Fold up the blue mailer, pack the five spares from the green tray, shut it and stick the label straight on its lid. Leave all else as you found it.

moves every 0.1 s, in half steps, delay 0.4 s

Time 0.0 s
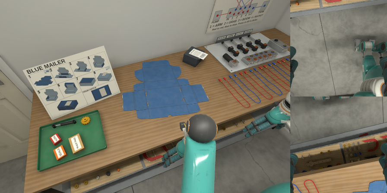C552 R618655326500600500401500483126t500425646i512574647m488574647e686624334 L532652296500600500599500516126t500575645i512426647m488426647e525628230

hold
R500496500 L500496500
R500488500e491506509 L499488498e487500505
R501478497e485504515 L501478497e483490507
R499468498e485492510 L500468500e492474502
R499458498e487482505 L502458499e498462501
R502450499e488472499 L501450497e502456499
R500448500502500499500e495462494 L500450500e504454498
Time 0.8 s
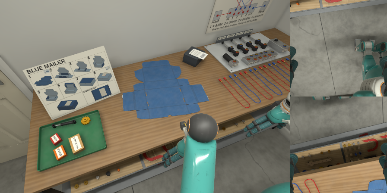C552 R618653326500600500401500483126t500425646i512574647m488574647e686624335 L532650296500600500599500516126t500575645i512426647m488426647e524628231

R500452500e499456489 L500452500502500499500e504454498
R500456500e502456490 L500456500e502458499
R500458500e503458492 L500458500e502460499
R500458500e503460492 L500458500e502458499
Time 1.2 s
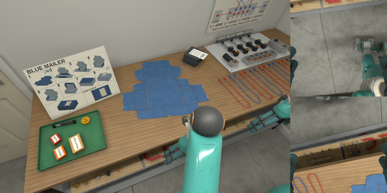C552 R618643325500600500401500483126t500425646i512574647m488574647e683621336 L532640295500600500599500516126t500575645i512426647m488426647e523620231

R500458500e503458492 L500456500e502456499
R500456500e503458492 L500456500501500502500e502456499
R499458498501500502500e503458492 L500460500e497460499
R499458498e503460492 L500460500e497460499
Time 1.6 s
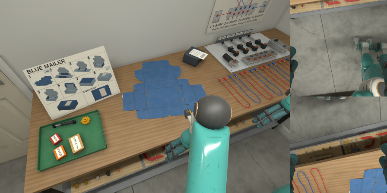C552 R618633325500600500401500483126t500425646i512574647m488574647e683611334 L532630295500600501599500516126t500575645i512426647m488426647e524611231

R500458500e501458493 L500458500e499458498
R500458500e500458491 L500458500e497458499
R502456499e502456490 L500456500e499458498
R502458499e502458490 L499458498e497460499
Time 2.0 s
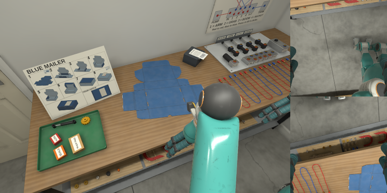C552 R618623325500600501401500483126t500425646i512574647m488574647e683602332 L532621295500600501599500516126t500575645i512426647m488426647e524601231

R500458500e501458488 L501458497e496458497
R500460500e501458488 L500460500e495460498
R500464500e501460488 L499462503e496458500
R498468501e500464491 L499468503e496456497
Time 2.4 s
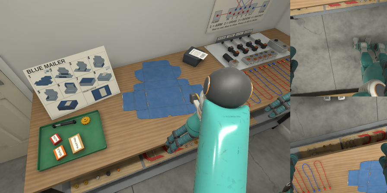C552 R618614325500600501401500483126t500425646i512574647m488574647e683592330 L532611295500600501599500516126t500575645i512426647m488426647e524592231

R497476504e503466492 L499476503e496456493
R500490504497500499500e503480494 L500488504499500498500e496470497
R500502504 L500500504497500499500e498490505
Le497504508
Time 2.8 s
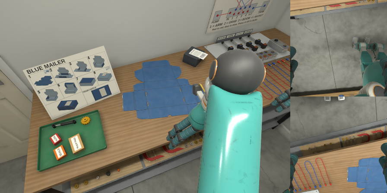C552 R618605325500600501401500483126t500425646i512574647m488574647e684583328 L532603295499600501599500516126t500575645i512426647m488426647e523583231

hold
hold
hold
R500498500 L500498500
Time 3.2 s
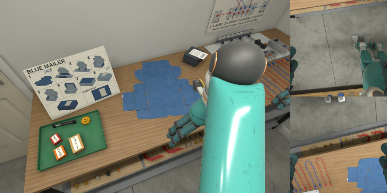C552 R618604326500600499401500483126t500425646i512574647m488574647e684579327 L532602296500600499599500516126t500575645i512426647m488426647e522576230

hold
hold
hold
hold
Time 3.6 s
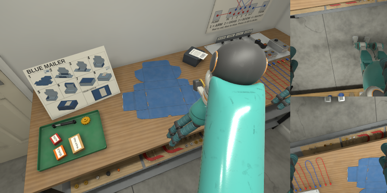C552 R618604326500600499401500483126t500425646i512574647m488574647e684579327 L532601296500600499599500516126t500575645i512426647m488426647e522577231

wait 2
B501503502
B503508504
B506514507
B508519510
B510523512
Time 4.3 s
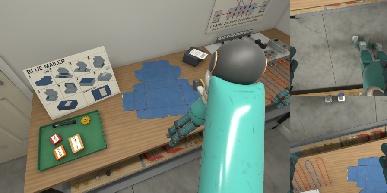C552 R618603326500600499401500483126t500425646i512574647m488574647e684579327 L532601296500600499599500516126t500575645i512426647m488426647e522577231

B511527514
B512530516
B513533518
B514535519
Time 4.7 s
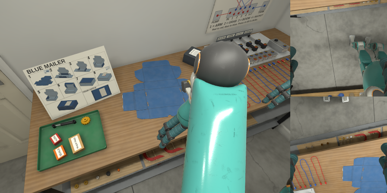C552 R609603327500600499402500481126t500425646i512574647m488574647e677579329 L523601295500600499598500518126t500575645i512426647m488426647e517577229

R498500501 B515536519
B515536519
B515536519
B514535518
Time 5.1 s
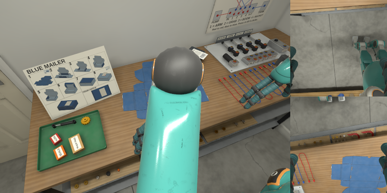C552 R590603328500600499403500476126t500425646i512574647m488574647e658579333 L506601292500600500597500523126t500575645i512426647m488426647e504577226

B513533517
B512530516
B511526514
B509522512
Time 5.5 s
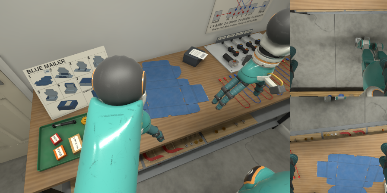C552 R568603328500600499404500470126t500425646i512574647m488574647e636579337 L486601287500600500596500529126t500575645i512426647m488426647e488577222

B507518510
B505513507
B503507504
hold
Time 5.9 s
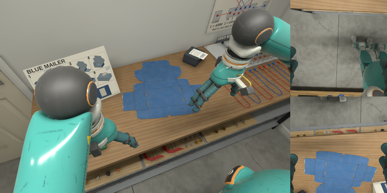C552 R550603327500600500406500466126t500425646i512574647m488574647e617579340 L470601283500600500594500533126t500575645i512426647m488426647e474577217

hold
hold
hold
hold
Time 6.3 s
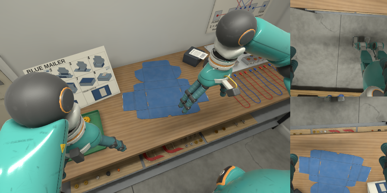C552 R543603327500600500407500464126t500425646i512574647m488574647e608579341 L464601280500600500594500535126t500575645i512426647m488426647e469577215

hold
hold
hold
hold
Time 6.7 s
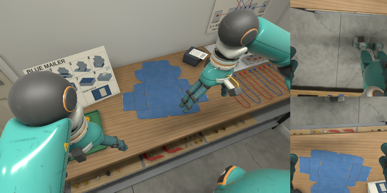C552 R544603327500600500407500464126t500425646i512574647m488574647e608579341 L465601281500600500594500535126t500575645i512426647m488426647e469577215

R496502502501502502500
R491506505500504504500
R486508507499506507500
R482510509499508512500
R476512510500510513500
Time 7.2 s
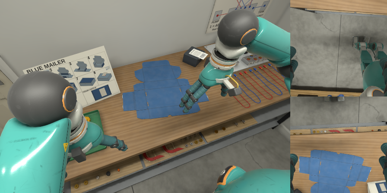C552 R544603327500600500407500464126t500425646i512574647m488574647e608579341 L465601281500600499594500535126t500575645i512426647m488426647e469577215

R471514513501512515500
R465516516501514520500
R461516520499516523500
R458516524498516526500
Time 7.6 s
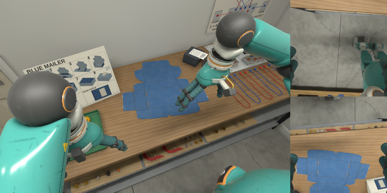C552 R541605328495600500405495468126t500425646i512574647m488574647e609580342 L465601281500600499594500535126t500575645i512426647m488426647e469577215

R455516526500516530500
R450514526499518532500
R449510529497520533500
R448508529496518536500
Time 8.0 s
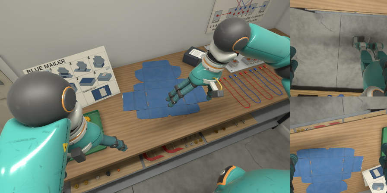C552 R533608332481598501404482479126t500425646i512574647m488574647e610583344 L465601281500600500594500535126t500575645i512426647m488426647e469577215

R446504530496518540500
R448500529495516543500
R449494529494514544500e524530519
R452490525491512548500
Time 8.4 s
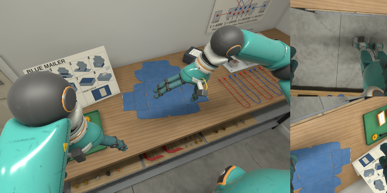C552 R522611338460591504409460492126t500425646i512574647m488574647e612589348 L465601281500600500594500535126t500575645i512426647m488426647e469577215

R456486520489510548500
R462480518489508548500e526544520
R470474511488504551500e527540517
R477470503489498553500e529540517
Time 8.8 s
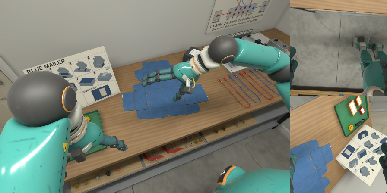C552 R510611345434575508425434504126t500425646i512574647m488574647e616596352 L465601281500600500594500535126t500575645i512426647m488426647e469577215

R487462496489494553500e532538515
R497456490494490553500e532538513
R507442487505486554500e530532509
R516436483521484552500e526524507
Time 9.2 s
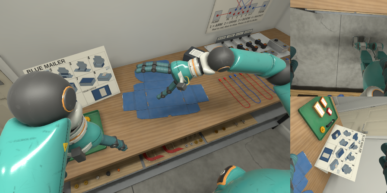C552 R501606348412547508454412514126t500425646i512574647m488574647e621605356 L465601281500600500594500535126t500575645i512426647m488426647e469577215

R523436479536484547500e527506504
R524446472543484539500e523496501
R526452464549482533500e520490499
R531466455553480529500
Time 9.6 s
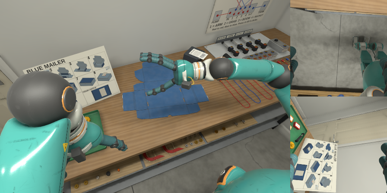C552 R500596346400509500491401515126t500425646i512574647m488574647e628612359 L465601281500600500594500535126t500575645i512426647m488426647e469577215

R532486449556480521500
R534506444557478515500e521486498
R536522443557476511500e517490498
R534546448560476503500e520492499
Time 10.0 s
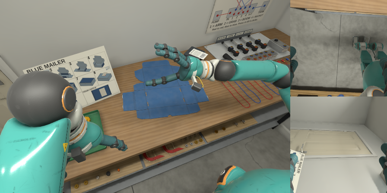C552 R505582340403482485521403484126t500425646i512574647m488574647e633611359 L465601281500600500594500535126t500575645i512426647m488426647e469577214

R536560456561476495500e519488497
R535576468560478489500e516488496
R537586481560480485500e518486495
R538596496560482480500e518486495
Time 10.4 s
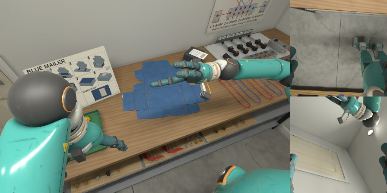C552 R512583327410482461537421451126t500425646i512574647m488574647e637609359 L465601281500600499594500535126t500575645i512426647m488426647e469577215

R539600514558486477500e520484494
R540600529556490473500e518488495
R544598545557494470500e520486494
R546594557556498469500e518490495
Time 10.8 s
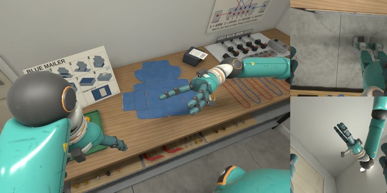C552 R521600319418510444543446428126t500425646i512574647m488574647e642607358 L465601281500600500594500535126t500575645i512426647m488426647e469577215

R549584569553502468500e515488494
R550574578549506468500e515488494
R551564586549510468500e515488494
R555552589547512469500e515490494
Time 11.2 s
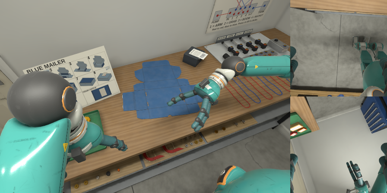C552 R530623325428548450541471414126t500425646i512574647m488574647e646604357 L465601281500600499594500535126t500575645i512426647m488426647e469577215

R555542589543514471500e511490494
R555530589542516472500e509492495
R554520587539516475500e511490494
R554510582538518478500e511490494
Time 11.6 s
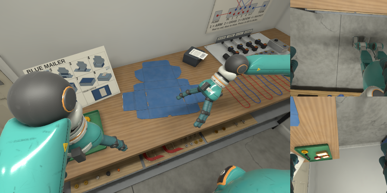C552 R542640342443578476534496406126t500425646i512574647m488574647e650603356 L465601281500600499594500535126t500575645i512426647m488426647e469577215

R553504576535518480500e509494495
R549496569531518482500e507496496
R546490562529516483500e507494496
R544494554526516484500e504498498
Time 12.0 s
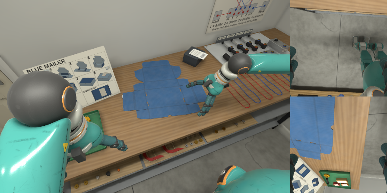C552 R555647362460591508526519405126t500425646i512574647m488574647e653601355 L465601281500600499594500535126t500575645i512426647m488426647e469577215

R538490548523516488500e504498498
R535484541521514489500
R531488533518512491500
R523488526514508493500
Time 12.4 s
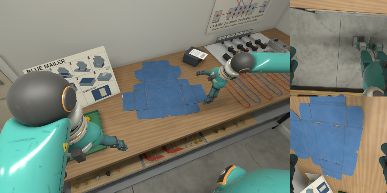C552 R567647378476591534518539410126t500425646i512574647m488574647e655600354 L465601281500600500594500535126t500575645i512426647m488426647e469576214

R517492520511506494500
R515494515507506496500
R509494509505504497500
hold
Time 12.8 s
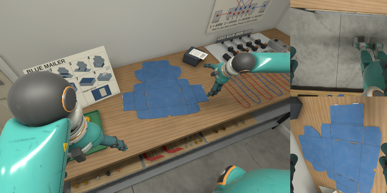C552 R575644388488586550512551415126t500425646i512574647m488574647e657599353 L465601281500600500594500535126t500575645i512426647m488426647e469576215

R500500500
hold
hold
hold
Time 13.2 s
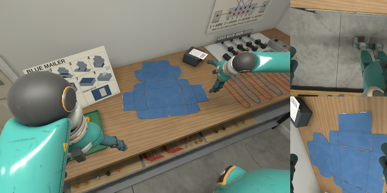C552 R579643391493583555511556418126t500425646i512574647m488574647e657598353 L465601281500600499594500535126t500575645i512426647m488426647e469576215

L498502501500498500500
L494504501502494499500
L486510503506488499500
L476516506508480498500
L468522508510472497500
L462530513512466496500
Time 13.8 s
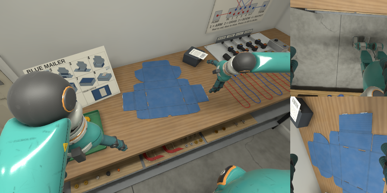C552 R579643391493583556511556418126t500425646i512574647m488574647e657598353 L465601281500600500593500536126t500575645i512426647m488426647e469576215

L458536519513460495500
L457542527515456494500
L459548537516454492500e470544502
L462554549515454490500e468548512
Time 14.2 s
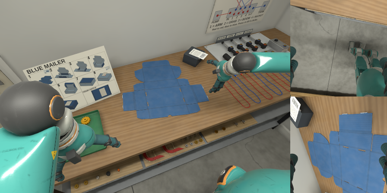C552 R579643391493583555511556418126t500425646i512574647m488574647e657598353 L460604282501600505587496549126t500575645i512426647m488426647e465581213

L470556559513454491500e466550525
L479556572513454491500e466550534
L489554582515456490500e469546541
L501552589514458488500e472542551
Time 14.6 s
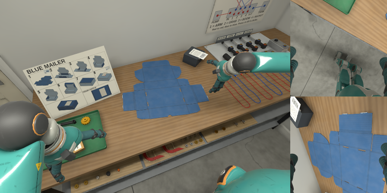C552 R579642391493583556511556418126t500425646i512574647m488574647e657598353 L451613288503599517567485573126t500575645i512426647m488426647e458590213

L517546597513462491500e478534557
L528538601514466493500e483526563
L539530601512468494500e489516566
L546522598513472495500e495508568
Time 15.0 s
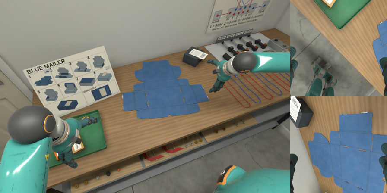C552 R579642391493583556511556418126t500425646i512574647m488574647e657598353 L447625304503596528537473589126t500575645i512426647m488426647e451601220

L552512592514476497500e500502565
L554508582514480497500e505496561
L554502573512484498500e509488556
L553498563512486498500e512484548
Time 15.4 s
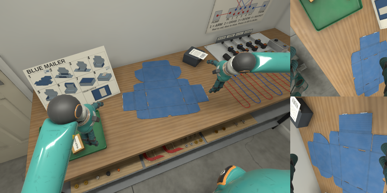C552 R579643391493583555511556418126t500425646i512574647m488574647e657598353 L453634326501593537511463592126t500575645i512426647m488426647e447608235

L548498554512488501500e512484541
L540500542509492500500e509488531
L532496531509494500500e508490525
L522494520e506494515
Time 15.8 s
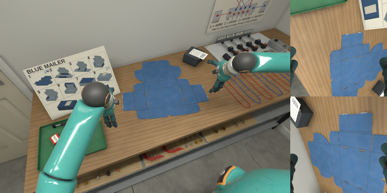C552 R579642391493583556511556418126t500425646i512574647m488574647e657599353 L464636344497589546496454589126t500575645i512426647m488426647e448607249

L512500510e503496505
Le501498502
hold
hold
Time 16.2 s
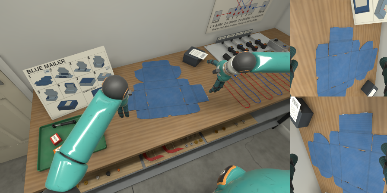C552 R579642392493583556511556418126t500425646i512574647m488574647e657598353 L474635354493585552489448585126t500575645i512426647m488426647e450604256

R498514522t500502500i500499500m500499500 L496516531507500501500t500498500i500502500m500502500
R496530545t500510500i500490500m500490500 L494530562512500501500t500495500i500505500m500505500
R495538555501500502500t500512500i500488500m500488500 L492540576510500502500t500495500i500505500m500505500
R495534555t500511500i500489500m500489500 L492536576513500502500t500497501i500502501m500502501
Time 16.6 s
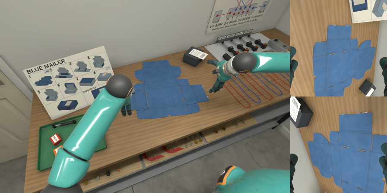C552 R579643391493583555511556418126t500425646i512574647m488574647e657599353 L475635355493585552489447584126t500575645i512426647m488426647e451603258

R495534552t500508499i500490499m500490499 L495534573514500502500t500489503i500508502m500508502
R495534550t500506500i500489500m500489500 L494534571514498502500t500498501i500503501m500503501
R495534552503500501500t500505500i500489500m500489500 L493536573513498502500t500492501i500507501m500507501
R495534552t500506500i500495500m500495500 L494536575513500502500t500505498i500496499m500496499
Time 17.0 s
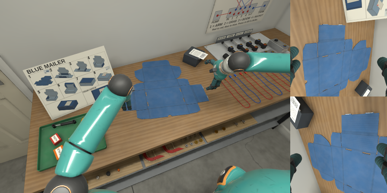C552 R578648399493583556511556418114t500434646i512565647m488565647e656602354 L474640366493582557489442581123t500571646i512431647m488431647e452607264

R495534552t500507500i500496500m500496500 L493536573513500502500t500499500i500501500m500501500
R495534552t500499500 L492536572513500502500t500505498i500496498m500496498e523524544
R495534552503500501500t500508501i500489500m500489500 L493536573514500502500
R495534552t500503500i500499500m500499500 L493534573515500503500
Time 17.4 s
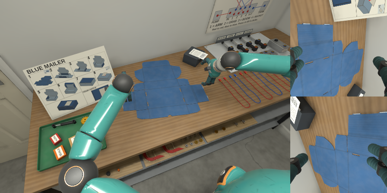C552 R577655410492582556511557418092t500443646i512552647m488552647e653607356 L473648382492576565490435575112t500565648i512436648m488436648e455613274

R495536552t500506500i500497500m500497500 L493538573513500502500
R494534553t500500499i500504500m500504500 L493536573513500502500t500501500
R494532553503500501500 L493534573514498502500
R495532552 L494534575514498502500
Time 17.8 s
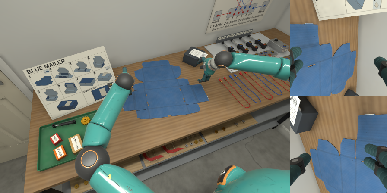C552 R576663422492582557510557419083t500447646i512547647m488547647e649612358 L472655399491569571491428569117t500567646i512434647m488434647e460619284

R497534551 L496536574513500502500
R495532547503500501500 L495534568513500502500
R498520530 L497520542
L498506514
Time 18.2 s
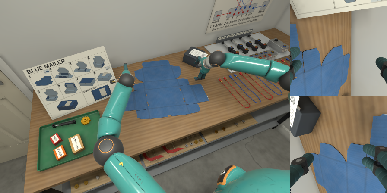C552 R575670434492582557511558419078t500451646i512546647m488546647e643618360 L471663415490562578492422562120t500569646i512432646m488432646e469626295

hold
hold
R501520497 L502516499
R503536496 L504532498
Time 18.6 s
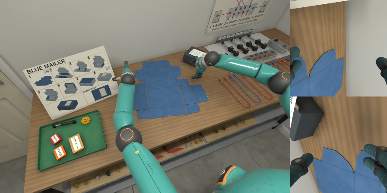C552 R575677443492581558510559420080t500451645i512547647m488547647e636623361 L470670429489556582492417556120t500569646i512432646m488432646e483633306

R502542495499500498500 L504540495
R502538495 L503536496500502500500
R502532495 L501530497
R502526495 L504522498
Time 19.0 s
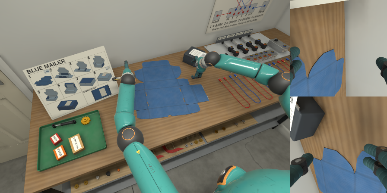C552 R575678443492581559510559420080t500451645i512547647m488547647e636623361 L470671428489556582493417555120t500569646i512432646m488432646e483634306

R501520497 L501518497
R500516496 L500516496
R502510490 L500510491
R504506482 L501506481i500499500
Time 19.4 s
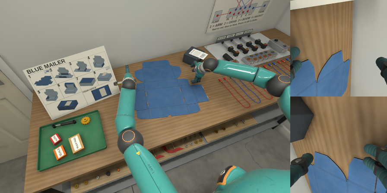C552 R575686442492581558511559420080t500451645i512547647m488547647e637627361 L471679428490556582493417555120t500569646i512432646m488432646e483638306

R504504478499498498500i500503500m500502500 L505504470497498499500
R505504475499496498500e522488500 L507504461495494498500i500497500m500497500
R506504472500494500500i500504500m500504500 L508504455495494498500
R508502471500494500500i500505499 L510504454495494498500i500496499e461486468
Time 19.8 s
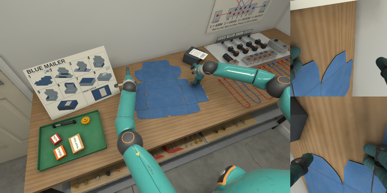C552 R576689440492581558511559420078t500451645i512546647m488546647e637628361 L471681427490556582493417555119t500569646i512434647m488433647e482639305

R508504471498494501500m500505499 L510504454492494497500i500495499m500495499
R507504474498494501500i500506499m500505499 L511506456492494497500i500494498
R507504474499494498500i500505500m500505499 L508506455493494499500i500494498m500495498
R508504471499494498500i500506500m500505500 L510506454492494497500m500494498
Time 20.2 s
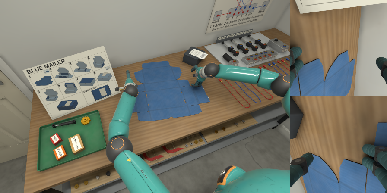C552 R576689435491581558513559420077t500451645i512545647m488545647e642626361 L472682419488558581491418557117t500569646i512435648m488435648e472638298

R508504471500494500500m500505500 L510506454492494497500i500493498
R507504474500494500500 L510508454492494497500m500494498
R507504474500494500500m500505500 L510508454492494497500i500493498
R508506471500494500500i500505501 L510508454493494499500m500493498
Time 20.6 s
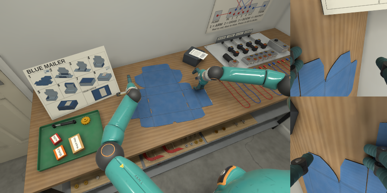C552 R578689429488581557517559421079t500451645i512547646m488547646e648625360 L474682409485562577487421560118t500569646i512434647m488434648e466635292

R508506471500494500500 L508508455493494499500i500492497m500493497
R509506473499494498500 L508508455492494497500
R507506474499494498500i500506500 L510510454492494497500
R506506472500494500500 L510510454492494497500
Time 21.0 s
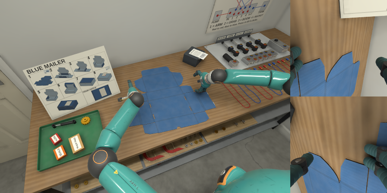C552 R579689423486581557520559422080t500451645i512548646m488548646e652624359 L476683399482566573483425564118t500569646i512434647m488433647e461634287

R506506472498494501500 L510510454493494499500e487490480
R508506471498494501500i500507499 L510510454495494498500i500492498
R508506471500494500500 L510510454494494497500
R507506474m500504500 L509510457492494497500
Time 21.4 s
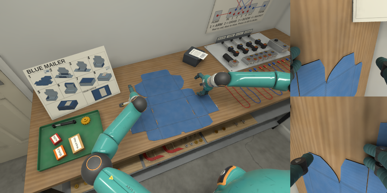C552 R580689417483581556524559423080t500451645i512547647m488548646e657623358 L478683389480569569480428566120t500569646i512433647m488432646e458633282

R505506484500498500500i500507500m500504501 L506510472
Li500492497m500495499
L501508497i500491497
hold
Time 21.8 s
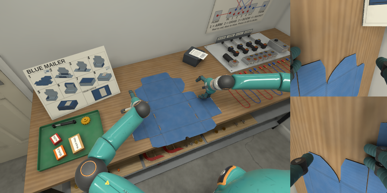C552 R581689411480581555527559424080t500451645i512548647m488548646e661623357 L480683379478572565476431568120t500569646i512433647m488432646e455631278

R500504500 L500504500t500496500i500499499m500503500
R500486504e496484500 L499488503t500488500i500510499m500512500
R497466504t500504500i500499500m500500499 L499468507499498498500i500511500m500512500
R492458489499500498500t500512500i500490500m500491499 L509458509498490492500t500491500i500512500m500512500
R489472461496500497500i500489500m500490499 L524472503495480482500t500495500i500512500m500511500
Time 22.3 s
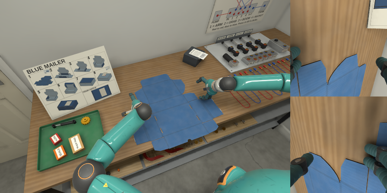C552 R581689409479581555528559424080t500451645i512548647m488548647e662623356 L481684376477574563474433569120t500569646i512432647m488432646e455630276

R481488429495500498500t500508500i500488500m500488500 L551492498491464466500t500496500i500505500m500506500
R479502403492500497500t500505500i500488500m500488500 L569510494487448453500t500495499i500505500m500505500e529506548
R475508391492500497500t500504500i500489500m500490500 L580518490483438450500t500499500i500502500m500502500
R475508391492500497500t500504500i500495500m500495500e472496508 L579516488480434454500t500497500i500509500m500508500
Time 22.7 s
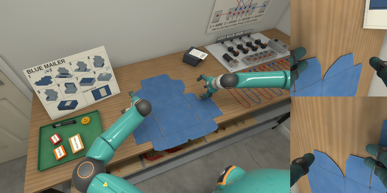C552 R580683409480581555528558424076t500455645i512548647m488547647e662619356 L482678377477575562470434569097t500557646i512443647m488444646e455628278

R475506391492500497500e462494509 L580516490478432457500t500499500i500502500m500501500
R477510390491500496500t500510498i500493499m500493499e454500511 L579518491477432460500t500494500i500504500m500504500
R477512390491500496500t500502500i500497500m500498500e447506512 L579522488475430466500t500498500i500497500m500497500
R475506391492500497500t500507499i500493499m500493499e438506510 L578518489474428471500
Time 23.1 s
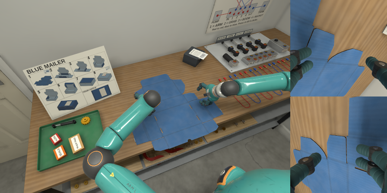C552 R576682390481584551529554421052t500464645i512534647m488534647e660618357 L495679375483587546430456556084t500552646i512450646m488451646e461629287

R475508391492500497500t500497501i500502500m500502500e428508508 L578520489472426476500
R475510391492500497500e420512506 L571524490472430481500i500499500
R477510399494500497500e418512502 L549530495481452490500
R480518414494500497500e422518498 L526538498491476496500
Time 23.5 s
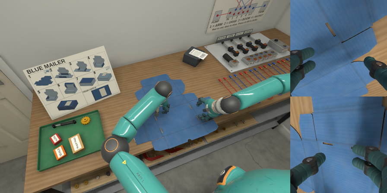C552 R570683366483587546530549418040t500471645i512529646m488529646e650618359 L513683372492597523402488516077t500549646i512454647m488455646e473633299

R481532447500500500500e439526496 L511536499496492497500
R484544479508500503500 L502530499
R489552497512500505500 L498526501
R490550503512500505500 L500520500
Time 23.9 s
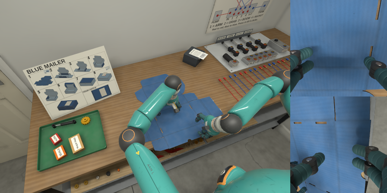C552 R565685343484589542531545416044t500469645i512530646m488530646e633620360 L527688369500600502405500470080t500549646i512452647m488452646e485637307

R493532504 L498522501
Lt500499500
R499502503
Li500498501
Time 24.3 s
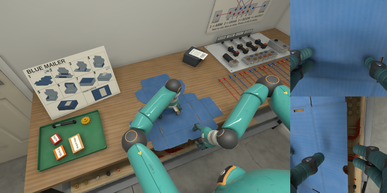C552 R561693335483587546530549418045t500468646i512530646m488530646e623627360 L529694369501600501406501466080t500549646i512453646m488453646e486640307

Lm500498501
hold
R497498504 Lt500498501
R498498505
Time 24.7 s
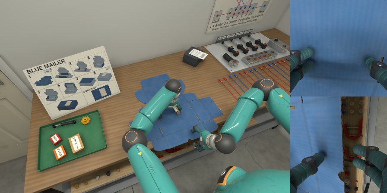C552 R560698336482586548530552420045t500468646i512530646m488530646e621630359 L529694369501600501406501466080t500550645i512453646m488453646e486640307

R498500505
Li500498501m500497501
hold
Lt500498500i500497501
R497500511
R491498525503500501500 Lt500498500
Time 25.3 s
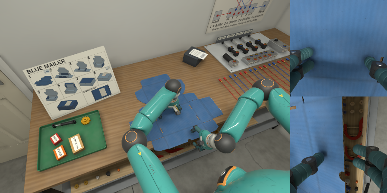C552 R560697336482586548530552420045t500468646i512530646m488530646e622630359 L529694369501600501406501466080t500550646i512453646m488453646e486640307

R488494533505500502500
R489488531505500502500
R491480523505500502500e503478501 Lm500497500
R497470511504500503500e500472500
R498462505504500503500t500503499i500498500m500498500 Li500497500
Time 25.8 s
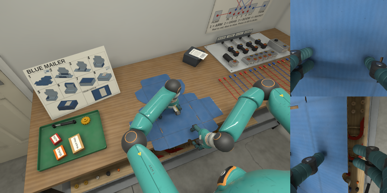C552 R559697338482585549530552420045t500468646i512530646m488530646e622630360 L529694369502600501406502466080t500549645i512452647m488452647e486640307

R497462508505500502500t500507498i500494499m500495499
R494462514505500502500t500513497i500489498m500489498 Lm500497500
R492464520504502503500t500520494i500481496m500481496 Lt500498501
R491466525505502502500i500481495 Lm500497500
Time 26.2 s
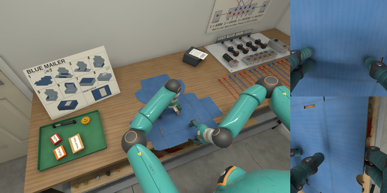C552 R558693342481583552529556422046t500468646i512532647m488532646e623626360 L529694369502600501406502466080t500549645i512452647m488452647e486640307

R487472532505500502500t500511496i500484495m500484496
R485480537506500503500t500504500i500487497m500487497
R485486540506500503500t500486506i500502502m500502502
R483494541506500503500i500505503
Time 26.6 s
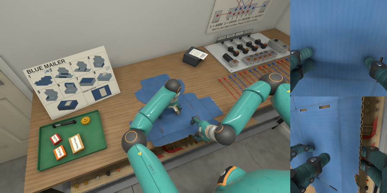C552 R557685345480581555528559424029t500482642i512528646m488528646e624621360 L529694369501600501406502466080t500549645i512452646m488452647e486640307

R483504541506500503500i500506502m500505502e504496500
R485514540505500502500m500502501 Lm500499500
R487520536505500502500t500498501i500502501 Li500499501m500500501
R489524531 Lt500499500
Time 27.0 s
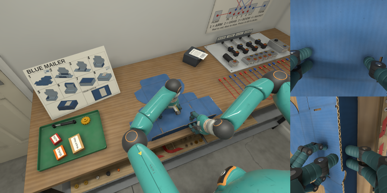C552 R555681351479578559527562427014t500489641i512519645m488520645e626619360 L529694369501600501406501465081t500549646i512451646m488450646e486640307

R492522524503500501500m500499500 Lm500501500
R498514513i500499500
R503500496499502498500 Li500499501m500501500
R506494486m500498500
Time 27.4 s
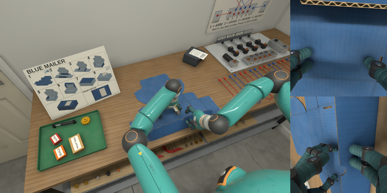C552 R552682358477575562526566429031t500477645i512525647m488525647e627619360 L529694369501600501406501465081t500548646i512451646m488450646e486640307

R509490477497500499500i500499500 Lm500501500
R511492474495500498500 Li500500501
R510496472492500497500m500499500 Lm500502500
R506504472482500491500 L499522498t500499501
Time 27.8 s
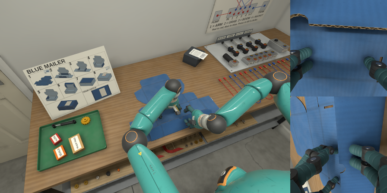C552 R551683360478575562526566430032t500476646i512524647m488524647e626620360 L529694369501600501406501465081t500549645i512451647m488451647e486640307

R500512475466500486500e502492499
R497516477455500483500
R495516478452500482500 Lt500499500
R495514482461500486500 Lm500500501
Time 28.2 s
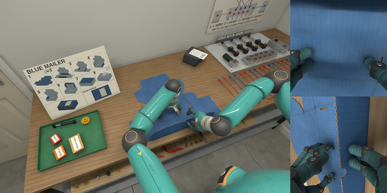C552 R554681354478577560527563427031t500476646i512524647m488523647e626619360 L529694369501600501406502465081t500549645i512451647m488451647e486640307

R495508491481500494500 Lm500500501
Rm500501500 Lm500499500
Lm500500499
hold
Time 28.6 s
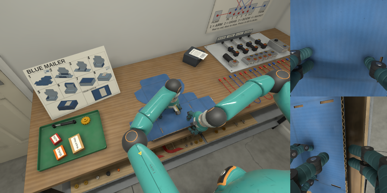C552 R554684347489593534532536412030t500476646i512523647m488522647e627619360 L529694369501600501406501465080t500549646i512452647m488452647e486640307

hold
Lm500500501
R501502502 Li500501500
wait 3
R500502500t500505500i500494500m500494500 L499500498
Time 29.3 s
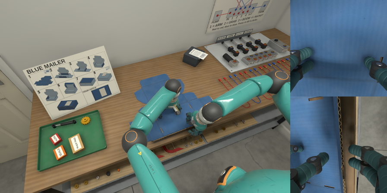C552 R553685346491596526533528410031t500476646i512523647m488523647e626620360 L529694369501600501406502465080t500549645i512452647m488452647e486640307

R500504500503500501500 L495480498500500500500t500495500i500505500m500504500
R500502500505498502500t500506500i500494500m500494500 L477464508511492490500t500488500i500512500m500512500
Rt500506500i500494500m500494500 L457460518519482476500i500512500
R501504497504500503500t500505500i500494500m500494500 L438470523524474465500t500491500i500512500m500512500
R502506499504500503500t500506500i500494500m500494500 L427476529527470457500t500489500i500512500m500512500
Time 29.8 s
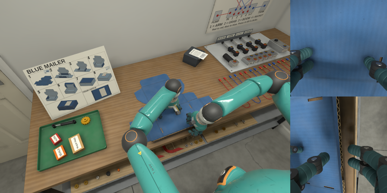C552 R554685346491596526533528410026t500478646i512521647m488521647e627620360 L529693369501600500406501466079t500548646i512452647m488452647e486640307

R503504501503500501500t500505500i500494500m500494500 L424478533529468451500t500489500i500512500m500512500
R502502499504500500500t500505500i500494500m500494500 L424478533528470449500t500488500i500512500m500512500
R502504499505500502500t500505500i500493500m500494500 L422478532524472447500t500495499i500504499m500504499
Rt500505500i500494499m500494499 L423480533521472444500t500484495i500512497m500512497
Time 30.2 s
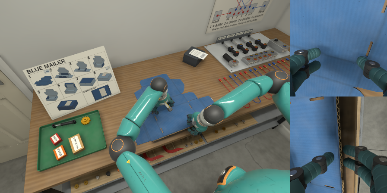C552 R554686345489595530533532411012t500485646i512514647m488514647e627620360 L519685374520597517415525454054t500536645i512466647m488465647e476639300

R500504500503498501500t500505498i500495498m500495498 L424480533518474443500t500498500i500501500m500502500
R500504500503498501500t500515492i500488494m500488494 L429484532517478446500t500491497i500508498m500508498
R502504499504500503500t500524485i500481489m500481489 L441496529514484457500t500503502i500498501m500499501
R502504499504500503500t500525484i500480489m500480489 L454512524509490473500t500496499i500504499m500504499
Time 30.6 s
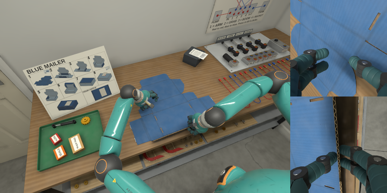C552 R554686345488594533533535412000t500490646i512508648m488508648e627620360 L503679382548578541445563445031t500524645i512477646m488477646e464647287

R502504499504500500500t500526484i500479489m500479489 L470524520504496487500t500505502i500497501m500497501
R501500502 L480532517t500503501i500498501m500498501
R497476508497500499500t500525485 L481534516
R496450513489500497500 L482534514t500501501
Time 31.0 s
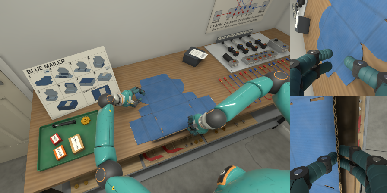C552 R554686345487593535533538413000t500492645i512506647m488506646e627620360 L489676389564552556479582447019t500518644i512482645m488482645e464654283

R494440514486500494500 L489522508
R495440516486500494500
R493438517486500494500e504466495
R493438517486500494500e502464495
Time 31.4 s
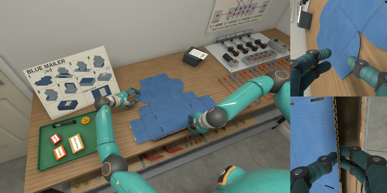C552 R554683346487593535533537413000t500493645i512506647m488506646e627619360 L484682393566549557483584448023t500520645i512481646m488480646e468655288

R494438514486500494500
R495440516486500494500
R493438517486500494500
R494444514487500496500
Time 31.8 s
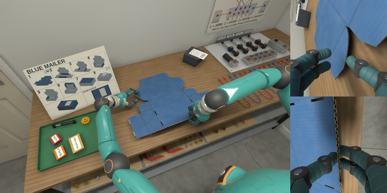C552 R553669350492597524535525410000t500493645i512506647m488506646e628612359 L483684393566550557482583448023t500521645i512481646m488480646e470655290

R497466508492500497500
R499490503
hold
hold
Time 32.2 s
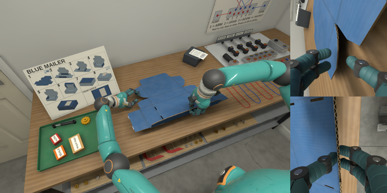C552 R552656353496599513536513408000t500493645i512506647m488506646e627606358 L483684393566550557482583448023t500521645i512481646m488480646e470655290

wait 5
L512502510t500499500
L526502520t500493498i500504499m500505499
L533502524t500497500i500502500m500503500
L530502523t500495498i500504499m500504499
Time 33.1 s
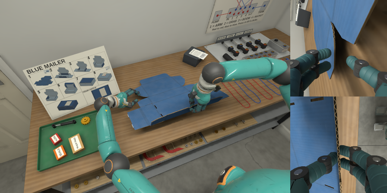C552 R551653354496599511536511407000t500493645i512506647m488506646e627605357 L483684393566550557482583448023t500521645i512481646m488480646e470655290

R499500498 L530504523500498500500t500488495i500510497m500509497
L530502523t500499500i500501500m500501500
L530500523t500496499i500503499m500504499
L529500521t500507503i500496502m500496502
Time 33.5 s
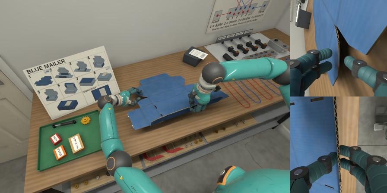C552 R551653354496599511536511407000t500493645i512506647m488506646e627605357 L487685397566550557482583448017t500517645i512483646m488483646e472655293

L518502513t500506503
Lt500506503
Lt500502501
Lt500496500i500503501m500503501
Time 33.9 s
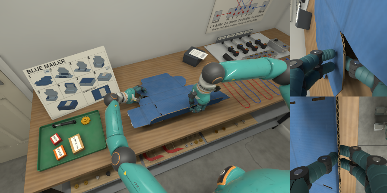C552 R551653354496599511535511407000t500493645i512506647m488506646e626605357 L494685402565549557483584448008t500512643i512487645m488487645e476654296

Lt500494499i500504500m500504500
Lt500494500i500505500m500505500
Lt500495500i500505500m500506500
Lt500495500i500505500m500505500
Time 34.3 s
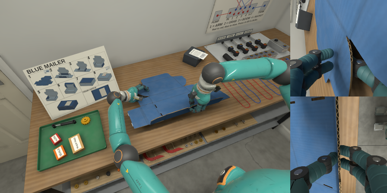C552 R551653354496599511535511407000t500493645i512506647m488506646e626605357 L496685403565549557483583448016t500517646i512484646m488484646e478654298

Lt500494500i500505500m500506500
Lt500500499i500506500m500501500
Lt500490495i500507497m500508496
Lt500480488i500514492m500516491
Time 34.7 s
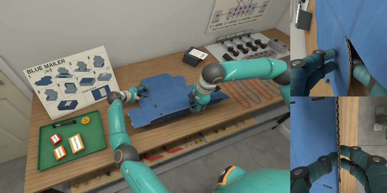C552 R551653354496599510535511407000t500493645i512506647m488506646e626605357 L496685403565549557483583448004t500511646i512490647m488490647e478654298

Lt500472483i500519489m500521489
hold
L500502500m500519490
Lt500475485
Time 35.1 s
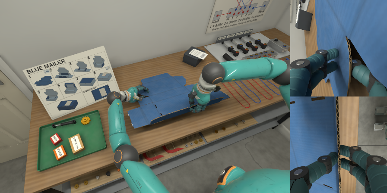C552 R551653354496599510535511407000t500493645i512506647m488506646e626605357 L496685403565549558483584448000t500510646i512493647m488492647e478654298

hold
hold
hold
R502502499 L500500500501502502500
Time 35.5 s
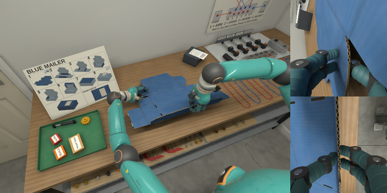C552 R551653354496599511535511407000t500493645i512506647m488506646e626605357 L496685403565549558483584448000t500508645i512494646m488493646e478654298

R502522495505498502500 L501500497508506507500
R504542491511500503500 L500500496516510510500
R505550488512500505500 L502500495520514512500
R505550488512500505500i500478488m500480490 L503500494520514512500
R503552489512500505500 L505500493520514512500
R503552489512500505500 L505500493521514514500
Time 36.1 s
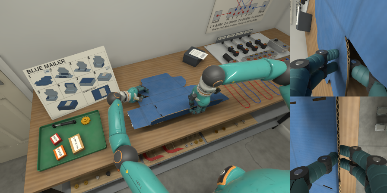C552 R552657353496599513536514408000t500493645i512507647m488506646e627605357 L496685403565549558479585452000t500508645i512494646m488493646e478654297

R503552489514500506500 L505500493523514513500
R504552491514500506500 L505500493522514511500
R503552492513500504500 L505500493520514512500
R503552492513500504500 L505500493521514514500i500519489m500517492
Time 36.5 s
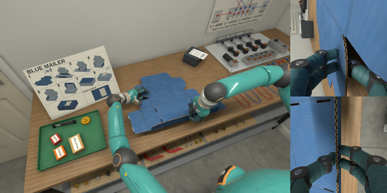C552 R553668350492597521535523409000t500492645i512507647m488506646e628610359 L496686402566546559467589469000t500508645i512493646m488494645e477657295

R502552490513500504500e489522501 L505502493521514514500
R503548489512500505500e488520499 L505502493520512512500
R502528495508500503500 L504500495514508509500
R502512499
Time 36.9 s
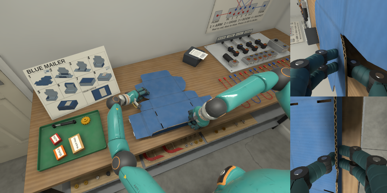C552 R554679348489595531534533412000t500492645i512507647m488506646e628615360 L497685401568542560456589487000t500508645i512493646m488494645e476659293

Li500521489m500515493
hold
Rt500520489i500483492m500485493
Rt500507497i500494498m500495498
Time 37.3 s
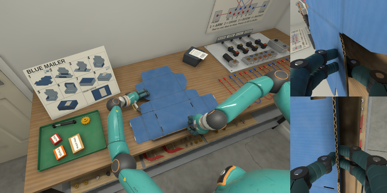C552 R554686346486592537533540414000t500492645i512506646m488506646e627619360 L497686400568540561449586501000t500508645i512492646m488495645e475661292

Rt500499500i500501500m500501500
Rt500498500i500502500m500502500
Rt500497500i500503500m500503500
R501504502t500496500i500504500m500504500
Rt500492500i500508500m500507500
Rt500495500i500506500
hold
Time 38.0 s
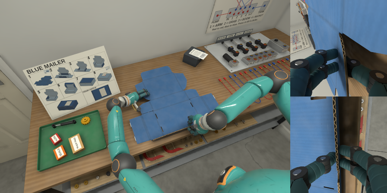C552 R554686346486592537533540414001t500490645i512508647m488508647e626619360 L497686400569540561450586501000t500508645i512492646m488495645e475661292

Rm500502500 Lt500475485i500522488m500514494
R499496498
R502472487
R504446478
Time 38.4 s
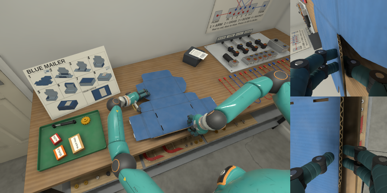C552 R554687346486592537533540414014t500484645i512514647m488514646e626620360 L497686400569540560449586500000t500508645i512492646m488495645e475661292

R504436473
R502442478
R483460507
R463482537
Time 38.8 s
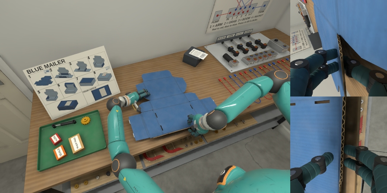C552 R554684345486592537533540414015t500483645i512516647m488516647e626618360 L497686400569540560449586500000t500508645i512492646m488495646e475661292

R451496553497500499500
R447500559e478500496
R448504561497500499500
R448512556500500500500
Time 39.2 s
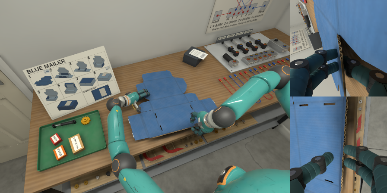C552 R554672342486592537533540415015t500483645i512516647m488516647e625612359 L497686400569540560449586500000t500508645i512492646m488495646e476661292

R456532545506500503500
R464548535514500506500
R469558527518498509500
R472562524518500509500
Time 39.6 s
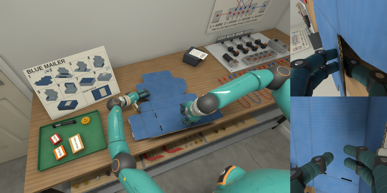C552 R543672355487593535534537414015t500483645i512516647m488516647e620612358 L497686400569540560449586500000t500508645i512492646m488495646e476661292

R476558519514500506500
R482550514512500505500
R490540507
R498532501
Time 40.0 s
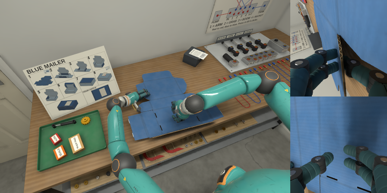C552 R534682363484589542533545417015t500483645i512516647m488516647e615619358 L497686400569540560449586500000t500508645i512492646m488495646e476661292

R500520500i500503501m500503501
Ri500506502m500505502 Li500518489
Ri500507503m500507503
Ri500508503
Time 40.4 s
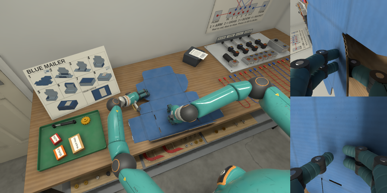C552 R530692367482585550531553421013t500483645i512513646m488514646e611625357 L497686400569540561449586500000t500509645i512495646m488494646e476661292

Ri500509503m500508503 L499494498501504502500
Ri500510504m500509504 L503480492514518513500i500516490
Ri500511504m500510504 L505466484528530524500
Ri500511504m500510504 L507460478534536527500
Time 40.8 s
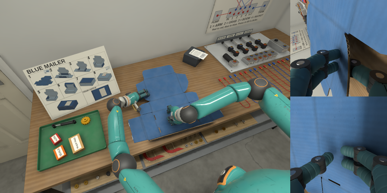C552 R530693367481585550531553421011t500483645i512511645m488512645e611626357 L497686400569540561449586501000t500509646i512496645m488494646e476661292

Ri500511503m500510503 L509460475534538527500t500473483i500516491m500513494
Ri500511503m500510503 L511462474534538527500
Ri500511503m500510503 L511462474535536524500t500472483m500512496
Ri500512503m500511503 L513466468534536523500
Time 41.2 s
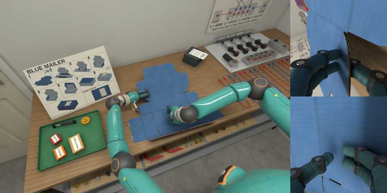C552 R530693367481584550531554421013t500483645i512513646m488513646e611626357 L498682398572540557443580516000t500510646i512496645m488495645e475660292

L514470466533536521500e496498497
Rm500512503 L516476465532534517500
Ri500513503 L517480464531530516500
Rm500512503 L518482461531528516500
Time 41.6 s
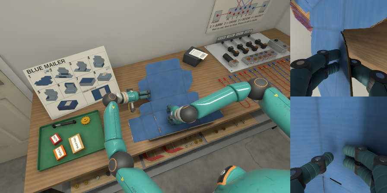C552 R530693367481584550531554421014t500483645i512514646m488514646e611626357 L500675392578540548438559552000t500510646i512496645m488496644e473657292

R500512496m500512503 L520486460531528516500t500471482i500515491m500512495
Ri500513503m500512503 L520492460532524515500
Rm500512503 L522496459534520514500
Rm500512503 L523500458534518514500
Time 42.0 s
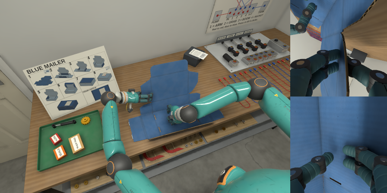C552 R530693367481584551531554421014t500483645i512515646m488514646e611626357 L503670384583540538448534578000t500510646i512496645m488495645e471658290

Ri500512504m500512503 L523500461530516514500
L519500476518510509500t500473483i500517491m500514494
hold
L510498502500502500500
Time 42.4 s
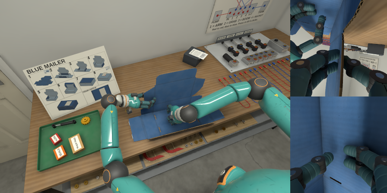C552 R530693367481584550531554421015t500483645i512516646m488515646e611626357 L506668375585540534460507591000t500509645i512495645m488494645e468662283

Rm500512504
Ri500512504
R499510494 L510498502
R503488480498502501500 L511498499502504499500
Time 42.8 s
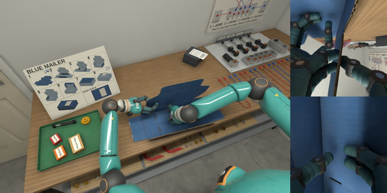C552 R530693367482584550531554421016t500483645i512516646m488516646e611626357 L508668369585540534467490594000t500508645i512495645m488493646e466665278

R507462465498506501500m500512503e494472497 L510500497505506502500
R510440459501510502500m500507501e490460494 L506504495506506503500
R509432457500510500500i500494498m500494498e490458494 L503506492506508503500i500520489
R512436458500508500500i500490497m500490497e492462493 L501508493505508502500
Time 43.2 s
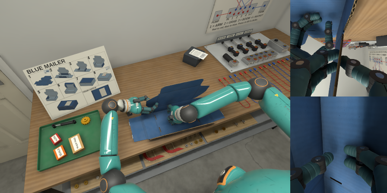C552 R530692367482585550531553421016t500483645i512517647m488516647e611626357 L508668369585540534468490594000t500508645i512495645m488493646e466665278

R520440465500508500500t500498500i500492497m500492497e500464496 L502506495507508501500
R549454481495506498500e535470507 L502504495508508503500
R579476500487504496500t500498500e573482519 L503506492508508503500
R603484516484502495500 L503506492508508503500
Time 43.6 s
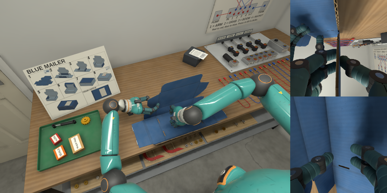C552 R532681359484585551526553419026t500483645i512526650m488526649e610619356 L510668368587539531473485595000t500508644i512493646m488495645e466666278

R616494523481500494500 L503506492508508503500
R619496526480500492500 L503508492508508503500
R618496527480500492500 L503510489513508502500
R618496527481500494500e629492483 L506518481522510504500
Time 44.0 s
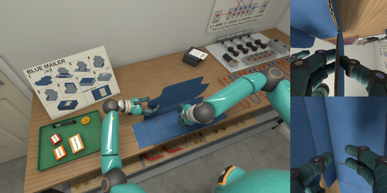C552 R542671354487587548523550416019t500481645i512518647m488518646e617612357 L510669366588538528479479596000t500508644i512493646m488495645e467666279

R619496526481500494500e627488470 L508526471532514506500
R619494526481500494500e625490460 L508534467535514507500
R608496525481500494500e606494456 L507540469532512506500
R566498518e563494469 L504542478531512507500t500475485i500518491m500518490
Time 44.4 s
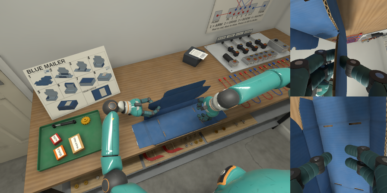C552 R568670358491593535525536410020t500481646i512518647m488518646e645612359 L511669364589537525485471595000t500508644i512493646m488495645e467667278

L501546484527510509500
R499500503 L503532485528510506500
L504528482528510506500
L506526481526510507500
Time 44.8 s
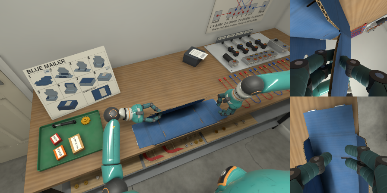C552 R594669362494597522526523406020t500481646i512518647m488518646e671610350 L513671357591533526495448585000t500508644i512493645m488494646e467674271

L505524484521508505500m500521489
L501504502495500498500
L495482521467490492500
L492470531453484493500
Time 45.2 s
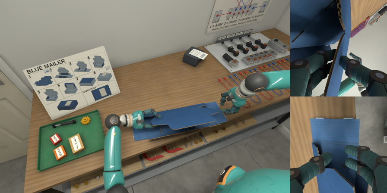C552 R596669363495598520526521406020t500481646i512518647m488518646e674609349 L513678353591531526504431572000t500508644i512494645m488493646e469679267

L489466535451482492500
L488468538452482494500e497464542
L488474542453482495500
L487476545454482494500
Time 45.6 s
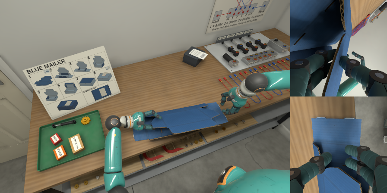C552 R596669363495598520526521406020t500481646i512518647m488518646e674609349 L513678353592531525503432573000t500507644i512494645m488493647e469679267

L486480543454482494500
L487484545456482494500
R495500498498500501500 L486490548460480492500
R468498483496498505500 L489496548460480492500i500519490m500518490
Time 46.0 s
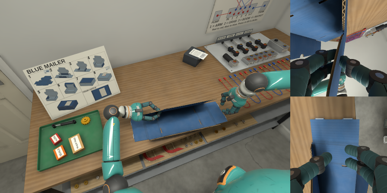C552 R596669363495598521526521406020t500481646i512518647m488518646e674609349 L511671362590536525489462592000t500508644i512494645m488493646e468670276

R439496464493496508500 L487496545462482493500
R423496457490496512500 L491498527478490496500
R421496457490498512500 L497500508493496499500
R423494457490498512500
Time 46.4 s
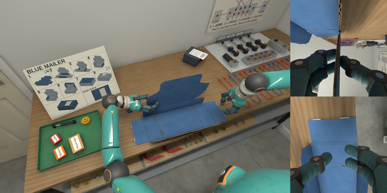C552 R596669363495598520526521406020t500481646i512518647m488518646e674609349 L508668372589539524475495597000t500508644i512493646m488495645e470661286

R425494456490496512500e441500517
R426494457490496512500 L498500501m500517491
R430496460490498512500
R455498474
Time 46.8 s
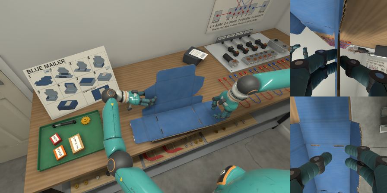C552 R581668355487598514527517405020t500481646i512518647m488518646e662611354 L507668378588540524468514594000t500508645i512493646m488495645e472656292

hold
R500500500
hold
R503504496500498500500 L500502500498498501500
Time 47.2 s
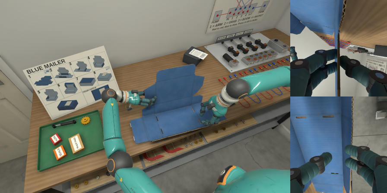C552 R564666346478597507527513405020t500481646i512518647m488518646e649612358 L507668378588540525468514594000t500508645i512493646m488495645e472655292

R511524474502494499500 L500504504490494498500
R520546456504490498500t500504500i500496500m500496500 L501504511481490494500
R514552470504490498500t500506498i500495498m500496499 L503504514476488492500
R503546496t500503500i500497500m500498500 L502504512477488494500
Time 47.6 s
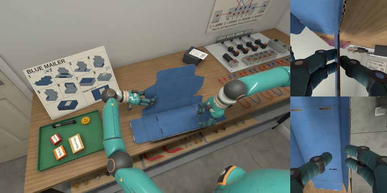C552 R562666345477597506527513405020t500481646i512518647m488518646e648612358 L507667378588540525468514594000t500508645i512493646m488495645e472655292

R498544513t500505498i500495499m500496499
R496542518t500511496i500491497m500492497 L499502503496498500500i500519490m500517492
R494542519t500501500i500499500m500499500
R494538519499502503500t500499502i500502501m500499501
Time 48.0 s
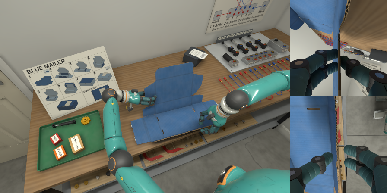C552 R565674339478597507533514407014t500484645i512515647m488515646e648616359 L507668380588540525462526589000t500508645i512493645m488494645e473655293

R496524513t500498502i500501501m500501501
R500508504t500511496i500491497m500492497
Rt500521488i500482492m500484492
Rt500522487i500481491m500482492
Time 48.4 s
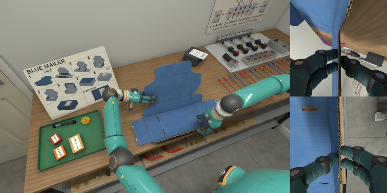C552 R564683342478597507533514407002t500491643i512509645m488510645e648621360 L507669381588541526460532586000t500508645i512494645m488494645e474654294

Rm500483492
Rt500519489
hold
R498500501496500497500e496492500
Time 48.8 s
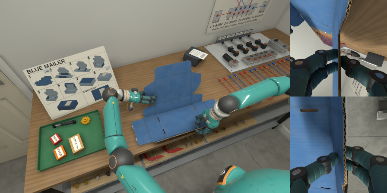C552 R564687343477597507532514406000t500493643i512508645m488509645e649624360 L507669381588541526460532586000t500508645i512493645m488494645e474654294

R498500510477498491500
R496498518455496487500
R493498522444494484500 Lm500516493
R493496522443494482500
R492496520443494482500
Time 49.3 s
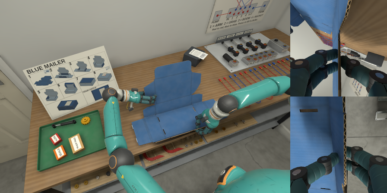C552 R564687343479598504533511406000t500494643i512507645m488508645e648623360 L507669381588541526460532586000t500508645i512493645m488494645e474654294

R493500517446494483500
R496506513465498489500 Li500520489
R497512508486500494500
R499516503502502499500
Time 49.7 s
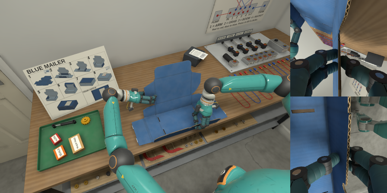C552 R563686347491593464535469412000t500494642i512508645m488509645e643627360 L507669381588541526460532586000t500508645i512493645m488494646e474654294

R500520500510504502500 L502500499500500500500t500480489i500515492m500512494
R503518501510502502500t500517491i500481491m500481491 Lt500493497i500505498m500504499
Lt500501500i500499500m500499500
Lt500502500i500498500m500498500
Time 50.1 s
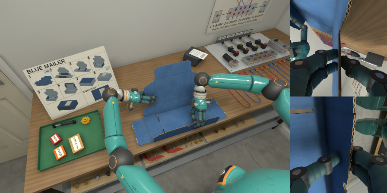C552 R562687349497583444534448421000t500494642i512508645m488509645e635632360 L507669381588541526460532586000t500508645i512494645m488494646e474654294

L501500502t500502499i500496500m500497500
Rt500515493i500479490m500480490 Lt500503499i500495500m500496500
Lt500508500i500492501m500491501
Lt500509501i500493501
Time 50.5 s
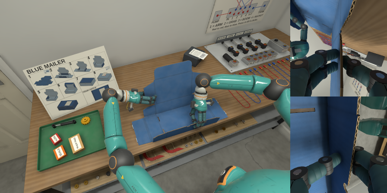C552 R562688349496585448534452419000t500496641i512509646m488510645e636632360 L507669380588540526460532586000t500510645i512493646m488493646e474654294

Lt500506501i500495501
Lt500502500i500497500m500497500
L494500501i500498500
L469500492
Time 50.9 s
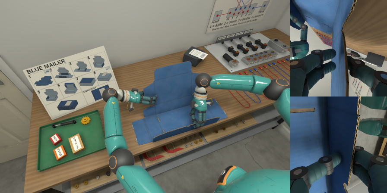C552 R562688349495585448534452419000t500496642i512509646m488510646e636632360 L507669380588541526460532586013t500516645i512486646m488487646e474654294

L442498483
Rt500514492i500478488m500479489 L428498479
L429500481497498499500t500496500i500504500m500504500
L437508483488494499500i500505500m500505500
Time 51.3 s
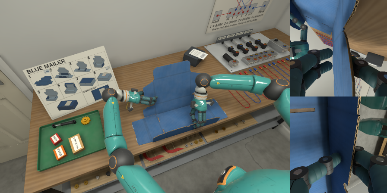C552 R562688349495585448534452419000t500496642i512509646m488510646e636632360 L506669380588541525460532586020t500520645i512482646m488483647e474654294

L448518491474486498500t500496500m500505500
L466534500446468496500t500496500i500505500m500505500
Rt500513493 L484548508423450495500t500496500i500505500m500505500
L492556511415440492500t500496500i500505500m500505500
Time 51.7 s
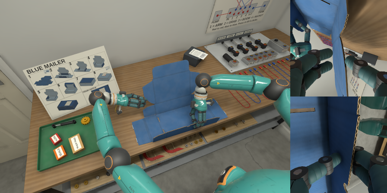C552 R562688349496585448534452419000t500496642i512509646m488510645e636632360 L490669376587541526459534585017t500518645i512484647m488484647e471649293

L495558512416434490500t500496500i500505500m500505500
L494558514418430489500t500496500i500505500m500505500
L493554513426434489500t500496500i500505500m500504500e496518488
L497532508456458494500t500496500i500503500e499514494
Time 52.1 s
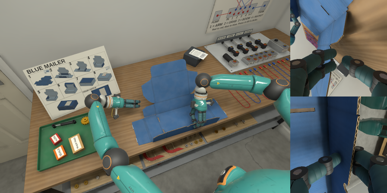C552 R562688349496585448534452419000t500496642i512509645m488510645e636632360 L484677376581551530441565548007t500513645i512489647m488490647e470648292

L499512503483484498500t500498499i500502499m500503499
Lt500490495i500508496m500509496
Lt500481490i500515492m500516492
Rt500513494 L504500503t500481490i500515493m500515492
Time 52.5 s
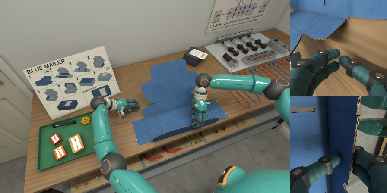C552 R562688349495585448534452419000t500496641i512509645m488510645e636632360 L483689378570563534441577477000t500508645i512495647m488495647e468652289

L522502504500498500500t500489494i500509496m500509495
L543504505500496500500t500496498i500504498m500504498
L547506500500496500500t500502500i500499500m500499500
Rm500478488 L543504491
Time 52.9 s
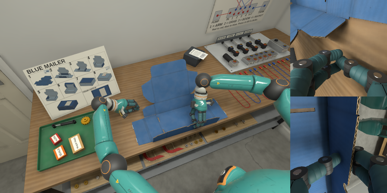C552 R562688349495585448534452419000t500496641i512509645m488510645e636632360 L483690379569564534442577472000t500504643i512499645m488499645e468652289

L529500474500502500500t500501500
L517496459500506500500
L517492455502514499500
L523488458500520500500i500501500
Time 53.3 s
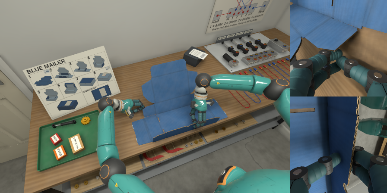C552 R562688349495585448534452419000t500496642i512509645m488510645e636632360 L491690379568564536443577471000t500505644i512497646m488497646e467656285

Rt500512495i500478488 L533486465500520500500
L539488471500518500500t500499500
L544494477
L550498483499502498500
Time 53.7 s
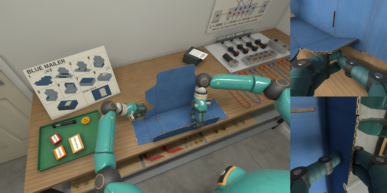C552 R562688349496585448534452419000t500496642i512509645m488510645e636632360 L496689370570564531441577475000t500506644i512497646m488497646e462658278

L552502491499492498500
L553504502500484500500
L549508513500478500500m500501500
L546510523500478500500i500501500m500501500
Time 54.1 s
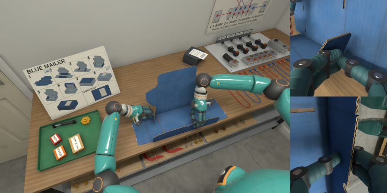C552 R562687349495585448534452419000t500495642i512509645m488510645e636632360 L505687363573564524438577481000t500506644i512498646m488497646e461659276

L536514531500482500500
L525516534500488500500
L512512528500494500500
hold
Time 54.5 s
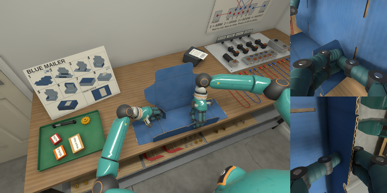C552 R562687349496585448534452419000t500495642i512509645m488510645e636632360 L516688364569564533442577473000t500506644i512497646m488498646e461662273

L493494490502502499500
L483486471500508500500
L472486467500514500500
L466490473500520500500
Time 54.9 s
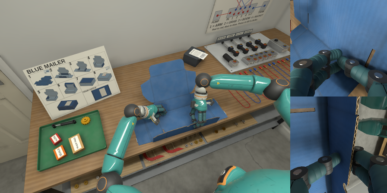C552 R562687349495585448534452419000t500495642i512509645m488510645e636632360 L520690370567564538444577469000t500506644i512497646m488498646e463663276

L458494484500522500500
L453494493500522500500
Rt500511495i500477487 L453496500499514498500
L454498499499506498500
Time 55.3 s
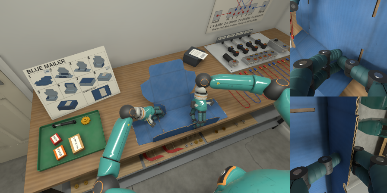C552 R562687349495585448534453419000t500495642i512509645m488510645e636632360 L516688364569564533442577474000t500506644i512497646m488498646e461662273

L466504466e484504470
L478504428e470512430
L488506407
L490504404
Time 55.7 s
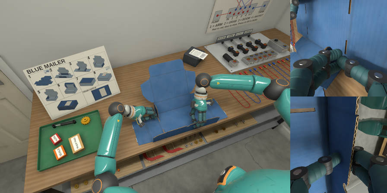C552 R562687349495585448534452419000t500495642i512509645m488510645e636632360 L506687363573564524439577481000t500506644i512497646m488498646e461659274

L490506404
L491506405498502501500
L502504413
L515504425
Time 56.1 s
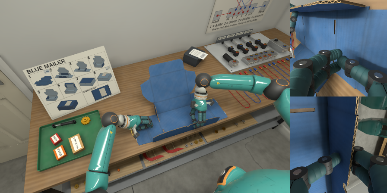C552 R562687349495585448534452419000t500495642i512508645m488509645e636632361 L501687347573564524439577481000t500506644i512497646m488498646e455661262

Rt500510496m500477487 L526504441
L531502459e499500464
L521502480e502504483
hold
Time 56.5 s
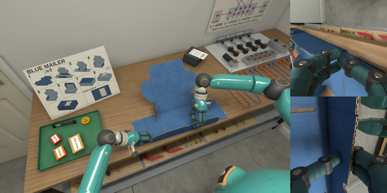C552 R562687349495585448534452419000t500495642i512508645m488509645e636632361 L501688327573564524438576481000t500506644i512497646m488498646e449658241

hold
hold
hold
hold
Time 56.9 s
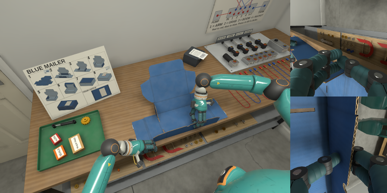C552 R562687349495585448534453419000t500495642i512508645m488509645e636632361 L506688319573564524439577481000t500506644i512497646m488498646e449656232

L499500503
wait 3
L521504514
L537506528
L522504538
L494502544
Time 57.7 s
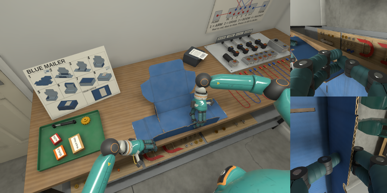C552 R562687349495585448534453419000t500495642i512508645m488509645e636632360 L505689319573564523439577481000t500506644i512497646m488498646e449656232

L481502550
L484502556
L495504559
L505506558
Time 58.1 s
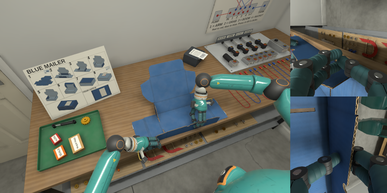C552 R562687349495585448534453419000t500495642i512508645m488509645e636632360 L510689324573564523439577481000t500506644i512497646m488498646e450659238

L517506554
L527506551
Ri500477486m500477487 L536504544
L544502536
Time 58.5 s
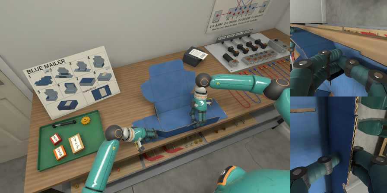C552 R562687349495585448534453419000t500495642i512508645m488509645e636632360 L507690336573564523439577481000t500506644i512497646m488498646e452661249

L552500522
L554500508
L551502494
L545500483
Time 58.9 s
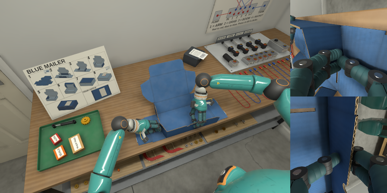C552 R562687349496585448534453419000t500495642i512508645m488509645e636632360 L513691346573564523439577481000t500506644i512497646m488498646e456663260

L530502484e503512492
L511502492
L488502506
L469500518
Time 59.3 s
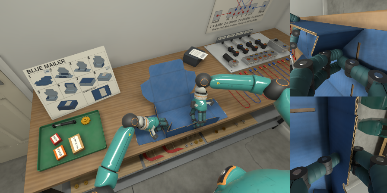C552 R562687349495585448534453419000t500495642i512508645m488509645e636632360 L524691348573564523439577481000t500506644i512498646m488498646e458665265

L457500518
L454500511
L452500498
L455500487
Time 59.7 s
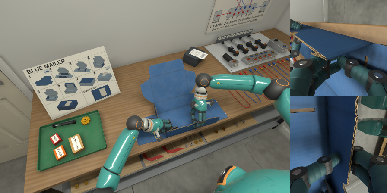C552 R562687349495585448534453419000t500495642i512508645m488509645e636632360 L527691347573564523439577481000t500506644i512498646m488498646e459666264

L459502478
L467496472501504502500
L484470477509522509500t500502500i500497500m500497500
L502444486515542517500t500508501i500490501m500490501
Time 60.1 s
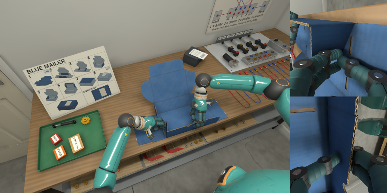C552 R562687349495585448534453419000t500495642i512508645m488509645e636632360 L517691349573564523439577481000t500506644i512498646m488498646e457664263

L511428494517554520500t500512501i500485500m500485500
L519428497519562519500t500511501
L538442499524570524500i500492500m500492500
L558460499529576530500
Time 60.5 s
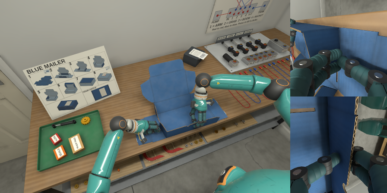C552 R562687349495585448534453419000t500495642i512508645m488509645e636632360 L510688343573565520436576488000t500506644i512497646m488497646e454661259

L576476503532582535500
L589488506532588535500e554456596
L593492506527594531500e563434596
L588492504518590527500e565418586
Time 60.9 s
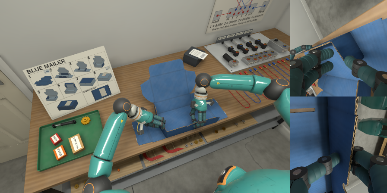C552 R562687349496585448534453419000t500495642i512508645m488509645e636632360 L515674341566575500429563531018t500519646i512483646m488483646e457652273

Ri500476486m500476486 L554494504510556515500e545440551
L517502502503520505500
hold
hold
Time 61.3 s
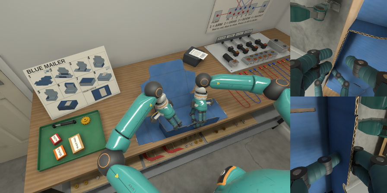C552 R562687349496585448534452419000t500495642i512508645m488509645e636632361 L532671341539591484457534584020t500519646i512482646m488482646e468641293

L501518502499498498500t500496500i500504500m500503500
L501536502t500496499i500502500m500502500
L499546503t500488495i500508497m500508497
L500546504t500498500i500502500m500501500
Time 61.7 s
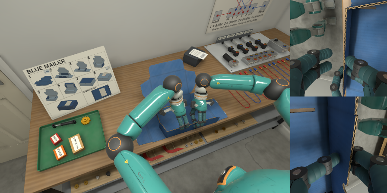C552 R562687349496585448534453419000t500495642i512508645m488509645e636632360 L539670341527594479477527594020t500519646i512482646m488482646e474633300

L499546503t500493497i500506498m500506498
L499544503t500502503i500500502m500500502
L499528503t500499502i500502501m500502501
Lt500500502i500502501m500502501
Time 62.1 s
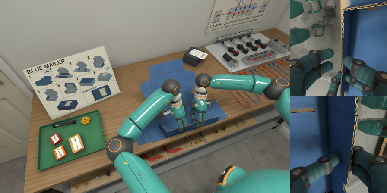C552 R562687349495585448534453419000t500495642i512508645m488509645e636632360 L539676341528594479477528593012t500514644i512485646m488485646e474637299

Lt500496500i500504500m500504500
Lt500495500i500505500m500504500
Li500499500m500504500
Lt500495498i500504498m500504498
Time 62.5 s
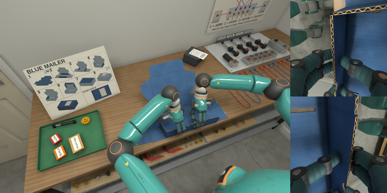C552 R562687349495585448534453419000t500495642i512508645m488509645e636632360 L539685342528594479477528593007t500512645i512488646m488488646e474641298

Lt500486492i500513494m500512494
L499502503497500499500t500478486i500520490m500519490
L499508503488502495500t500477485i500521490m500520490
L498514505478504493500m500520490
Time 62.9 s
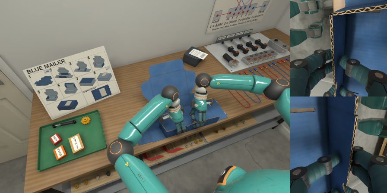C552 R562687349495585448534453419000t500495642i512508645m488509645e636632360 L539685342528594479477528593001t500508646i512490647m488490647e474641298

L498518505474504493500i500521490m500521490
Rt500508497i500481490m500482490 L498522505476504492500t500479487i500522489m500521489e524506519
Rt500503499i500493497m500493497 L499522503484502495500t500480488m500522489e515504512
Rt500499500i500501500m500501500 L499520503e506506503
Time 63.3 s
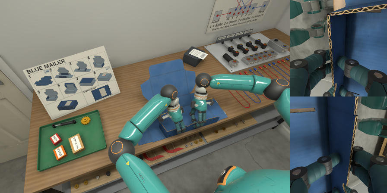C552 R562687349495586448534453419000t500494642i512508645m488509645e636632360 L539685342530592474478533592000t500505644i512491646m488491646e475642299

Rt500498500i500502500m500502500 Li500522489m500522489
Rt500496501i500502500m500502500
Rt500496501i500503500m500503500
hold
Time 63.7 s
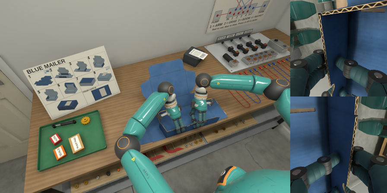C552 R562688349495586448534453419000t500494642i512509645m488510645e636632361 L539686342533586460482547587000t500503642i512490647m488490646e480642303

Rt500498500m500501500
R500494500503500501500t500498500
R499466498509500504500t500499500
R501434497517500507500
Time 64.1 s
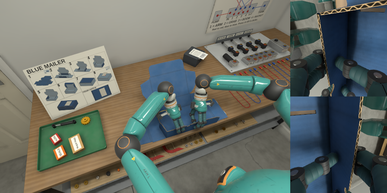C552 R562689349496586448533452419005t500490642i512512645m488513645e636633360 L539686343533586460483547587000t500502642i512489647m488489647e480642303

R501418497523500506500t500501500
R504422500522506507500t500494503i500498501m500499501
R527448522508528507500m500498501
R555478550493554508500t500495502i500497501
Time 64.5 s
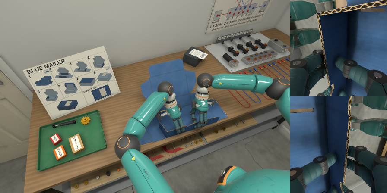C552 R562684349494588453534457416008t500488643i512513645m488514645e637631361 L539686343533586460483547587000t500502642i512489647m488489647e480642303

R575502571480572510500i500496500m500496500
R584512578472578510500i500495500m500496500
R585516582463578510500i500495500m500496500
R583516581458578511500i500495500m500496500
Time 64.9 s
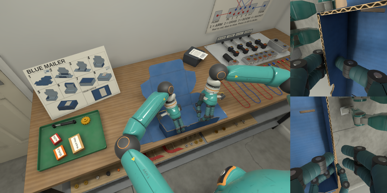C552 R566670352484592464523468408012t500483645i512512646m488513646e646620360 L539686343533586460483547587000t500502642i512489647m488489647e480642303

R576518580453574509500m500496500
R564520579453568509500t500501500i500499500m500501500e543512475
R534526575467556506500t500508497i500495497m500496498
R503532571482542500500t500503500i500499500m500498500
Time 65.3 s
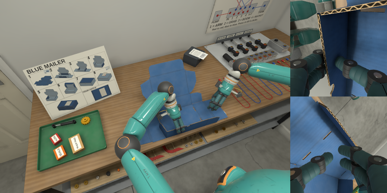C552 R583672368455581463473448419008t500482645i512507647m488509646e671623353 L539686343533586460482547587000t500502642i512489647m488489647e480642303

R481538568488534499500t500504501
R472540567491532500500m500499501
R471540565493532499500t500504500
R469540566491532500500t500505500
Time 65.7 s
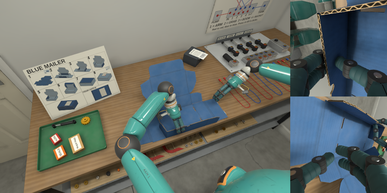C552 R594677384434568468446428457001t500486644i512503645m488506645e681626347 L539686343533586460482547587000t500502642i512489647m488489647e480642303

R469538566490532503500t500505500
R471536562492530502500
R485524540496520502500t500510495i500492496m500492496
R494510514t500518489i500485492m500485492
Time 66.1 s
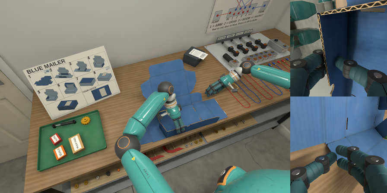C552 R589685399428567480438425476000t500489645i512504647m488504646e674632351 L539686343533586460482547587000t500502642i512489647m488489647e480642303

R499502503500502500500t500520487i500484491m500483491
Rt500513493i500489495m500489495
R496502497t500506497i500495498m500495498
R479504490t500499500i500501500m500501500
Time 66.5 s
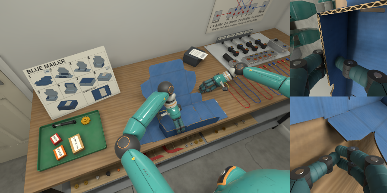C552 R584691409424564489436424491000t500495645i512502646m488502645e667637354 L539686343533586460482547587000t500502642i512489647m488489647e480642303

R465508480t500498501i500502501m500502501
R471506470t500499500i500501500
R490504463500498500500
R504498455500490500500
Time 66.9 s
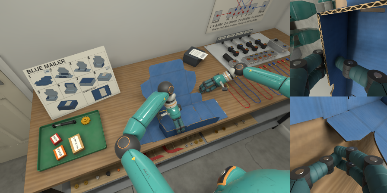C552 R583691409424565490436424491000t500495644i512501645m488501645e667637354 L539686343533586460482547587000t500502642i512489647m488489647e480642303

R508490451500482500500
R501486450500478500500
R492484450500478500500m500499500
R480486452500486500500
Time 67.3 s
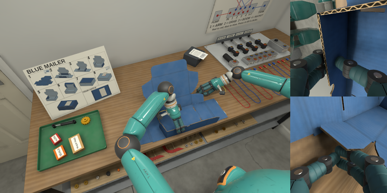C552 R579692401425565489436424490000t500494644i512502646m488503646e669637353 L539686343533586460482547587000t500502642i512489647m488489647e480642303

R472492454
R463498459499506498500t500501500
R457502466500514500500
R451506476500520500500
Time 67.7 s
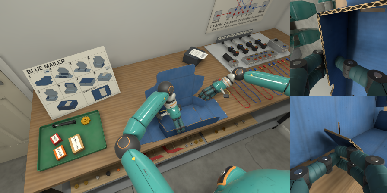C552 R578688390427565478438424481000t500494644i512502645m488502646e672635352 L539686343533586460482547587000t500502642i512489647m488489647e480642303

R449512488498524501500
R451516501498520501500i500499500
R457520509500514500500
R472516512
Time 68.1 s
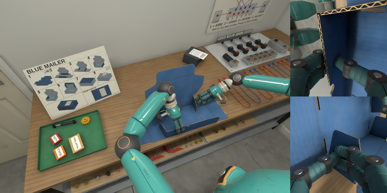C552 R570688382426565482437424484000t500493644i512502646m488501646e673632352 L539686343533586460482547587000t500502642i512489647m488489647e480642303

hold
R512494498500496500500
R529484491500492500500
R540484495500486500500
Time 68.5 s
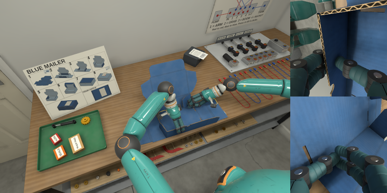C552 R560691382424565492436424493000t500494644i512502646m488502646e668632354 L539686343533586460482547587000t500502642i512489647m488489647e480642303

R544488502500482500500
R546494514500478500500
R543496523500478500500
R538500530498486501500
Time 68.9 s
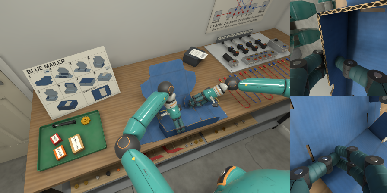C552 R564689381425565489436424490000t500494644i512502646m488502646e670632353 L539686343533586460482547587000t500502642i512489647m488489647e480642303

R536502526498494501500
R547506491
R560506451
R566506432
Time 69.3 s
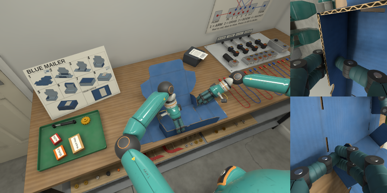C552 R573687384427565478438424481000t500494644i512502646m488502646e673633352 L539686343533586460482547587000t500502642i512489647m488489647e480642303

R567506429
R567506429
R564506428
R551504429
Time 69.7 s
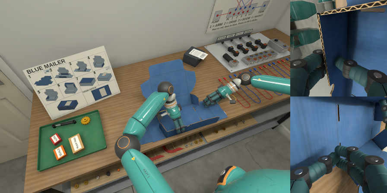C552 R585688379427564477439423480000t500494644i512502646m488502646e680632347 L539686343533586460482547587000t500502642i512489647m488489647e480642303

R535502432
R517502437
R502504447499498498500
R498502470
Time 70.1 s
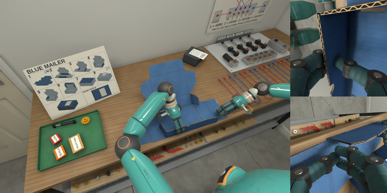C552 R599689362427564477439423481000t500494644i512502646m488502646e695625335 L539686343533586460482547587000t500502642i512489647m488489647e480642303

hold
hold
hold
hold
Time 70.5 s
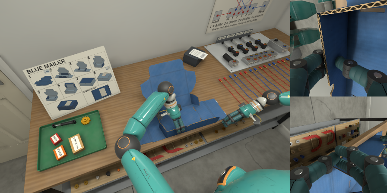C552 R601689349427565477439424480000t500494644i512502646m488502646e700619328 L539686343533586460482547587000t500502642i512489647m488489647e480642303

hold
R499502503
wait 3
R474504498
R453506497
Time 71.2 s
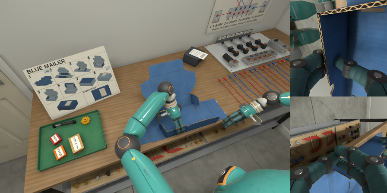C552 R601689349427565476439424480000t500494644i512502646m488502646e701619328 L539686343533586460482547587000t500502642i512489647m488489647e480642303

R459504517e477516530
R478504541
R482504552
R479504554
R470506551
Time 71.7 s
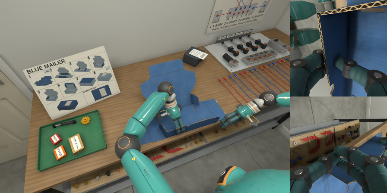C552 R596690349427565476439424480000t500494644i512502646m488502646e699621331 L539686343533586460482547587000t500502642i512489647m488489647e480642303

R463508546
R453508536
R448504525
R444502513
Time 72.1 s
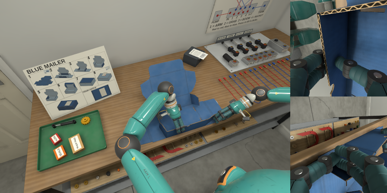C552 R592691358427565476439424480000t500494644i512502646m488502646e693625337 L539686343533586460482547587000t500502642i512489647m488489647e480642303

R443500503
R446502487
R450500474
R463500463
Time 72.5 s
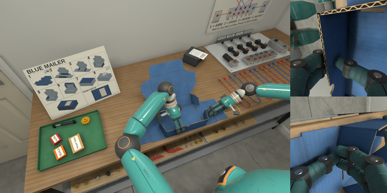C552 R582692366428565476438424480000t500494644i512502646m488502646e685631344 L539686343533586460482547587000t500502642i512489647m488489647e480642303

R474500459
R487502471
R496502488
R506502515
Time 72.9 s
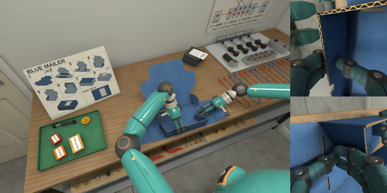C552 R571692364428565476438424480000t500494644i512502646m488502646e678632349 L539686343533586460482547587000t500502642i512489647m488489647e480642303

R513500534
R523502540
R532502535
R539500527
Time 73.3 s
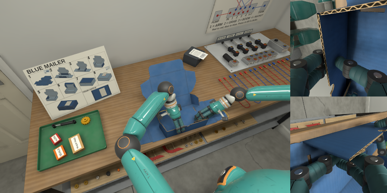C552 R567692358428565477438424480000t500494644i512502646m488502646e677631349 L539686343533586460482547587000t500502642i512489647m488489647e480642303

R543502518
R545502508
R548500502
R562492506498500505500t500494501i500508501m500508501
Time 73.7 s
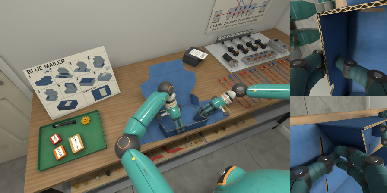C552 R572692365428565476438424480000t500494644i512502646m488502646e679632348 L539686343533586460482547587000t500502642i512489647m488489647e480642303

R573484514497500508500t500480502i500516502m500520502
R579480518497500511500t500475501i500528501m500525501
R581478521495500512500t500477500i500522500m500526500
R583478520495500512500i500519499
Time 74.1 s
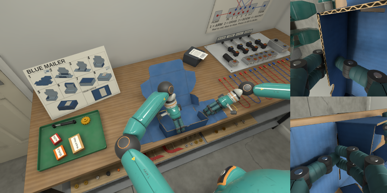C552 R582692367427565476438424480000t500494644i512502646m488502646e685631344 L539686343533586460482547587000t500502642i512489647m488489647e480642303

R577480518497498511500m500510499
R555502514497498508500
R530522509497500504500
R512520505
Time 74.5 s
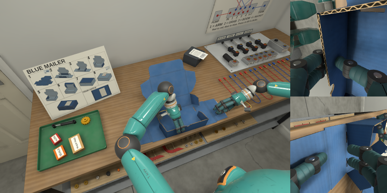C552 R599687370423558475444419482038t500470646i512525647m488525647e695628336 L539686343533586460482547587000t500502642i512489647m488489647e480642303

hold
hold
hold
L500498500496502500500e502488504
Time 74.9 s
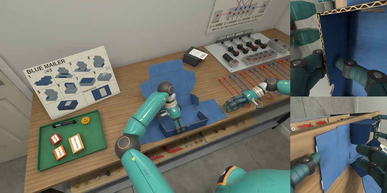C552 R611687372419553474450415484054t500464646i512535647m488535647e698627332 L539686343533586460482547587000t500502642i512489647m488489647e480642303

L500482500493502499500e502472508
L500466500492502497500e505468509
R500500500 L500460500491502496500e507466510
L500460500491502496500e509462509
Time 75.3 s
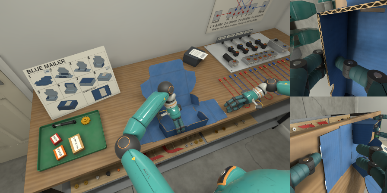C552 R612687372419553474449415484055t500464646i512535646m488535647e698627332 L539686343533585460483547586000t500502642i512489647m488489647e480642303

R496504497 L500466500492502497500e509464509
R481502494 L500478500e505476506
R467504488 L500494500
R460502487
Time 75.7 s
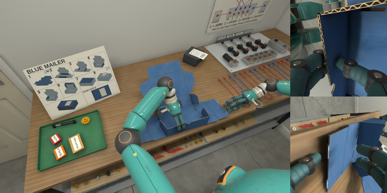C552 R612687373419553474449415484055t500464646i512535646m488535647e698627332 L539679343534582454485553583000t500503642i512490647m488489647e481635305

R461500486
R468500490
R476498492 L502504499
R487498496 L502520499e501502502
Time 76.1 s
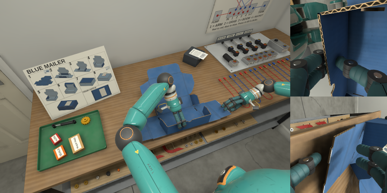C552 R607688371419553474449415484055t500464646i512535646m488535647e697628333 L539675343534581452486555582000t500503642i512490647m488489647e482630306

R495498498 L500536500e501508502
R497498499e500492500 L498542501
R497496499 L500540500t500481488m500522490
R498496501 L500532500505498502500
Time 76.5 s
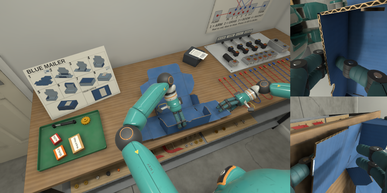C552 R600687369420553474449415484055t500464646i512535646m488535647e696629335 L539676343534581452486555582000t500503642i512490647m488489647e482630306

R497496499 L500526500509498504500
R495486498 L500520500512498505500
R492478497 L501518497511498503500
R487468496 L499516498508498503500
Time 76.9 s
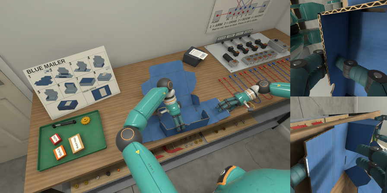C552 R600687369419553474449415484055t500463646i512535646m488535647e695628335 L539684343534581452486555582000t500503642i512490647m488489647e482633306

R481460494 L499516498503498501500
R474458498 Lm500523488
R468460499
R464462501 L498514501
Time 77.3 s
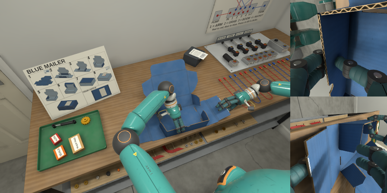C552 R598683368419553474449415484056t500462646i512535646m488535647e695627335 L539686343533585460483547587000t500502641i512490647m488489647e479633304

R462466501
R459470499t500502499
R456474498 Lt500483490m500524488
R454478499t500503499
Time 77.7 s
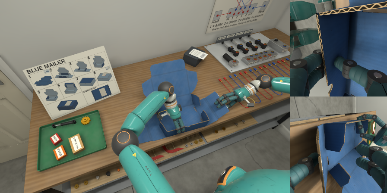C552 R593674368420554474449416484056t500462646i512535646m488535647e694624336 L539687342533586460483547587000t500501641i512489647m488488647e479633303

R453482500
R451486501t500502500
R454490502
R470496500t500501501
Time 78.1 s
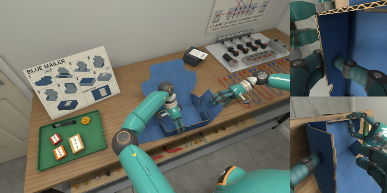C552 R584668367420554474449416484056t500463645i512535646m488535647e691624339 L539687342533586460483547587000t500501641i512489647m488488647e479633303

hold
hold
hold
hold
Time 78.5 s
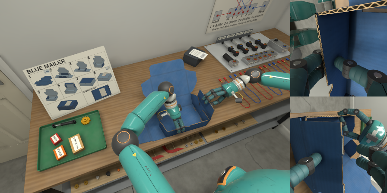C552 R574665367420554474449416484054t500464645i512535646m488535647e685625344 L539687342533586460483547587000t500501641i512489647m488488647e479633303

R488502499500502500500
R479504495500504500500
R474506493502502495500t500499500 Lt500484491
R474510493503500492500t500505500i500496500m500496500
R477512494503500489500t500512500i500488500m500488500
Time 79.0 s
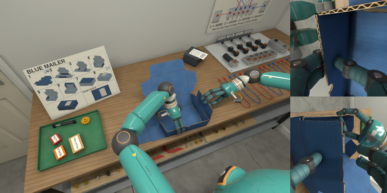C552 R574665367420554474449416484054t500465646i512535646m488535647e684625345 L539687342533586460483547587000t500501641i512489647m488488647e479633303

R482514496504500487500i500488500m500488500
R487512498504500487500t500512500i500488500m500488500
R492512497502500487500t500503499i500498499m500498499
R495512498502500487500t500512496i500491497m500491497
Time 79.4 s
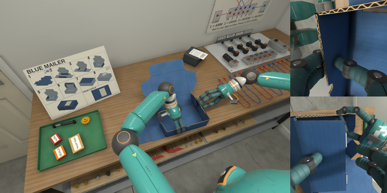C552 R569667366422558476445418483051t500466645i512534647m488534647e681624347 L539687342533586460483547587000t500501641i512489647m488488647e479633303

R495512498504500487500t500521492i500484495m500484495
R493512499506500486500t500525489i500480493m500480493
R495512498505500484500t500518492i500485495m500485495
R496510500504500482500t500485507i500510505m500510505
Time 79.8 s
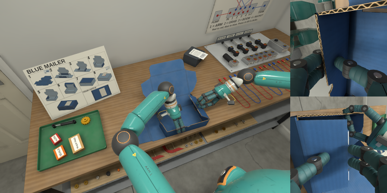C552 R568669366428566478437425481028t500478645i512522646m488522646e678621349 L539687342533586460483547587000t500501641i512489647m488488647e479633303

R496508502505500479500t500482509
R496508502507500478500
R498512501507500478500t500490504
R498512501507500478500t500491503i500501500m500501500
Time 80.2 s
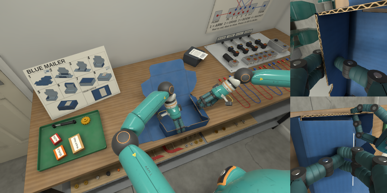C552 R567671365436575481429433478000t500499637i512506641m488506641e674618350 L539687342533586460483547587000t500501641i512489647m488488647e479633303

R496512500507500478500t500488504i500501500m500502500 Lm500525487
R496510500507500474500t500487504i500501500
R496508500509500466500t500487503m500501500e446468513
R496506500511502460500t500488503
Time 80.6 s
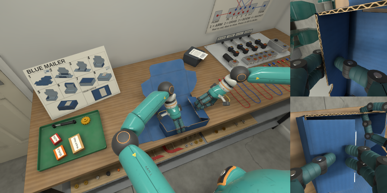C552 R567672365448584485419446475015t500486643i512518647m488518647e669615353 L539687342533586460483547587000t500501641i512489647m488488647e479633303

R496504500513502460500
R496502502515500459500t500501500
R498502501513500460500t500501499i500506500m500506500
R501504502509500470500t500493498i500516500m500516500
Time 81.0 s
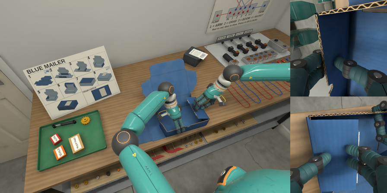C552 R567673365468594490410466473026t500476646i512519647m488520647e660610355 L539687342533586460483547587000t500501641i512489647m488488647e479633303

R506506503503500485500t500488498i500523499m500522499
R512508505497500504500t500490499i500523499m500522499
R516512505493500517500t500499500i500513500m500513500
R517514507492500524500t500501500i500509500m500509500 Lt500485492i500524488
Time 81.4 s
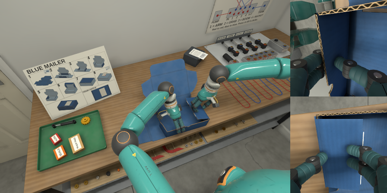C552 R567673366496600499404496471031t500473647i512521646m488521646e644603357 L539687342533586460483547587000t500501641i512489647m488488647e479633303

R514514506492500529500i500504501m500504500
R509514504488500533500i500501501m500501500
R504516503486498539500i500497501m500495501
R500516500487498540500i500495501m500492501
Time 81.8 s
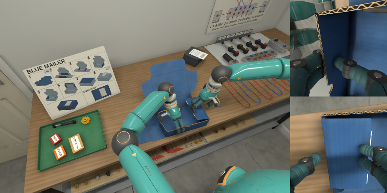C552 R570674366491600497405491472060t500464645i512541645m488541646e646604357 L539687342533586460483547587000t500501641i512489647m488488647e479633303

R498516501489500540500i500494501m500492501
R498510501492500524500i500494500m500494500
Ri500495500m500495500
R499502503498500501500t500504500i500497500
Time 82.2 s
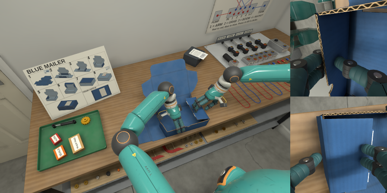C552 R571677366465593489411464473061t500465645i512543646m488541646e660610355 L539687342533586460483547587000t500502641i512489647m488488647e479633303

Rt500507499i500497499
Rt500506499
Rt500507499i500496499m500495499 Lt500488494i500518492m500520491
Lt500496499i500506498m500507498
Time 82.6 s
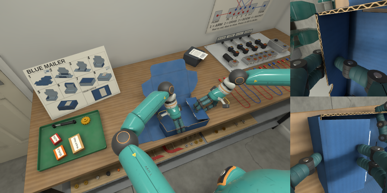C552 R570678366452586486417450475056t500464645i512537647m488536647e668615353 L539687342533586460483547587000t500502641i512489647m488489647e479633303

Rt500505500i500499501m500496500 Lt500501500i500499500m500499500
Rt500503500i500500501m500498500 Lt500502500i500498500m500498500
Rt500502500i500501501 Lt500505500i500498499m500498499
Rt500501500i500501500m500499500 Lt500506501i500498499m500498499
Rt500502500i500499500 Lt500518503i500489499m500489499
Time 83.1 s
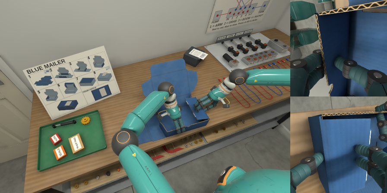C552 R571678366452586485417449475050t500468645i512534646m488535646e669616353 L539687343533586460483547587000t500502641i512489647m488488647e479633303

Ri500499500 Lt500520504i500488500m500488500
Lt500516503m500491500
Rt500501500 Lt500509502i500496500m500497500
hold
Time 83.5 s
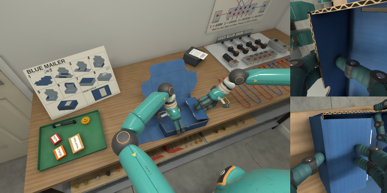C552 R570678367452586485417449475049t500468645i512535647m488534646e669616353 L539688342533586460483547587004t500505641i512485647m488484647e479634303

hold
L500496500501500502500t500504500i500496500m500497500
L502470495512500505500t500512500i500488500m500488500
L504440487524498508500t500512500
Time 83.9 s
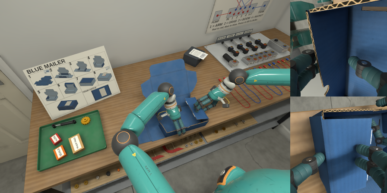C552 R570678367452586485417449475048t500469646i512535647m488534646e669615353 L539688342533586460483547587034t500525645i512474647m488474647e479634303

L505426484529498508500
L500430487528500506500t500502500i500498500m500498500
L476444497522502495500t500508500i500491500m500492500
L447464507518504482500t500516500i500483500m500484500
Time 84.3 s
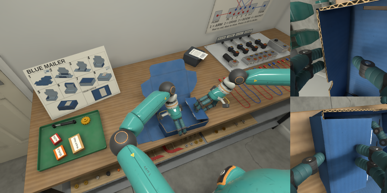C552 R570678367452586485417449475049t500469646i512535647m488534646e669615353 L539684342531589466481541589049t500533646i512468647m488468647e477632303

L419484517516506465500t500521500i500476500m500477500
L402496524513508455500t500526500i500474500m500478500
L395502528514506452500t500521500i500479499m500478499
L399504528514506454500t500512500i500487499m500485499
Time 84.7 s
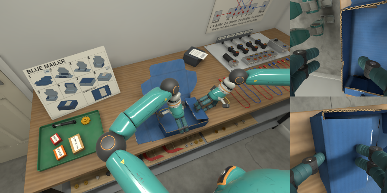C552 R570678366451586485417449475048t500469646i512535647m488534646e669615353 L536670341531594484482523596066t500542646i512459647m488459647e469623296

L410512526516506458500t500506499
L428524526516504465500t500504499
L455540526514502475500t500502499
L477554525513502482500
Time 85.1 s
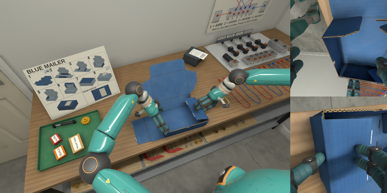C552 R570678366452586485417449475048t500469646i512535647m488534646e669616353 L516668346559580491492517598124t500571646i512429647m488431647e458629283

L488562524511502487500
L491562525511500487500
L491562525511498487500
L491560523511498487500
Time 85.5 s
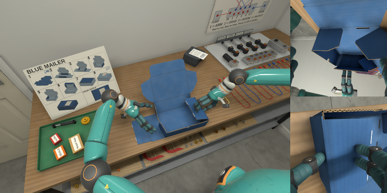C552 R570678366452586485417449475048t500469646i512535647m488534646e669615353 L503674352577564497498507600126t500575645i512426646m488426646e457639279

L496538513
hold
hold
hold
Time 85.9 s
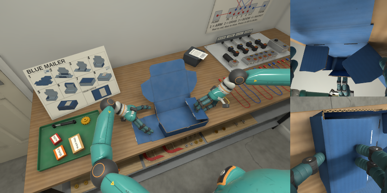C552 R570678366452586485417449475048t500469646i512535647m488534646e669615353 L501688358583556502499499600126t500575645i512426646m488426646e461648282

hold
hold
Lt500502499i500498499m500498499
Lt500509495i500491496m500491496
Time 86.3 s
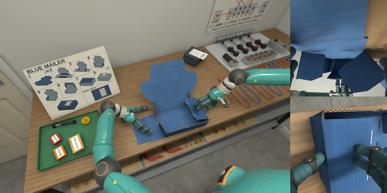C552 R570678366452586485417449475048t500469646i512535647m488534646e669615353 L501691359584554503498497600126t500575645i512426646m488426646e463651284

Lt500519488i500481489m500481489
Lt500523484i500476485m500476485
Lt500519485i500480486m500480486
hold
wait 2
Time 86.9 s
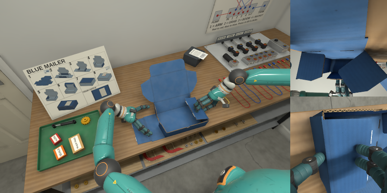C552 R570678366452586485417449475048t500469646i512535647m488534646e669616353 L501691359584555503498497600126t500588638i512414640m488414640e463651284

hold
L522504507
L543506514
L552506513
L547504507
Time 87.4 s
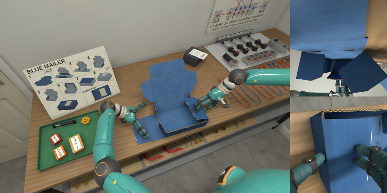C552 R570678366452586485417449475048t500469646i512535647m488534646e669616353 L501691359584555503498497600126t500602626i512398629m488398629e463651284

L534500491501496497500
L522494477500492496500
L517492471500490496500
L518492475502488495500
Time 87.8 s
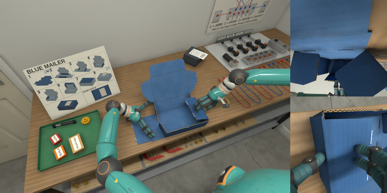C552 R570678366452586485417449475048t500469646i512535647m488534646e669616353 L508691361584554503498497600126t500602626i512398629m488398629e464652285

L521496480502486495500
L524500485500484496500i500504503m500505503
Rt500496500m500500501 L524500494501482497500t500497503i500502502m500502502
L522500502501480497500t500493505i500505503m500504503
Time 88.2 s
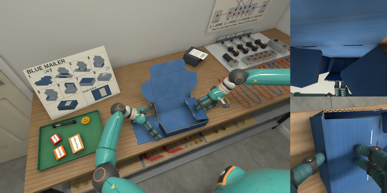C552 R570678366452586485417449475048t500469646i512535647m488534646e669616353 L514691357585553507493497600126t500603625i512398629m488398629e461654279

Rt500496500 L512496505500486496500t500489508i500507505m500506504
Rt500497500m500501500 L500492504502496495500t500489508i500507506m500508506
Rm500502500 L494490505502500495500t500491506i500508505m500512508
Ri500501500 L492492506501500493500t500496503i500505503
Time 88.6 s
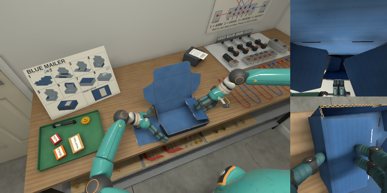C552 R570678366452586485417449475049t500469646i512535646m488534646e669616353 L519690354585550519481497598126t500603625i512400630m488401631e456655270

Lt500501500i500502500m500507504
Lt500499501i500502500m500507503
Lt500500501i500501500
Lt500496503i500503501m500507504
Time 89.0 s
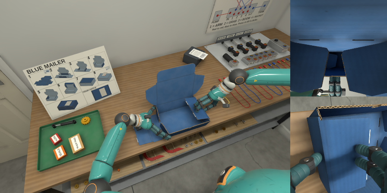C552 R570678367452586485417449475053t500465646i512534646m488534647e669616353 L520688355585547524475496597126t500592633i512407636m488403633e456656268

Lt500492505i500507503m500510505
Lt500491505
Rm500499500 Lt500491506i500508504m500511506
Rt500501500 Lt500493504i500508504
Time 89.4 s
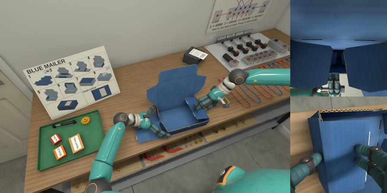C552 R570678367452586485417450475054t500464646i512535646m488535647e669616353 L519688356586545524475497597126t500593633i512411637m488408635e456657268

Li500508504
Lt500494504i500510505m500507504
Lt500495503
Rt500502500 Lt500495503i500510505
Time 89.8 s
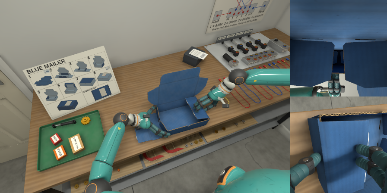C552 R570678367452586485417450475055t500463646i512535646m488535647e669615353 L519688356586545524475496597126t500588636i512415639m488413637e456657268

L503498501t500493503i500512505m500506503
R497504499502500495500i500499500m500499500
R496512502507500478500t500505499i500496500m500496500 Lt500493504i500513506
R496518505511500465500t500506499e441474517 Li500514506
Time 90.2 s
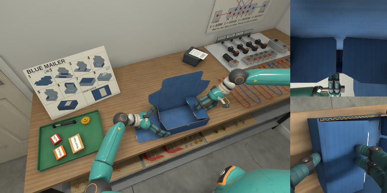C552 R570678367452586485417450475055t500463646i512535646m488535647e669615353 L519688356586545524475497597126t500586638i512419641m488418641e456657268

R493520504513502460500t500506499i500495499m500495499 Lm500504502
R495522503513502460500t500505499m500495499 Lt500491505i500516506m500505503
R496526502511500465500t500505500i500496500
R498528501510500472500t500506500i500496500m500495500
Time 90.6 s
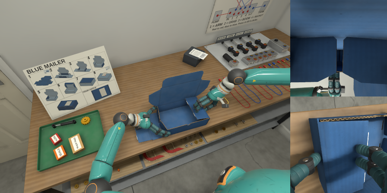C552 R571679367458590487414456474053t500464645i512535646m488534647e666614354 L519688356586545524475497597126t500586638i512420642m488419641e456656268

R498528501509500477500t500504500 Lt500489506i500517506m500506503
R498528501507502478500t500505499i500497500m500497500
R498528501506500481500t500505499i500497500m500497500
R500526500503500485500
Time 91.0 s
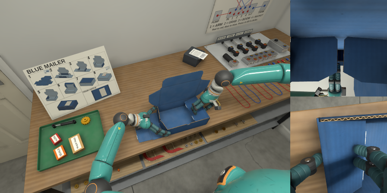C552 R570684368485599495405484472045t500468645i512530646m488531646e651610357 L519688356586545524475497597126t500587638i512421643m488419642e456656268

R502518499t500506499i500497500m500497500
R503510501t500507499i500497500m500497500 Lt500489505i500515505m500504502
R503506501499500503500t500508499i500496500m500496500
R503506501498500505500t500508498i500495499m500495499
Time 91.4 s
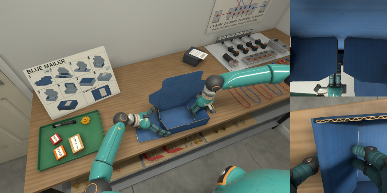C552 R571689368500600500404500471039t500471645i512527646m488527646e642610359 L519688356586545524475497597126t500587639i512421643m488420642e456656268

R503504501499500507500t500509498i500494499m500494499
R505502502497500508500t500509498i500493499m500493499 Li500517506m500505502
R505502502497500511500t500510498i500493498m500493498
R505500502496500513500t500510498i500493498m500492498
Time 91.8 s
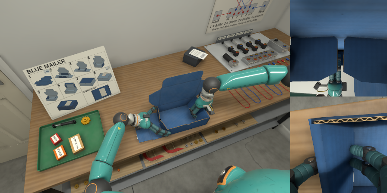C552 R571691368503600501404503472034t500474644i512525646m488525646e640611359 L519688356586545524475497597126t500586639i512421643m488419642e456656268

R505500502495500516500t500510498i500492498m500492498
R505500502495500516500t500510497i500492498m500492498
R505500502495500516500t500511497i500492498m500492498
R505500502495500516500t500512497i500491498m500491498
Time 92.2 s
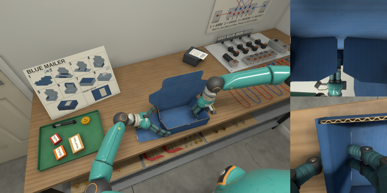C552 R572691368497600499404497472026t500478644i512521646m488521646e645611359 L519688356586545524475497597126t500586639i512421643m488419642e456656268

R505498502496500513500t500512496i500490497m500489497
R505498502496500513500t500512496i500488496m500487496
Rt500513495i500486495m500486495
Rt500514495i500486495m500485495 Lm500503501
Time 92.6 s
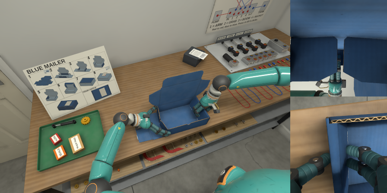C552 R573691368486599496405485472020t500481643i512518645m488518645e652613358 L519688356586545524475497597126t500586639i512421643m488419642e456656268

Rt500515495i500486495
Rt500516494i500485494m500485494
hold
Rt500517493i500484494m500483493
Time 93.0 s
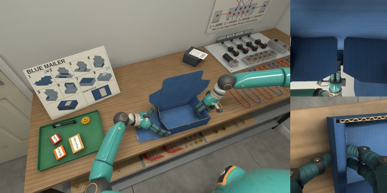C552 R574690369477597493407476472018t500483643i512518646m488518646e658614357 L519688356586545524475497597126t500586639i512421643m488419642e456656268

hold
Rt500518492i500483493m500482492
R501500497
Rt500520491i500482492m500481492
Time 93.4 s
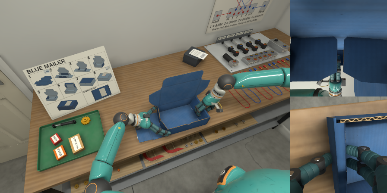C552 R574690369477597493407476472017t500483644i512517646m488518646e658614357 L519688356586545524475497597126t500586639i512421643m488419642e456656268

hold
Rt500521490i500480491m500480491
hold
hold
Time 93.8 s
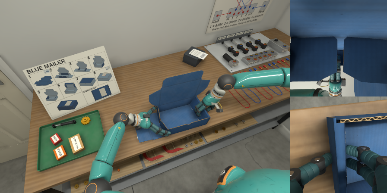C552 R574690368477597493407476472017t500484644i512517646m488517646e658614357 L519688356586545524475497597126t500586639i512421643m488419642e456656268

hold
hold
hold
Lt500489505m500502501
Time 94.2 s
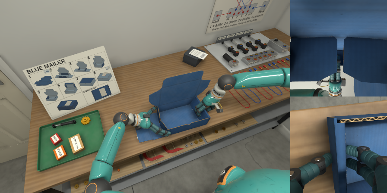C552 R574690368477597493407476472016t500484643i512517646m488517646e658614357 L519688356586545524475497597126t500586639i512421643m488419642e456656268

Rt500519491i500481492
Rt500510497i500491497m500490497
Rt500499500i500501500m500501500
Rt500498500i500502500m500502500
Rt500498500i500503500m500503500
R500500500t500497500i500503500m500503500
Rt500494501i500505500m500505500
Rt500492501i500505500m500505500
Rt500495501i500505500m500505500
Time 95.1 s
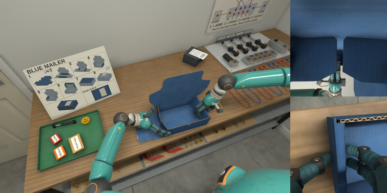C552 R574690368477597493407476472020t500482644i512519646m488519647e658614357 L519688356586545524475497597126t500585639i512421643m488418642e456656268

hold
Rt500498501i500503500m500503500
R495500498503500489500t500497500i500503500m500503499
R487502496509500473500t500501500
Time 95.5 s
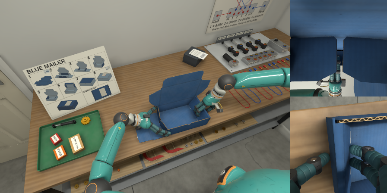C552 R574690368477597493407476472032t500476645i512525646m488525647e658614357 L519688356586545524475497597126t500585639i512421643m488418642e456656268

R481504494511500465500i500499500m500499500e413476511
R481504494510500463500t500508498i500493499m500493499
R487502498508500476500t500506499i500494499m500494500
Rt500507498
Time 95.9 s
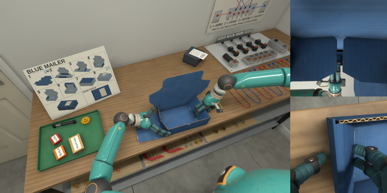C552 R574690368480598494406479472040t500472645i512529647m488530647e656614357 L519688356586545524475497597126t500585639i512421643m488418642e456656268

R500498500501500502500t500509498m500497500
R502500499498500505500t500510498i500497500m500496500
R502500499497500508500t500510497i500496499m500495499
R502498499498500510500t500510497i500494499m500494498
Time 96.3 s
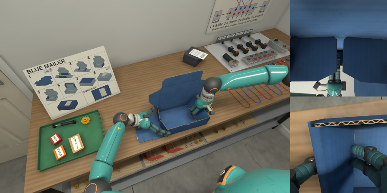C552 R571691368504600501404504471036t500473645i512526646m488526646e640610359 L518688356586545524475497597126t500586639i512421643m488418642e456656268

R503498501497500511500t500511497i500494499m500493498
R503496501496500513500t500511497i500494499
R504496500495500516500t500512497i500494499m500494499
R504496500495500516500t500512496i500494499m500493499
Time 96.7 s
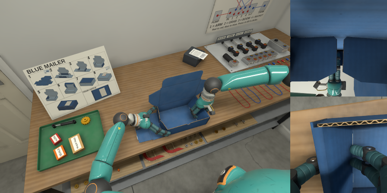C552 R572691368501600500404502472031t500477645i512525646m488525646e642610359 L519688356586545524475497597126t500586639i512421643m488418642e456656268

R503496501495500516500t500512496i500493499m500492499
R503496501495498516500t500512496i500492498m500491498
R503498501495498516500t500513495m500490497
R505498502495500516500t500514495i500490497m500489496
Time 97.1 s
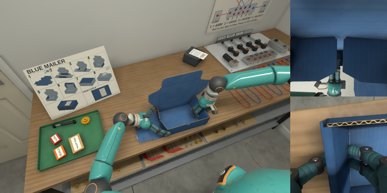C552 R573691368493600498404493472022t500481644i512520645m488520645e648611358 L518688356586545524475497597126t500586639i512421643m488418642e456656268

R503498501497500511500t500515495i500489497m500488496
Rt500515494i500488496m500487495
Ri500487495m500486495
Rt500516494m500485495
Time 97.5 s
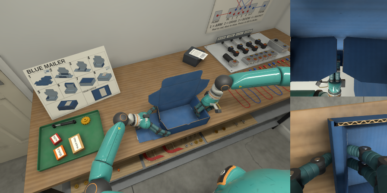C552 R574690368482598495406481472019t500483644i512519646m488519646e655613357 L519688356586545524475497597126t500586639i512421643m488418642e456656268

Rt500516493i500486495m500485494
hold
Rt500518492i500485494m500484493
hold
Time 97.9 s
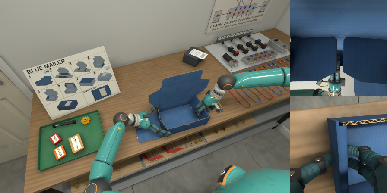C552 R574690368478597493407477472018t500484644i512519646m488519646e657614357 L519688356586545524475497597126t500586639i512421643m488418642e456656268

Rt500519491i500484494m500483493
hold
Rt500521490i500483493m500481492
hold
Rt500522490i500481493m500480492 Lt500495503i500509504m500501501
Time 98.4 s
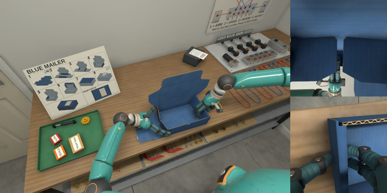C552 R574690368478597493407477472017t500485644i512519646m488519646e657614357 L519688356586545524475497597126t500586639i512421643m488418642e456656268

Lt500499500i500500501m500500501
Lt500501499i500499499m500499499
Lt500503498i500498498m500498498
Lt500504497i500497497m500497497
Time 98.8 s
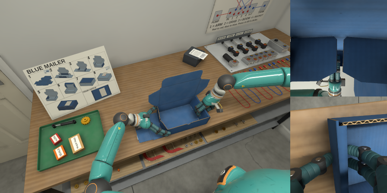C552 R574690368478597493407477472017t500485644i512519646m488519646e657614357 L519688356586545524475497597126t500586639i512421643m488418642e456656268

R500500500t500522489i500483493m500482492
Lt500502498m500497498
Lt500500501i500496497m500497498
Rt500517492i500485494m500483493 Lt500500501i500496498
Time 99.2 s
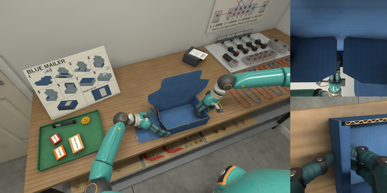C552 R574690368478597493407477472011t500487643i512515645m488515645e657614357 L519688356586545524475497597126t500588637i512418641m488416640e456656268

Li500496498
R502500499500500504500 L501500502i500498499
R503498501498500510500 L502500504t500499500
R503498501495500512500 L505500504
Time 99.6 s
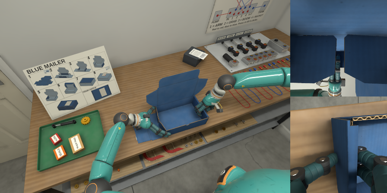C552 R574690368478597493407477472004t500492642i512512645m488512644e657614357 L519688356586545524475497597126t500591635i512414639m488413638e456656268

R501498502496500513500 L505500504t500499500
R501498502496500513500 L503500505
R502498499496500513500 L503500505
R500498500497500511500i500483492m500482491 L505500504
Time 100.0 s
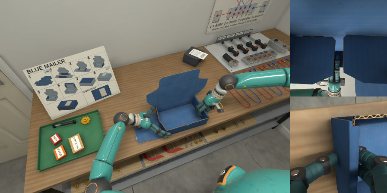C552 R574690368474596492408472472004t500492643i512512645m488513645e659614356 L519688356586545524475497597126t500590636i512412637m488412637e456656269

Lm500501501
R500500500499500503500 Lt500499501
Li500502501m500501501
Lt500497502i500504502m500503502
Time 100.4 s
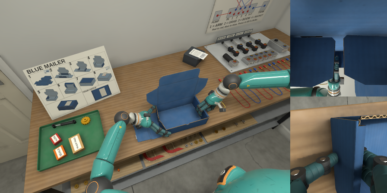C552 R575690368465593489411463473004t500492642i512513646m488513645e664616355 L520688357586545524475497597126t500590635i512412637m488411637e457656270

R495498498503500489500
R490498498511500465500 Li500503502
R484498499517502446500 Li500501501
R482498500519502441500 Lt500498501
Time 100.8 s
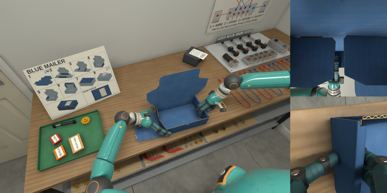C552 R575690368464592489411462474004t500492642i512513646m488513645e665617354 L520687358586545524474497597126t500591635i512412638m488410636e457656270

R487498500516502453500 Lt500499500m500501500
R493498499510500477500t500519490i500486494 Lt500500501i500501500m500499500
R498498501503500494500 Lt500501499i500498498m500498498
Rt500520489i500488495m500486494 L504500500t500502498i500496497m500497498
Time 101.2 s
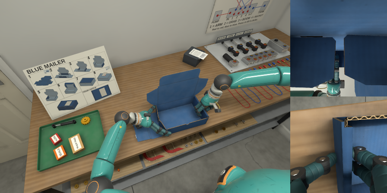C552 R574690369491600497404491472004t500490644i512511645m488511644e653613358 L520688358586545524474497597126t500590635i512414639m488411637e457656270

L502500499500500500500t500503497i500495497m500496497
Li500496498m500496498
L500500500t500502498i500497498
Rt500522488i500486494m500484493
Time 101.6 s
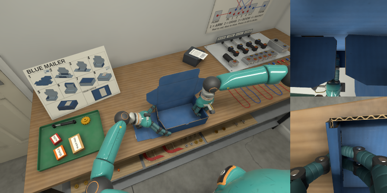C552 R573690369507600502404507472004t500489644i512510644m488510644e640610359 L520687358586545524474497597126t500592634i512413638m488410636e457656270

Rt500512495i500493497m500492497 Lt500501499
Rt500499500i500499500m500499500
Rt500498500i500501500m500501500 Lt500500501
Rt500498500i500503500m500503500
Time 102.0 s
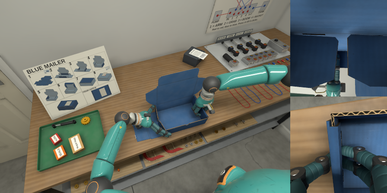C552 R573690369507600502404507472004t500490644i512510644m488510644e640610359 L520688357586545525474497597126t500596631i512409635m488405633e457657270

Rt500498500i500504500m500504500 Lt500499501i500498499m500499499
Rt500495500i500506501m500506501
Rt500494500 Li500498499
Ri500504501m500504501
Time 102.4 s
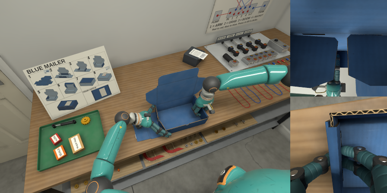C552 R573690369507600502404507472008t500486645i512512645m488512644e640610359 L520688357586545524474497597126t500596631i512408635m488405633e457657270

Rt500497500i500503501m500503501
Rm500502501
R502486499497500508500t500496501i500505501m500504501 L489496497
R504458500493500522500m500504501e550482492 L470490491
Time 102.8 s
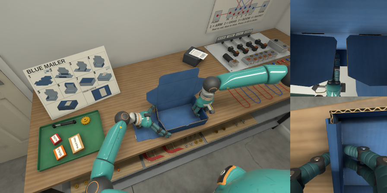C552 R573690369507600502404507472019t500481645i512517645m488517645e640610359 L520688357586545524474497597126t500596631i512406634m488405633e457656270

R508438503491500530500t500497500 L456482485495496498500t500492506i500508506m500509506
R509434504492500531500 L451480480485492497500t500489509i500512509m500512509
R514452513492500524500 L450478477467484492500t500489508i500511507m500512508
R522480529494500514500 L450474474449472488500t500489508i500513508m500512508
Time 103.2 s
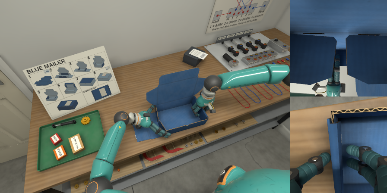C552 R573688369503600501404503472026t500478645i512521646m488520646e641610359 L518687357586545524474497597126t500595631i512406634m488405633e457656269

R522500529497500508500 L450472469436466486500t500488507i500514506m500514507
L451470467433464483500t500489505i500512504m500513505
R504500503 L449470468433462483500t500490502i500511502m500513502
R500500500 L449472468433462483500i500513500m500512500
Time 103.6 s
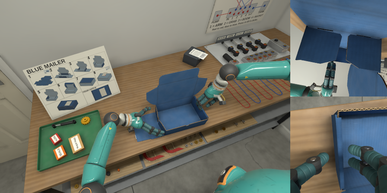C552 R575676371483598495405482473030t500476645i512523647m488523647e655606356 L507682353585546525465515592126t500585640i512417641m488416641e453652265

L449472468434462485500t500496500i500512500m500512500
L450470469434460485500t500495500i500511500m500512500
L450470469434460485500t500490500i500512500m500512500
L449470468434460482500t500490500i500512500m500512500
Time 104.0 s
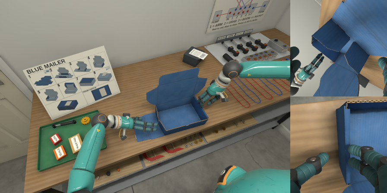C552 R577676374480598495406479473030t500476645i512523647m488523647e659608355 L496676346584549524447560560121t500571646i512433647m488433647e448642258

L462478475451468487500t500491500i500512500m500512500
L483490489477484494500t500491500i500512500m500512500
Lt500491500i500511500m500512500
Lt500490500i500505500m500505500
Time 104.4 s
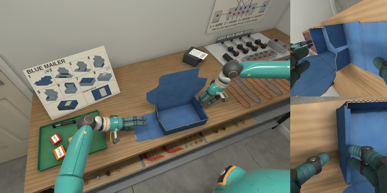C552 R577676374480598495406480473030t500476645i512523647m488523647e659608355 L485670339582552524445583506098t500562646i512448647m488448647e446632252

L500500500500502500500t500490500i500504500m500504500
Lt500490500
Lt500490500m500502500
Lt500498500i500504500m500505500
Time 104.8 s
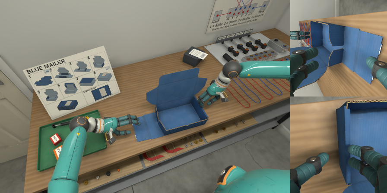C552 R577676374480598495406480473030t500476645i512523647m488523647e659608355 L482668337581553524449585486073t500551646i512462647m488462647e445628249

Lt500493499i500509499m500509499
R500502500 Lt500497500i500500499m500499500
R497512504 Lt500498500i500497500m500497500
R496522505
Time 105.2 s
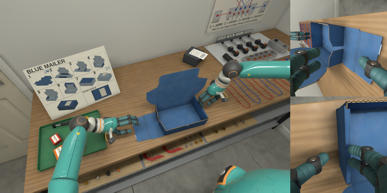C552 R577676374480598495406480473030t500476645i512523647m488523647e659608355 L482668337582553524449585486059t500539646i512464647m488464647e445628249

R497522504500498500500
R499518503
R501524502
R501530502
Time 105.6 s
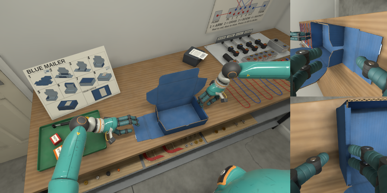C552 R577678374480598495406480473030t500476645i512523647m488523647e659608355 L482668337582553524449585486054t500536646i512466646m488466646e445628249

R504528503498502496500m500502501
R505522502
R504508503i500502502
R504492503m500502502
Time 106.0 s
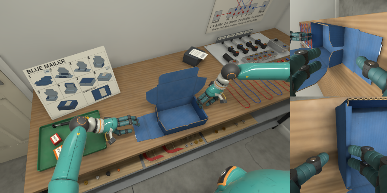C552 R576679374479598495407478472029t500476645i512522645m488522646e658609355 L482668336582553524449585486055t500537646i512464646m488465646e445628249

R503476501i500501502m500502502
R500466500i500500501m500501501 L500498500
R499476498i500499500m500499500
R500490500i500499499
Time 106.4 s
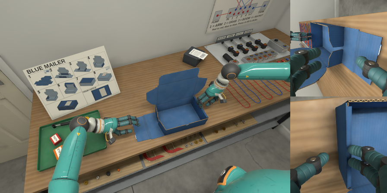C552 R577679374479598494406478473030t500476645i512523646m488523646e659610355 L482668337582553524449585486055t500537646i512464646m488465646e445629249

hold
Rm500499499
R495500494503490501500t500504500i500495500m500494499
R475498470508452503500
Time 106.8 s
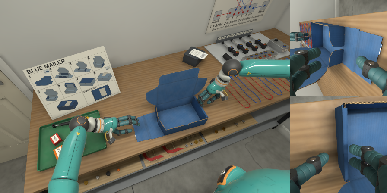C552 R577674374480598494406480473031t500476645i512524647m488524647e658607355 L482668337582553524449585486055t500537646i512464646m488465646e445629249

R457496448513414504500t500504500e466498509
R450494438516398505500t500506499i500496499m500495499 Le500492500
R450492438517396507500t500500501i500499500m500500501
R450492438515396508500t500505499i500495499m500496499
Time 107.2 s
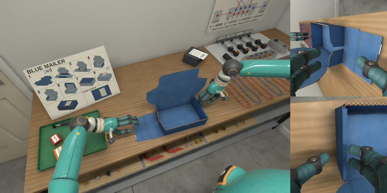C552 R576674373480598495408480465026t500478645i512521647m488521647e658607355 L482668337582553524449585486055t500537646i512464646m488465646e445629249

R450496438515398508500t500503500i500497500m500497500
R452496442516398510500t500506498i500496499m500496499
R458502450514408509500t500501501i500499501m500499501 L500506500
R474518468507446505500t500505499i500496499m500497499 L503532501
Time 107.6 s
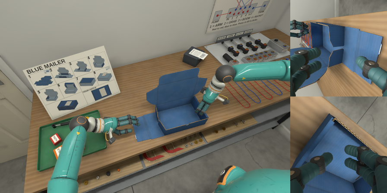C552 R565672360481598491459484410019t500482645i512517646m488517647e651607357 L481668337582553524449585486055t500537646i512464646m488465646e445627249

R489534488t500499500i500501500m500501500 L504560503
R497542499t500498500i500501500m500501500 L503568505
R497544504t500497501m500501501 L502564504
R500546504e499516503 L498552501
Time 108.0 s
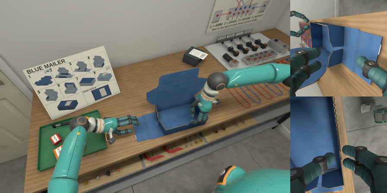C552 R555672349483598488527493404011t500486645i512514646m488514646e640610359 L482669337582553524449585486055t500537646i512464646m488465646e445628249

R499540503t500503501i500496501m500496501 L495538498
R501522502m500495500 L496520497
R500508500t500505500i500495500m500494500 L497506499
Rt500505500i500494500m500494500
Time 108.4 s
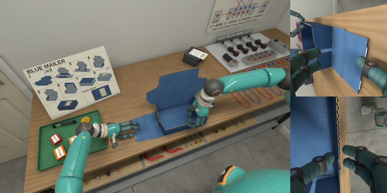C552 R554681348483598488530493405012t500485645i512514646m488514646e638615360 L482683337582552524449585486055t500537646i512464646m488465646e446634251

R500500500t500505500i500494500m500494500
Rt500505500i500495500m500499500
Rt500510495i500492496m500491496
Rt500519488i500485491m500483491
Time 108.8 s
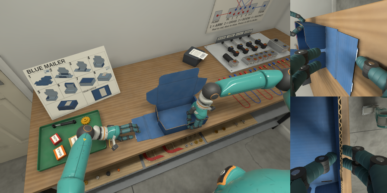C552 R554686349483598488530494405004t500489646i512510647m488510647e638617360 L481687337582553524449585486055t500537646i512464646m488465646e446636252

Rt500525483i500480488m500478488
L500500500500498500500
Ri500480490
R500506500497500499500t500524486
R499512503496500500500
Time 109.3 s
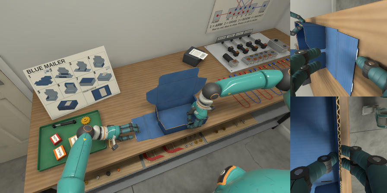C552 R554686349483598488530493405000t500492645i512507647m488507647e638617360 L481687337582553524449585486055t500537646i512464646m488465646e446636252

R498514505496502500500
R498518505496502497500
hold
R499518503499500498500
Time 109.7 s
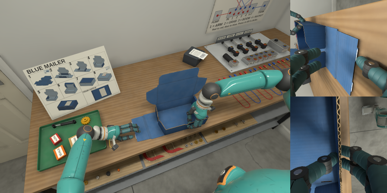C552 R554686349483598487530493405000t500493644i512506646m488507646e638617360 L481687337581553525449585486055t500537646i512464646m488465646e446636252

hold
hold
R499502503499500498500
R500486504497500499500
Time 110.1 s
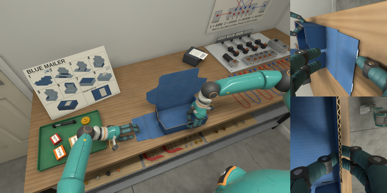C552 R554686349483597485529490405000t500493644i512507646m488507646e637618360 L482687337581553525449585486055t500537646i512464646m488465646e446636252

R498470505497500499500 L499498503
R497458504497500499500
R498458501 L500500500
R499462503497500499500t500525485 L501502502
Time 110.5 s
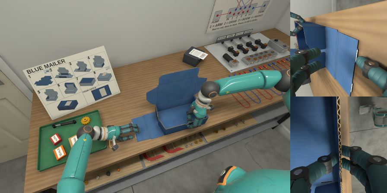C552 R554686349484597484529489405000t500493644i512506646m488507646e637618360 L481687337581553524449585485055t500537646i512464646m488465646e446636252

R499476503 L517502507
L532502510
L542502512
L540500513
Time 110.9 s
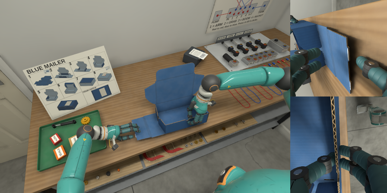C552 R554678350484597482529487405000t500492645i512506646m488506646e637615360 L481687337581553525449585486055t500537646i512464646m488465646e446636252

L532500510
R500502500 L523500506
R501518497505500502500 L513498504
R501534497508500503500 L505496502
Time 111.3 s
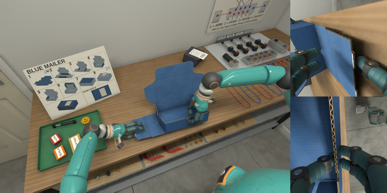C552 R554675350484597481529486405000t500492645i512506646m488506646e637614360 L488687339581553524449585486055t500537646i512464646m488465646e446637253

R501540497508500503500 L503496501
R501538497506500503500 L503496501
R501532497503500501500 L503496501
R500524500 L503494501
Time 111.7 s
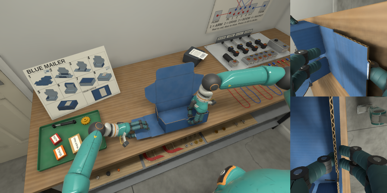C552 R554678350484597483529489405000t500492645i512506646m488506646e637614360 L493686341581553524449585486055t500537646i512464646m488465646e447637254

R499520503497502499500 L505486502
R501520502495502498500 L508478503
L513468504t500499499
R503518501 L518460509t500498499
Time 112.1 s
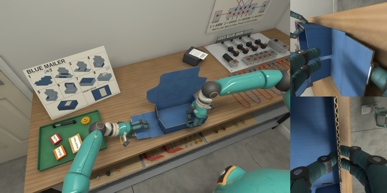C552 R554685349482598487529492405000t500492645i512506646m488506646e638618360 L493686341581553525449585486056t500537646i512464646m488465646e447637254

L523456513
L527458517t500497500
L529462521t500497500
L530466523t500497500
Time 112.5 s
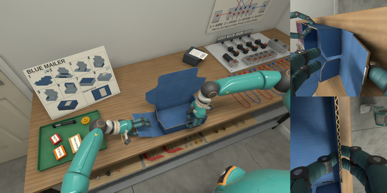C552 R553686350482597485529490405000t500493644i512506646m488507646e637619360 L496680341581553525449585485057t500539646i512464646m488465646e446634254

L531470525t500497500
L535474524
L538478525
L540482529
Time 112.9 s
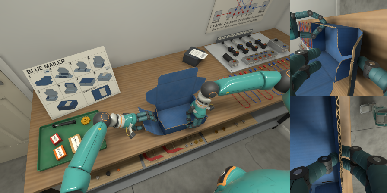C552 R553686349482597485529490405000t500493644i512506646m488507646e637619360 L502671345581553525449585485056t500537645i512464646m488465646e447631256

L540488529
L537492528
L523494518500500500500
L508498507
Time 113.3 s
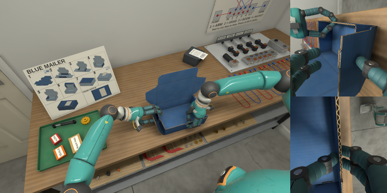C552 R553686350482597485529490405000t500493644i512506646m488507646e637619360 L509666349581553524449585485055t500536645i512464646m488465646e448630261

Lt500499500
hold
L501502502
L508502507t500499500
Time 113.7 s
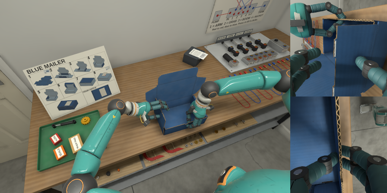C552 R553686350482597485529490405000t500493644i512506646m488507646e637619360 L516664354581553524449585485054t500536645i512464646m488465646e450630267

L517504511500498500500t500500501
L523506513498498505500t500501500
L523510510497500511500t500496500i500504500m500504500
L520514508497500511500t500488500i500512500m500512500
L515516508495500512500i500512500m500512500
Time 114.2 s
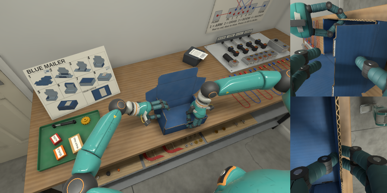C552 R553686350482597485529490405000t500493644i512506646m488507646e637619360 L517664354581553524449585485054t500535645i512464646m488465646e450630268

L512512505496500513500t500488500i500512500m500512500
L509512504496500513500t500496499i500502500m500502500
L506512503496500513500t500488496i500509498m500509498
L505512504496500513500t500479492i500516495m500516495
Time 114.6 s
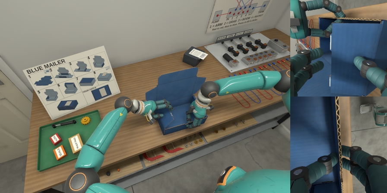C552 R553686350482597485529490405000t500493644i512506646m488507646e637619360 L521666355577559524443581483043t500531646i512471647m488471647e452628271

L504512503496500513500t500474488i500521492m500521492
L504512503494500514500t500482492i500516494m500516494
L501512502493500517500t500514507i500490504m500491504
L502510504494500519500i500487506m500487506
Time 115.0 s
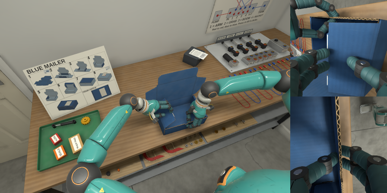C552 R553686350482597485529490405000t500493644i512506646m488507646e637619360 L522668356570568522435573481021t500519643i512481646m488481646e453625274

L504510503493500522500
L504510503493500522500t500509504m500493503
L504510503493500522500t500508504m500498501
L503512501493500522500t500511503i500498500m500498500
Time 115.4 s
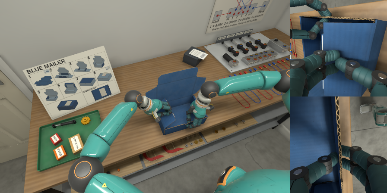C552 R553686350482597485529490405000t500493644i512506646m488507646e637619360 L522671356562576519427565478000t500508641i512490643m488491643e455622277

L503510501491500525500t500511502e524470528
L503508501488500533500t500511502
L504506503486500539500
L502502504487500540500t500502501
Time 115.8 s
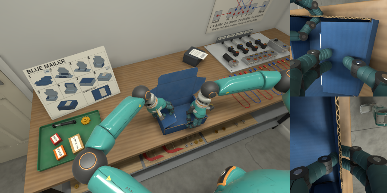C552 R553686350482597485529490405000t500493644i512506646m488507646e637619360 L523672356549586516418551476017t500516645i512482646m488482647e458617281

L502500504486500543500t500496499
L502500504487498540500t500500499i500494500m500494500
L499502503490498528500t500510499i500485500m500483500
L494504501496500513500t500514499i500479500m500477499
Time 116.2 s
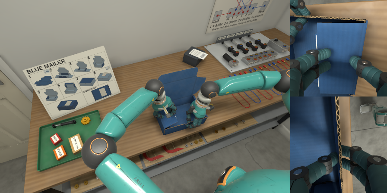C552 R553686350482597485529490405000t500493644i512506646m488507646e637619360 L523673356526596508408527473029t500527647i512480646m488480647e465610288

R501518502 L488508499502500495500i500480500m500478499
L484510495506500481500t500501500i500489500m500488500
L482510496508500476500t500499500i500493500m500494500
L483510498509502473500i500497500m500505501
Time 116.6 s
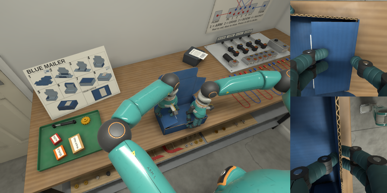C552 R553686350482597485529490405000t500493644i512506646m488507646e637619360 L522673356501600501404501471041t500530646i512473646m488472646e475605297

L488514499511502465500i500501500m500508500
L496516500513500460500i500503500m500508500
L498518501513500460500i500505500m500506500
L499516503512500462500i500506500m500505500
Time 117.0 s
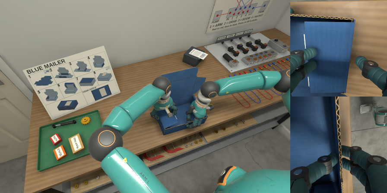C552 R553686350482597485529490405000t500493644i512506646m488507646e637619360 L519674355515599505405515472061t500535645i512458646m488456646e469607292

L499512503508500476500
Li500504500
L501502502499500498500m500503500
Lm500503501
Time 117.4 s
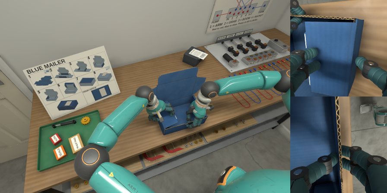C552 R553686350482597485529490405000t500493644i512506646m488507646e637619360 L519677355542590513414545475056t500535645i512461646m488463646e460615283

L501504502497500504500i500500501m500501500
L504510503494500519500i500501500m500502500
L506518503488500533500i500500501m500501500
L507522505485500541500t500496500i500503500m500503500
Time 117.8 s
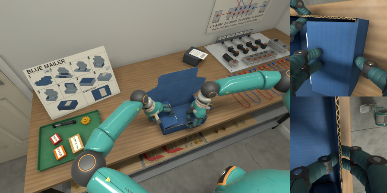C552 R553686350482597485529490405000t500493644i512506646m488507646e637619360 L519677355549586515418552476053t500535645i512465646m488466646e457619280

L505522504485500541500t500492499i500506499m500506499
L502522504489500535500t500485497i500511498m500512498e544474545
L499526503492500529500t500485496i500513497m500513497
L499528503492500524500t500485495i500512497m500513497
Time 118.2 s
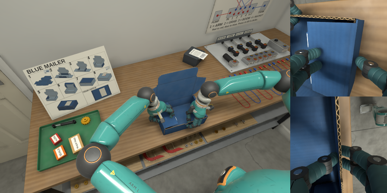C552 R553686350482597485529490405000t500493644i512506646m488507646e637619360 L520680355534593510411536473053t500535645i512465647m488466647e460616284

L502530504492500520500t500491498i500507499m500508499
L505530504493500517500t500492499i500506500m500507500
L504528503496500513500t500491499
L503522501497500508500t500487496i500506499m500506499
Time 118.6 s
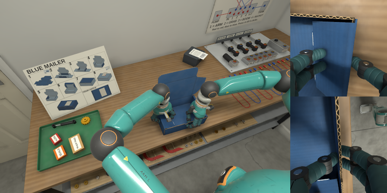C552 R553686350482597485529490405000t500493644i512506646m488507646e637619360 L519684355510599504405510472034t500525643i512474645m488474645e469611294

L503516501498500501500t500486496
L503512501500502496500t500484495i500508498m500509498
L503510501501502493500t500484495i500508498m500509498
L503510501503500492500t500484495i500509498m500510498
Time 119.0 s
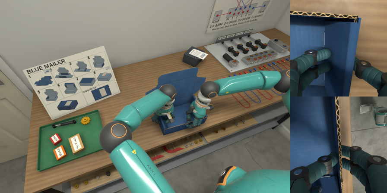C552 R553686350482597485529490405000t500493644i512506646m488507646e637619360 L518689355497600500404497471024t500521643i512480644m488481644e475611299

L503510501502500490500t500483494i500510497m500511497
L500508500502500487500t500483494i500511497m500512497
L497508499503500485500t500482493i500512496m500513495
L497508499504502482500i500513495m500514495
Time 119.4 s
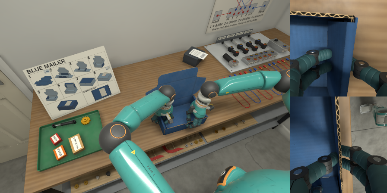C552 R553686350482597485529490405000t500493644i512506646m488507646e637619360 L518689355498600500404499471018t500518642i512483644m488483644e474611298

L497508499504502482500t500483493i500514495m500516494
L497506499504500482500
L495506498503500485500t500483493i500516494m500517493
L495506498503500485500
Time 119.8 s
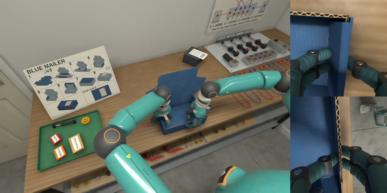C552 R553686350482597485529490405000t500493644i512506646m488507646e637619360 L517689355507600503405507471016t500516642i512482645m488482645e471612295

L495504498503500485500t500484494i500520492m500521492
L497504499503500489500
hold
Lt500485494i500518492m500519492
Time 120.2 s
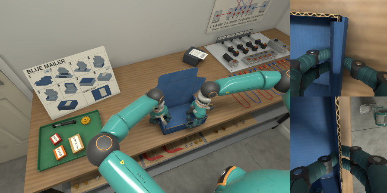C552 R553686350482597485529490405000t500493644i512506646m488507646e637619360 L516689354517598506406518472015t500513641i512482646m488482646e466615291

Lt500485494i500514495
hold
Li500514494
Lm500516493
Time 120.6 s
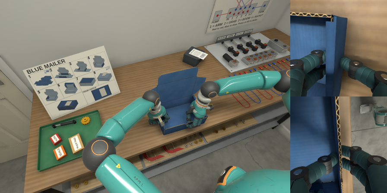C552 R553686350482597485529490405000t500493644i512506646m488507646e637619360 L516689354522597508407524472004t500510641i512489644m488489644e463616288

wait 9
L504502503494500514500
L506502503489500531500
L509502504488500538500
L508502503487500536500t500487495i500512495m500513494
L505502502491500523500t500495498i500504499m500504499
L503502501497500508500t500500499i500498500m500498500
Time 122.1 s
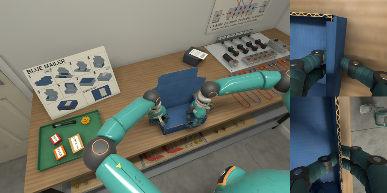C552 R553686350482597485529490405000t500493644i512506646m488507646e637619360 L516689354518598506406519472004t500509642i512489644m488489645e465615290

Lt500501499i500497501m500497501
Lt500501499i500496500m500496500
L501502502t500501499
hold
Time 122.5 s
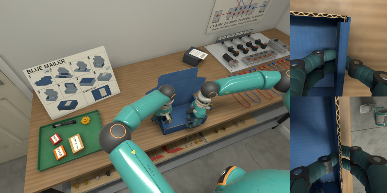C552 R553686350482597485529490405000t500493644i512506646m488507646e637619360 L516689354494600499404494471005t500512643i512490644m488490644e475611299

hold
L499496503501500497500t500503500i500496501m500496501
L498474501503500485500t500507501i500494501m500494501
L495448498509500473500t500509503i500494502m500494502
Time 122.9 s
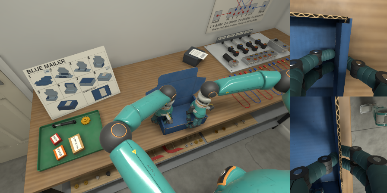C552 R553686350482597485529490405000t500493644i512506646m488507646e637619360 L516689354494600499404494471011t500514643i512486644m488486645e475611299

L489438501511500469500t500506502i500495501m500495501
L484442504508500471500t500503502i500497501
L471466509505500479500t500501501
L462492513503500489500
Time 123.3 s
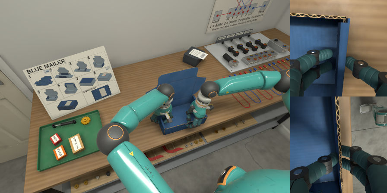C552 R553686350482597485529490405000t500493644i512506646m488507646e637619360 L517685354501600501404501471020t500519643i512482645m488481645e473610297

L473504509502500495500i500499500
L489504506
hold
hold
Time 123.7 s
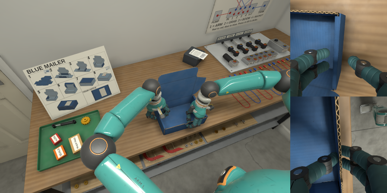C552 R553686350482597485529490405000t500493644i512506646m488507646e637619360 L512675355519598506406520472029t500524645i512478646m488478646e465609288

L499512503
L500522504
L499524503
L499520503
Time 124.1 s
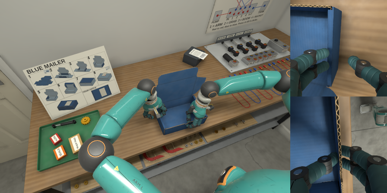C552 R553686350482597485529490405000t500493644i512506646m488507646e637619360 L510675356520598507406522472029t500524646i512477646m488478646e463610286

L498522501m500499501
L496528502i500499501
L496528500496500502500
L496522500
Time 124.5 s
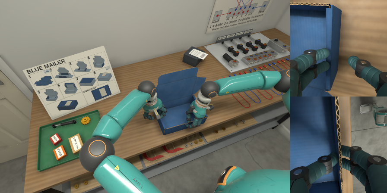C552 R553686350482597485529490405000t500493644i512506646m488507646e637619360 L510678356521598507406522472029t500524646i512478646m488478646e463612287

L496508500i500499502e505494504
L496492500m500498502e505484502
L498476501
L500466500m500500501
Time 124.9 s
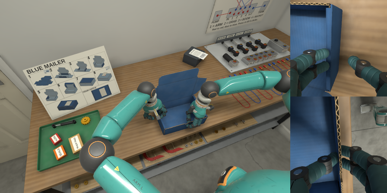C552 R553686350482597485529490405000t500493644i512506646m488507646e637619360 L510679357522597508407523473029t500524646i512477645m488478646e463612287

L498476501i500501500m500501500
Li500501499m500501499
hold
hold
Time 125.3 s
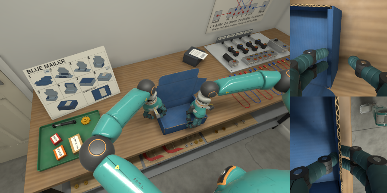C552 R553686350482597485529490405000t500493644i512506646m488507646e637619360 L510675357521598507406522472031t500524646i512476647m488476647e464610287

R501510502504498500500 L479490495501522506500t500504500i500496500m500496500
R499502503507498501500 L458478488505544513500t500512500i500488500m500488500
R498496505507500501500 L450474486504552516500t500520500i500481500m500481500
R496490509504498500500 L451476485502552517500i500484500
R490490523503496501500 L451474485501552515500
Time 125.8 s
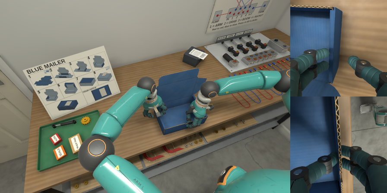C552 R553686350482597485529490405000t500493644i512506646m488507646e637619360 L510673356520598507406521472030t500524646i512477646m488477647e464609287

R482496539501494502500 L451476483500552513500
R480500544500494500500 L451476483498552514500
R480500544500494500500 L454478486497548515500
R478500545503494501500 L473486491497530508500
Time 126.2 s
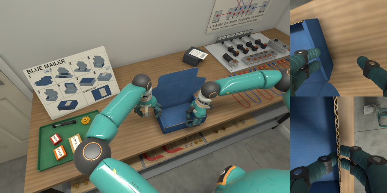C552 R553685351482598489530495405000t500493644i512506646m488507646e637617360 L500668354511599504401511508063t500541646i512461647m488461647e462606283

R481502541502494499500 L492496497
R489500526500496500500
hold
hold
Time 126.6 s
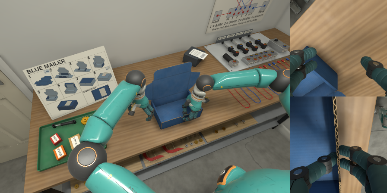C552 R549684360482598488534495406000t500493645i512506646m488506646e633619360 L489662350501600501410501544070t500544646i512458647m488458647e460604280

L500502500
hold
R500502500
R500504500 L500504500
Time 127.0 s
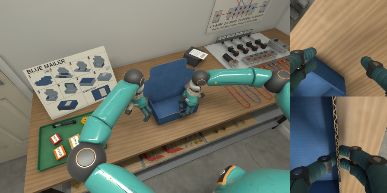C552 R546684366483598487537495407000t500493645i512506646m488506646e630620360 L488662350501600501412501548070t500544646i512458647m488458647e460604280

L501504497
hold
hold
hold
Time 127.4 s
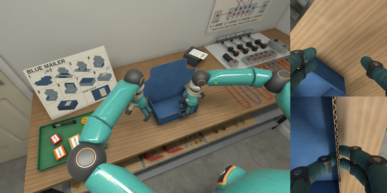C552 R547684366483598488537495407000t500493645i512506646m488506646e630620360 L488662350501600501412500548070t500544646i512458647m488458647e460604280

B502502500
B510508499
B521515499
R494504505 L494506505500502500500 B530523498
L492506506 B537528498
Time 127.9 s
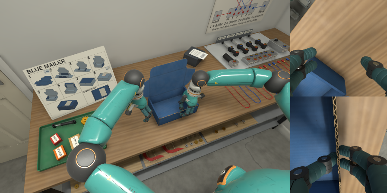C552 R547685366483598488537495407000t500493645i512506646m488506646e630620360 L488662350501600501412500548070t500544646i512458647m488458647e460604280

B540530497
B538529498
B534526498
B527521498
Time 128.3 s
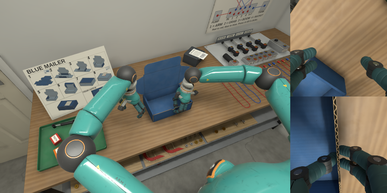C552 R537685373482598488536495407000t500493645i512506646m488506646e622620365 L478662357500600501413500549070t500544646i512458647m488457647e452604285

B517514499
B507506500
hold
hold
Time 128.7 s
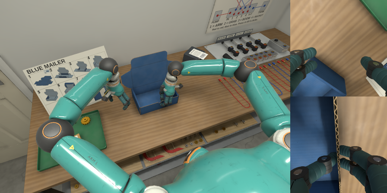C552 R520685384483598488536495407000t500493645i512506646m488506646e605620376 L461662368501600501413500550070t500544646i512458647m488457647e435604297

hold
hold
hold
Rt500525484m500480490
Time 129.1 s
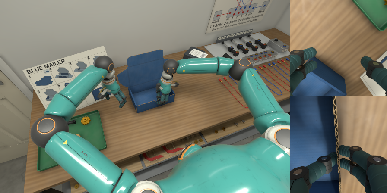C552 R517685386483598488536495407000t500493645i512506646m488506646e600620379 L458662370501600501413500550070t500544646i512458647m488457647e429604300

hold
hold
hold
R500504500
R500508500t500520489i500485492m500485493
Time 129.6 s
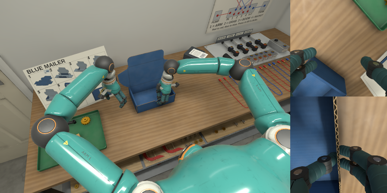C552 R517685386483598488536495407000t500493645i512506646m488506646e600620379 L458662370500600501413500550070t500544646i512458647m488457647e430604300

R500508500t500507497i500495498m500495498
Rt500499500i500501500m500501500
Rt500498500i500502500m500502500
Rt500497500i500503500m500503500
Rt500496500i500504500m500504500
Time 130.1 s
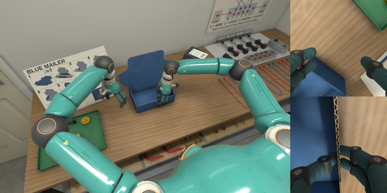C552 R517686386483598488536495407000t500493645i512507646m488507647e600620379 L458662370500600501413500550070t500544646i512458647m488457647e430604300

Rt500492500i500508500m500508500
hold
hold
hold
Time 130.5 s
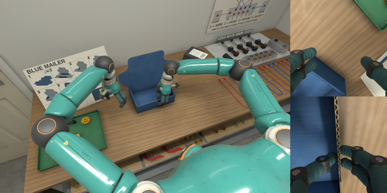C552 R517686386482598488536495407003t500489645i512510647m488510647e600621379 L458662370500600501413500550070t500544646i512458647m488457647e430604300

hold
hold
hold
hold
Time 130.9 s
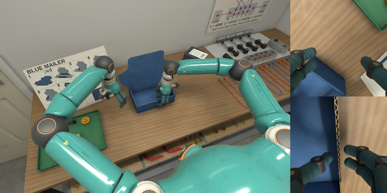C552 R517686386482598488536495407018t500482645i512517647m488517647e600621379 L458662370500600501413500550070t500544646i512458647m488457647e430604300

R500498500
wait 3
R500466500 L463508467500476500500
R500430504502500499500t500496501i500504500m500504500 L425518433500454500500
R502418508503500501500 L407522417500444500500
R513426511502500504500 L408524419499444498500
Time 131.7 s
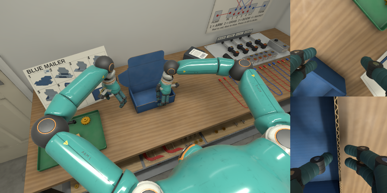C552 R517686386482598488536495407018t500482645i512517647m488517647e600620379 L458662370500600501413500550070t500544646i512458647m488457647e430604300

R544440533503508510500 L412522422499444498500
R574454552499516516500t500499500 L413522424498444501500
R590462559499518519500 L413522424498444501500
R590462561499518521500 L412522422498446501500
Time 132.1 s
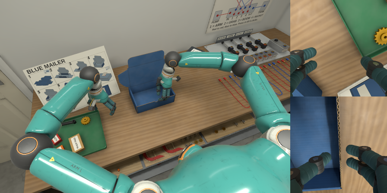C552 R517672387482598489536497407024t500479646i512520647m488520647e601615378 L442666357500600501402500519070t500544646i512457647m488457647e422605287

R588462560498518522500 L411520420500446500500
R589464562497518520500 L417520426500448500500
R590464561497518520500e577496471 L449512454498468501500
R590462561495518521500e571494468 L484504486498490501500e502494490
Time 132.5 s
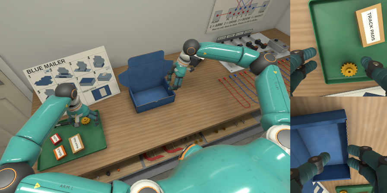C552 R533662398469595493525501403026t500478646i512521647m488521647e618612377 L423671340500600501403500477070t500544646i512457647m488457647e417606268

R591464563495518521500
R584464558497516520500
R552482534498510513500
hold
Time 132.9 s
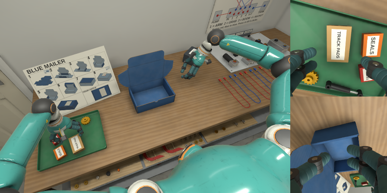C552 R552653411454589496511502401026t500478646i512521647m488521647e637611371 L409674328500600500414500449070t500544646i512457647m488457647e416606254

R498500501
hold
hold
hold
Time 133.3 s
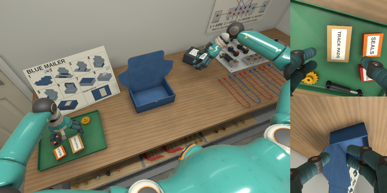C552 R567647420443582499501500400026t500478646i512521647m488521647e648612365 L409674328500600500414500449070t500544646i512457647m488457647e417605254

L500498500
L502498499
hold
hold
hold
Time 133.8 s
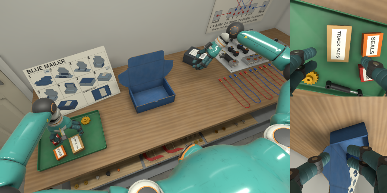C552 R566647420444583499501500400026t500478646i512521647m488521647e648612365 L409674328500600500414500449070t500544646i512457647m488457647e417605254

L502534499
L503566496
L503570496500498500500
L502554499
L500546500
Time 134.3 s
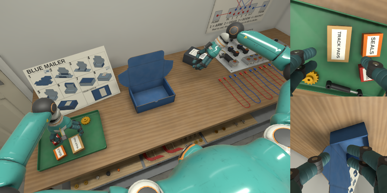C552 R566647420444583499502500400026t500478646i512521647m488521647e648612366 L409674328500600500414500449070t500544646i512457647m488457647e417605254

L500540500
L500524500
hold
hold
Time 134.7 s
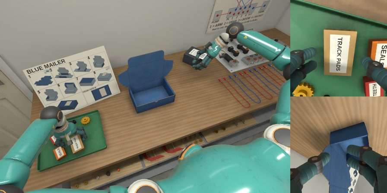C552 R566647420444583499502500400026t500478646i512521647m488521647e648612366 L410687327500600500414500449070t500544646i512457647m488457647e416608256

Lt500496500i500504500m500504500
Lt500488500i500512500m500512500
Lt500488500i500512500m500512500
Lt500489500i500511500m500511500
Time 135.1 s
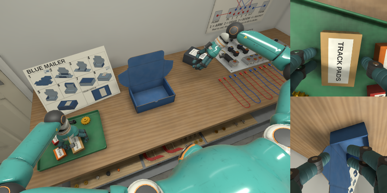C552 R566647420444583499502500400026t500478646i512521647m488521647e648612366 L410692327500600500414500449070t500544646i512457647m488457647e415610257

Lt500498499i500501499m500501499
Lt500492498i500505499m500505499
Lt500486496i500509498m500509498
Lt500486497i500510498m500510498
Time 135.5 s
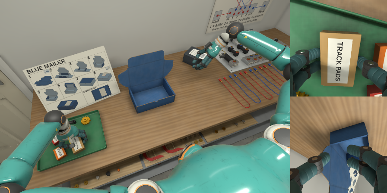C552 R566647420444583499502500400026t500478646i512521647m488521647e648612366 L410692327500600500414500449052t500535646i512466647m488466647e415610257

L500496500t500484496i500513497m500513497
L500480500
L500456500i500513498
L500424500m500513498
L500406500
L500434500
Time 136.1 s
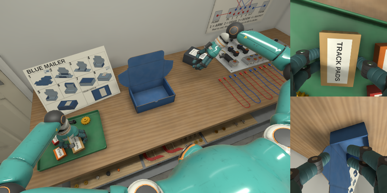C552 R566647420444583499502500400026t500478646i512521647m488521647e648612366 L410692327500600500414500449050t500534645i512467646m488467646e415610257

hold
L500500500
hold
hold
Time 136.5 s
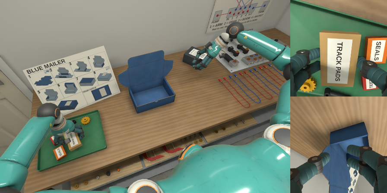C552 R566647420444583499502500400026t500478646i512521647m488521647e648612366 L410678327500600500414500449050t500534645i512467647m488467646e416606254

hold
L540490538500504500500
L582480575500506500500e501496572
L599476591500508500500e506492589
L598476589500508500500e511492591
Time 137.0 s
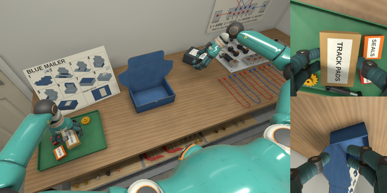C552 R566647420444583499502500400026t500478646i512521647m488521647e648612366 L410675327500600500414500449050t500534645i512467647m488467647e416606253

L597476587500508500500
L597476587502508499500
L597478587502506499500
L598476589500506500500
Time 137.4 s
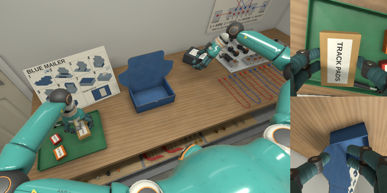C552 R566648420444583499502500400026t500478646i512521647m488521647e648612366 L423672340500600500412500452050t500534645i512467647m488467647e417605266

L598480584500508500500e553494601
L597486583502508499500e561490595
L597498578502506499500
L598506575500504500500
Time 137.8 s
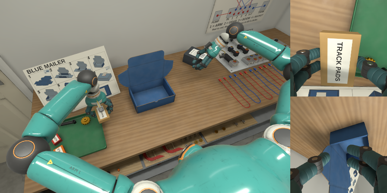C552 R566647420444583499502500400026t500478646i512521647m488521647e648612366 L445667359500600500410500457050t500534645i512467647m488467647e423605287

L598510575500504500500
L597514574502504499500
L595520570502506499500
L588524565
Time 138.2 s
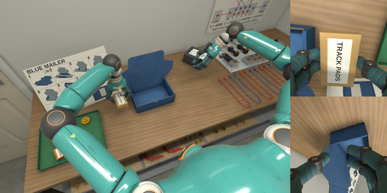C552 R566648420444583499502500400026t500478646i512521647m488521647e648612366 L466664376500600500408500462050t500534645i512467647m488467647e436604308

L561540543
L529560521503502501500
L505574506
L498574501
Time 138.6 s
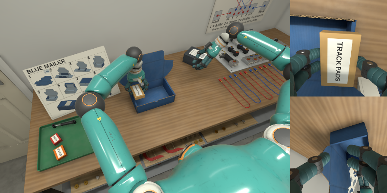C552 R566647420444583499502500400026t500478646i512521647m488521647e648612366 L488668392500600499406500465050t500534645i512467647m488467647e455607325

L500560500
L502544499
L500534500
L497530499
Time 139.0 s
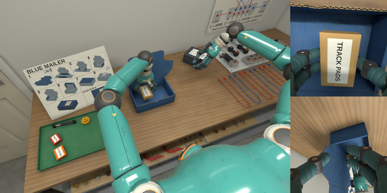C552 R566647420444583499502500400026t500478646i512521647m488521647e648612366 L497680398500600500406500466050t500534645i512467647m488467647e464614331

L498516501
L500506500
hold
hold
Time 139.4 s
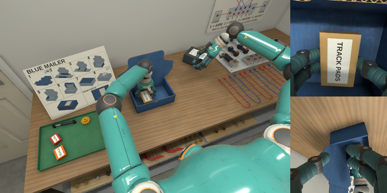C552 R566647420444583499502500400026t500478646i512521647m488521647e648612366 L497691398500600500406500466050t500534645i512467647m488467647e463620332

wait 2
Lt500492499i500507499m500507499
Lt500501500i500501500m500501500
Lt500501500i500498500m500498500
Lt500502500i500497500m500497500
Lt500503500i500496500m500496500
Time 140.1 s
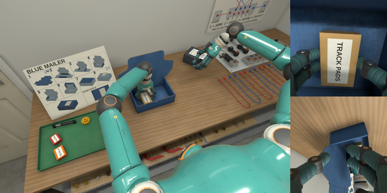C552 R566647420444583499502500400026t500478646i512521647m488521647e648612366 L497693398500600501406500466051t500535645i512467647m488467647e463621332

Lt500505500i500495500m500495500
hold
hold
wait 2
L500480500
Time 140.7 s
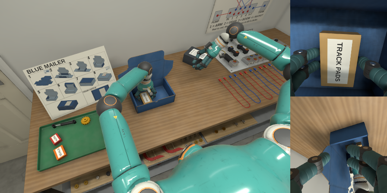C552 R566647420444583499502500400026t500478646i512521647m488521647e648612366 L496693398500600501406500466061t500539645i512462647m488462647e463621332

L500446500
L500420500
L500412500
L491420491t500497500i500502500m500502500
L470434477500498500500t500494500i500505500m500505500
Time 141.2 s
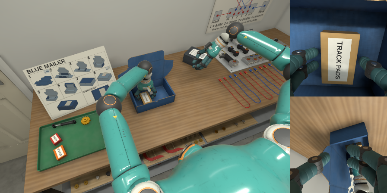C552 R566648420444583499502500400026t500478646i512521647m488521647e648612366 L496690398500600501406500466063t500541645i512461647m488460647e463621332

L442452458501494502500t500498500i500502500m500502500
L416468438502494504500t500501500
L400478426504492503500i500499500m500499500
R500500500 L397484423503492501500i500499500m500499500
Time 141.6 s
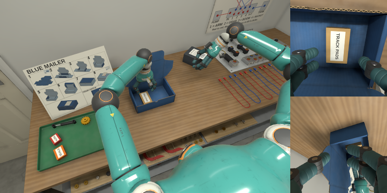C552 R566647420444583499502500400026t500478646i512521647m488521647e648612366 L495672397500600501406500466061t500540645i512461647m488461647e462611330

L397488423501492502500e420484411
L400492421502492504500e429486406
L401498418504492503500e434494399
L402508416504492503500e442500397
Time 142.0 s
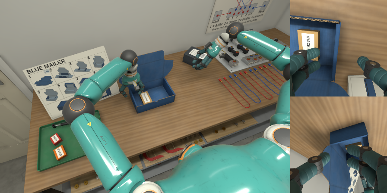C552 R566647420444583499502500400026t500478646i512521647m488521647e648612366 L476665384498600504408500461059t500539645i512463647m488463647e445605318

L404512415504492503500e452500394
L406520414501492502500e460506392
L407512416504492503500e471502391
L406518414504492503500e479502391
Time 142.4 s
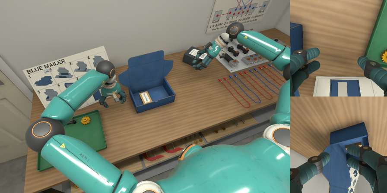C552 R566647420444583499502500400026t500478646i512521647m488521647e648612366 L454664366496600507410499456060t500539645i512463647m488462647e428603297

L406518414504492503500
L406516414504492503500
L406516414504492503500
L406516414504490503500
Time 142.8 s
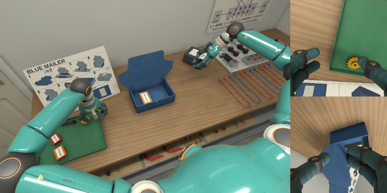C552 R566647420444583499502500400026t500478646i512521647m488521647e648612366 L433668348494599509413499450060t500539645i512463647m488462647e419603273

L403516413504490503500
L405516412504492503500
L426512432503494501500
L465504468
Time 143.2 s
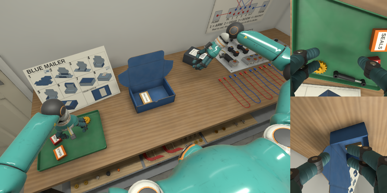C552 R566647420444583499502500400026t500478646i512521647m488521647e648612366 L412671329492599512416500445060t500539645i512463647m488462647e417604250

L493500495
hold
hold
L494534510
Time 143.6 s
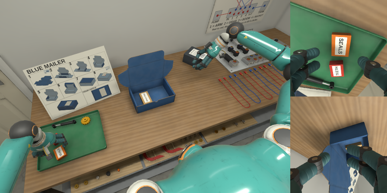C552 R566647420444583499502500400026t500478646i512521647m488521647e648612366 L394674314490599514420501441060t500539645i512463647m488462647e420604235

L489564517
L489568514
L495554507501500502500
L499546503
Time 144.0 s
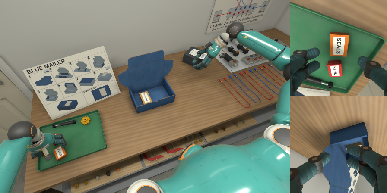C552 R566647420444583499502500400026t500478646i512521647m488521647e648612366 L394674314490598514420500441060t500539645i512463647m488462647e420604235

L500540500
L500524500
hold
hold
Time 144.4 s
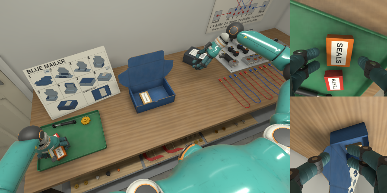C552 R566648420444583499502500400026t500478646i512521647m488521647e648612366 L392688316490598514420500441060t500539645i512463647m488462647e418606240

Lt500496500i500504500m500504500
Lt500488500i500512500m500512500
Lt500488500i500512500m500512500
Lt500489500i500511500m500511500
Lt500497499i500503499m500503499
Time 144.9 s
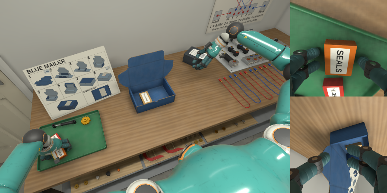C552 R566647420444583499502500400026t500478646i512521647m488521647e648612366 L392693316490598514420500441060t500539645i512463647m488462647e418607242

Lt500491497i500506498m500506498
Lt500485495i500510497m500510497
hold
L500498500t500484496i500512497m500512497
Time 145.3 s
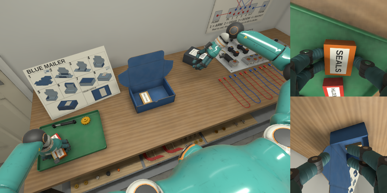C552 R566647420444583499502500400026t500478646i512521647m488521647e648612366 L392692316490598514420500441041t500530646i512472647m488472647e418606241

L500480500t500485496
L500456500
L500424500
L500408500
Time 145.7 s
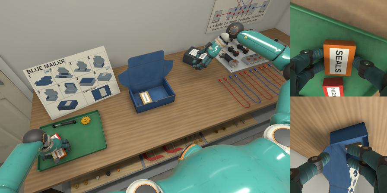C552 R566647420444583499502500400026t500478646i512521647m488521647e648612366 L392692316490598514420500441040t500529645i512472647m488472647e418606241

L500436500
hold
L500500500
hold
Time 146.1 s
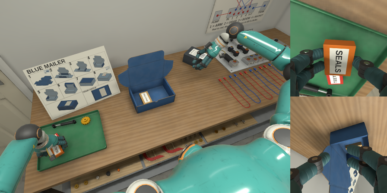C552 R566647420444583499502500400026t500478646i512521647m488521647e648612366 L392680316489598514420500441040t500528645i512472647m488472647e419605239

L507498505
L541492535500504500500
L581486568500508500500
L598484584500508500500
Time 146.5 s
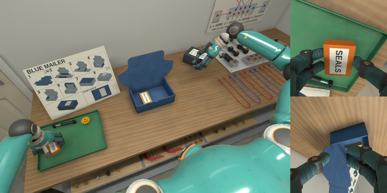C552 R566648420444583499502500400026t500478646i512521647m488521647e648612366 L392675316490598514420500441040t500528645i512472647m488472647e420604237

L601482585500508500500
L600482583500508500500
L600482583499508498500e496502588
L598482584499508498500e502498596
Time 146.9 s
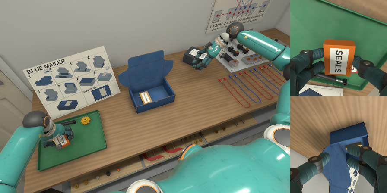C552 R566647420444583499502500400026t500478646i512521647m488521647e648612366 L404673326490598515417500444040t500528645i512472647m488472647e418604242

L598482584500510500500
L600482583502510499500
L600484583502508499500
L599482582500508500500
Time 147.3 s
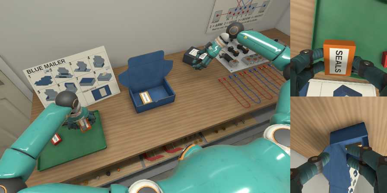C552 R566648420444583499502500400026t500478646i512521647m488521647e648612366 L426669344491599515414500449040t500528645i512472647m488472647e416606259

L599486582500508500500e546494605
L599492582502508499500e552496599
L598496580502506499500e559500596
L596504576500506500500e566506592
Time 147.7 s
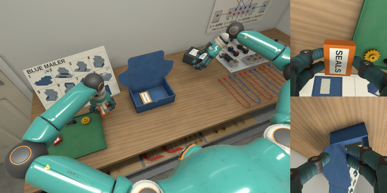C552 R566647420444583499502500400026t500478646i512521647m488521647e648612366 L448665362492598515411500454040t500528645i512472647m488472647e420606282

L595506575502506499500e575502587
L596514572502506499500e578510581
L597514574
L595510575503504501500
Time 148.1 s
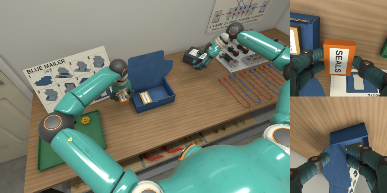C552 R566648420444583499502500400026t500478646i512521647m488521647e648612366 L470664379493599516409500459040t500528645i512472647m488472647e432606304

L595510575503506501500
L592514572500506500500
L584520567500504500500
L556540543503504501500
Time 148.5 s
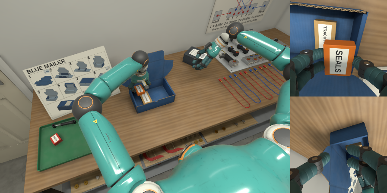C552 R566648420444583499502500400026t500478646i512521647m488521647e648612366 L491666395494599516407500462040t500528645i512472647m488472647e450608322

L526560520
L504572507
L499574503
L498562501
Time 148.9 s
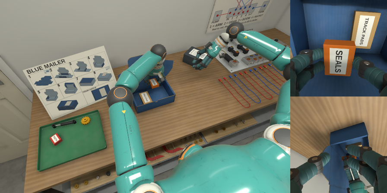C552 R566648420444583499502500400026t500478646i512521647m488521647e648612366 L510670410494599516406500466040t500528645i512472647m488472647e474612335

L500544500
L500534500
L499530498
L499518498
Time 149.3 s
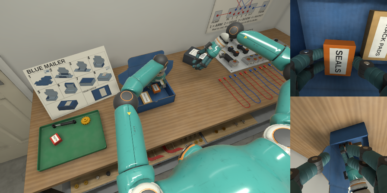C552 R566647420444583499502500400026t500478646i512521647m488521647e648612366 L512686411494598517406500467040t500528645i512472647m488472647e478620337

L500506500
hold
hold
Lt500489498i500510498m500510498
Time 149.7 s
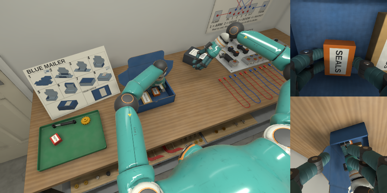C552 R566647420444583499502500400026t500478646i512521647m488521647e648612366 L512693411494598517406500467040t500528645i512472647m488472647e478625337

Lt500496499i500503499m500503499
Lt500501500i500499500m500499500
Lt500502500i500498500m500498500
Lt500503500i500497500m500497500
Lt500504500i500496500m500496500
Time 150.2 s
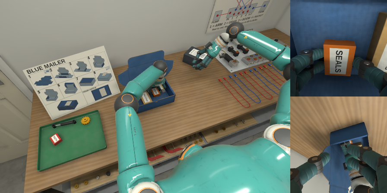C552 R566647420444583499502500400026t500478646i512521647m488521647e648612366 L512693411494598517406500467040t500529645i512472647m488472647e478625337

Lt500505500i500495500m500495500
hold
Lt500502500m500498500
hold
L500494500
L500462500
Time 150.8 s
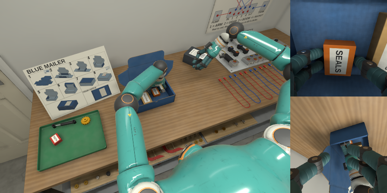C552 R566648420444583499502500400026t500478646i512521647m488521647e648612366 L512693411494598517406500467050t500534645i512467647m488467647e478625337

L500426500
L500410500
L495414496t500501500m500499500
L475428482497498499500
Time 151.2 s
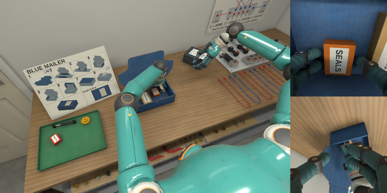C552 R566648420444583499502500400026t500478646i512521647m488521647e648612366 L512692411494598517406500467054t500536645i512465647m488465647e478625337

L451446462496496497500
L422466441495494496500
L402480425495492496500
L392488419495492496500
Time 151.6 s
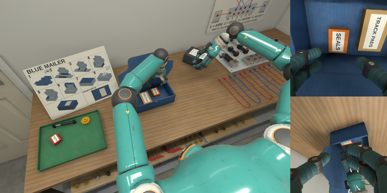C552 R566647420444583499502500400026t500478646i512521647m488521647e648612366 L511673410494598517406500467054t500536645i512465647m488465647e477616336

L392488419493492495500
L394490418493492495500
L395490419493492495500
L391494424493492495500e429490415
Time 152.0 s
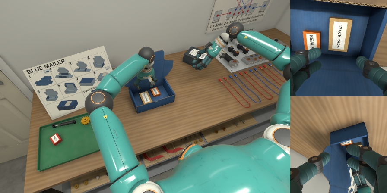C552 R566648420444583499502500400026t500478646i512521647m488521647e648612366 L493666397496599514408502462055t500537645i512465647m488465646e458610328

L388496428493490495500
L384504434491488496500
L381512440490488494500
L380514443490488494500
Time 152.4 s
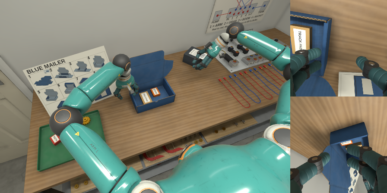C552 R566647420444583499502500400026t500478646i512521647m488521647e648612366 L470664379499599510410504456055t500537645i512465647m488465646e436608310

L379516446490488494500
L379516446491488496500
L379516446491488496500
L379516446489488497500
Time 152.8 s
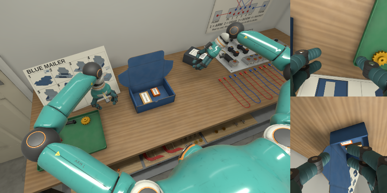C552 R566647420444583499502500400026t500478646i512521647m488521647e648612366 L444665366503600504414505448055t500537645i512465647m488465646e424608293

L377518447489488497500e495502482
L377518447491488496500e497506495
L380514447491488496500
L393514450490488498500
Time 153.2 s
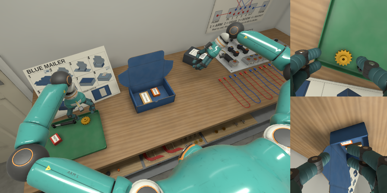C552 R566647420444583499502500400026t500478646i512521647m488521647e648612366 L417669354507600498420504441055t500537645i512465647m488465646e419610281

L405516457491490500500
L424512467493492499500
L460506485
L489502497
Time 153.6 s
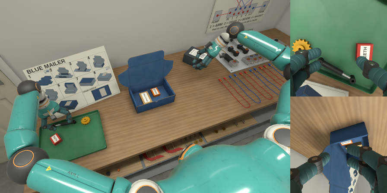C552 R566647420444583499502500400026t500478646i512521647m488521647e648611365 L391672342511599491426502433055t500537645i512465647m488465646e418613280

hold
hold
L508534494
L514564488
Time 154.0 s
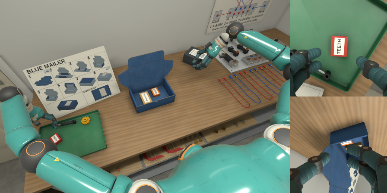C552 R566648420444583499502500400026t500478646i512521647m488521647e648612366 L378674336513598488429500430055t500537645i512465647m488465646e420617287

L511566487
L506552495
L502546499
L501542502
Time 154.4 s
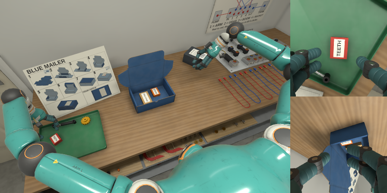C552 R566648420444583499502500400026t500478646i512521647m488521647e648611365 L379679335512598487429499430055t500537645i512465647m488465646e419617286

L500524500
L500508500
hold
L500500500500502500500t500496500i500504500m500504500
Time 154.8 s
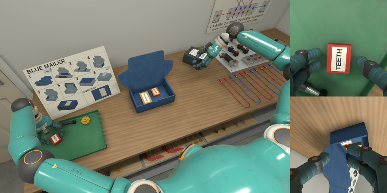C552 R566647420444583499502500400026t500478646i512521647m488521647e648612366 L380691334512598487429500430055t500537645i512465647m488465646e418622282

Lt500488500i500512500m500512500
Lt500488500i500512500m500512500
Lt500489500i500511500m500511500
Lt500497499i500503499m500502499
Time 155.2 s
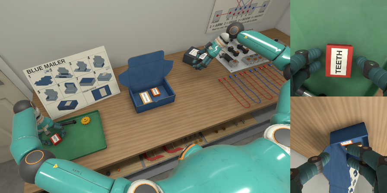C552 R566647420444583499502500400026t500478646i512521647m488521647e648612366 L380693334512599488429500430055t500537645i512465647m488465646e418623282

Lt500491497i500506498m500506498
Lt500485494i500510496m500510496
Li500511497m500510497
L500496500t500485496i500513497m500512497
L500480500
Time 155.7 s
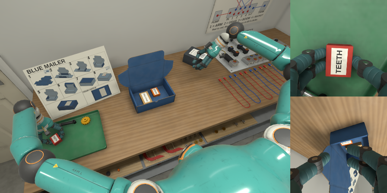C552 R566647420444583499502500400026t500478646i512521647m488521647e648612366 L380693334512598488428500430037t500528646i512474647m488474647e418623282

L500456500
L500424500
L500408500
L500436500
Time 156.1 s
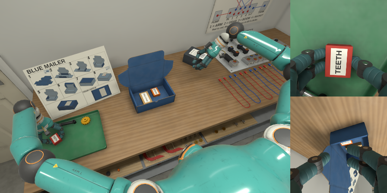C552 R566648420444583499502500400026t500478646i512521647m488521647e648612366 L380692334512598487428500430035t500526645i512474647m488474646e418623282

L502478499
hold
hold
L548492527500504500500
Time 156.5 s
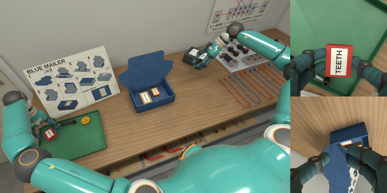C552 R566647420444583499502500400026t500478646i512521647m488521647e648611366 L380676334512599488428500430035t500527645i512475647m488475646e418617282

L597484551500510500500
L616480559500512500500
L617482556500512500500e506482512
L615484557500512500500e511482526
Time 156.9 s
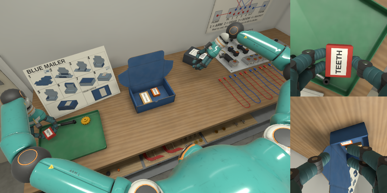C552 R566648420444583499502500400026t500478646i512521647m488521647e648612366 L381675334512598487428500430035t500527645i512475647m488475646e418616281

L615484557500512500500
L615482557501512497500
L615482557501512497500
L614482558500512500500
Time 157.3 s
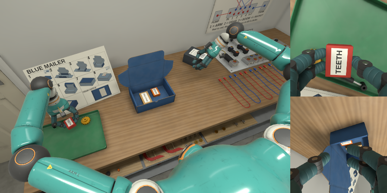C552 R566648420444583499502500400026t500478646i512521647m488521647e648612366 L406671347510599487422499438035t500527645i512475647m488475646e419613281

L614482558500512500500
L614482558499512498500
L614486555499512498500
L614490554502510499500
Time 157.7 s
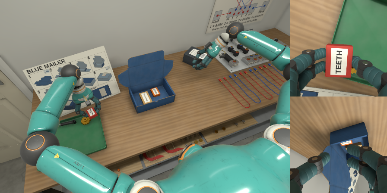C552 R566647420444583499502500400026t500478646i512521647m488521647e648612366 L432667359509599486417500445035t500527645i512475647m488475646e423611291

L614496554502510499500
L611504553500508500500
L610508551500508500500e572500564
L609510549502508499500e576500560
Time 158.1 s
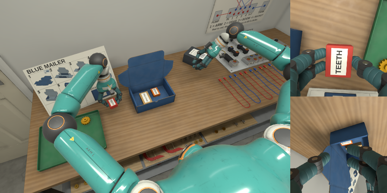C552 R566648420444583499502500400026t500478646i512521647m488521647e648612366 L457664371508599485412500453035t500527645i512475647m488475646e432610306

L608512547502508499500
L610512547500506500500
L610514547500506500500
L605514547502508499500
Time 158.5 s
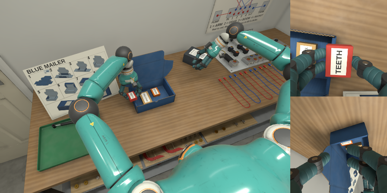C552 R566648420444583499502500400026t500478646i512521647m488521647e648612366 L481665382507599484409500459035t500527645i512475647m488475646e446610321

L595520543502508499500
L562540529
L527562513
L505574504
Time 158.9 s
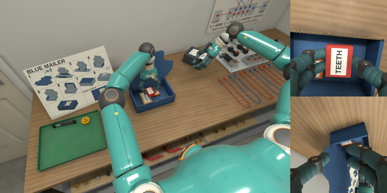C552 R566648420444583499502500400026t500478646i512521647m488521647e648612366 L506668392506598484407500463035t500527645i512475647m488475646e467612333

L498572501
L500558500
L502544499
L500534500
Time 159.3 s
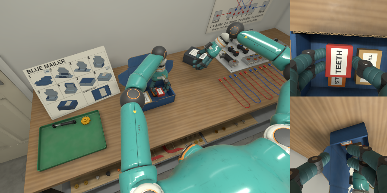C552 R566648420444583499502500400026t500478646i512521647m488521647e648612366 L517678397506598484406500466035t500527645i512475647m488475646e484618338

L498528501
L498516501
L500506500
hold
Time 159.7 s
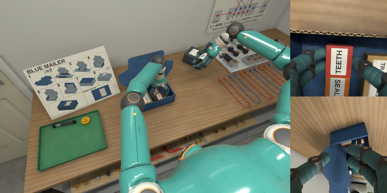C552 R566647420444583499502500400026t500478646i512521647m488521647e648612366 L517690397506599484406500466035t500527645i512475647m488475646e484625338

hold
Lt500492498i500506498m500506499
Lt500499500i500501500m500501500
Lt500502500i500499500m500499500
Lt500503500i500497500m500497500
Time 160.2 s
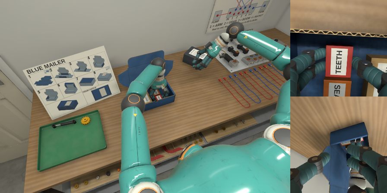C552 R566647420444583499502500400026t500478646i512521647m488521647e648612366 L517693397506599484406501466037t500528646i512474647m488474647e484627338

Lt500503500i500496500m500496500
Lt500505500i500494500m500495500
Lt500504500i500496500
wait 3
L500480500
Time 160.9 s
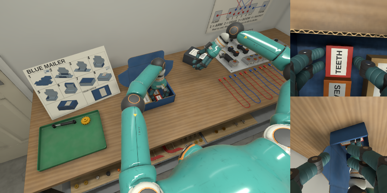C552 R566648420444583499502500400026t500478646i512521647m488521647e648612366 L517693397506599484406501466046t500532646i512469647m488469647e484627338

L500446500
L500420500
L502414499
L490422494500504500500t500491500i500509500m500509500
L468434485500508500500t500498500i500502500m500502500
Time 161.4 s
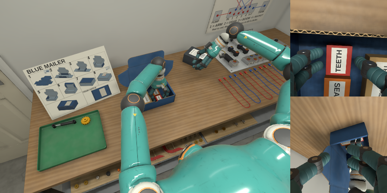C552 R566648420444583499502500400026t500478646i512521647m488521647e648612366 L517690397506599484406501466049t500534646i512468647m488468647e484626338

L436454472502516499500t500493499i500506499m500506499
L406472459504524498500t500495500i500506500m500505500
L388484450504530498500i500505500
L383486448502532499500t500496500i500504500m500504500
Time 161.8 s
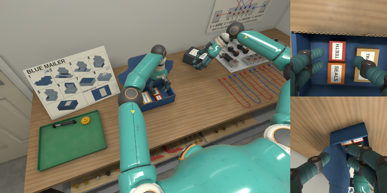C552 R566647420444583499502500400026t500478646i512521647m488521647e648612366 L515672396506599485405500468041t500530646i512472647m488472647e483617337

L383486448502530499500t500494499i500504499m500504499
L383488448502530499500t500499500i500501500m500501500
L384490450502532499500
L383496453502534499500
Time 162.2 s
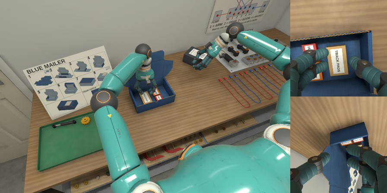C552 R566647420444583499502500400026t500478646i512521647m488521647e648612366 L494666387504599487401502486031t500524645i512477647m488477647e461611330

L381500458504540498500
L380508463504550498500
L380514468504558500500
L379520471504560500500
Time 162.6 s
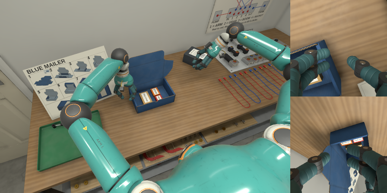C552 R566647420444583499502500400026t500478646i512521647m488521647e648612366 L469664377502599488401503510027t500522645i512478646m488478646e441610316

L377522472503560501500
L377520472503560501500
L377520472504562503500
L377520472502562504500
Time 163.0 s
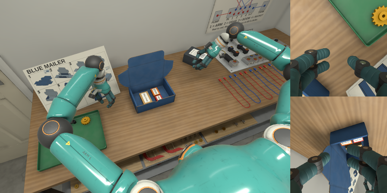C552 R566647420444583499502500400026t500478646i512521647m488521647e648612366 L442666369499600491412503547028t500523645i512478647m488478647e429611303

L377522472502560504500
L377522472502560504500e491506482
L405516477500548504500
L456506489
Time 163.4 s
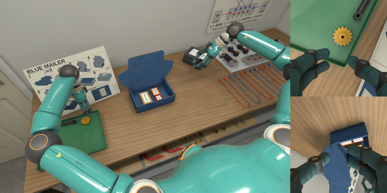C552 R566647420444583499502500400026t500478646i512521647m488521647e648612366 L415671363495600495441501581028t500523645i512478647m488478647e423614293

L492502497501506502500
hold
hold
L495514494490500494500
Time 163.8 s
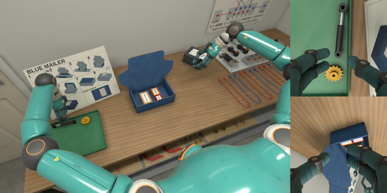C552 R566647420444583499502500400026t500478646i512521647m488521647e648612366 L392675359492600498475500597028t500523645i512478647m488478647e421616289

L487528484479500486500
L486534482476498483500
L486532482476498483500
L490532485482500487500
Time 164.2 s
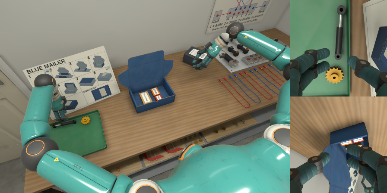C552 R566647420444583499502500400026t500478646i512521647m488521647e648612366 L392675358492600497476501597028t500523645i512478647m488478647e421616289

L495532491490500494500
L497530495
L499528498498500501500
L501518493
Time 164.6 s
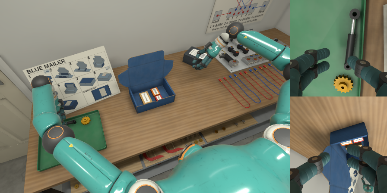C552 R566648420444583499501500400026t500478646i512521647m488521647e648612366 L389682354504598480476521595028t500523645i512478647m488478647e427622302

L507506483
L511502474
L513502473
L510486484
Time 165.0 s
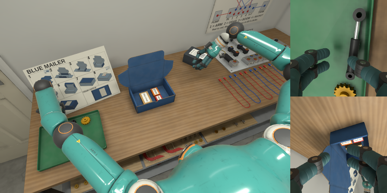C552 R566647420444583499502500400026t500478646i512521647m488521647e648612366 L388688353505597477477524594027t500522645i512478647m488478647e431627308

L503472494
L500464500
L500464500
L499476498
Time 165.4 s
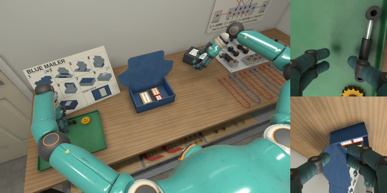C552 R566647420444583499502500400026t500478646i512521647m488521647e648612366 L391688348505597477477524594028t500523645i512478647m488478647e424625297

L500490500
L500498500
hold
L500502500
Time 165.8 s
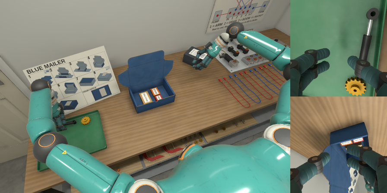C552 R566647420444583499502500400026t500478646i512521647m488521647e648612366 L391681348505597477477524594028t500523645i512478647m488478647e423621295

L493510513512500498500
L486522525528500497500
L482528530535500498500
L484528526532500497500
L490524516521500498500
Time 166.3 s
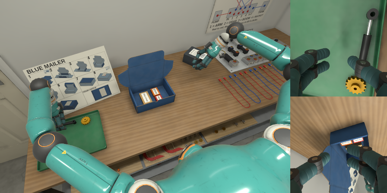C552 R566647420444583499502500400026t500478646i512521647m488521647e648612366 L391680347505597477477524594028t500523645i512478647m488478647e423621295

L497522506
L501522502
L500522500
L501518497
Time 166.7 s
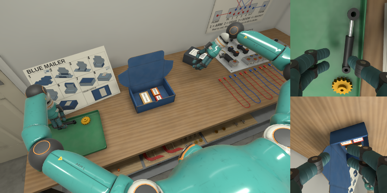C552 R566647420444583499502500400026t500478646i512521647m488521647e648612366 L388686354508600498477503597028t500523645i512478647m488478647e421623290

L502514495
L502510490
L503510485
L503506485t500499500
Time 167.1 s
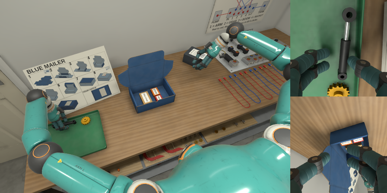C552 R566648420444583499502500400026t500478646i512521647m488521647e648612366 L387691355508600502477500597028t500523645i512478647m488478647e420626289

L503502485
L502502490
hold
hold
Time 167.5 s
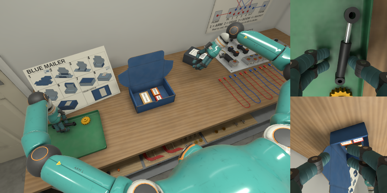C552 R566648420444583499502500400026t500478646i512521647m488521647e648612366 L388693353508600502477500597028t500523645i512478647m488478647e419626286

L496502505500514500500
L491502509500526500500t500496499i500502500m500503499
L493502508500520500500t500491497i500506498m500507498
Lt500487495i500510497m500510497
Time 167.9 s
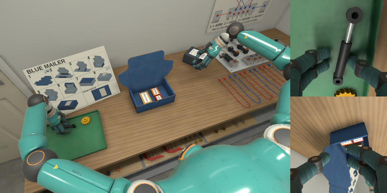C552 R566647420444583499502500400026t500478646i512521647m488521647e648612366 L388693351508600502477500597027t500523645i512479646m488478647e418626284

Lt500487495i500511497m500510497
Li500508498m500508498
hold
L500496500t500492497i500508498m500507498
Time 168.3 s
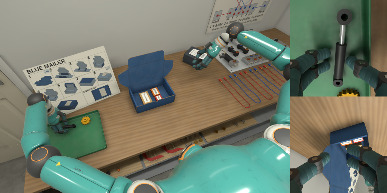C552 R566648420444583499502500400026t500478646i512521647m488521647e648612366 L387693352508600501489500599021t500519644i512481646m488481646e419627287

L500480500t500491497m500507498
L500456500m500508498
L501422502
L500406500
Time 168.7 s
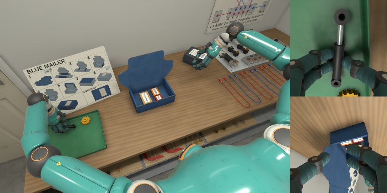C552 R566647420444583499502500400026t500478646i512521647m488521647e648612366 L387694352508600501490500599011t500513643i512485645m488485645e419627287

L500436500t500490496i500509497m500509497
L500478500
hold
hold
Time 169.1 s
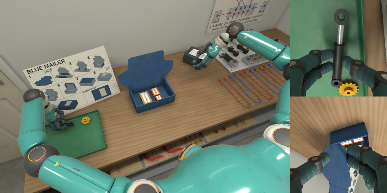C552 R566647420444583499502500400026t500478646i512521647m488521647e648612366 L387684352508600501489500599011t500513643i512486645m488486645e419623286

L554490517498474501500
L610480533499446503500
L631474540499436503500
L630476538498436501500e505476504
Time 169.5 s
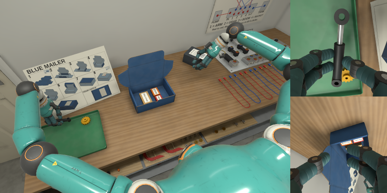C552 R566648420444583499502500400026t500478646i512521647m488521647e648612366 L387676352508600501489500599011t500513643i512486645m488486645e419619286

L630476538498436501500
L629476539498436501500
L629476541500436500500
L631476540500436500500
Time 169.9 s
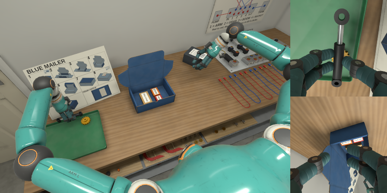C552 R566647420444583499502500400026t500478646i512521647m488521647e648612366 L406673357506600503459500591011t500513643i512486645m488486645e418616283

L629478539500436500500
L624482544502438499500
L621488550502444499500e549484572
L615496557502454499500
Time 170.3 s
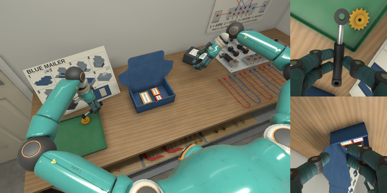C552 R566648420444583499502500400026t500478646i512521647m488521647e648612366 L434668366503600505422500562011t500513643i512486645m488486646e421612289

L610502564502462499500
L606510569502466499500
L605510572502466499500
L603512573502468499500
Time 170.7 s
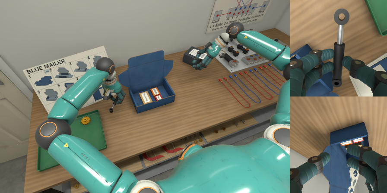C552 R566647420444583499502500400026t500478646i512521647m488521647e648611366 L462664375500600506402499522011t500513643i512486645m488486646e430610303

L603512573504468498500
L601514569504468500500
L593520562504472500500
L577530552503478501500
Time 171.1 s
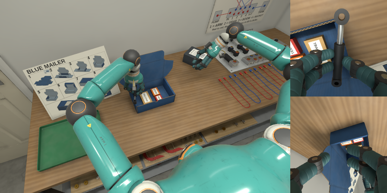C552 R566648420444583499502500400026t500478646i512521647m488521647e648611366 L485665389499600507400499495011t500513643i512486645m488486646e448610321

L542552532502486499500
L513568511
L496564502
L497548499
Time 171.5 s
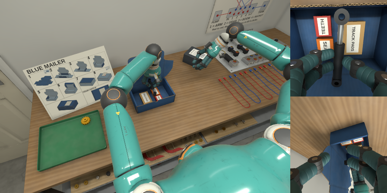C552 R566647420444583499502500400026t500478646i512521647m488521647e648611365 L507669404497600508404500472010t500513643i512486645m488486646e472613334

L500538500
L500532500
L499518498
hold
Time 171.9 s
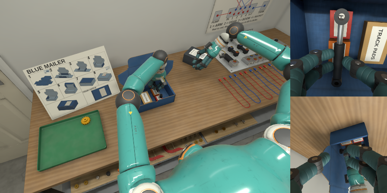C552 R566648420444583499502500400026t500478646i512521647m488521647e648611366 L513682408497600508406500466010t500513643i512486645m488486646e480620337

L498498501
hold
Lt500492498i500507498m500507498
Lt500497499i500503499m500502499
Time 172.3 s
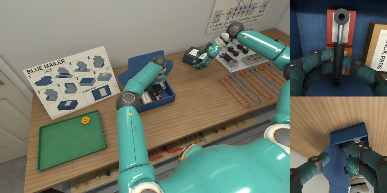C552 R566648420444583499502500400026t500478646i512521647m488521647e648611365 L513688408497600508406500466010t500513643i512486645m488486646e480624337

Lt500501500i500499500m500499500
Lt500502500i500498500m500498500
Lt500503500i500497500m500497500
Li500497500m500497500
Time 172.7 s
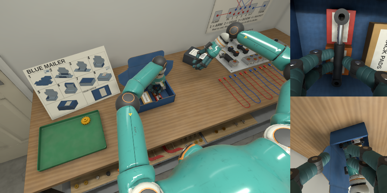C552 R566647420444583499502500400026t500478646i512521647m488521647e648611365 L513688408497600508406500466011t500513644i512486646m488486646e480624337

Lt500503500i500497500m500497500
Lt500504500i500497500m500497500
Lt500504501i500497501m500497501
Lt500503501
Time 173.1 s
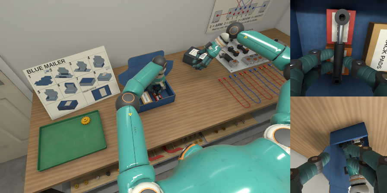C552 R566647420444583499502500400026t500478646i512521647m488521647e648611365 L513688408497600508406500466015t500516644i512484646m488484646e480624337

L500494500t500502501
L500464500i500499500m500499500
L500430500
L498416496t500501500
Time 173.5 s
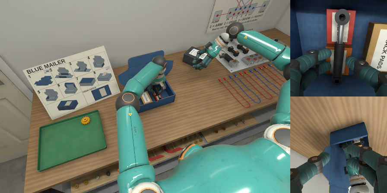C552 R566648420444583499502500400026t500478646i512521647m488521647e648611365 L513688408497600508406500466023t500520644i512480646m488480646e480624337

L488422490t500505500i500496500m500496500
L455444469500498500500t500513500i500487500m500488500
L420468445498496501500t500519500i500481500m500481500
L398482429497494499500
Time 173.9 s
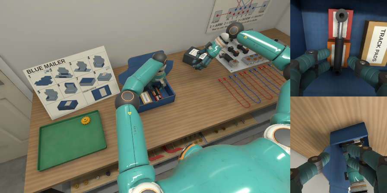C552 R566647420444583499502500400026t500478646i512521647m488521647e648611365 L513680408497600509406501466026t500522645i512479647m488479647e480619337

L393486425497494499500
L391488426497494499500
L394488427496494497500
L392492427
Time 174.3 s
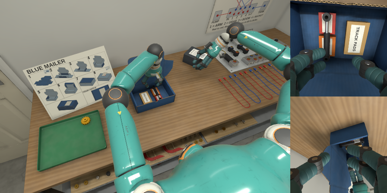C552 R566648420444583499502500400026t500478646i512521647m488521647e648611365 L503668402497600509406500465048t500533645i512468647m488469647e467612332

L390494431497496499500
L387502439497492499500e436494421
L385508447496488497500e449498427
L381518458495486498500e460510440
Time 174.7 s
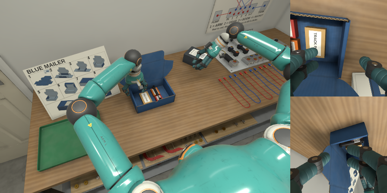C552 R566647420443583499502500400026t500478646i512521647m488521647e648611365 L480665386498600507408501460065t500542645i512460647m488460647e443609317

L377524467495486498500e470512450
L375534468495486498500e475514457
L376528470497484499500
L376530470496484500500
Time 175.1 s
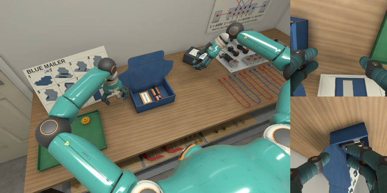C552 R566648420444583499502500400026t500478646i512521647m488521647e648612366 L455665372499600506411501455066t500542645i512460647m488459647e428609300

L386530471496486500500
L430518482
L477504494500498500500
hold
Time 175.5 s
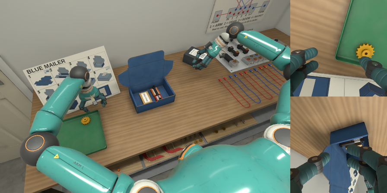C552 R566647420444583499502500400026t500478646i512521647m488521647e648611365 L428671366500600502416501446066t500542645i512460647m488459647e422611290

hold
L501536502
L501570502
L503572501
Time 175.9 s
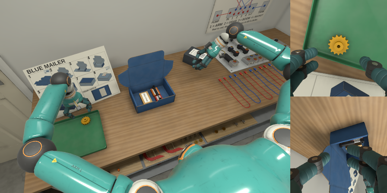C552 R566647420444583499502500400026t500478646i512521647m488521647e648611365 L412675362500600500420501440066t500542645i512460647m488459647e420614287

L500554500
L500546500
L500542500
L500524500
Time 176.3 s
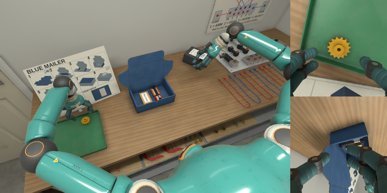C552 R566648420444583499502500400026t500478646i512521647m488521647e648611365 L412682362500600500420500440066t500542645i512460647m488459647e420617288

L500508500
hold
Lt500496500i500504500m500504500
Lt500488500i500512500m500512500
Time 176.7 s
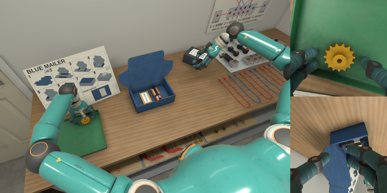C552 R566647420444583499502500400026t500478646i512521647m488521647e648611365 L412693362500600500420500440066t500542645i512460647m488459647e420621288

Lt500488500i500512500m500512500
Lt500488500i500512500m500512500
Lt500497500i500502500m500502500
Lt500492498i500504499m500505499
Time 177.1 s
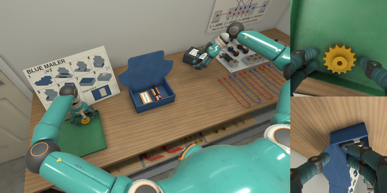C552 R566647420444583499502500400026t500478646i512521647m488521647e648611365 L413694362500600501420501440062t500540645i512461646m488461646e420622288

Lt500487496i500509498m500509498
Lt500485495i500511497m500511497
L500498500t500484496i500512497m500513497
L500482500t500485496
L500456500
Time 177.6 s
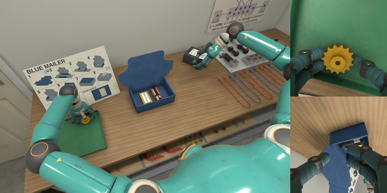C552 R566648420444583499502500400026t500478646i512521647m488521647e648611365 L412694362500600501420500440044t500531646i512470647m488470647e420622288

L500422500
L500406500
L500436500
L500480500
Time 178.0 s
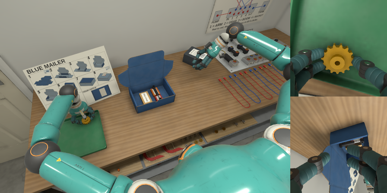C552 R566648420444583499502500400026t500478646i512521647m488521647e648612366 L412692362500600500420500440042t500529645i512470646m488471646e420621288

L500500500
hold
L510496502e502490504
L555486514500506500500
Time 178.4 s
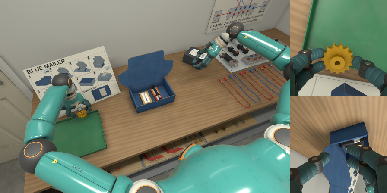C552 R566647420444583499502500400026t500478646i512521647m488521647e648611365 L412676362500600501420500440042t500529645i512470646m488471646e420615287

L602472526500512500500
L625464532500516500500
L625464532500516500500
L625466532498514501500
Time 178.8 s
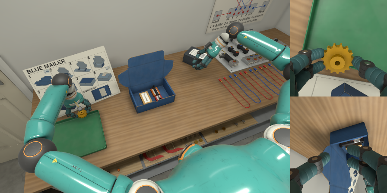C552 R566647420444583499502500400026t500478646i512521647m488521647e648612366 L413676362500600500420500440042t500529645i512470646m488471646e420614287

L624470535499514498500
L621476541499514498500
L615486548500512500500e555486571
L609500558500510500500e564494575
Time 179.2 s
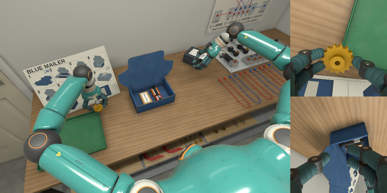C552 R566647420444583499502500400026t500478646i512521647m488521647e648612366 L438669368500600501414500449042t500529645i512470646m488471646e424611294

L604510565500508500500
L600516570500508500500
L596516572502508499500
L588526565502506499500
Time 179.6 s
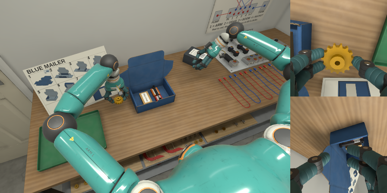C552 R566647420444583499502500400026t500478646i512521647m488521647e648612366 L464664376500600500409500458042t500529645i512470646m488471646e434609308

L572536553502506499500
L541554531
L513568511
L498562501
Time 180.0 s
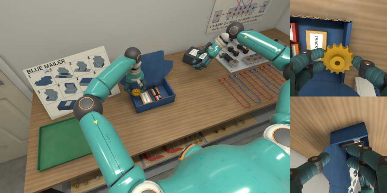C552 R566647420444583499502500400026t500478646i512521647m488521647e648612366 L486667391500600500407500464042t500529645i512470646m488471646e452611325

L499546498
L500538500
L502532499
L500518500
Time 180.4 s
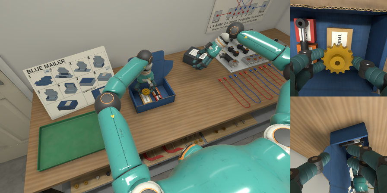C552 R566648420444583499502500400026t500478646i512521647m488521647e648612366 L497678398500600500406500466042t500529645i512470646m488471646e463617332

hold
hold
hold
hold
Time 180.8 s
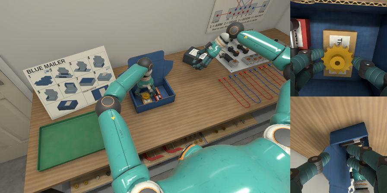C552 R566647420444583499502500400026t500478646i512521647m488521647e648612366 L497687398500600500406500466042t500529645i512470646m488471646e462622332

Lt500489497i500509498m500509498
Lt500496499i500503499m500503499
Lt500501500i500499500m500499500
Lt500502500i500498500m500498500
Lt500503500i500497500m500497500
Lt500504500i500496500m500496500
Lt500507500i500494500m500494500
hold
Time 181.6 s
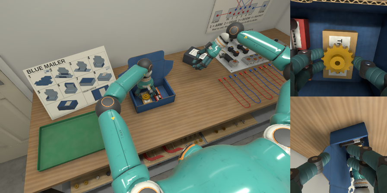C552 R566647420444583499502500400026t500478646i512521647m488521647e648612366 L497688398500600501406501466044t500531645i512469646m488470646e462622332

Lm500496500
hold
L500494500
L500464500
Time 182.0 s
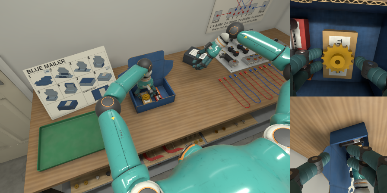C552 R566647420444583499502500400026t500478646i512521647m488521647e648612366 L497688398500600501406501466053t500535645i512465646m488466646e462622332

L500430500t500496500i500504500m500504500
L496414497t500488500i500512500m500512500
L490418494499508498500
L472426485506546490500t500489500i500512500m500512500
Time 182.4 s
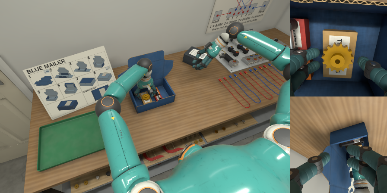C552 R566648420444583499502500400026t500478646i512521647m488521647e648612366 L496687398500600500406500466060t500539645i512463646m488462646e462622332

L452436478513584482500t500498500i500501500m500502500
L440442471520600478500t500493499i500505499m500505499
L437444470525604478500t500499500i500501500m500501500
L438444471529604483500t500495499i500505499m500505499
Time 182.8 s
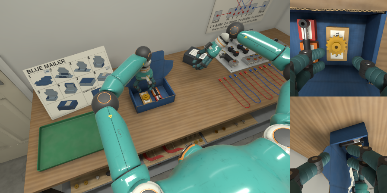C552 R566647420444583499502500400026t500478646i512521647m488521647e648612366 L495669398502600501404502473039t500529645i512472646m488472646e462614330

R498498501 L439446473535602484500t500499501i500502501m500502501
R483492507498496510500 L443448482540598486500t500497500i500502500m500502500
R466486513499494519500 L448452495545586483500t500491498i500506499m500506499
R460486519498492522500 L455458514542548469500t500499500i500501500m500502500
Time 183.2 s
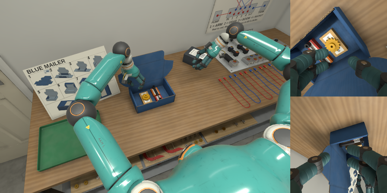C552 R566647420444583499502500400026t500478646i512521647m488521647e648612366 L482656392521597509413515546030t500523645i512477646m488477646e445612319

R457484518498492522500 L461462529537510454500t500503501m500499501
R459482517498492522500 L468466543535492446500
R459482517500492522500 L471468553533488442500
R459484517500492522500 L475470560530490441500
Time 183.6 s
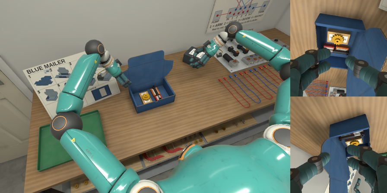C552 R561645422437577497505500400026t500478646i512521647m488521647e646613367 L471644390543589518461500592020t500518644i512481646m488481646e434614310

R459484517499494523500 L478474557529492447500
R459484517499494523500 L487484536518494466500
R459484517499492521500 L495494512507496487500
R458482515500492522500
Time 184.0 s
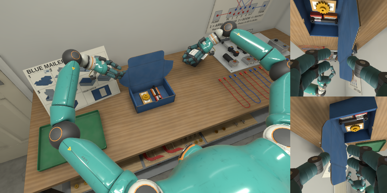C552 R552641426425566492511500401026t500478646i512521647m488521647e639617371 L465636400572557539456495590026t500522645i512480646m488479647e430623306

R458484515499494523500
R459486517499494523500
R461486516499496521500
R475490508500498513500
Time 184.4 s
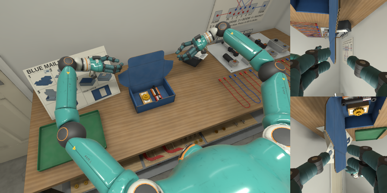C552 R543637430416553487517502401026t500478646i512521647m488521647e631621375 L463632407580537547452495587026t500522645i512480646m488479647e432630309

L502500499
hold
hold
R480500492t500505500i500495500m500495500 L520500508t500496500i500503500m500505499
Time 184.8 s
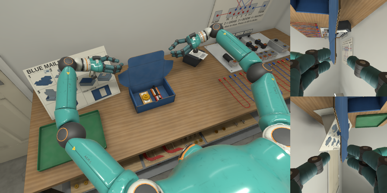C552 R534634433409538483520504402026t500478646i512521647m488521647e621625378 L463632407580537547452495587026t500522645i512480646m488479647e432630309

R459500485t500506500m500494500 L540500515t500495500i500504500m500506499
R450500481t500503500i500498500m500498500 L549500520t500495500i500504500m500505500
R452500482t500506498i500495499m500495499 L548500518i500501500m500502500
R452500482t500501500i500498500m500498500 L548500518t500492497i500506498m500506498
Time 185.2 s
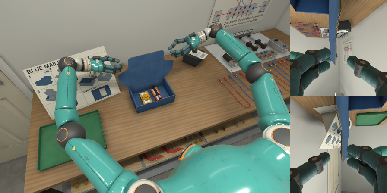C552 R533634433409538483520505402026t500478646i512521647m488521647e620625378 L463632407580537547452495587026t500522645i512480646m488479647e432630309

R455500483t500504500i500496500m500495500 L545500517t500495500i500504500m500505500
R472500490t500504500i500495500m500495500 L526500511
Rt500505500i500495500m500494500 Lt500498501i500502501m500503501
Rt500505500i500495500m500494500 Lt500496501i500503501m500504501
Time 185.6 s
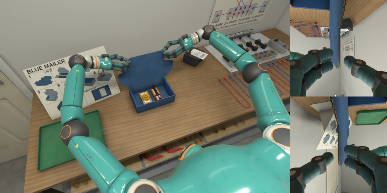C552 R523634429409538483520505402014t500484645i512516646m488516647e617626378 L474632411580537547452495587016t500517645i512483646m488484646e434631311

Rt500504500i500495500m500494500 Lt500496500i500504500m500505500
Rt500505500i500495500m500499499 L500500500t500501500i500505500m500505500
R500500500t500501500i500499500m500497499 Li500505500m500505500
Rt500510495i500492496m500490496 Li500505500m500501499
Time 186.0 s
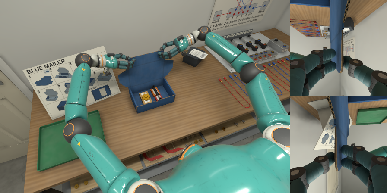C552 R518634427409538483520505402005t500489645i512511647m488510647e615626379 L479632412580537547452495587006t500511645i512488646m488489647e436631313

Rt500520489i500485492m500482492 Lt500493497i500503498m500505497
Rt500526484i500480489m500478489 Lt500482492i500509495m500511494
Rt500525484m500479489 Lt500474486i500516491m500519491
Rt500525484 Lt500474485i500518490m500520489
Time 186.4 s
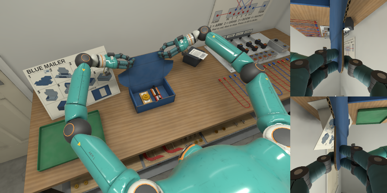C552 R518634427409538483520505402001t500491646i512508647m488509647e615626379 L479632412580537547452495587002t500512646i512493647m488494647e436631313

R502500499505498502500 L501500497504502503500
R507500487532488506500 L506500486527512517500m500521489
R513502473559478510500 L510502472551524530500
R516504465563474512500 L513504464555526532500m500520490
R515508463558476512500 L512508462551522530500
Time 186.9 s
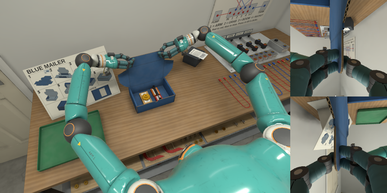C552 R518634427409538483520505402000t500493645i512507646m488507647e615626379 L479633412580537547452495587000t500509645i512494646m488494646e436631313

R514514466558478512500i500478489m500481490 L513514464551522530500i500520490m500518491
R515520468560476512500 L512520467552524531500
R513528473565474511500 L510528472556526534500i500522489m500517491
R510534479567472512500 L509534477560528537500
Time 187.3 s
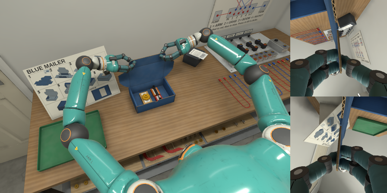C552 R520634422409538483532538413000t500493645i512508646m488505646e621629378 L481633407581537546468461587000t500508645i512493646m488496646e433634309

R508538485573470514500e518530491 L505538484561530540500
R506540490575470515500 L505538488563530539500
R504538495577470514500 L503536492565532538500t500477487i500520489m500520489
R503536501576468512500 L499536498566532540500
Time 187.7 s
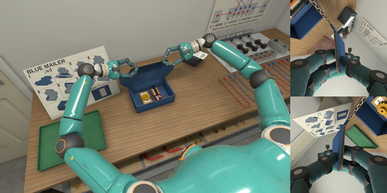C552 R522637414409537483540574446000t500493644i512509647m488505646e628634376 L483636400581536547495425566000t500508644i512492646m488496646e429641303

R501534506574468513500t500523487m500478488 L498532505566532540500
R499532512575468515500 L497528508566532540500
R497530515577468514500 L495526512566532540500m500521487
R497524515566472511500 L496522513557528536500
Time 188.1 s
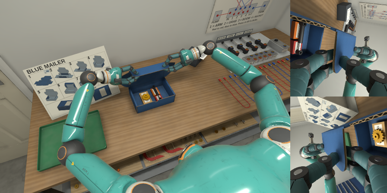C552 R523644411409537484537593503000t500494644i512508646m488507648e631641374 L484643397580536547530407521000t500508644i512493646m488494647e429648300

R497508508514494502500 L497504506512506510500
R501488502457518491500 L497486499462484479500
R503478496431528484500 L500476496439472464500t500481489m500520488
R503478496426530484500 L500474496434470460500
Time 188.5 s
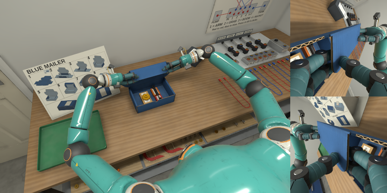C552 R523650413409537483520577561000t500495644i512508646m488506647e628648373 L484649398581536547554423466000t500506643i512494646m488496647e432654301

R501476502425530485500 L497474499432470461500
R499474507425530485500 L497472506432470461500
R497472511425532485500t500520488i500479488m500477487 L494470510435468462500m500523487
R497474511429530485500 L494472510439470464500
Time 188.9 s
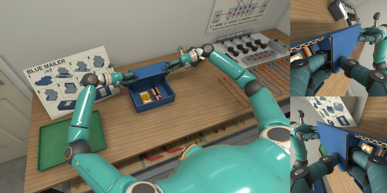C552 R523649413409538483526585546000t500496643i512507647m488506647e628646374 L484648399581536547549415481000t500506643i512494646m488495647e431652302

R498484505457518491500 L497482506461482477500
R499494503485508497500 L497494504
L499500503497496499500
hold
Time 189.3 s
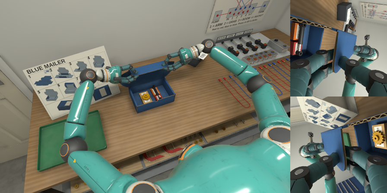C552 R523643414409537482540591488000t500495644i512507647m488507647e628640375 L484642399581536546522409534000t500506644i512494646m488494647e430646302

hold
Rt500517491i500484491m500483491 Lt500484492i500516492m500518491
Rt500506497i500494497m500494497 Lt500494498i500505498m500506498
Rt500499500i500501500m500501500 Lt500501500i500499500m500499500
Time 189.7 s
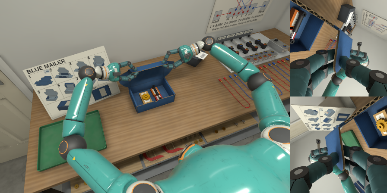C552 R522641415409537482541585467000t500494644i512507647m488507647e627637375 L483639400581536546509414551000t500507644i512494646m488494647e430643303

Rt500498500i500502500m500501500 Lt500502500i500498500m500498500
Rt500497500i500503500m500502500 Lt500503499i500497499m500498499
Rt500497500i500504500m500503500 Lt500504499i500496499m500497499
Rt500490500i500508499m500509499 L500500500t500509501i500492500m500491500
Rt500490501m500507500 Lm500493500
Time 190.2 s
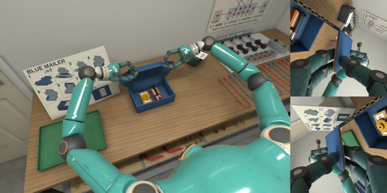C552 R522641415409537482541585467000t500493644i512508647m488509647e627637375 L483639400581536546509414551000t500508644i512492647m488492647e430643303

Rt500493501m500505500 Lt500504501
Rt500499501i500502500 Lt500501501
R504500503 L496500497
R523500510 L475500491
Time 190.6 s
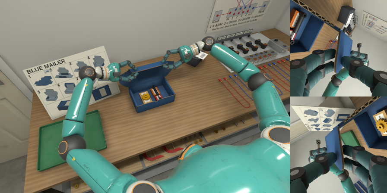C552 R522641415409538483541585467008t500487644i512513647m488513647e628637375 L483640400581537547509415551009t500513644i512488646m488488646e430643303

R546498519 L453498484
R555498523497500499500 L445498481499500498500
R552498522502500499500t500496500i500504500m500504499 L447498480501502502500t500504500i500496500m500496500
R543502523525490496500 L453502488515510519500
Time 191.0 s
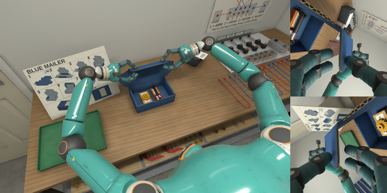C552 R523641415409538483541585467019t500482646i512517646m488517647e628637375 L483639400581537547509415551018t500518645i512483647m488483647e429643303

R532504522551480494500m500503500 L461502495533520537500
R520506521569470494500 L470506502547530552500
R513508520580462490500 L477508508555538562500
R508508520584456488500 L480508510557544565500
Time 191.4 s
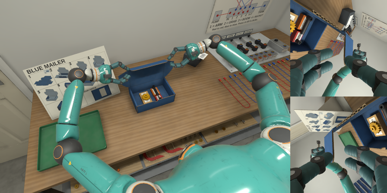C552 R533640419409538483541585467020t500481646i512518646m488518647e632637374 L472639396581537546510415551019t500519646i512482647m488483647e427642299

R508508520584452488500 L480508508554548564500
R508510520581446487500 L480510508551552564500
R509510522578444486500 L479510511548556563500
R509510522574440486500 L479510511545560560500
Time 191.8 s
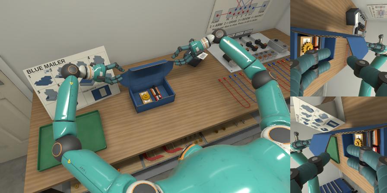C552 R539642424415551485548586519026t500478646i512521646m488521647e630634375 L465640397575550544548414516025t500522646i512479647m488479647e428638301

R510510520570438484500 L480510508542562559500
R508508520569434482500 L480508508541566557500
R507508519563436483500 L480508508537564553500
R506504511537460490500 L488504506522540534500
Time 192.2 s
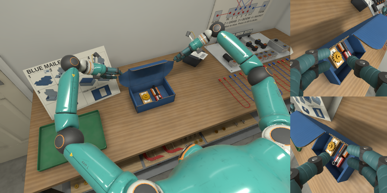C552 R541644429426567489534551579026t500478646i512521646m488521647e624629377 L460643399563566540577449461026t500522646i512479647m488479647e431633307

R503502505513486495500 L496502502506514512500
hold
hold
R487512496498500501500t500505500i500496500m500495500 L514512506t500495500i500505500m500504500
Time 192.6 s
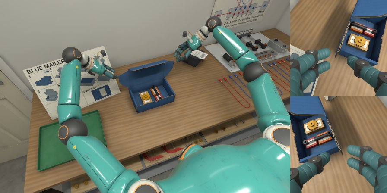C552 R544646433440580493492502600026t500478646i512521646m488521647e617624378 L455645401551579535559498419026t500522646i512479647m488479647e434627311

R472524494 L526524511t500496499i500503499m500503499
R467530492497498499500t500502500i500499500m500499500 L531530511t500488496i500509497m500509497
R467526492t500505498i500496499m500496498 L531528511497498499500t500497499i500502499m500502499
R469526492t500501500i500498500m500499500 L530528509t500492497i500506498m500506498
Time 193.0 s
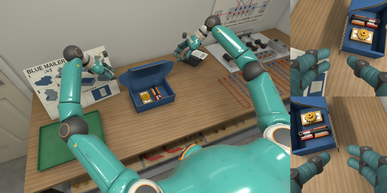C552 R544646434442581494486497599026t500478646i512521646m488521647e616623378 L454645401549580534553504415026t500522646i512479647m488479647e435626312

R472526494t500505499i500497499m500496499 L528524510t500501502i500500502m500499502
R483518498t500501501i500498501m500499501 L517516507t500500502i500501502m500496502
Rt500504501i500496501m500496501 Lt500500503i500502502
Rt500504501m500496501 Lt500497501i500505500
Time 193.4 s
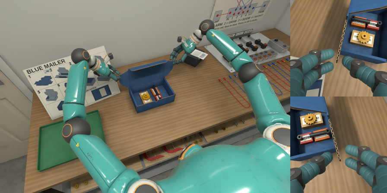C552 R538652433442581493485498599018t500483645i512518646m488517646e612626379 L460651403549581534554503416011t500513643i512486645m488486645e436630313

Rt500505500i500495500m500495500 Lt500495500i500506500m500499500
R500500500t500506500i500494500m500494500 Lt500494500i500506500
Rt500501500i500494500m500494500 Lt500498499i500502499m500502500
Ri500494499m500499499 Lt500492495i500508496m500508497
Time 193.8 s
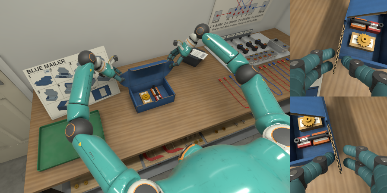C552 R534656432442581493485498599012t500486645i512515647m488514647e611628379 L464655404549581534554503416011t500513645i512487647m488483647e437632314

Rt500509496i500495498m500493497 Lt500485491i500514493m500514495
Rt500520490i500489494m500486493 Lt500481488i500517491m500516493
Rt500528483i500483490m500479489 Li500517491m500513495
Ri500482490m500478489 Lt500481490i500518491m500513495
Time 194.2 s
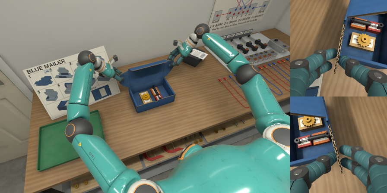C552 R534656432442581493485498599002t500490646i512509647m488510648e611628379 L464654404549581534554503416004t500507646i512491647m488482647e437632314

Lt500481490i500519491
Rt500525485 Lt500481489m500514494
Lt500481488i500520490
Lt500480488
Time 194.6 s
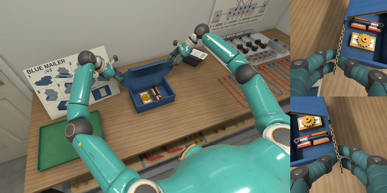C552 R534656432442581493485498599000t500492645i512505646m488509647e611628379 L464655404549581534554503416000t500505643i512492646m488488645e437632314

Li500521489m500515493
Lt500480487
R502500499500504500500 L501500497500496500500
R503500492500524500500 L504500491500474500500
R504500482498546501500e569506494 L510500484500452500500
R504498473498556501500 L514500479500444500500
R501498472498558501500 L517500480499442498500
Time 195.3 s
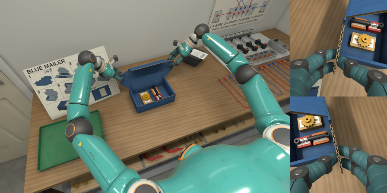C552 R534656432442581493485498599000t500493645i512505646m488508647e611628379 L464655404549581534554503416000t500504643i512492646m488488645e437632314

R498500474499558503500 L520500483501442497500t500481488m500518492
R493500474497558504500 L521500484500442496500
R488500472492560506500m500477488 L526500489499440489500
R482500473486560512500 L530500493497440481500
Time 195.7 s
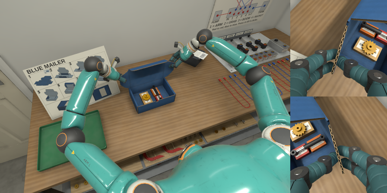C552 R534656428443582512518498598000t500493645i512505645m488509647e622629378 L466655401534581548579503439000t500504643i512493646m488487645e430635306

R476500476482560518500 L535502498499440476500
R475502477482558523500 L536504499503442471500
R474504475486552530500 L536506499510448468500
R477508474491544534500i500481490m500480490 L533510499516456469500
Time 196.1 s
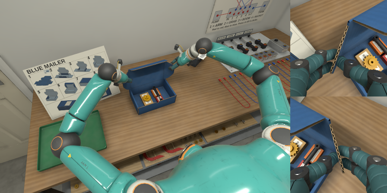C552 R533656423451581534559502581000t500493645i512505646m488509647e628627376 L471655398514580559598498479000t500504643i512493646m488487645e428634303

R485514472498532530500 L530518493520468478500
R491520471508522525500 L525522487523478488500t500479488m500515494
R498524470514512518500 L519526481521488496500
R500528470514504511500 L516530478517496502500
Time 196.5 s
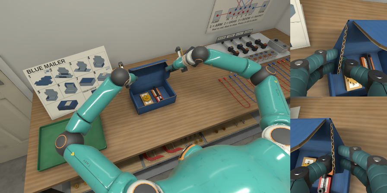C552 R529656419453576546584522550000t500492645i512506646m488507646e626628376 L477655397505575566596477518000t500505643i512492646m488489644e429636305

R501530472514498509500 L512534480516500505500
R502534474514496506500 L510536481514502506500
R503538476514496506500 L511540483514504506500t500477486i500519490m500513494
R501538479512494505500 L509538486513504504500
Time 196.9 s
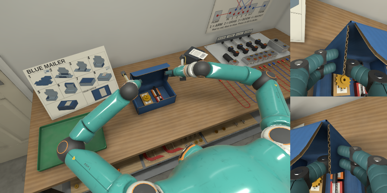C552 R529658413450563559586532539000t500492646i512506645m488507646e630634375 L482657393499563578590467528000t500506644i512493646m488490644e429643302

R498528488505494502500 L506528495506504503500
R494516497500496500500 L502518504
L499512507497502499500
hold
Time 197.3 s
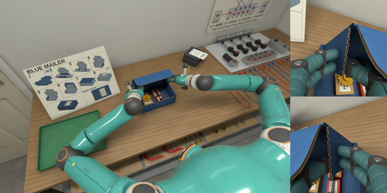C552 R531663408447552566585531543000t500492646i512506645m488507646e635641373 L484662388497552586592468522000t500506644i512493645m488490644e427650296

Rt500527483i500482491m500481491
Rt500517491i500489495m500489495 Li500519492
Rt500503499i500498499m500498499
Rt500499500i500501500m500501500
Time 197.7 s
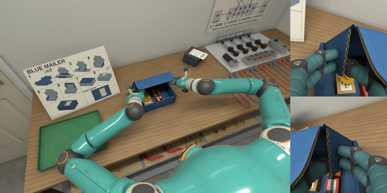C552 R531665407446550568584531545000t500492646i512506645m488507646e637643371 L484664387497549587593468521000t500506644i512492645m488490644e426653294

Rt500497500i500502501m500502500
Rt500497500i500503501m500503500
Rt500493500i500506501m500506500
Ri500508501m500507500
Rt500496499i500508501m500507500
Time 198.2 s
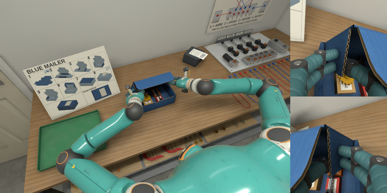C552 R531665406445550567584531545000t500490646i512507644m488508646e636643371 L484664387497549587592468521000t500506644i512492645m488490644e426653294

Ri500506501m500505500
Ri500501501m500503500
Ri500498500
hold
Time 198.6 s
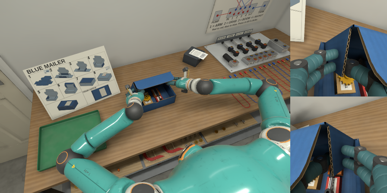C552 R530666406445551566583531546013t500484646i512514646m488514646e636644372 L484664387497549587592468521000t500506644i512492645m488490644e426653294

Rm500499500
Ri500499500m500498500
Rm500497500
Ri500499500m500497500 Li500518493m500514494
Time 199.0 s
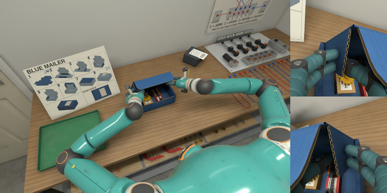C552 R530666406445551566583531546019t500483645i512518647m488520646e636643372 L484664387497549587592468521000t500506644i512492645m488490644e426653294

Rm500496500
hold
R502502495m500496500 L502510504496502500500
R510502479 L500508500495506503500
R520500469500498500500t500492500i500507500m500504499 L498506496492510506500
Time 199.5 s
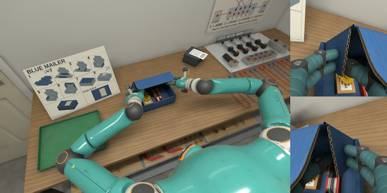C552 R530666406445551566583531546018t500483645i512517647m488519647e636643372 L484664387497549587592468521000t500506644i512492645m488490644e426653294

R533492469498492496500t500484500i500516500m500515499 L497506495493510508500
R547486478496486493500t500485500i500516500m500519499 L498506496494508505500
R562480486495478491500t500490500m500514499 L499506498495506503500
R568474492494472489500t500497500i500503500m500503500
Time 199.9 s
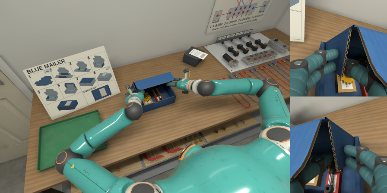C552 R532666403445551566583531546017t500483645i512516647m488518647e637644371 L484664386498550587593470519000t500506644i512493645m488489645e426652294

R557468497493466486500t500492500i500508500m500506500
R537464501493462481500t500488500i500512500m500509500
R509462509492458477500m500509500
R489462513492452475500
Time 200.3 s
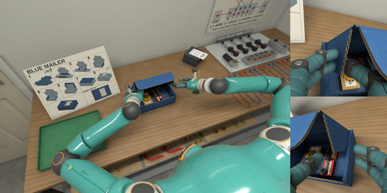C552 R543662399440556557578528555050t500467645i512532647m488535646e650636366 L483664386500552586595474515000t500506644i512493645m488489645e424649292

R476462515489444474500 Lt500477485i500516493m500515493
R472456515486436473500
R469454514485430476500
R469454514485428481500
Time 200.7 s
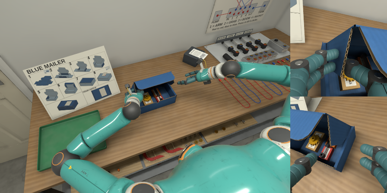C552 R548655399436568535563521575069t500456645i512543647m488543646e659620359 L483664386500552586595474515000t500506644i512493645m488489645e424649292

R462464513485434485500
R451478510489444488500
R437494505492456489500
R427506502495464487500
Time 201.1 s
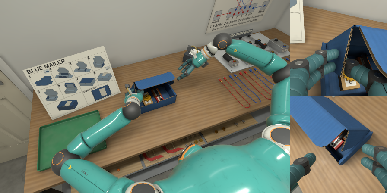C552 R543645402441581496525522594072t500455645i512544647m488544646e643620369 L483664386500552586595474515000t500506644i512493645m488489645e424649292

R424514501497468486500
R424514501496472488500
R435514500495476491500t500502500i500499500m500498500
R453512497496482493500t500508500i500494500m500494500
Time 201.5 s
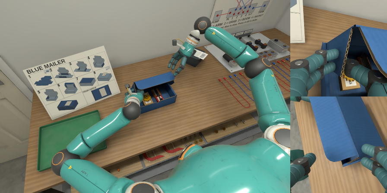C552 R531641403456584468489530595072t500455645i512544647m488544646e616618378 L483664386500552586595474515000t500506644i512493645m488489645e424649292

R466512500500488496500t500503500i500498500m500498500
R470514500498490496500i500499500
R476522492498494496500t500498500m500501500
R483530484502498499500t500499500i500499500
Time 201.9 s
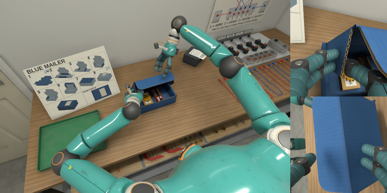C552 R516644402470585456471536589070t500456645i512544647m488543646e586614376 L483664386500552586595474515000t500506644i512493645m488489645e424649292

R497530486508500503500
R503524485515500508500 Lt500476485i500515494m500516492
R502516486515500508500
R500510491m500499500
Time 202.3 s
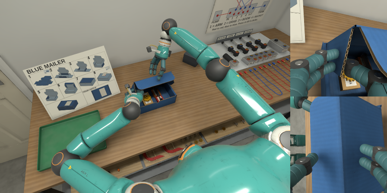C552 R510648400476585454467538586066t500458645i512541647m488541646e570612370 L483664386500552586595474515000t500506644i512493645m488489645e424649292

L499504503497500499500
hold
R500506500500500500500
Rm500497501
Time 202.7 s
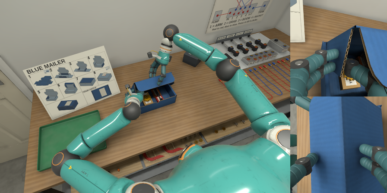C552 R511652398472588462465528590066t500458645i512540647m488542646e584618376 L483664385500552586596475515000t500506644i512493645m488489645e424649292

hold
Lt500486493i500508497m500509496
Rt500500501m500496500 Lt500499500i500501500m500501500
Lt500501500i500499500m500499500
Rm500496500 Lt500502500i500497500m500498500
R499506498t500501500m500496500 L500502504t500503499i500496500m500496500
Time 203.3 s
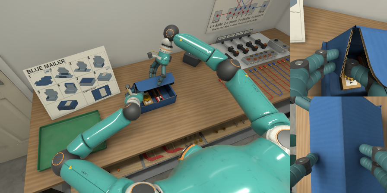C552 R511652398472588462465527590066t500458645i512540647m488542647e585618376 L483664385500552586596475515000t500506644i512493645m488489645e424650292

Lt500507499i500494500m500495500
Rm500496500 Lt500509500i500494501m500493501
Lt500509501m500495501
Rt500502500 L503498496t500507501m500499501
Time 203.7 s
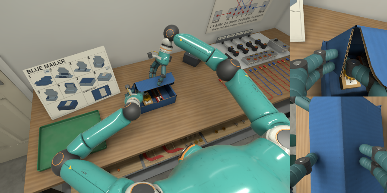C552 R511652398472588462465527590067t500457646i512540647m488542647e585618376 L483664385500552585596475515003t500508645i512491646m488487645e424650292

Rm500495500 L508498480t500506501m500503501
L509498466
L501498459t500501501m500503500
Rt500502500 L488494455t500497500
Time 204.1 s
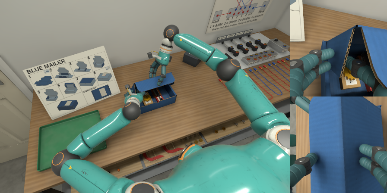C552 R511652398472588462465527590067t500457646i512540647m488541647e585618376 L483665385501552585595474515017t500517645i512485646m488480646e424650292

L471490449t500496500
L461490451497500499500
L456494462493500499500
L453500479485500501500
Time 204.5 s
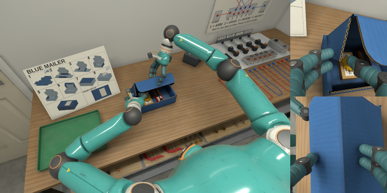C552 R511652398472588462465527590066t500458646i512540647m488541647e585618376 L484664378501553585595474515020t500521646i512485647m488484647e423649290

Rt500503500 L450508503475498500500
L449512520468498499500
L449514524463498499500
L458512519470498500500
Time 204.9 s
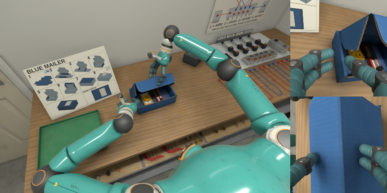C552 R511652398472588463465527590066t500458646i512540647m488541647e585618376 L476662369500556583595475516016t500517646i512484647m488484647e417643277

Rt500502499m500496499 L480506508
L495502503
L500500500
Rt500501500m500496500
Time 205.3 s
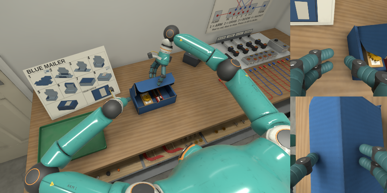C552 R511652398472588463465527590065t500459646i512540647m488541647e585618376 L465666372499574567595479523016t500517646i512484647m488484647e416636277

R501506497506500499500t500503500i500498500m500497500 L500500504493500499500t500507500i500493500m500493500
R503512494521500501500t500506500i500495500m500495501 L496496513481498499500
R506516490530500502500 L498492522472498499500i500494500
R508520489535500502500t500506500i500496500m500494500 L499492523469498501500
R508522489537500501500t500505500i500496500m500493500 L497494524469498501500
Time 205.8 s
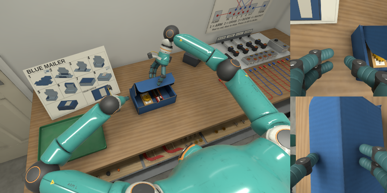C552 R511652398472588462465527590065t500459645i512540647m488541646e585618376 L463666373499576565595480524016t500517646i512484647m488484647e416635278

R508522489536500499500t500506499i500496499m500493499 L496494522468498499500
R506522490536500499500i500496499e532490501 L499494523468498499500
R505522493536502499500t500505499m500493499e527488500 L499492523469498501500
R505522493536504499500t500505500i500497500 L497494524469498501500
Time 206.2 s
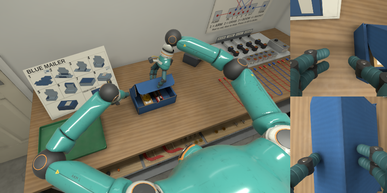C552 R511655396471594481464508593057t500463645i512536647m488539647e594618378 L463665376499586550595485529030t500524646i512478647m488477647e420633289

R503522494535504498500m500494500 L497496524469498501500
R503522496535504498500t500504500i500497500 L497494524470498500500
R503524496536506499500t500505500i500497500m500495500 L497494524470498500500e549466556
R503526494535508498500i500497500m500495500 L499496519475498500500e543464543
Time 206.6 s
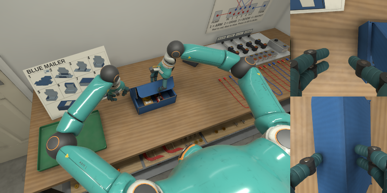C552 R512659394472596507464483592050t500467645i512532646m488535646e601617378 L462664381498596528594492533030t500524646i512477647m488477647e427630302

R505528493532508497500 L498496510487498500500
R503528489529508496500t500504499i500496499m500495499
R503530489528510497500t500505499i500495500m500495499
R504530491522508500500t500502500i500498500m500497500
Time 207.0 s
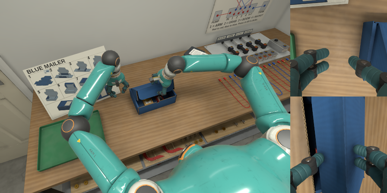C552 R512663392473591533466459585045t500469645i512530646m488532646e602615378 L461663385498600505594500535030t500524646i512477647m488477647e438624315

R504530491517504502500t500500501i500500501m500501500
R503524494504502500500t500498500i500502500m500502500 L501500502
R503512494486500494500t500498500i500503500m500503500
R504502495473500487500t500498500i500503500m500503500
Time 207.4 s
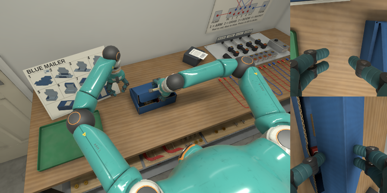C552 R513668390477581553470442576043t500471645i512529646m488531646e598616378 L461663386498600499593502536030t500524646i512477647m488477647e441622318

R503498494468500485500t500499500
R503500492466500486500
R503502494466500486500i500498500
R503502496466500486500m500498500
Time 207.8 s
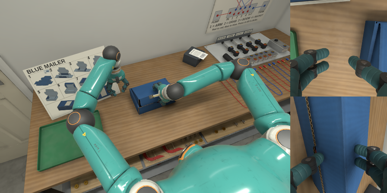C552 R514673388479580556471440575048t500468645i512532646m488534647e597618378 L461662387498600499593502536030t500524646i512477647m488477647e441622318

R501502497466502486500i500496500m500497500
R501504497468502485500i500495499
R501510497468500485500m500496499
R502516499468500487500i500495499m500496499
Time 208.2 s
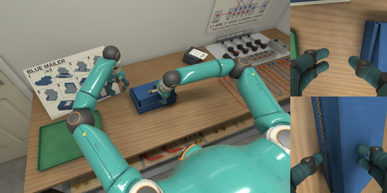C552 R515672386487593534466463587053t500467646i512536646m488537647e596617378 L461663387498600499593502536030t500524646i512477647m488477647e441622318

R502518499475500491500i500496500m500496500
R502520499483500493500i500497500m500496500
R501524497488500495500i500500501
R502522499494500497500i500502501
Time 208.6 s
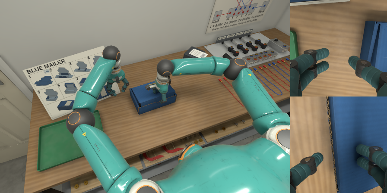C552 R515673385497599511464489593052t500467646i512534646m488537647e591618378 L461662387498600499593502536030t500524646i512477647m488477647e441622318

Ri500502500
hold
Ri500502500
hold
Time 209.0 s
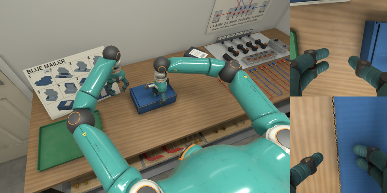C552 R516677384502600496464504593049t500467646i512531646m488535646e588622377 L461662387498600499593502536030t500524646i512477647m488477647e441622318

R502494499t500508500i500493501m500492501
R503468496t500512500i500489501m500488501
R507444501501504502500t500512500i500489500m500488500
R518442509502512504500t500501500i500496500m500496500
R540460529504528507500t500507498i500494499m500494499
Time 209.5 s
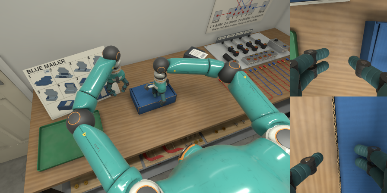C552 R516678384503600496464505593049t500467646i512532646m488534646e588622377 L461663387498600499593502536030t500524646i512477647m488477647e441622318

R569482554510550515500t500503500i500497500m500497500
R592498572513566520500t500502500i500499500m500498500
R599504577510572524500t500510497i500491498m500491498
R597504578507572526500t500501500i500498500m500498500e626502486
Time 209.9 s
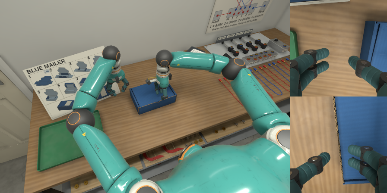C552 R519667385501600497470503595028t500477646i512522647m488522647e590618377 L461662387498600499593502536030t500524646i512477647m488477647e441622318

R597504578504570529500t500505499i500496499m500496499
R599502577502570530500t500496502i500501501m500501501
R599502577499568532500i500501501m500501501
R599504577498566535500
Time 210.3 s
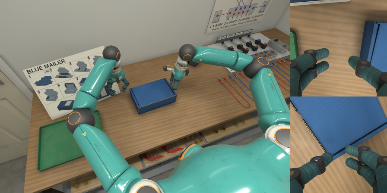C552 R538667400486599508519494598014t500485644i512516646m488516646e614617378 L461662387498600499593502536030t500524646i512477647m488477647e441622318

R599504577494566537500
R597504578492564540500
R597506578490562541500
R599506577486560543500e551500460
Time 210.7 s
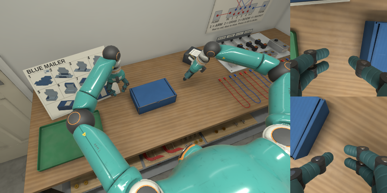C552 R559667417471593521566504575017t500483645i512517647m488517647e639619371 L461662387498600499593502536030t500524646i512477647m488477647e441622318

R599504577486558546500e538500469
R597504578484558547500
R597506578481554550500
R597506578478552552500
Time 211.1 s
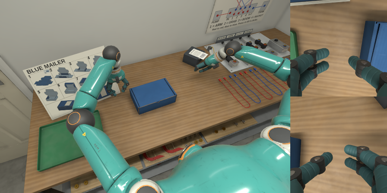C552 R581668434457584533588531535018t500482646i512517647m488517647e655620362 L461662387498600499593502536030t500524646i512477647m488477647e441622318

R597506578476550553500
R580510571479542547500
R545520560486528534500
R509528547492516520500
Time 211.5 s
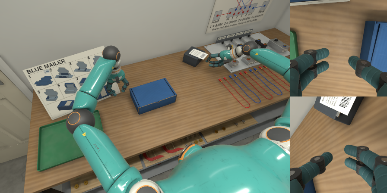C552 R602669451445571543576564492018t500482646i512517647m488517647e661622356 L461663387498600499593502536030t500524646i512477647m488477647e441622318

R478534536
R473530525500502500500
R484518513
hold
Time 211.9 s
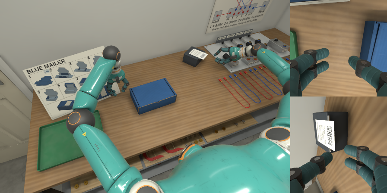C552 R616672465437559551547581465018t500482646i512517647m488517647e657632360 L461662387498600499593502536030t500524646i512477647m488477647e441622318

hold
hold
R491508509
R481514519500498500500
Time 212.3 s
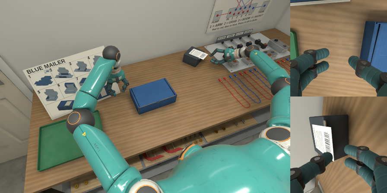C552 R612676470437558551546581463018t500482646i512517647m488517647e650636366 L461663387498600499593502536030t500524646i512477647m488477647e441622318

R476516524
R476512524498498501500
R479506520
R480502517
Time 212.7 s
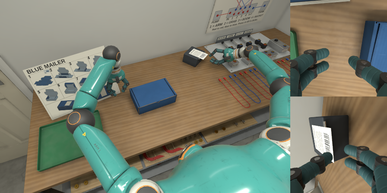C552 R611678471437559551546581464018t500482646i512517647m488517647e649637366 L461662387498600499593502536030t500524646i512477647m488477647e441622318

R481500516
R481502515
R486502507
hold
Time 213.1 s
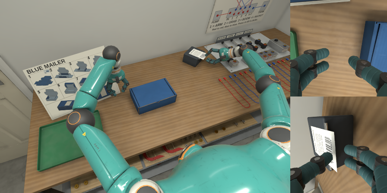C552 R606680476436558550546581464018t500482646i512517647m488517647e636638372 L461663387498600499593502536030t500524646i512477647m488477647e441622318

hold
Rt500504500i500495500m500495500
Rt500505500
Rt500505500i500494500m500494500
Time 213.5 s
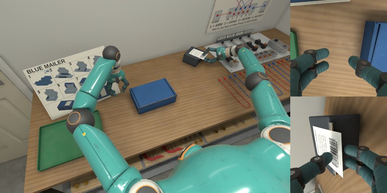C552 R602680478436559550546581464018t500482646i512517647m488517647e625637376 L461663387498600499593502536030t500524646i512477647m488477647e441622318

Rt500505500i500494500m500494500
Rt500505500i500494500m500494500
Rt500505500i500494500m500494500
Rt500505500i500495500m500495500
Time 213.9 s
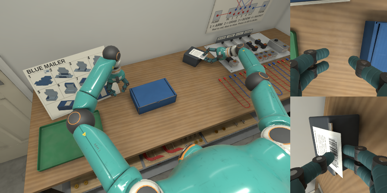C552 R603680478436559550546581464011t500486646i512513647m488513647e625637376 L461663387498600499593502536030t500524646i512477647m488477647e441622318

Rt500503498i500497498m500497498
Rt500506496i500495497m500495497
Rt500509495i500494496m500494496
hold
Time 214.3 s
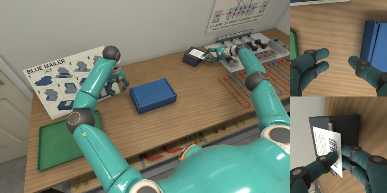C552 R603680478436559550546581464001t500490646i512508647m488508648e625637376 L461662387498600499593502536030t500524646i512477647m488477647e441622318

Ri500495498m500495498
hold
hold
R500498500
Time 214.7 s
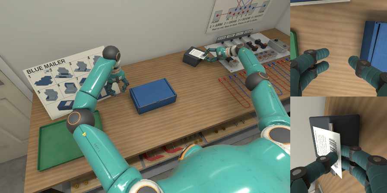C552 R603680478436558550546581464000t500491645i512506646m488506646e625637376 L461663387498600499593502536030t500524646i512477647m488477647e441622318

R502488499e521496496
R504478498
R507476496
R509470495
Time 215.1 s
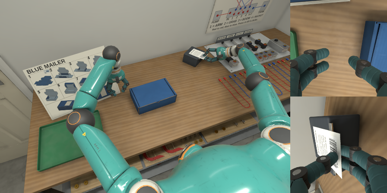C552 R603680478436558550546581464000t500491645i512506646m488506646e625637376 L461663387498600499593502536030t500524646i512477647m488477647e441622318

R511458492
R518448486
R524440481
R523438479
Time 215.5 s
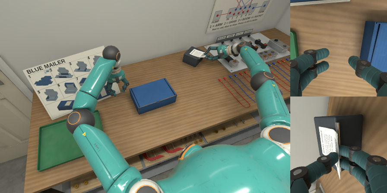C552 R603675478436559550546581464000t500492645i512505646m488506646e630636375 L461663387498600499593502536030t500524646i512477647m488477647e441622318

R515442477
R504454478500500500500
R501474484
R499492494
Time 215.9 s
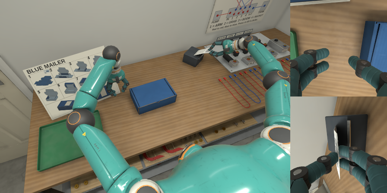C552 R607664475437559550546581463000t500492645i512505646m488506646e640631371 L461662387498600499593502536030t500524646i512477647m488477647e441622318

hold
hold
R476494481500504500500 L515500508e508490507
R451492458500510500500 L532500517e519482515
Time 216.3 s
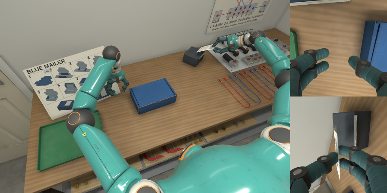C552 R609656471437559550546581463000t500492645i512505646m488506646e648626367 L461662387498600499593502536030t500524646i512477647m488477647e441622318

R437496445500510500500 L540498520e526486520
R430498444500510500500 L537498519
R427500446499510498500 L535502520
R427502446497510499500 L535502520
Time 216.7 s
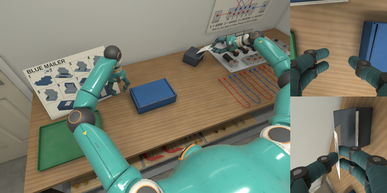C552 R605655468438559552545581462000t500492645i512505646m488506646e650625365 L463663388498600499593502535030t500524646i512477647m488477647e441621318

R428500445498510501500 L535498520
R428500445498510501500 L536500522
R428500445500510500500 L538500521
R428502445500510500500 L534500518
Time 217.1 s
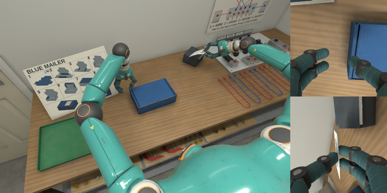C552 R590655457443560557543580459000t500492645i512505646m488506646e659619358 L471663392498600499593502536030t500524646i512477647m488477647e447619323

R428500445498510501500 L519500510
R429500447498510501500
R428500447500512500500 L500500500
R428500447500512500500
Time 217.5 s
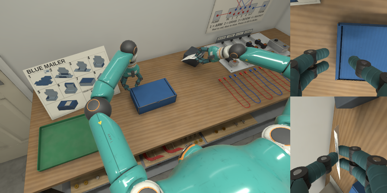C552 R574655445448560561540580456000t500492645i512505646m488506646e659614358 L479662396498600499593502536030t500524646i512477647m488477647e455619328

R429500447500510500500
R429500447500510500500e448510534
R428502445500512500500e438508537
R428500445500512500500e431510536
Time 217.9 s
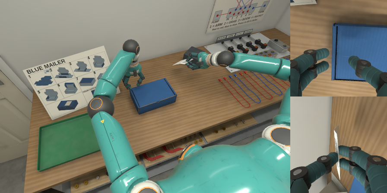C552 R559655433453560565536580452000t500492645i512505646m488506646e654616362 L481662397498600499593502536030t500524646i512477647m488477647e457618329

R428502445500510500500e425512534 L500502500500498500500
R428498447500510500500e417508532
R429504447500510500500e411510528 L500502500500500500500
R428500445500512500500e404508523
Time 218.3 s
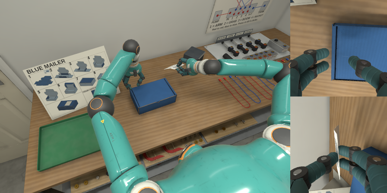C552 R543655422458559569532580450000t500492645i512505646m488506646e643618369 L481663397498600499593502536030t500524646i512477647m488477647e457618329

R428502445500512500500e398506517
R428502445501510502500e396506509
R428502445503510501500e395504503
R433500449500510500500
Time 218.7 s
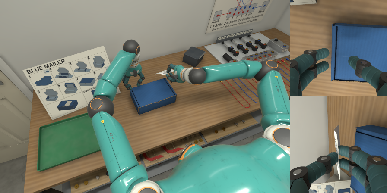C552 R528655410464559572527581448000t500492645i512505646m488506646e625620376 L481663397498600499593502536030t500524646i512477647m488477647e457618329

R459500469500506500500
R486500489
hold
R503500501
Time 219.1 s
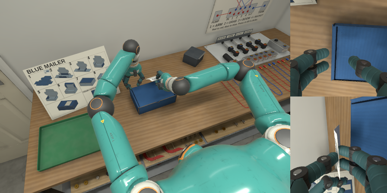C552 R512655399469558576523582447000t500492645i512505646m488506646e603621379 L481663397498600499593502536030t500524646i512477647m488477647e457618329

R503502501
R501510497
R504520495
R506526495
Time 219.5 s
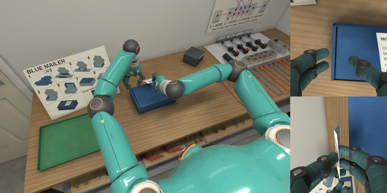C552 R508655396471558576522582446000t500492645i512505646m488506646e595622378 L481662397498600499593502536030t500524646i512477647m488477647e457618329

R506526495
R505526493500498500500
R503524494
R503520496
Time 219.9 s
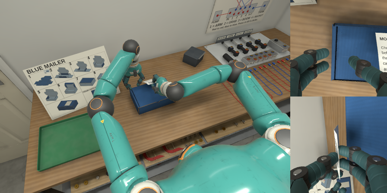C552 R509658395471558576522582446000t500492645i512505646m488506646e595623379 L481663397498600499593502536030t500524646i512477647m488477647e457618329

R501514497
R500512500
R500512500
R503516494
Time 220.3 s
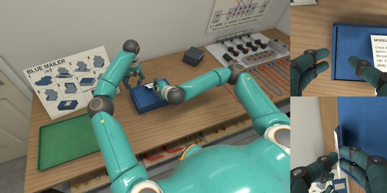C552 R510663394470558576522582447000t500492645i512505646m488506646e596626379 L481663397498600499593502536030t500524646i512477647m488477647e457618329

R505518488
R505522488
R505522488
R503524489
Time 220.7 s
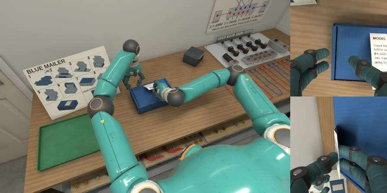C552 R510666394470558576522582447000t500492645i512505646m488506646e596628379 L481662397498600499593502536030t500524646i512477647m488477647e457618329

R503522492
R502514495
hold
hold
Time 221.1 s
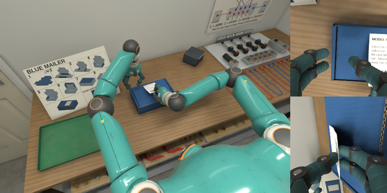C552 R511671391470558576522582447000t500492645i512505646m488506646e596631379 L481663397498600499593502536030t500524646i512477647m488477647e457618329

R500500500
L504502503
L520510512
Rm500494497 L538518521
L548522527
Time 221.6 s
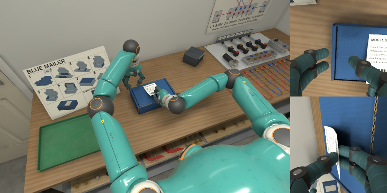C552 R512673390470558576522582447000t500492645i512505646m488506646e596633378 L481662397498600499593502536030t500524646i512477647m488477647e457618329

L549522529
L546522528
L545522526
L545522526
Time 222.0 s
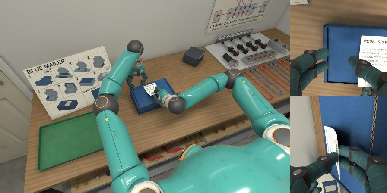C552 R512673390470558576522582447000t500492645i512506646m488505646e596633378 L486665400498600499593502536030t500524646i512477647m488477647e461619331

L542522525
L532522517
R499500503 L520520508
Re500492500 L510518502
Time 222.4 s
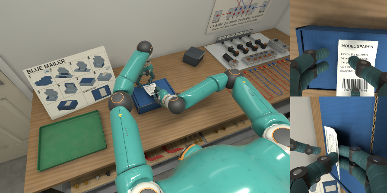C552 R512673390470558576522582447000t500492645i512506646m488505646e596633378 L497670406498600499593502536030t500524646i512477647m488477647e474620336

L504518500500498500500
L502512499
L502504499
hold
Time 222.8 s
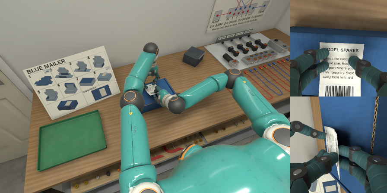C552 R512673390470558576522582447000t500492645i512506646m488505646e596633378 L503674409498600499593502536030t500524646i512477647m488477647e484622338

hold
Rt500505498i500497499m500497499
Rt500502500i500499500m500499500
Rt500499500i500501500m500501500
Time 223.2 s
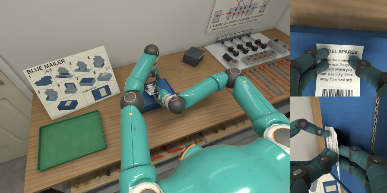C552 R512673390470558576522582447000t500492645i512506646m488505646e596632378 L503676409498600499593502537030t500524645i512477647m488477647e484623338

Rt500498500i500502500m500502500
Rt500496500i500504500m500503500
Rt500495500i500505500m500504500
Rt500495500i500508500m500506500
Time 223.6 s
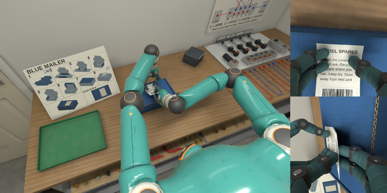C552 R512673390470558576522582447000t500492645i512506646m488506646e596632378 L503676409498600499593502537030t500524645i512477647m488477647e484623338

Ri500508500m500506500
R500500500t500498500i500507500m500505500
Ri500506500m500504500
hold
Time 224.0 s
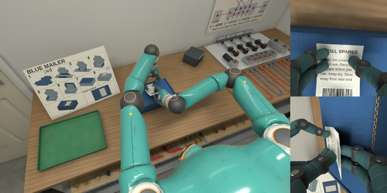C552 R512673390470558576522582447006t500487645i512510646m488510646e596632378 L503676409498600499593502537030t500524645i512477647m488477647e484623338

R502500495
R503500492i500501500m500499500
R504500491i500499500
R504500491i500499501m500498500
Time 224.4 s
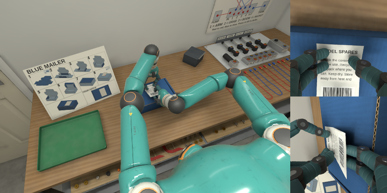C552 R511673391470558576522582447016t500485645i512517646m488517647e596632378 L503676409498600499593502537030t500524645i512477647m488477647e484623338

R507500487497498499500i500498501m500497500
R508498485497494499500i500497500m500498500
R508498485497494499500
R508500485496494497500
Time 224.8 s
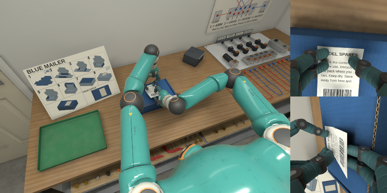C552 R512673389470558576522582447016t500485645i512518646m488517647e596633378 L503676409498600499593502537030t500524645i512477647m488477647e484623338

R508500485496494497500
R508498485497492499500
R508498485497492499500
R506500486497494499500
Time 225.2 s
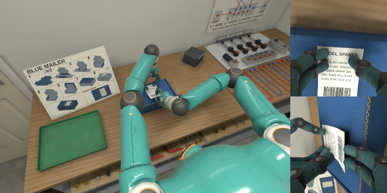C552 R514673386468560574525580446014t500485645i512516647m488515647e597632379 L503676409498600499593502537030t500524645i512477647m488477647e484623338

R504500491
hold
hold
hold
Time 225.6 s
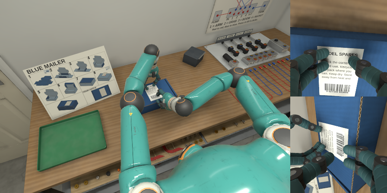C552 R515673382464561570529579446014t500485645i512515647m488515647e600632379 L503676409498600499593502537030t500524645i512477647m488477647e484623338

R522488507493488495500 L500502500
R544476515488478490500t500495500i500504500m500504500 L500504500
R558470521486476489500t500487500i500512500m500513500e605452495 L500506500
R565474525486476489500t500479500i500520500m500521500e612452485 L500508500
R572476535487478489500t500481500i500519500m500519500e615454474
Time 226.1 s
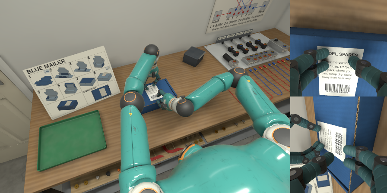C552 R516673381463563569530578445014t500485645i512515647m488515647e600632379 L503676409498600499593502537030t500524645i512477647m488477647e484623338

R580482542488480486500e610460465
R585482546488480486500t500495500e606462456 Lt500501501
R585482546487478489500e596466450
R583482547487478489500e584470449
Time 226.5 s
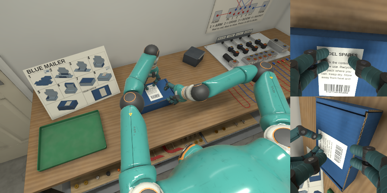C552 R529667386458572555546569444044t500469645i512529647m488530647e621623377 L503677409498600500593502537029t500523645i512477647m488477647e484623338

R583482547489478488500e567472452 Lt500502501
R584482544489478488500e554478456
R578486541490480489500
R547494525492486493500
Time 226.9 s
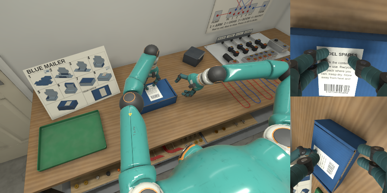C552 R548664395458581541560559446060t500461645i512538647m488538647e644615368 L504677409498600500593502537029t500523645i512477647m488477647e483623338

R516496510
hold
R498500501 Lt500503501
hold
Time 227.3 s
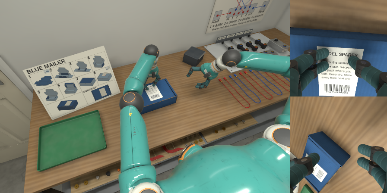C552 R565660403459587528572550452060t500461645i512538647m488538647e657610358 L503676409498600500593502537029t500524645i512477647m488477647e483623338

hold
R499502503
hold
hold
hold
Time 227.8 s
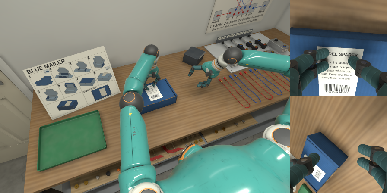C552 R566660404459587526573549452060t500461645i512538647m488538647e657610358 L503676409498600500593502537030t500524645i512477647m488477647e483623338

L501498497
L503488492t500503501
L509484482
L512488471t500499499
L513498464t500498499
L513504464500500500500
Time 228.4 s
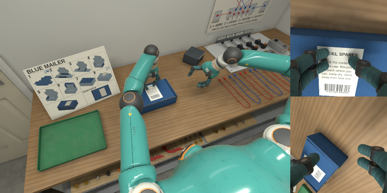C552 R565661404459587526573549452060t500461645i512538647m488538647e657610358 L503676409498600500593502537031t500525646i512477647m488477647e483623338

L509510477
L504514491
L502516499
L502514499
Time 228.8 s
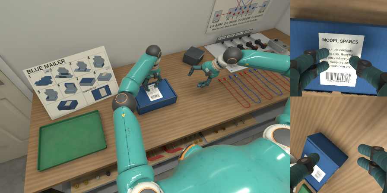C552 R565660404459587527573549452060t500461645i512538647m488538647e657610358 L506674403498600500593502537031t500525646i512477647m488477647e475623336

L501500497
L501488493
L506482486
L510486477
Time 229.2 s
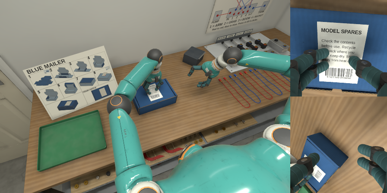C552 R566660404459587526573549452060t500461645i512538647m488538647e657610358 L507677400498600500593502537031t500525645i512477647m488477647e472625335

L515494468
L515502463
L509510475
L504516491
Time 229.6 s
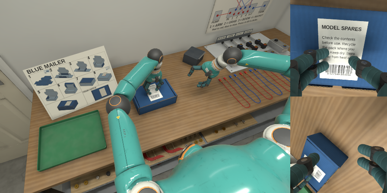C552 R565660404459587526573549452060t500461645i512538647m488538647e657610358 L508675398498600500593502537030t500524645i512477647m488477647e471624335

L501518497
L502516499
L500510500
hold
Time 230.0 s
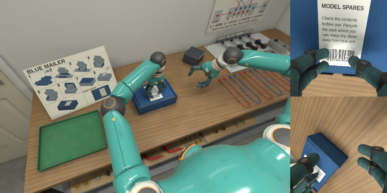C552 R565660404459587526573549452060t500461645i512538647m488538647e657610358 L510675392498600500593502537030t500524645i512477647m488477647e466625333

hold
L499482498t500501501
L496460497t500506501i500495500m500495500
L481450490t500513500i500487500m500487500
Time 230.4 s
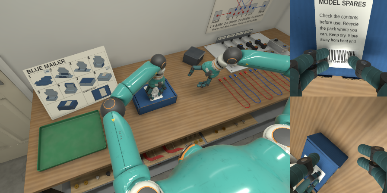C552 R566660404459587527573549452060t500461645i512538647m488538647e657610358 L511677391498600500593502537030t500524645i512477647m488477647e466626333

L458458477t500514500i500486500m500486500
L431464464e435474466
L414472452e419474452
L406474450
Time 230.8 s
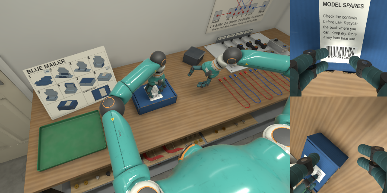C552 R565661404459587526573549452060t500461645i512538647m488538647e657610358 L510672391498600500593502537035t500527646i512475647m488475647e465624333

L405476448
L406474450i500499500e426472432
L406476450e434466430
L408474449
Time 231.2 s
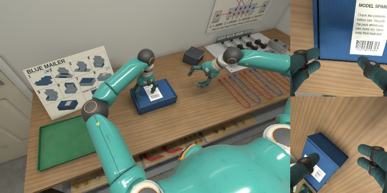C552 R565660404459587526573549452060t500461645i512538647m488538647e657610358 L494664382498600500593502537059t500539646i512463647m488463647e452619326

L414476452
L446486470
L481496490
hold
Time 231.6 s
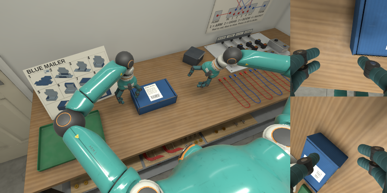C552 R566661404459587526573549452060t500461645i512538647m488538647e657610358 L473659372498600500593502537060t500539646i512462647m488462647e436614312

hold
hold
hold
hold
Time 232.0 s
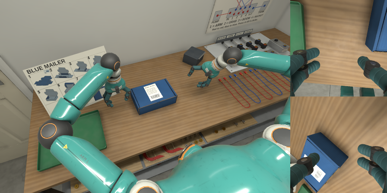C552 R565660404459587526573549452060t500461645i512538647m488538647e657610358 L464656366498600500593502537060t500539646i512462647m488462647e429612303

hold
hold
hold
hold
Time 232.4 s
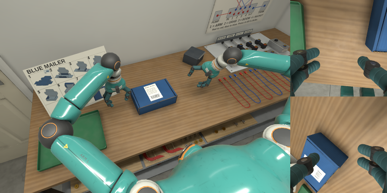C552 R565660404459587526573549452060t500461645i512538647m488538647e657610358 L464656366498600499593502537060t500539646i512462647m488462647e429612303

hold
hold
hold
hold
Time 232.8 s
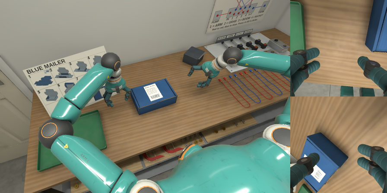C552 R565660404459587526573549452060t500461645i512538647m488538647e657610358 L464656366498600499593502537060t500539646i512462647m488462647e429612303

hold
hold
hold
hold
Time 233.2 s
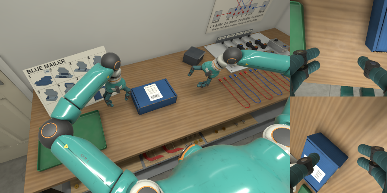C552 R565660404459587526573549452060t500461645i512538647m488538647e657610358 L464656366498600499593502537060t500539646i512462647m488462647e429612303

done
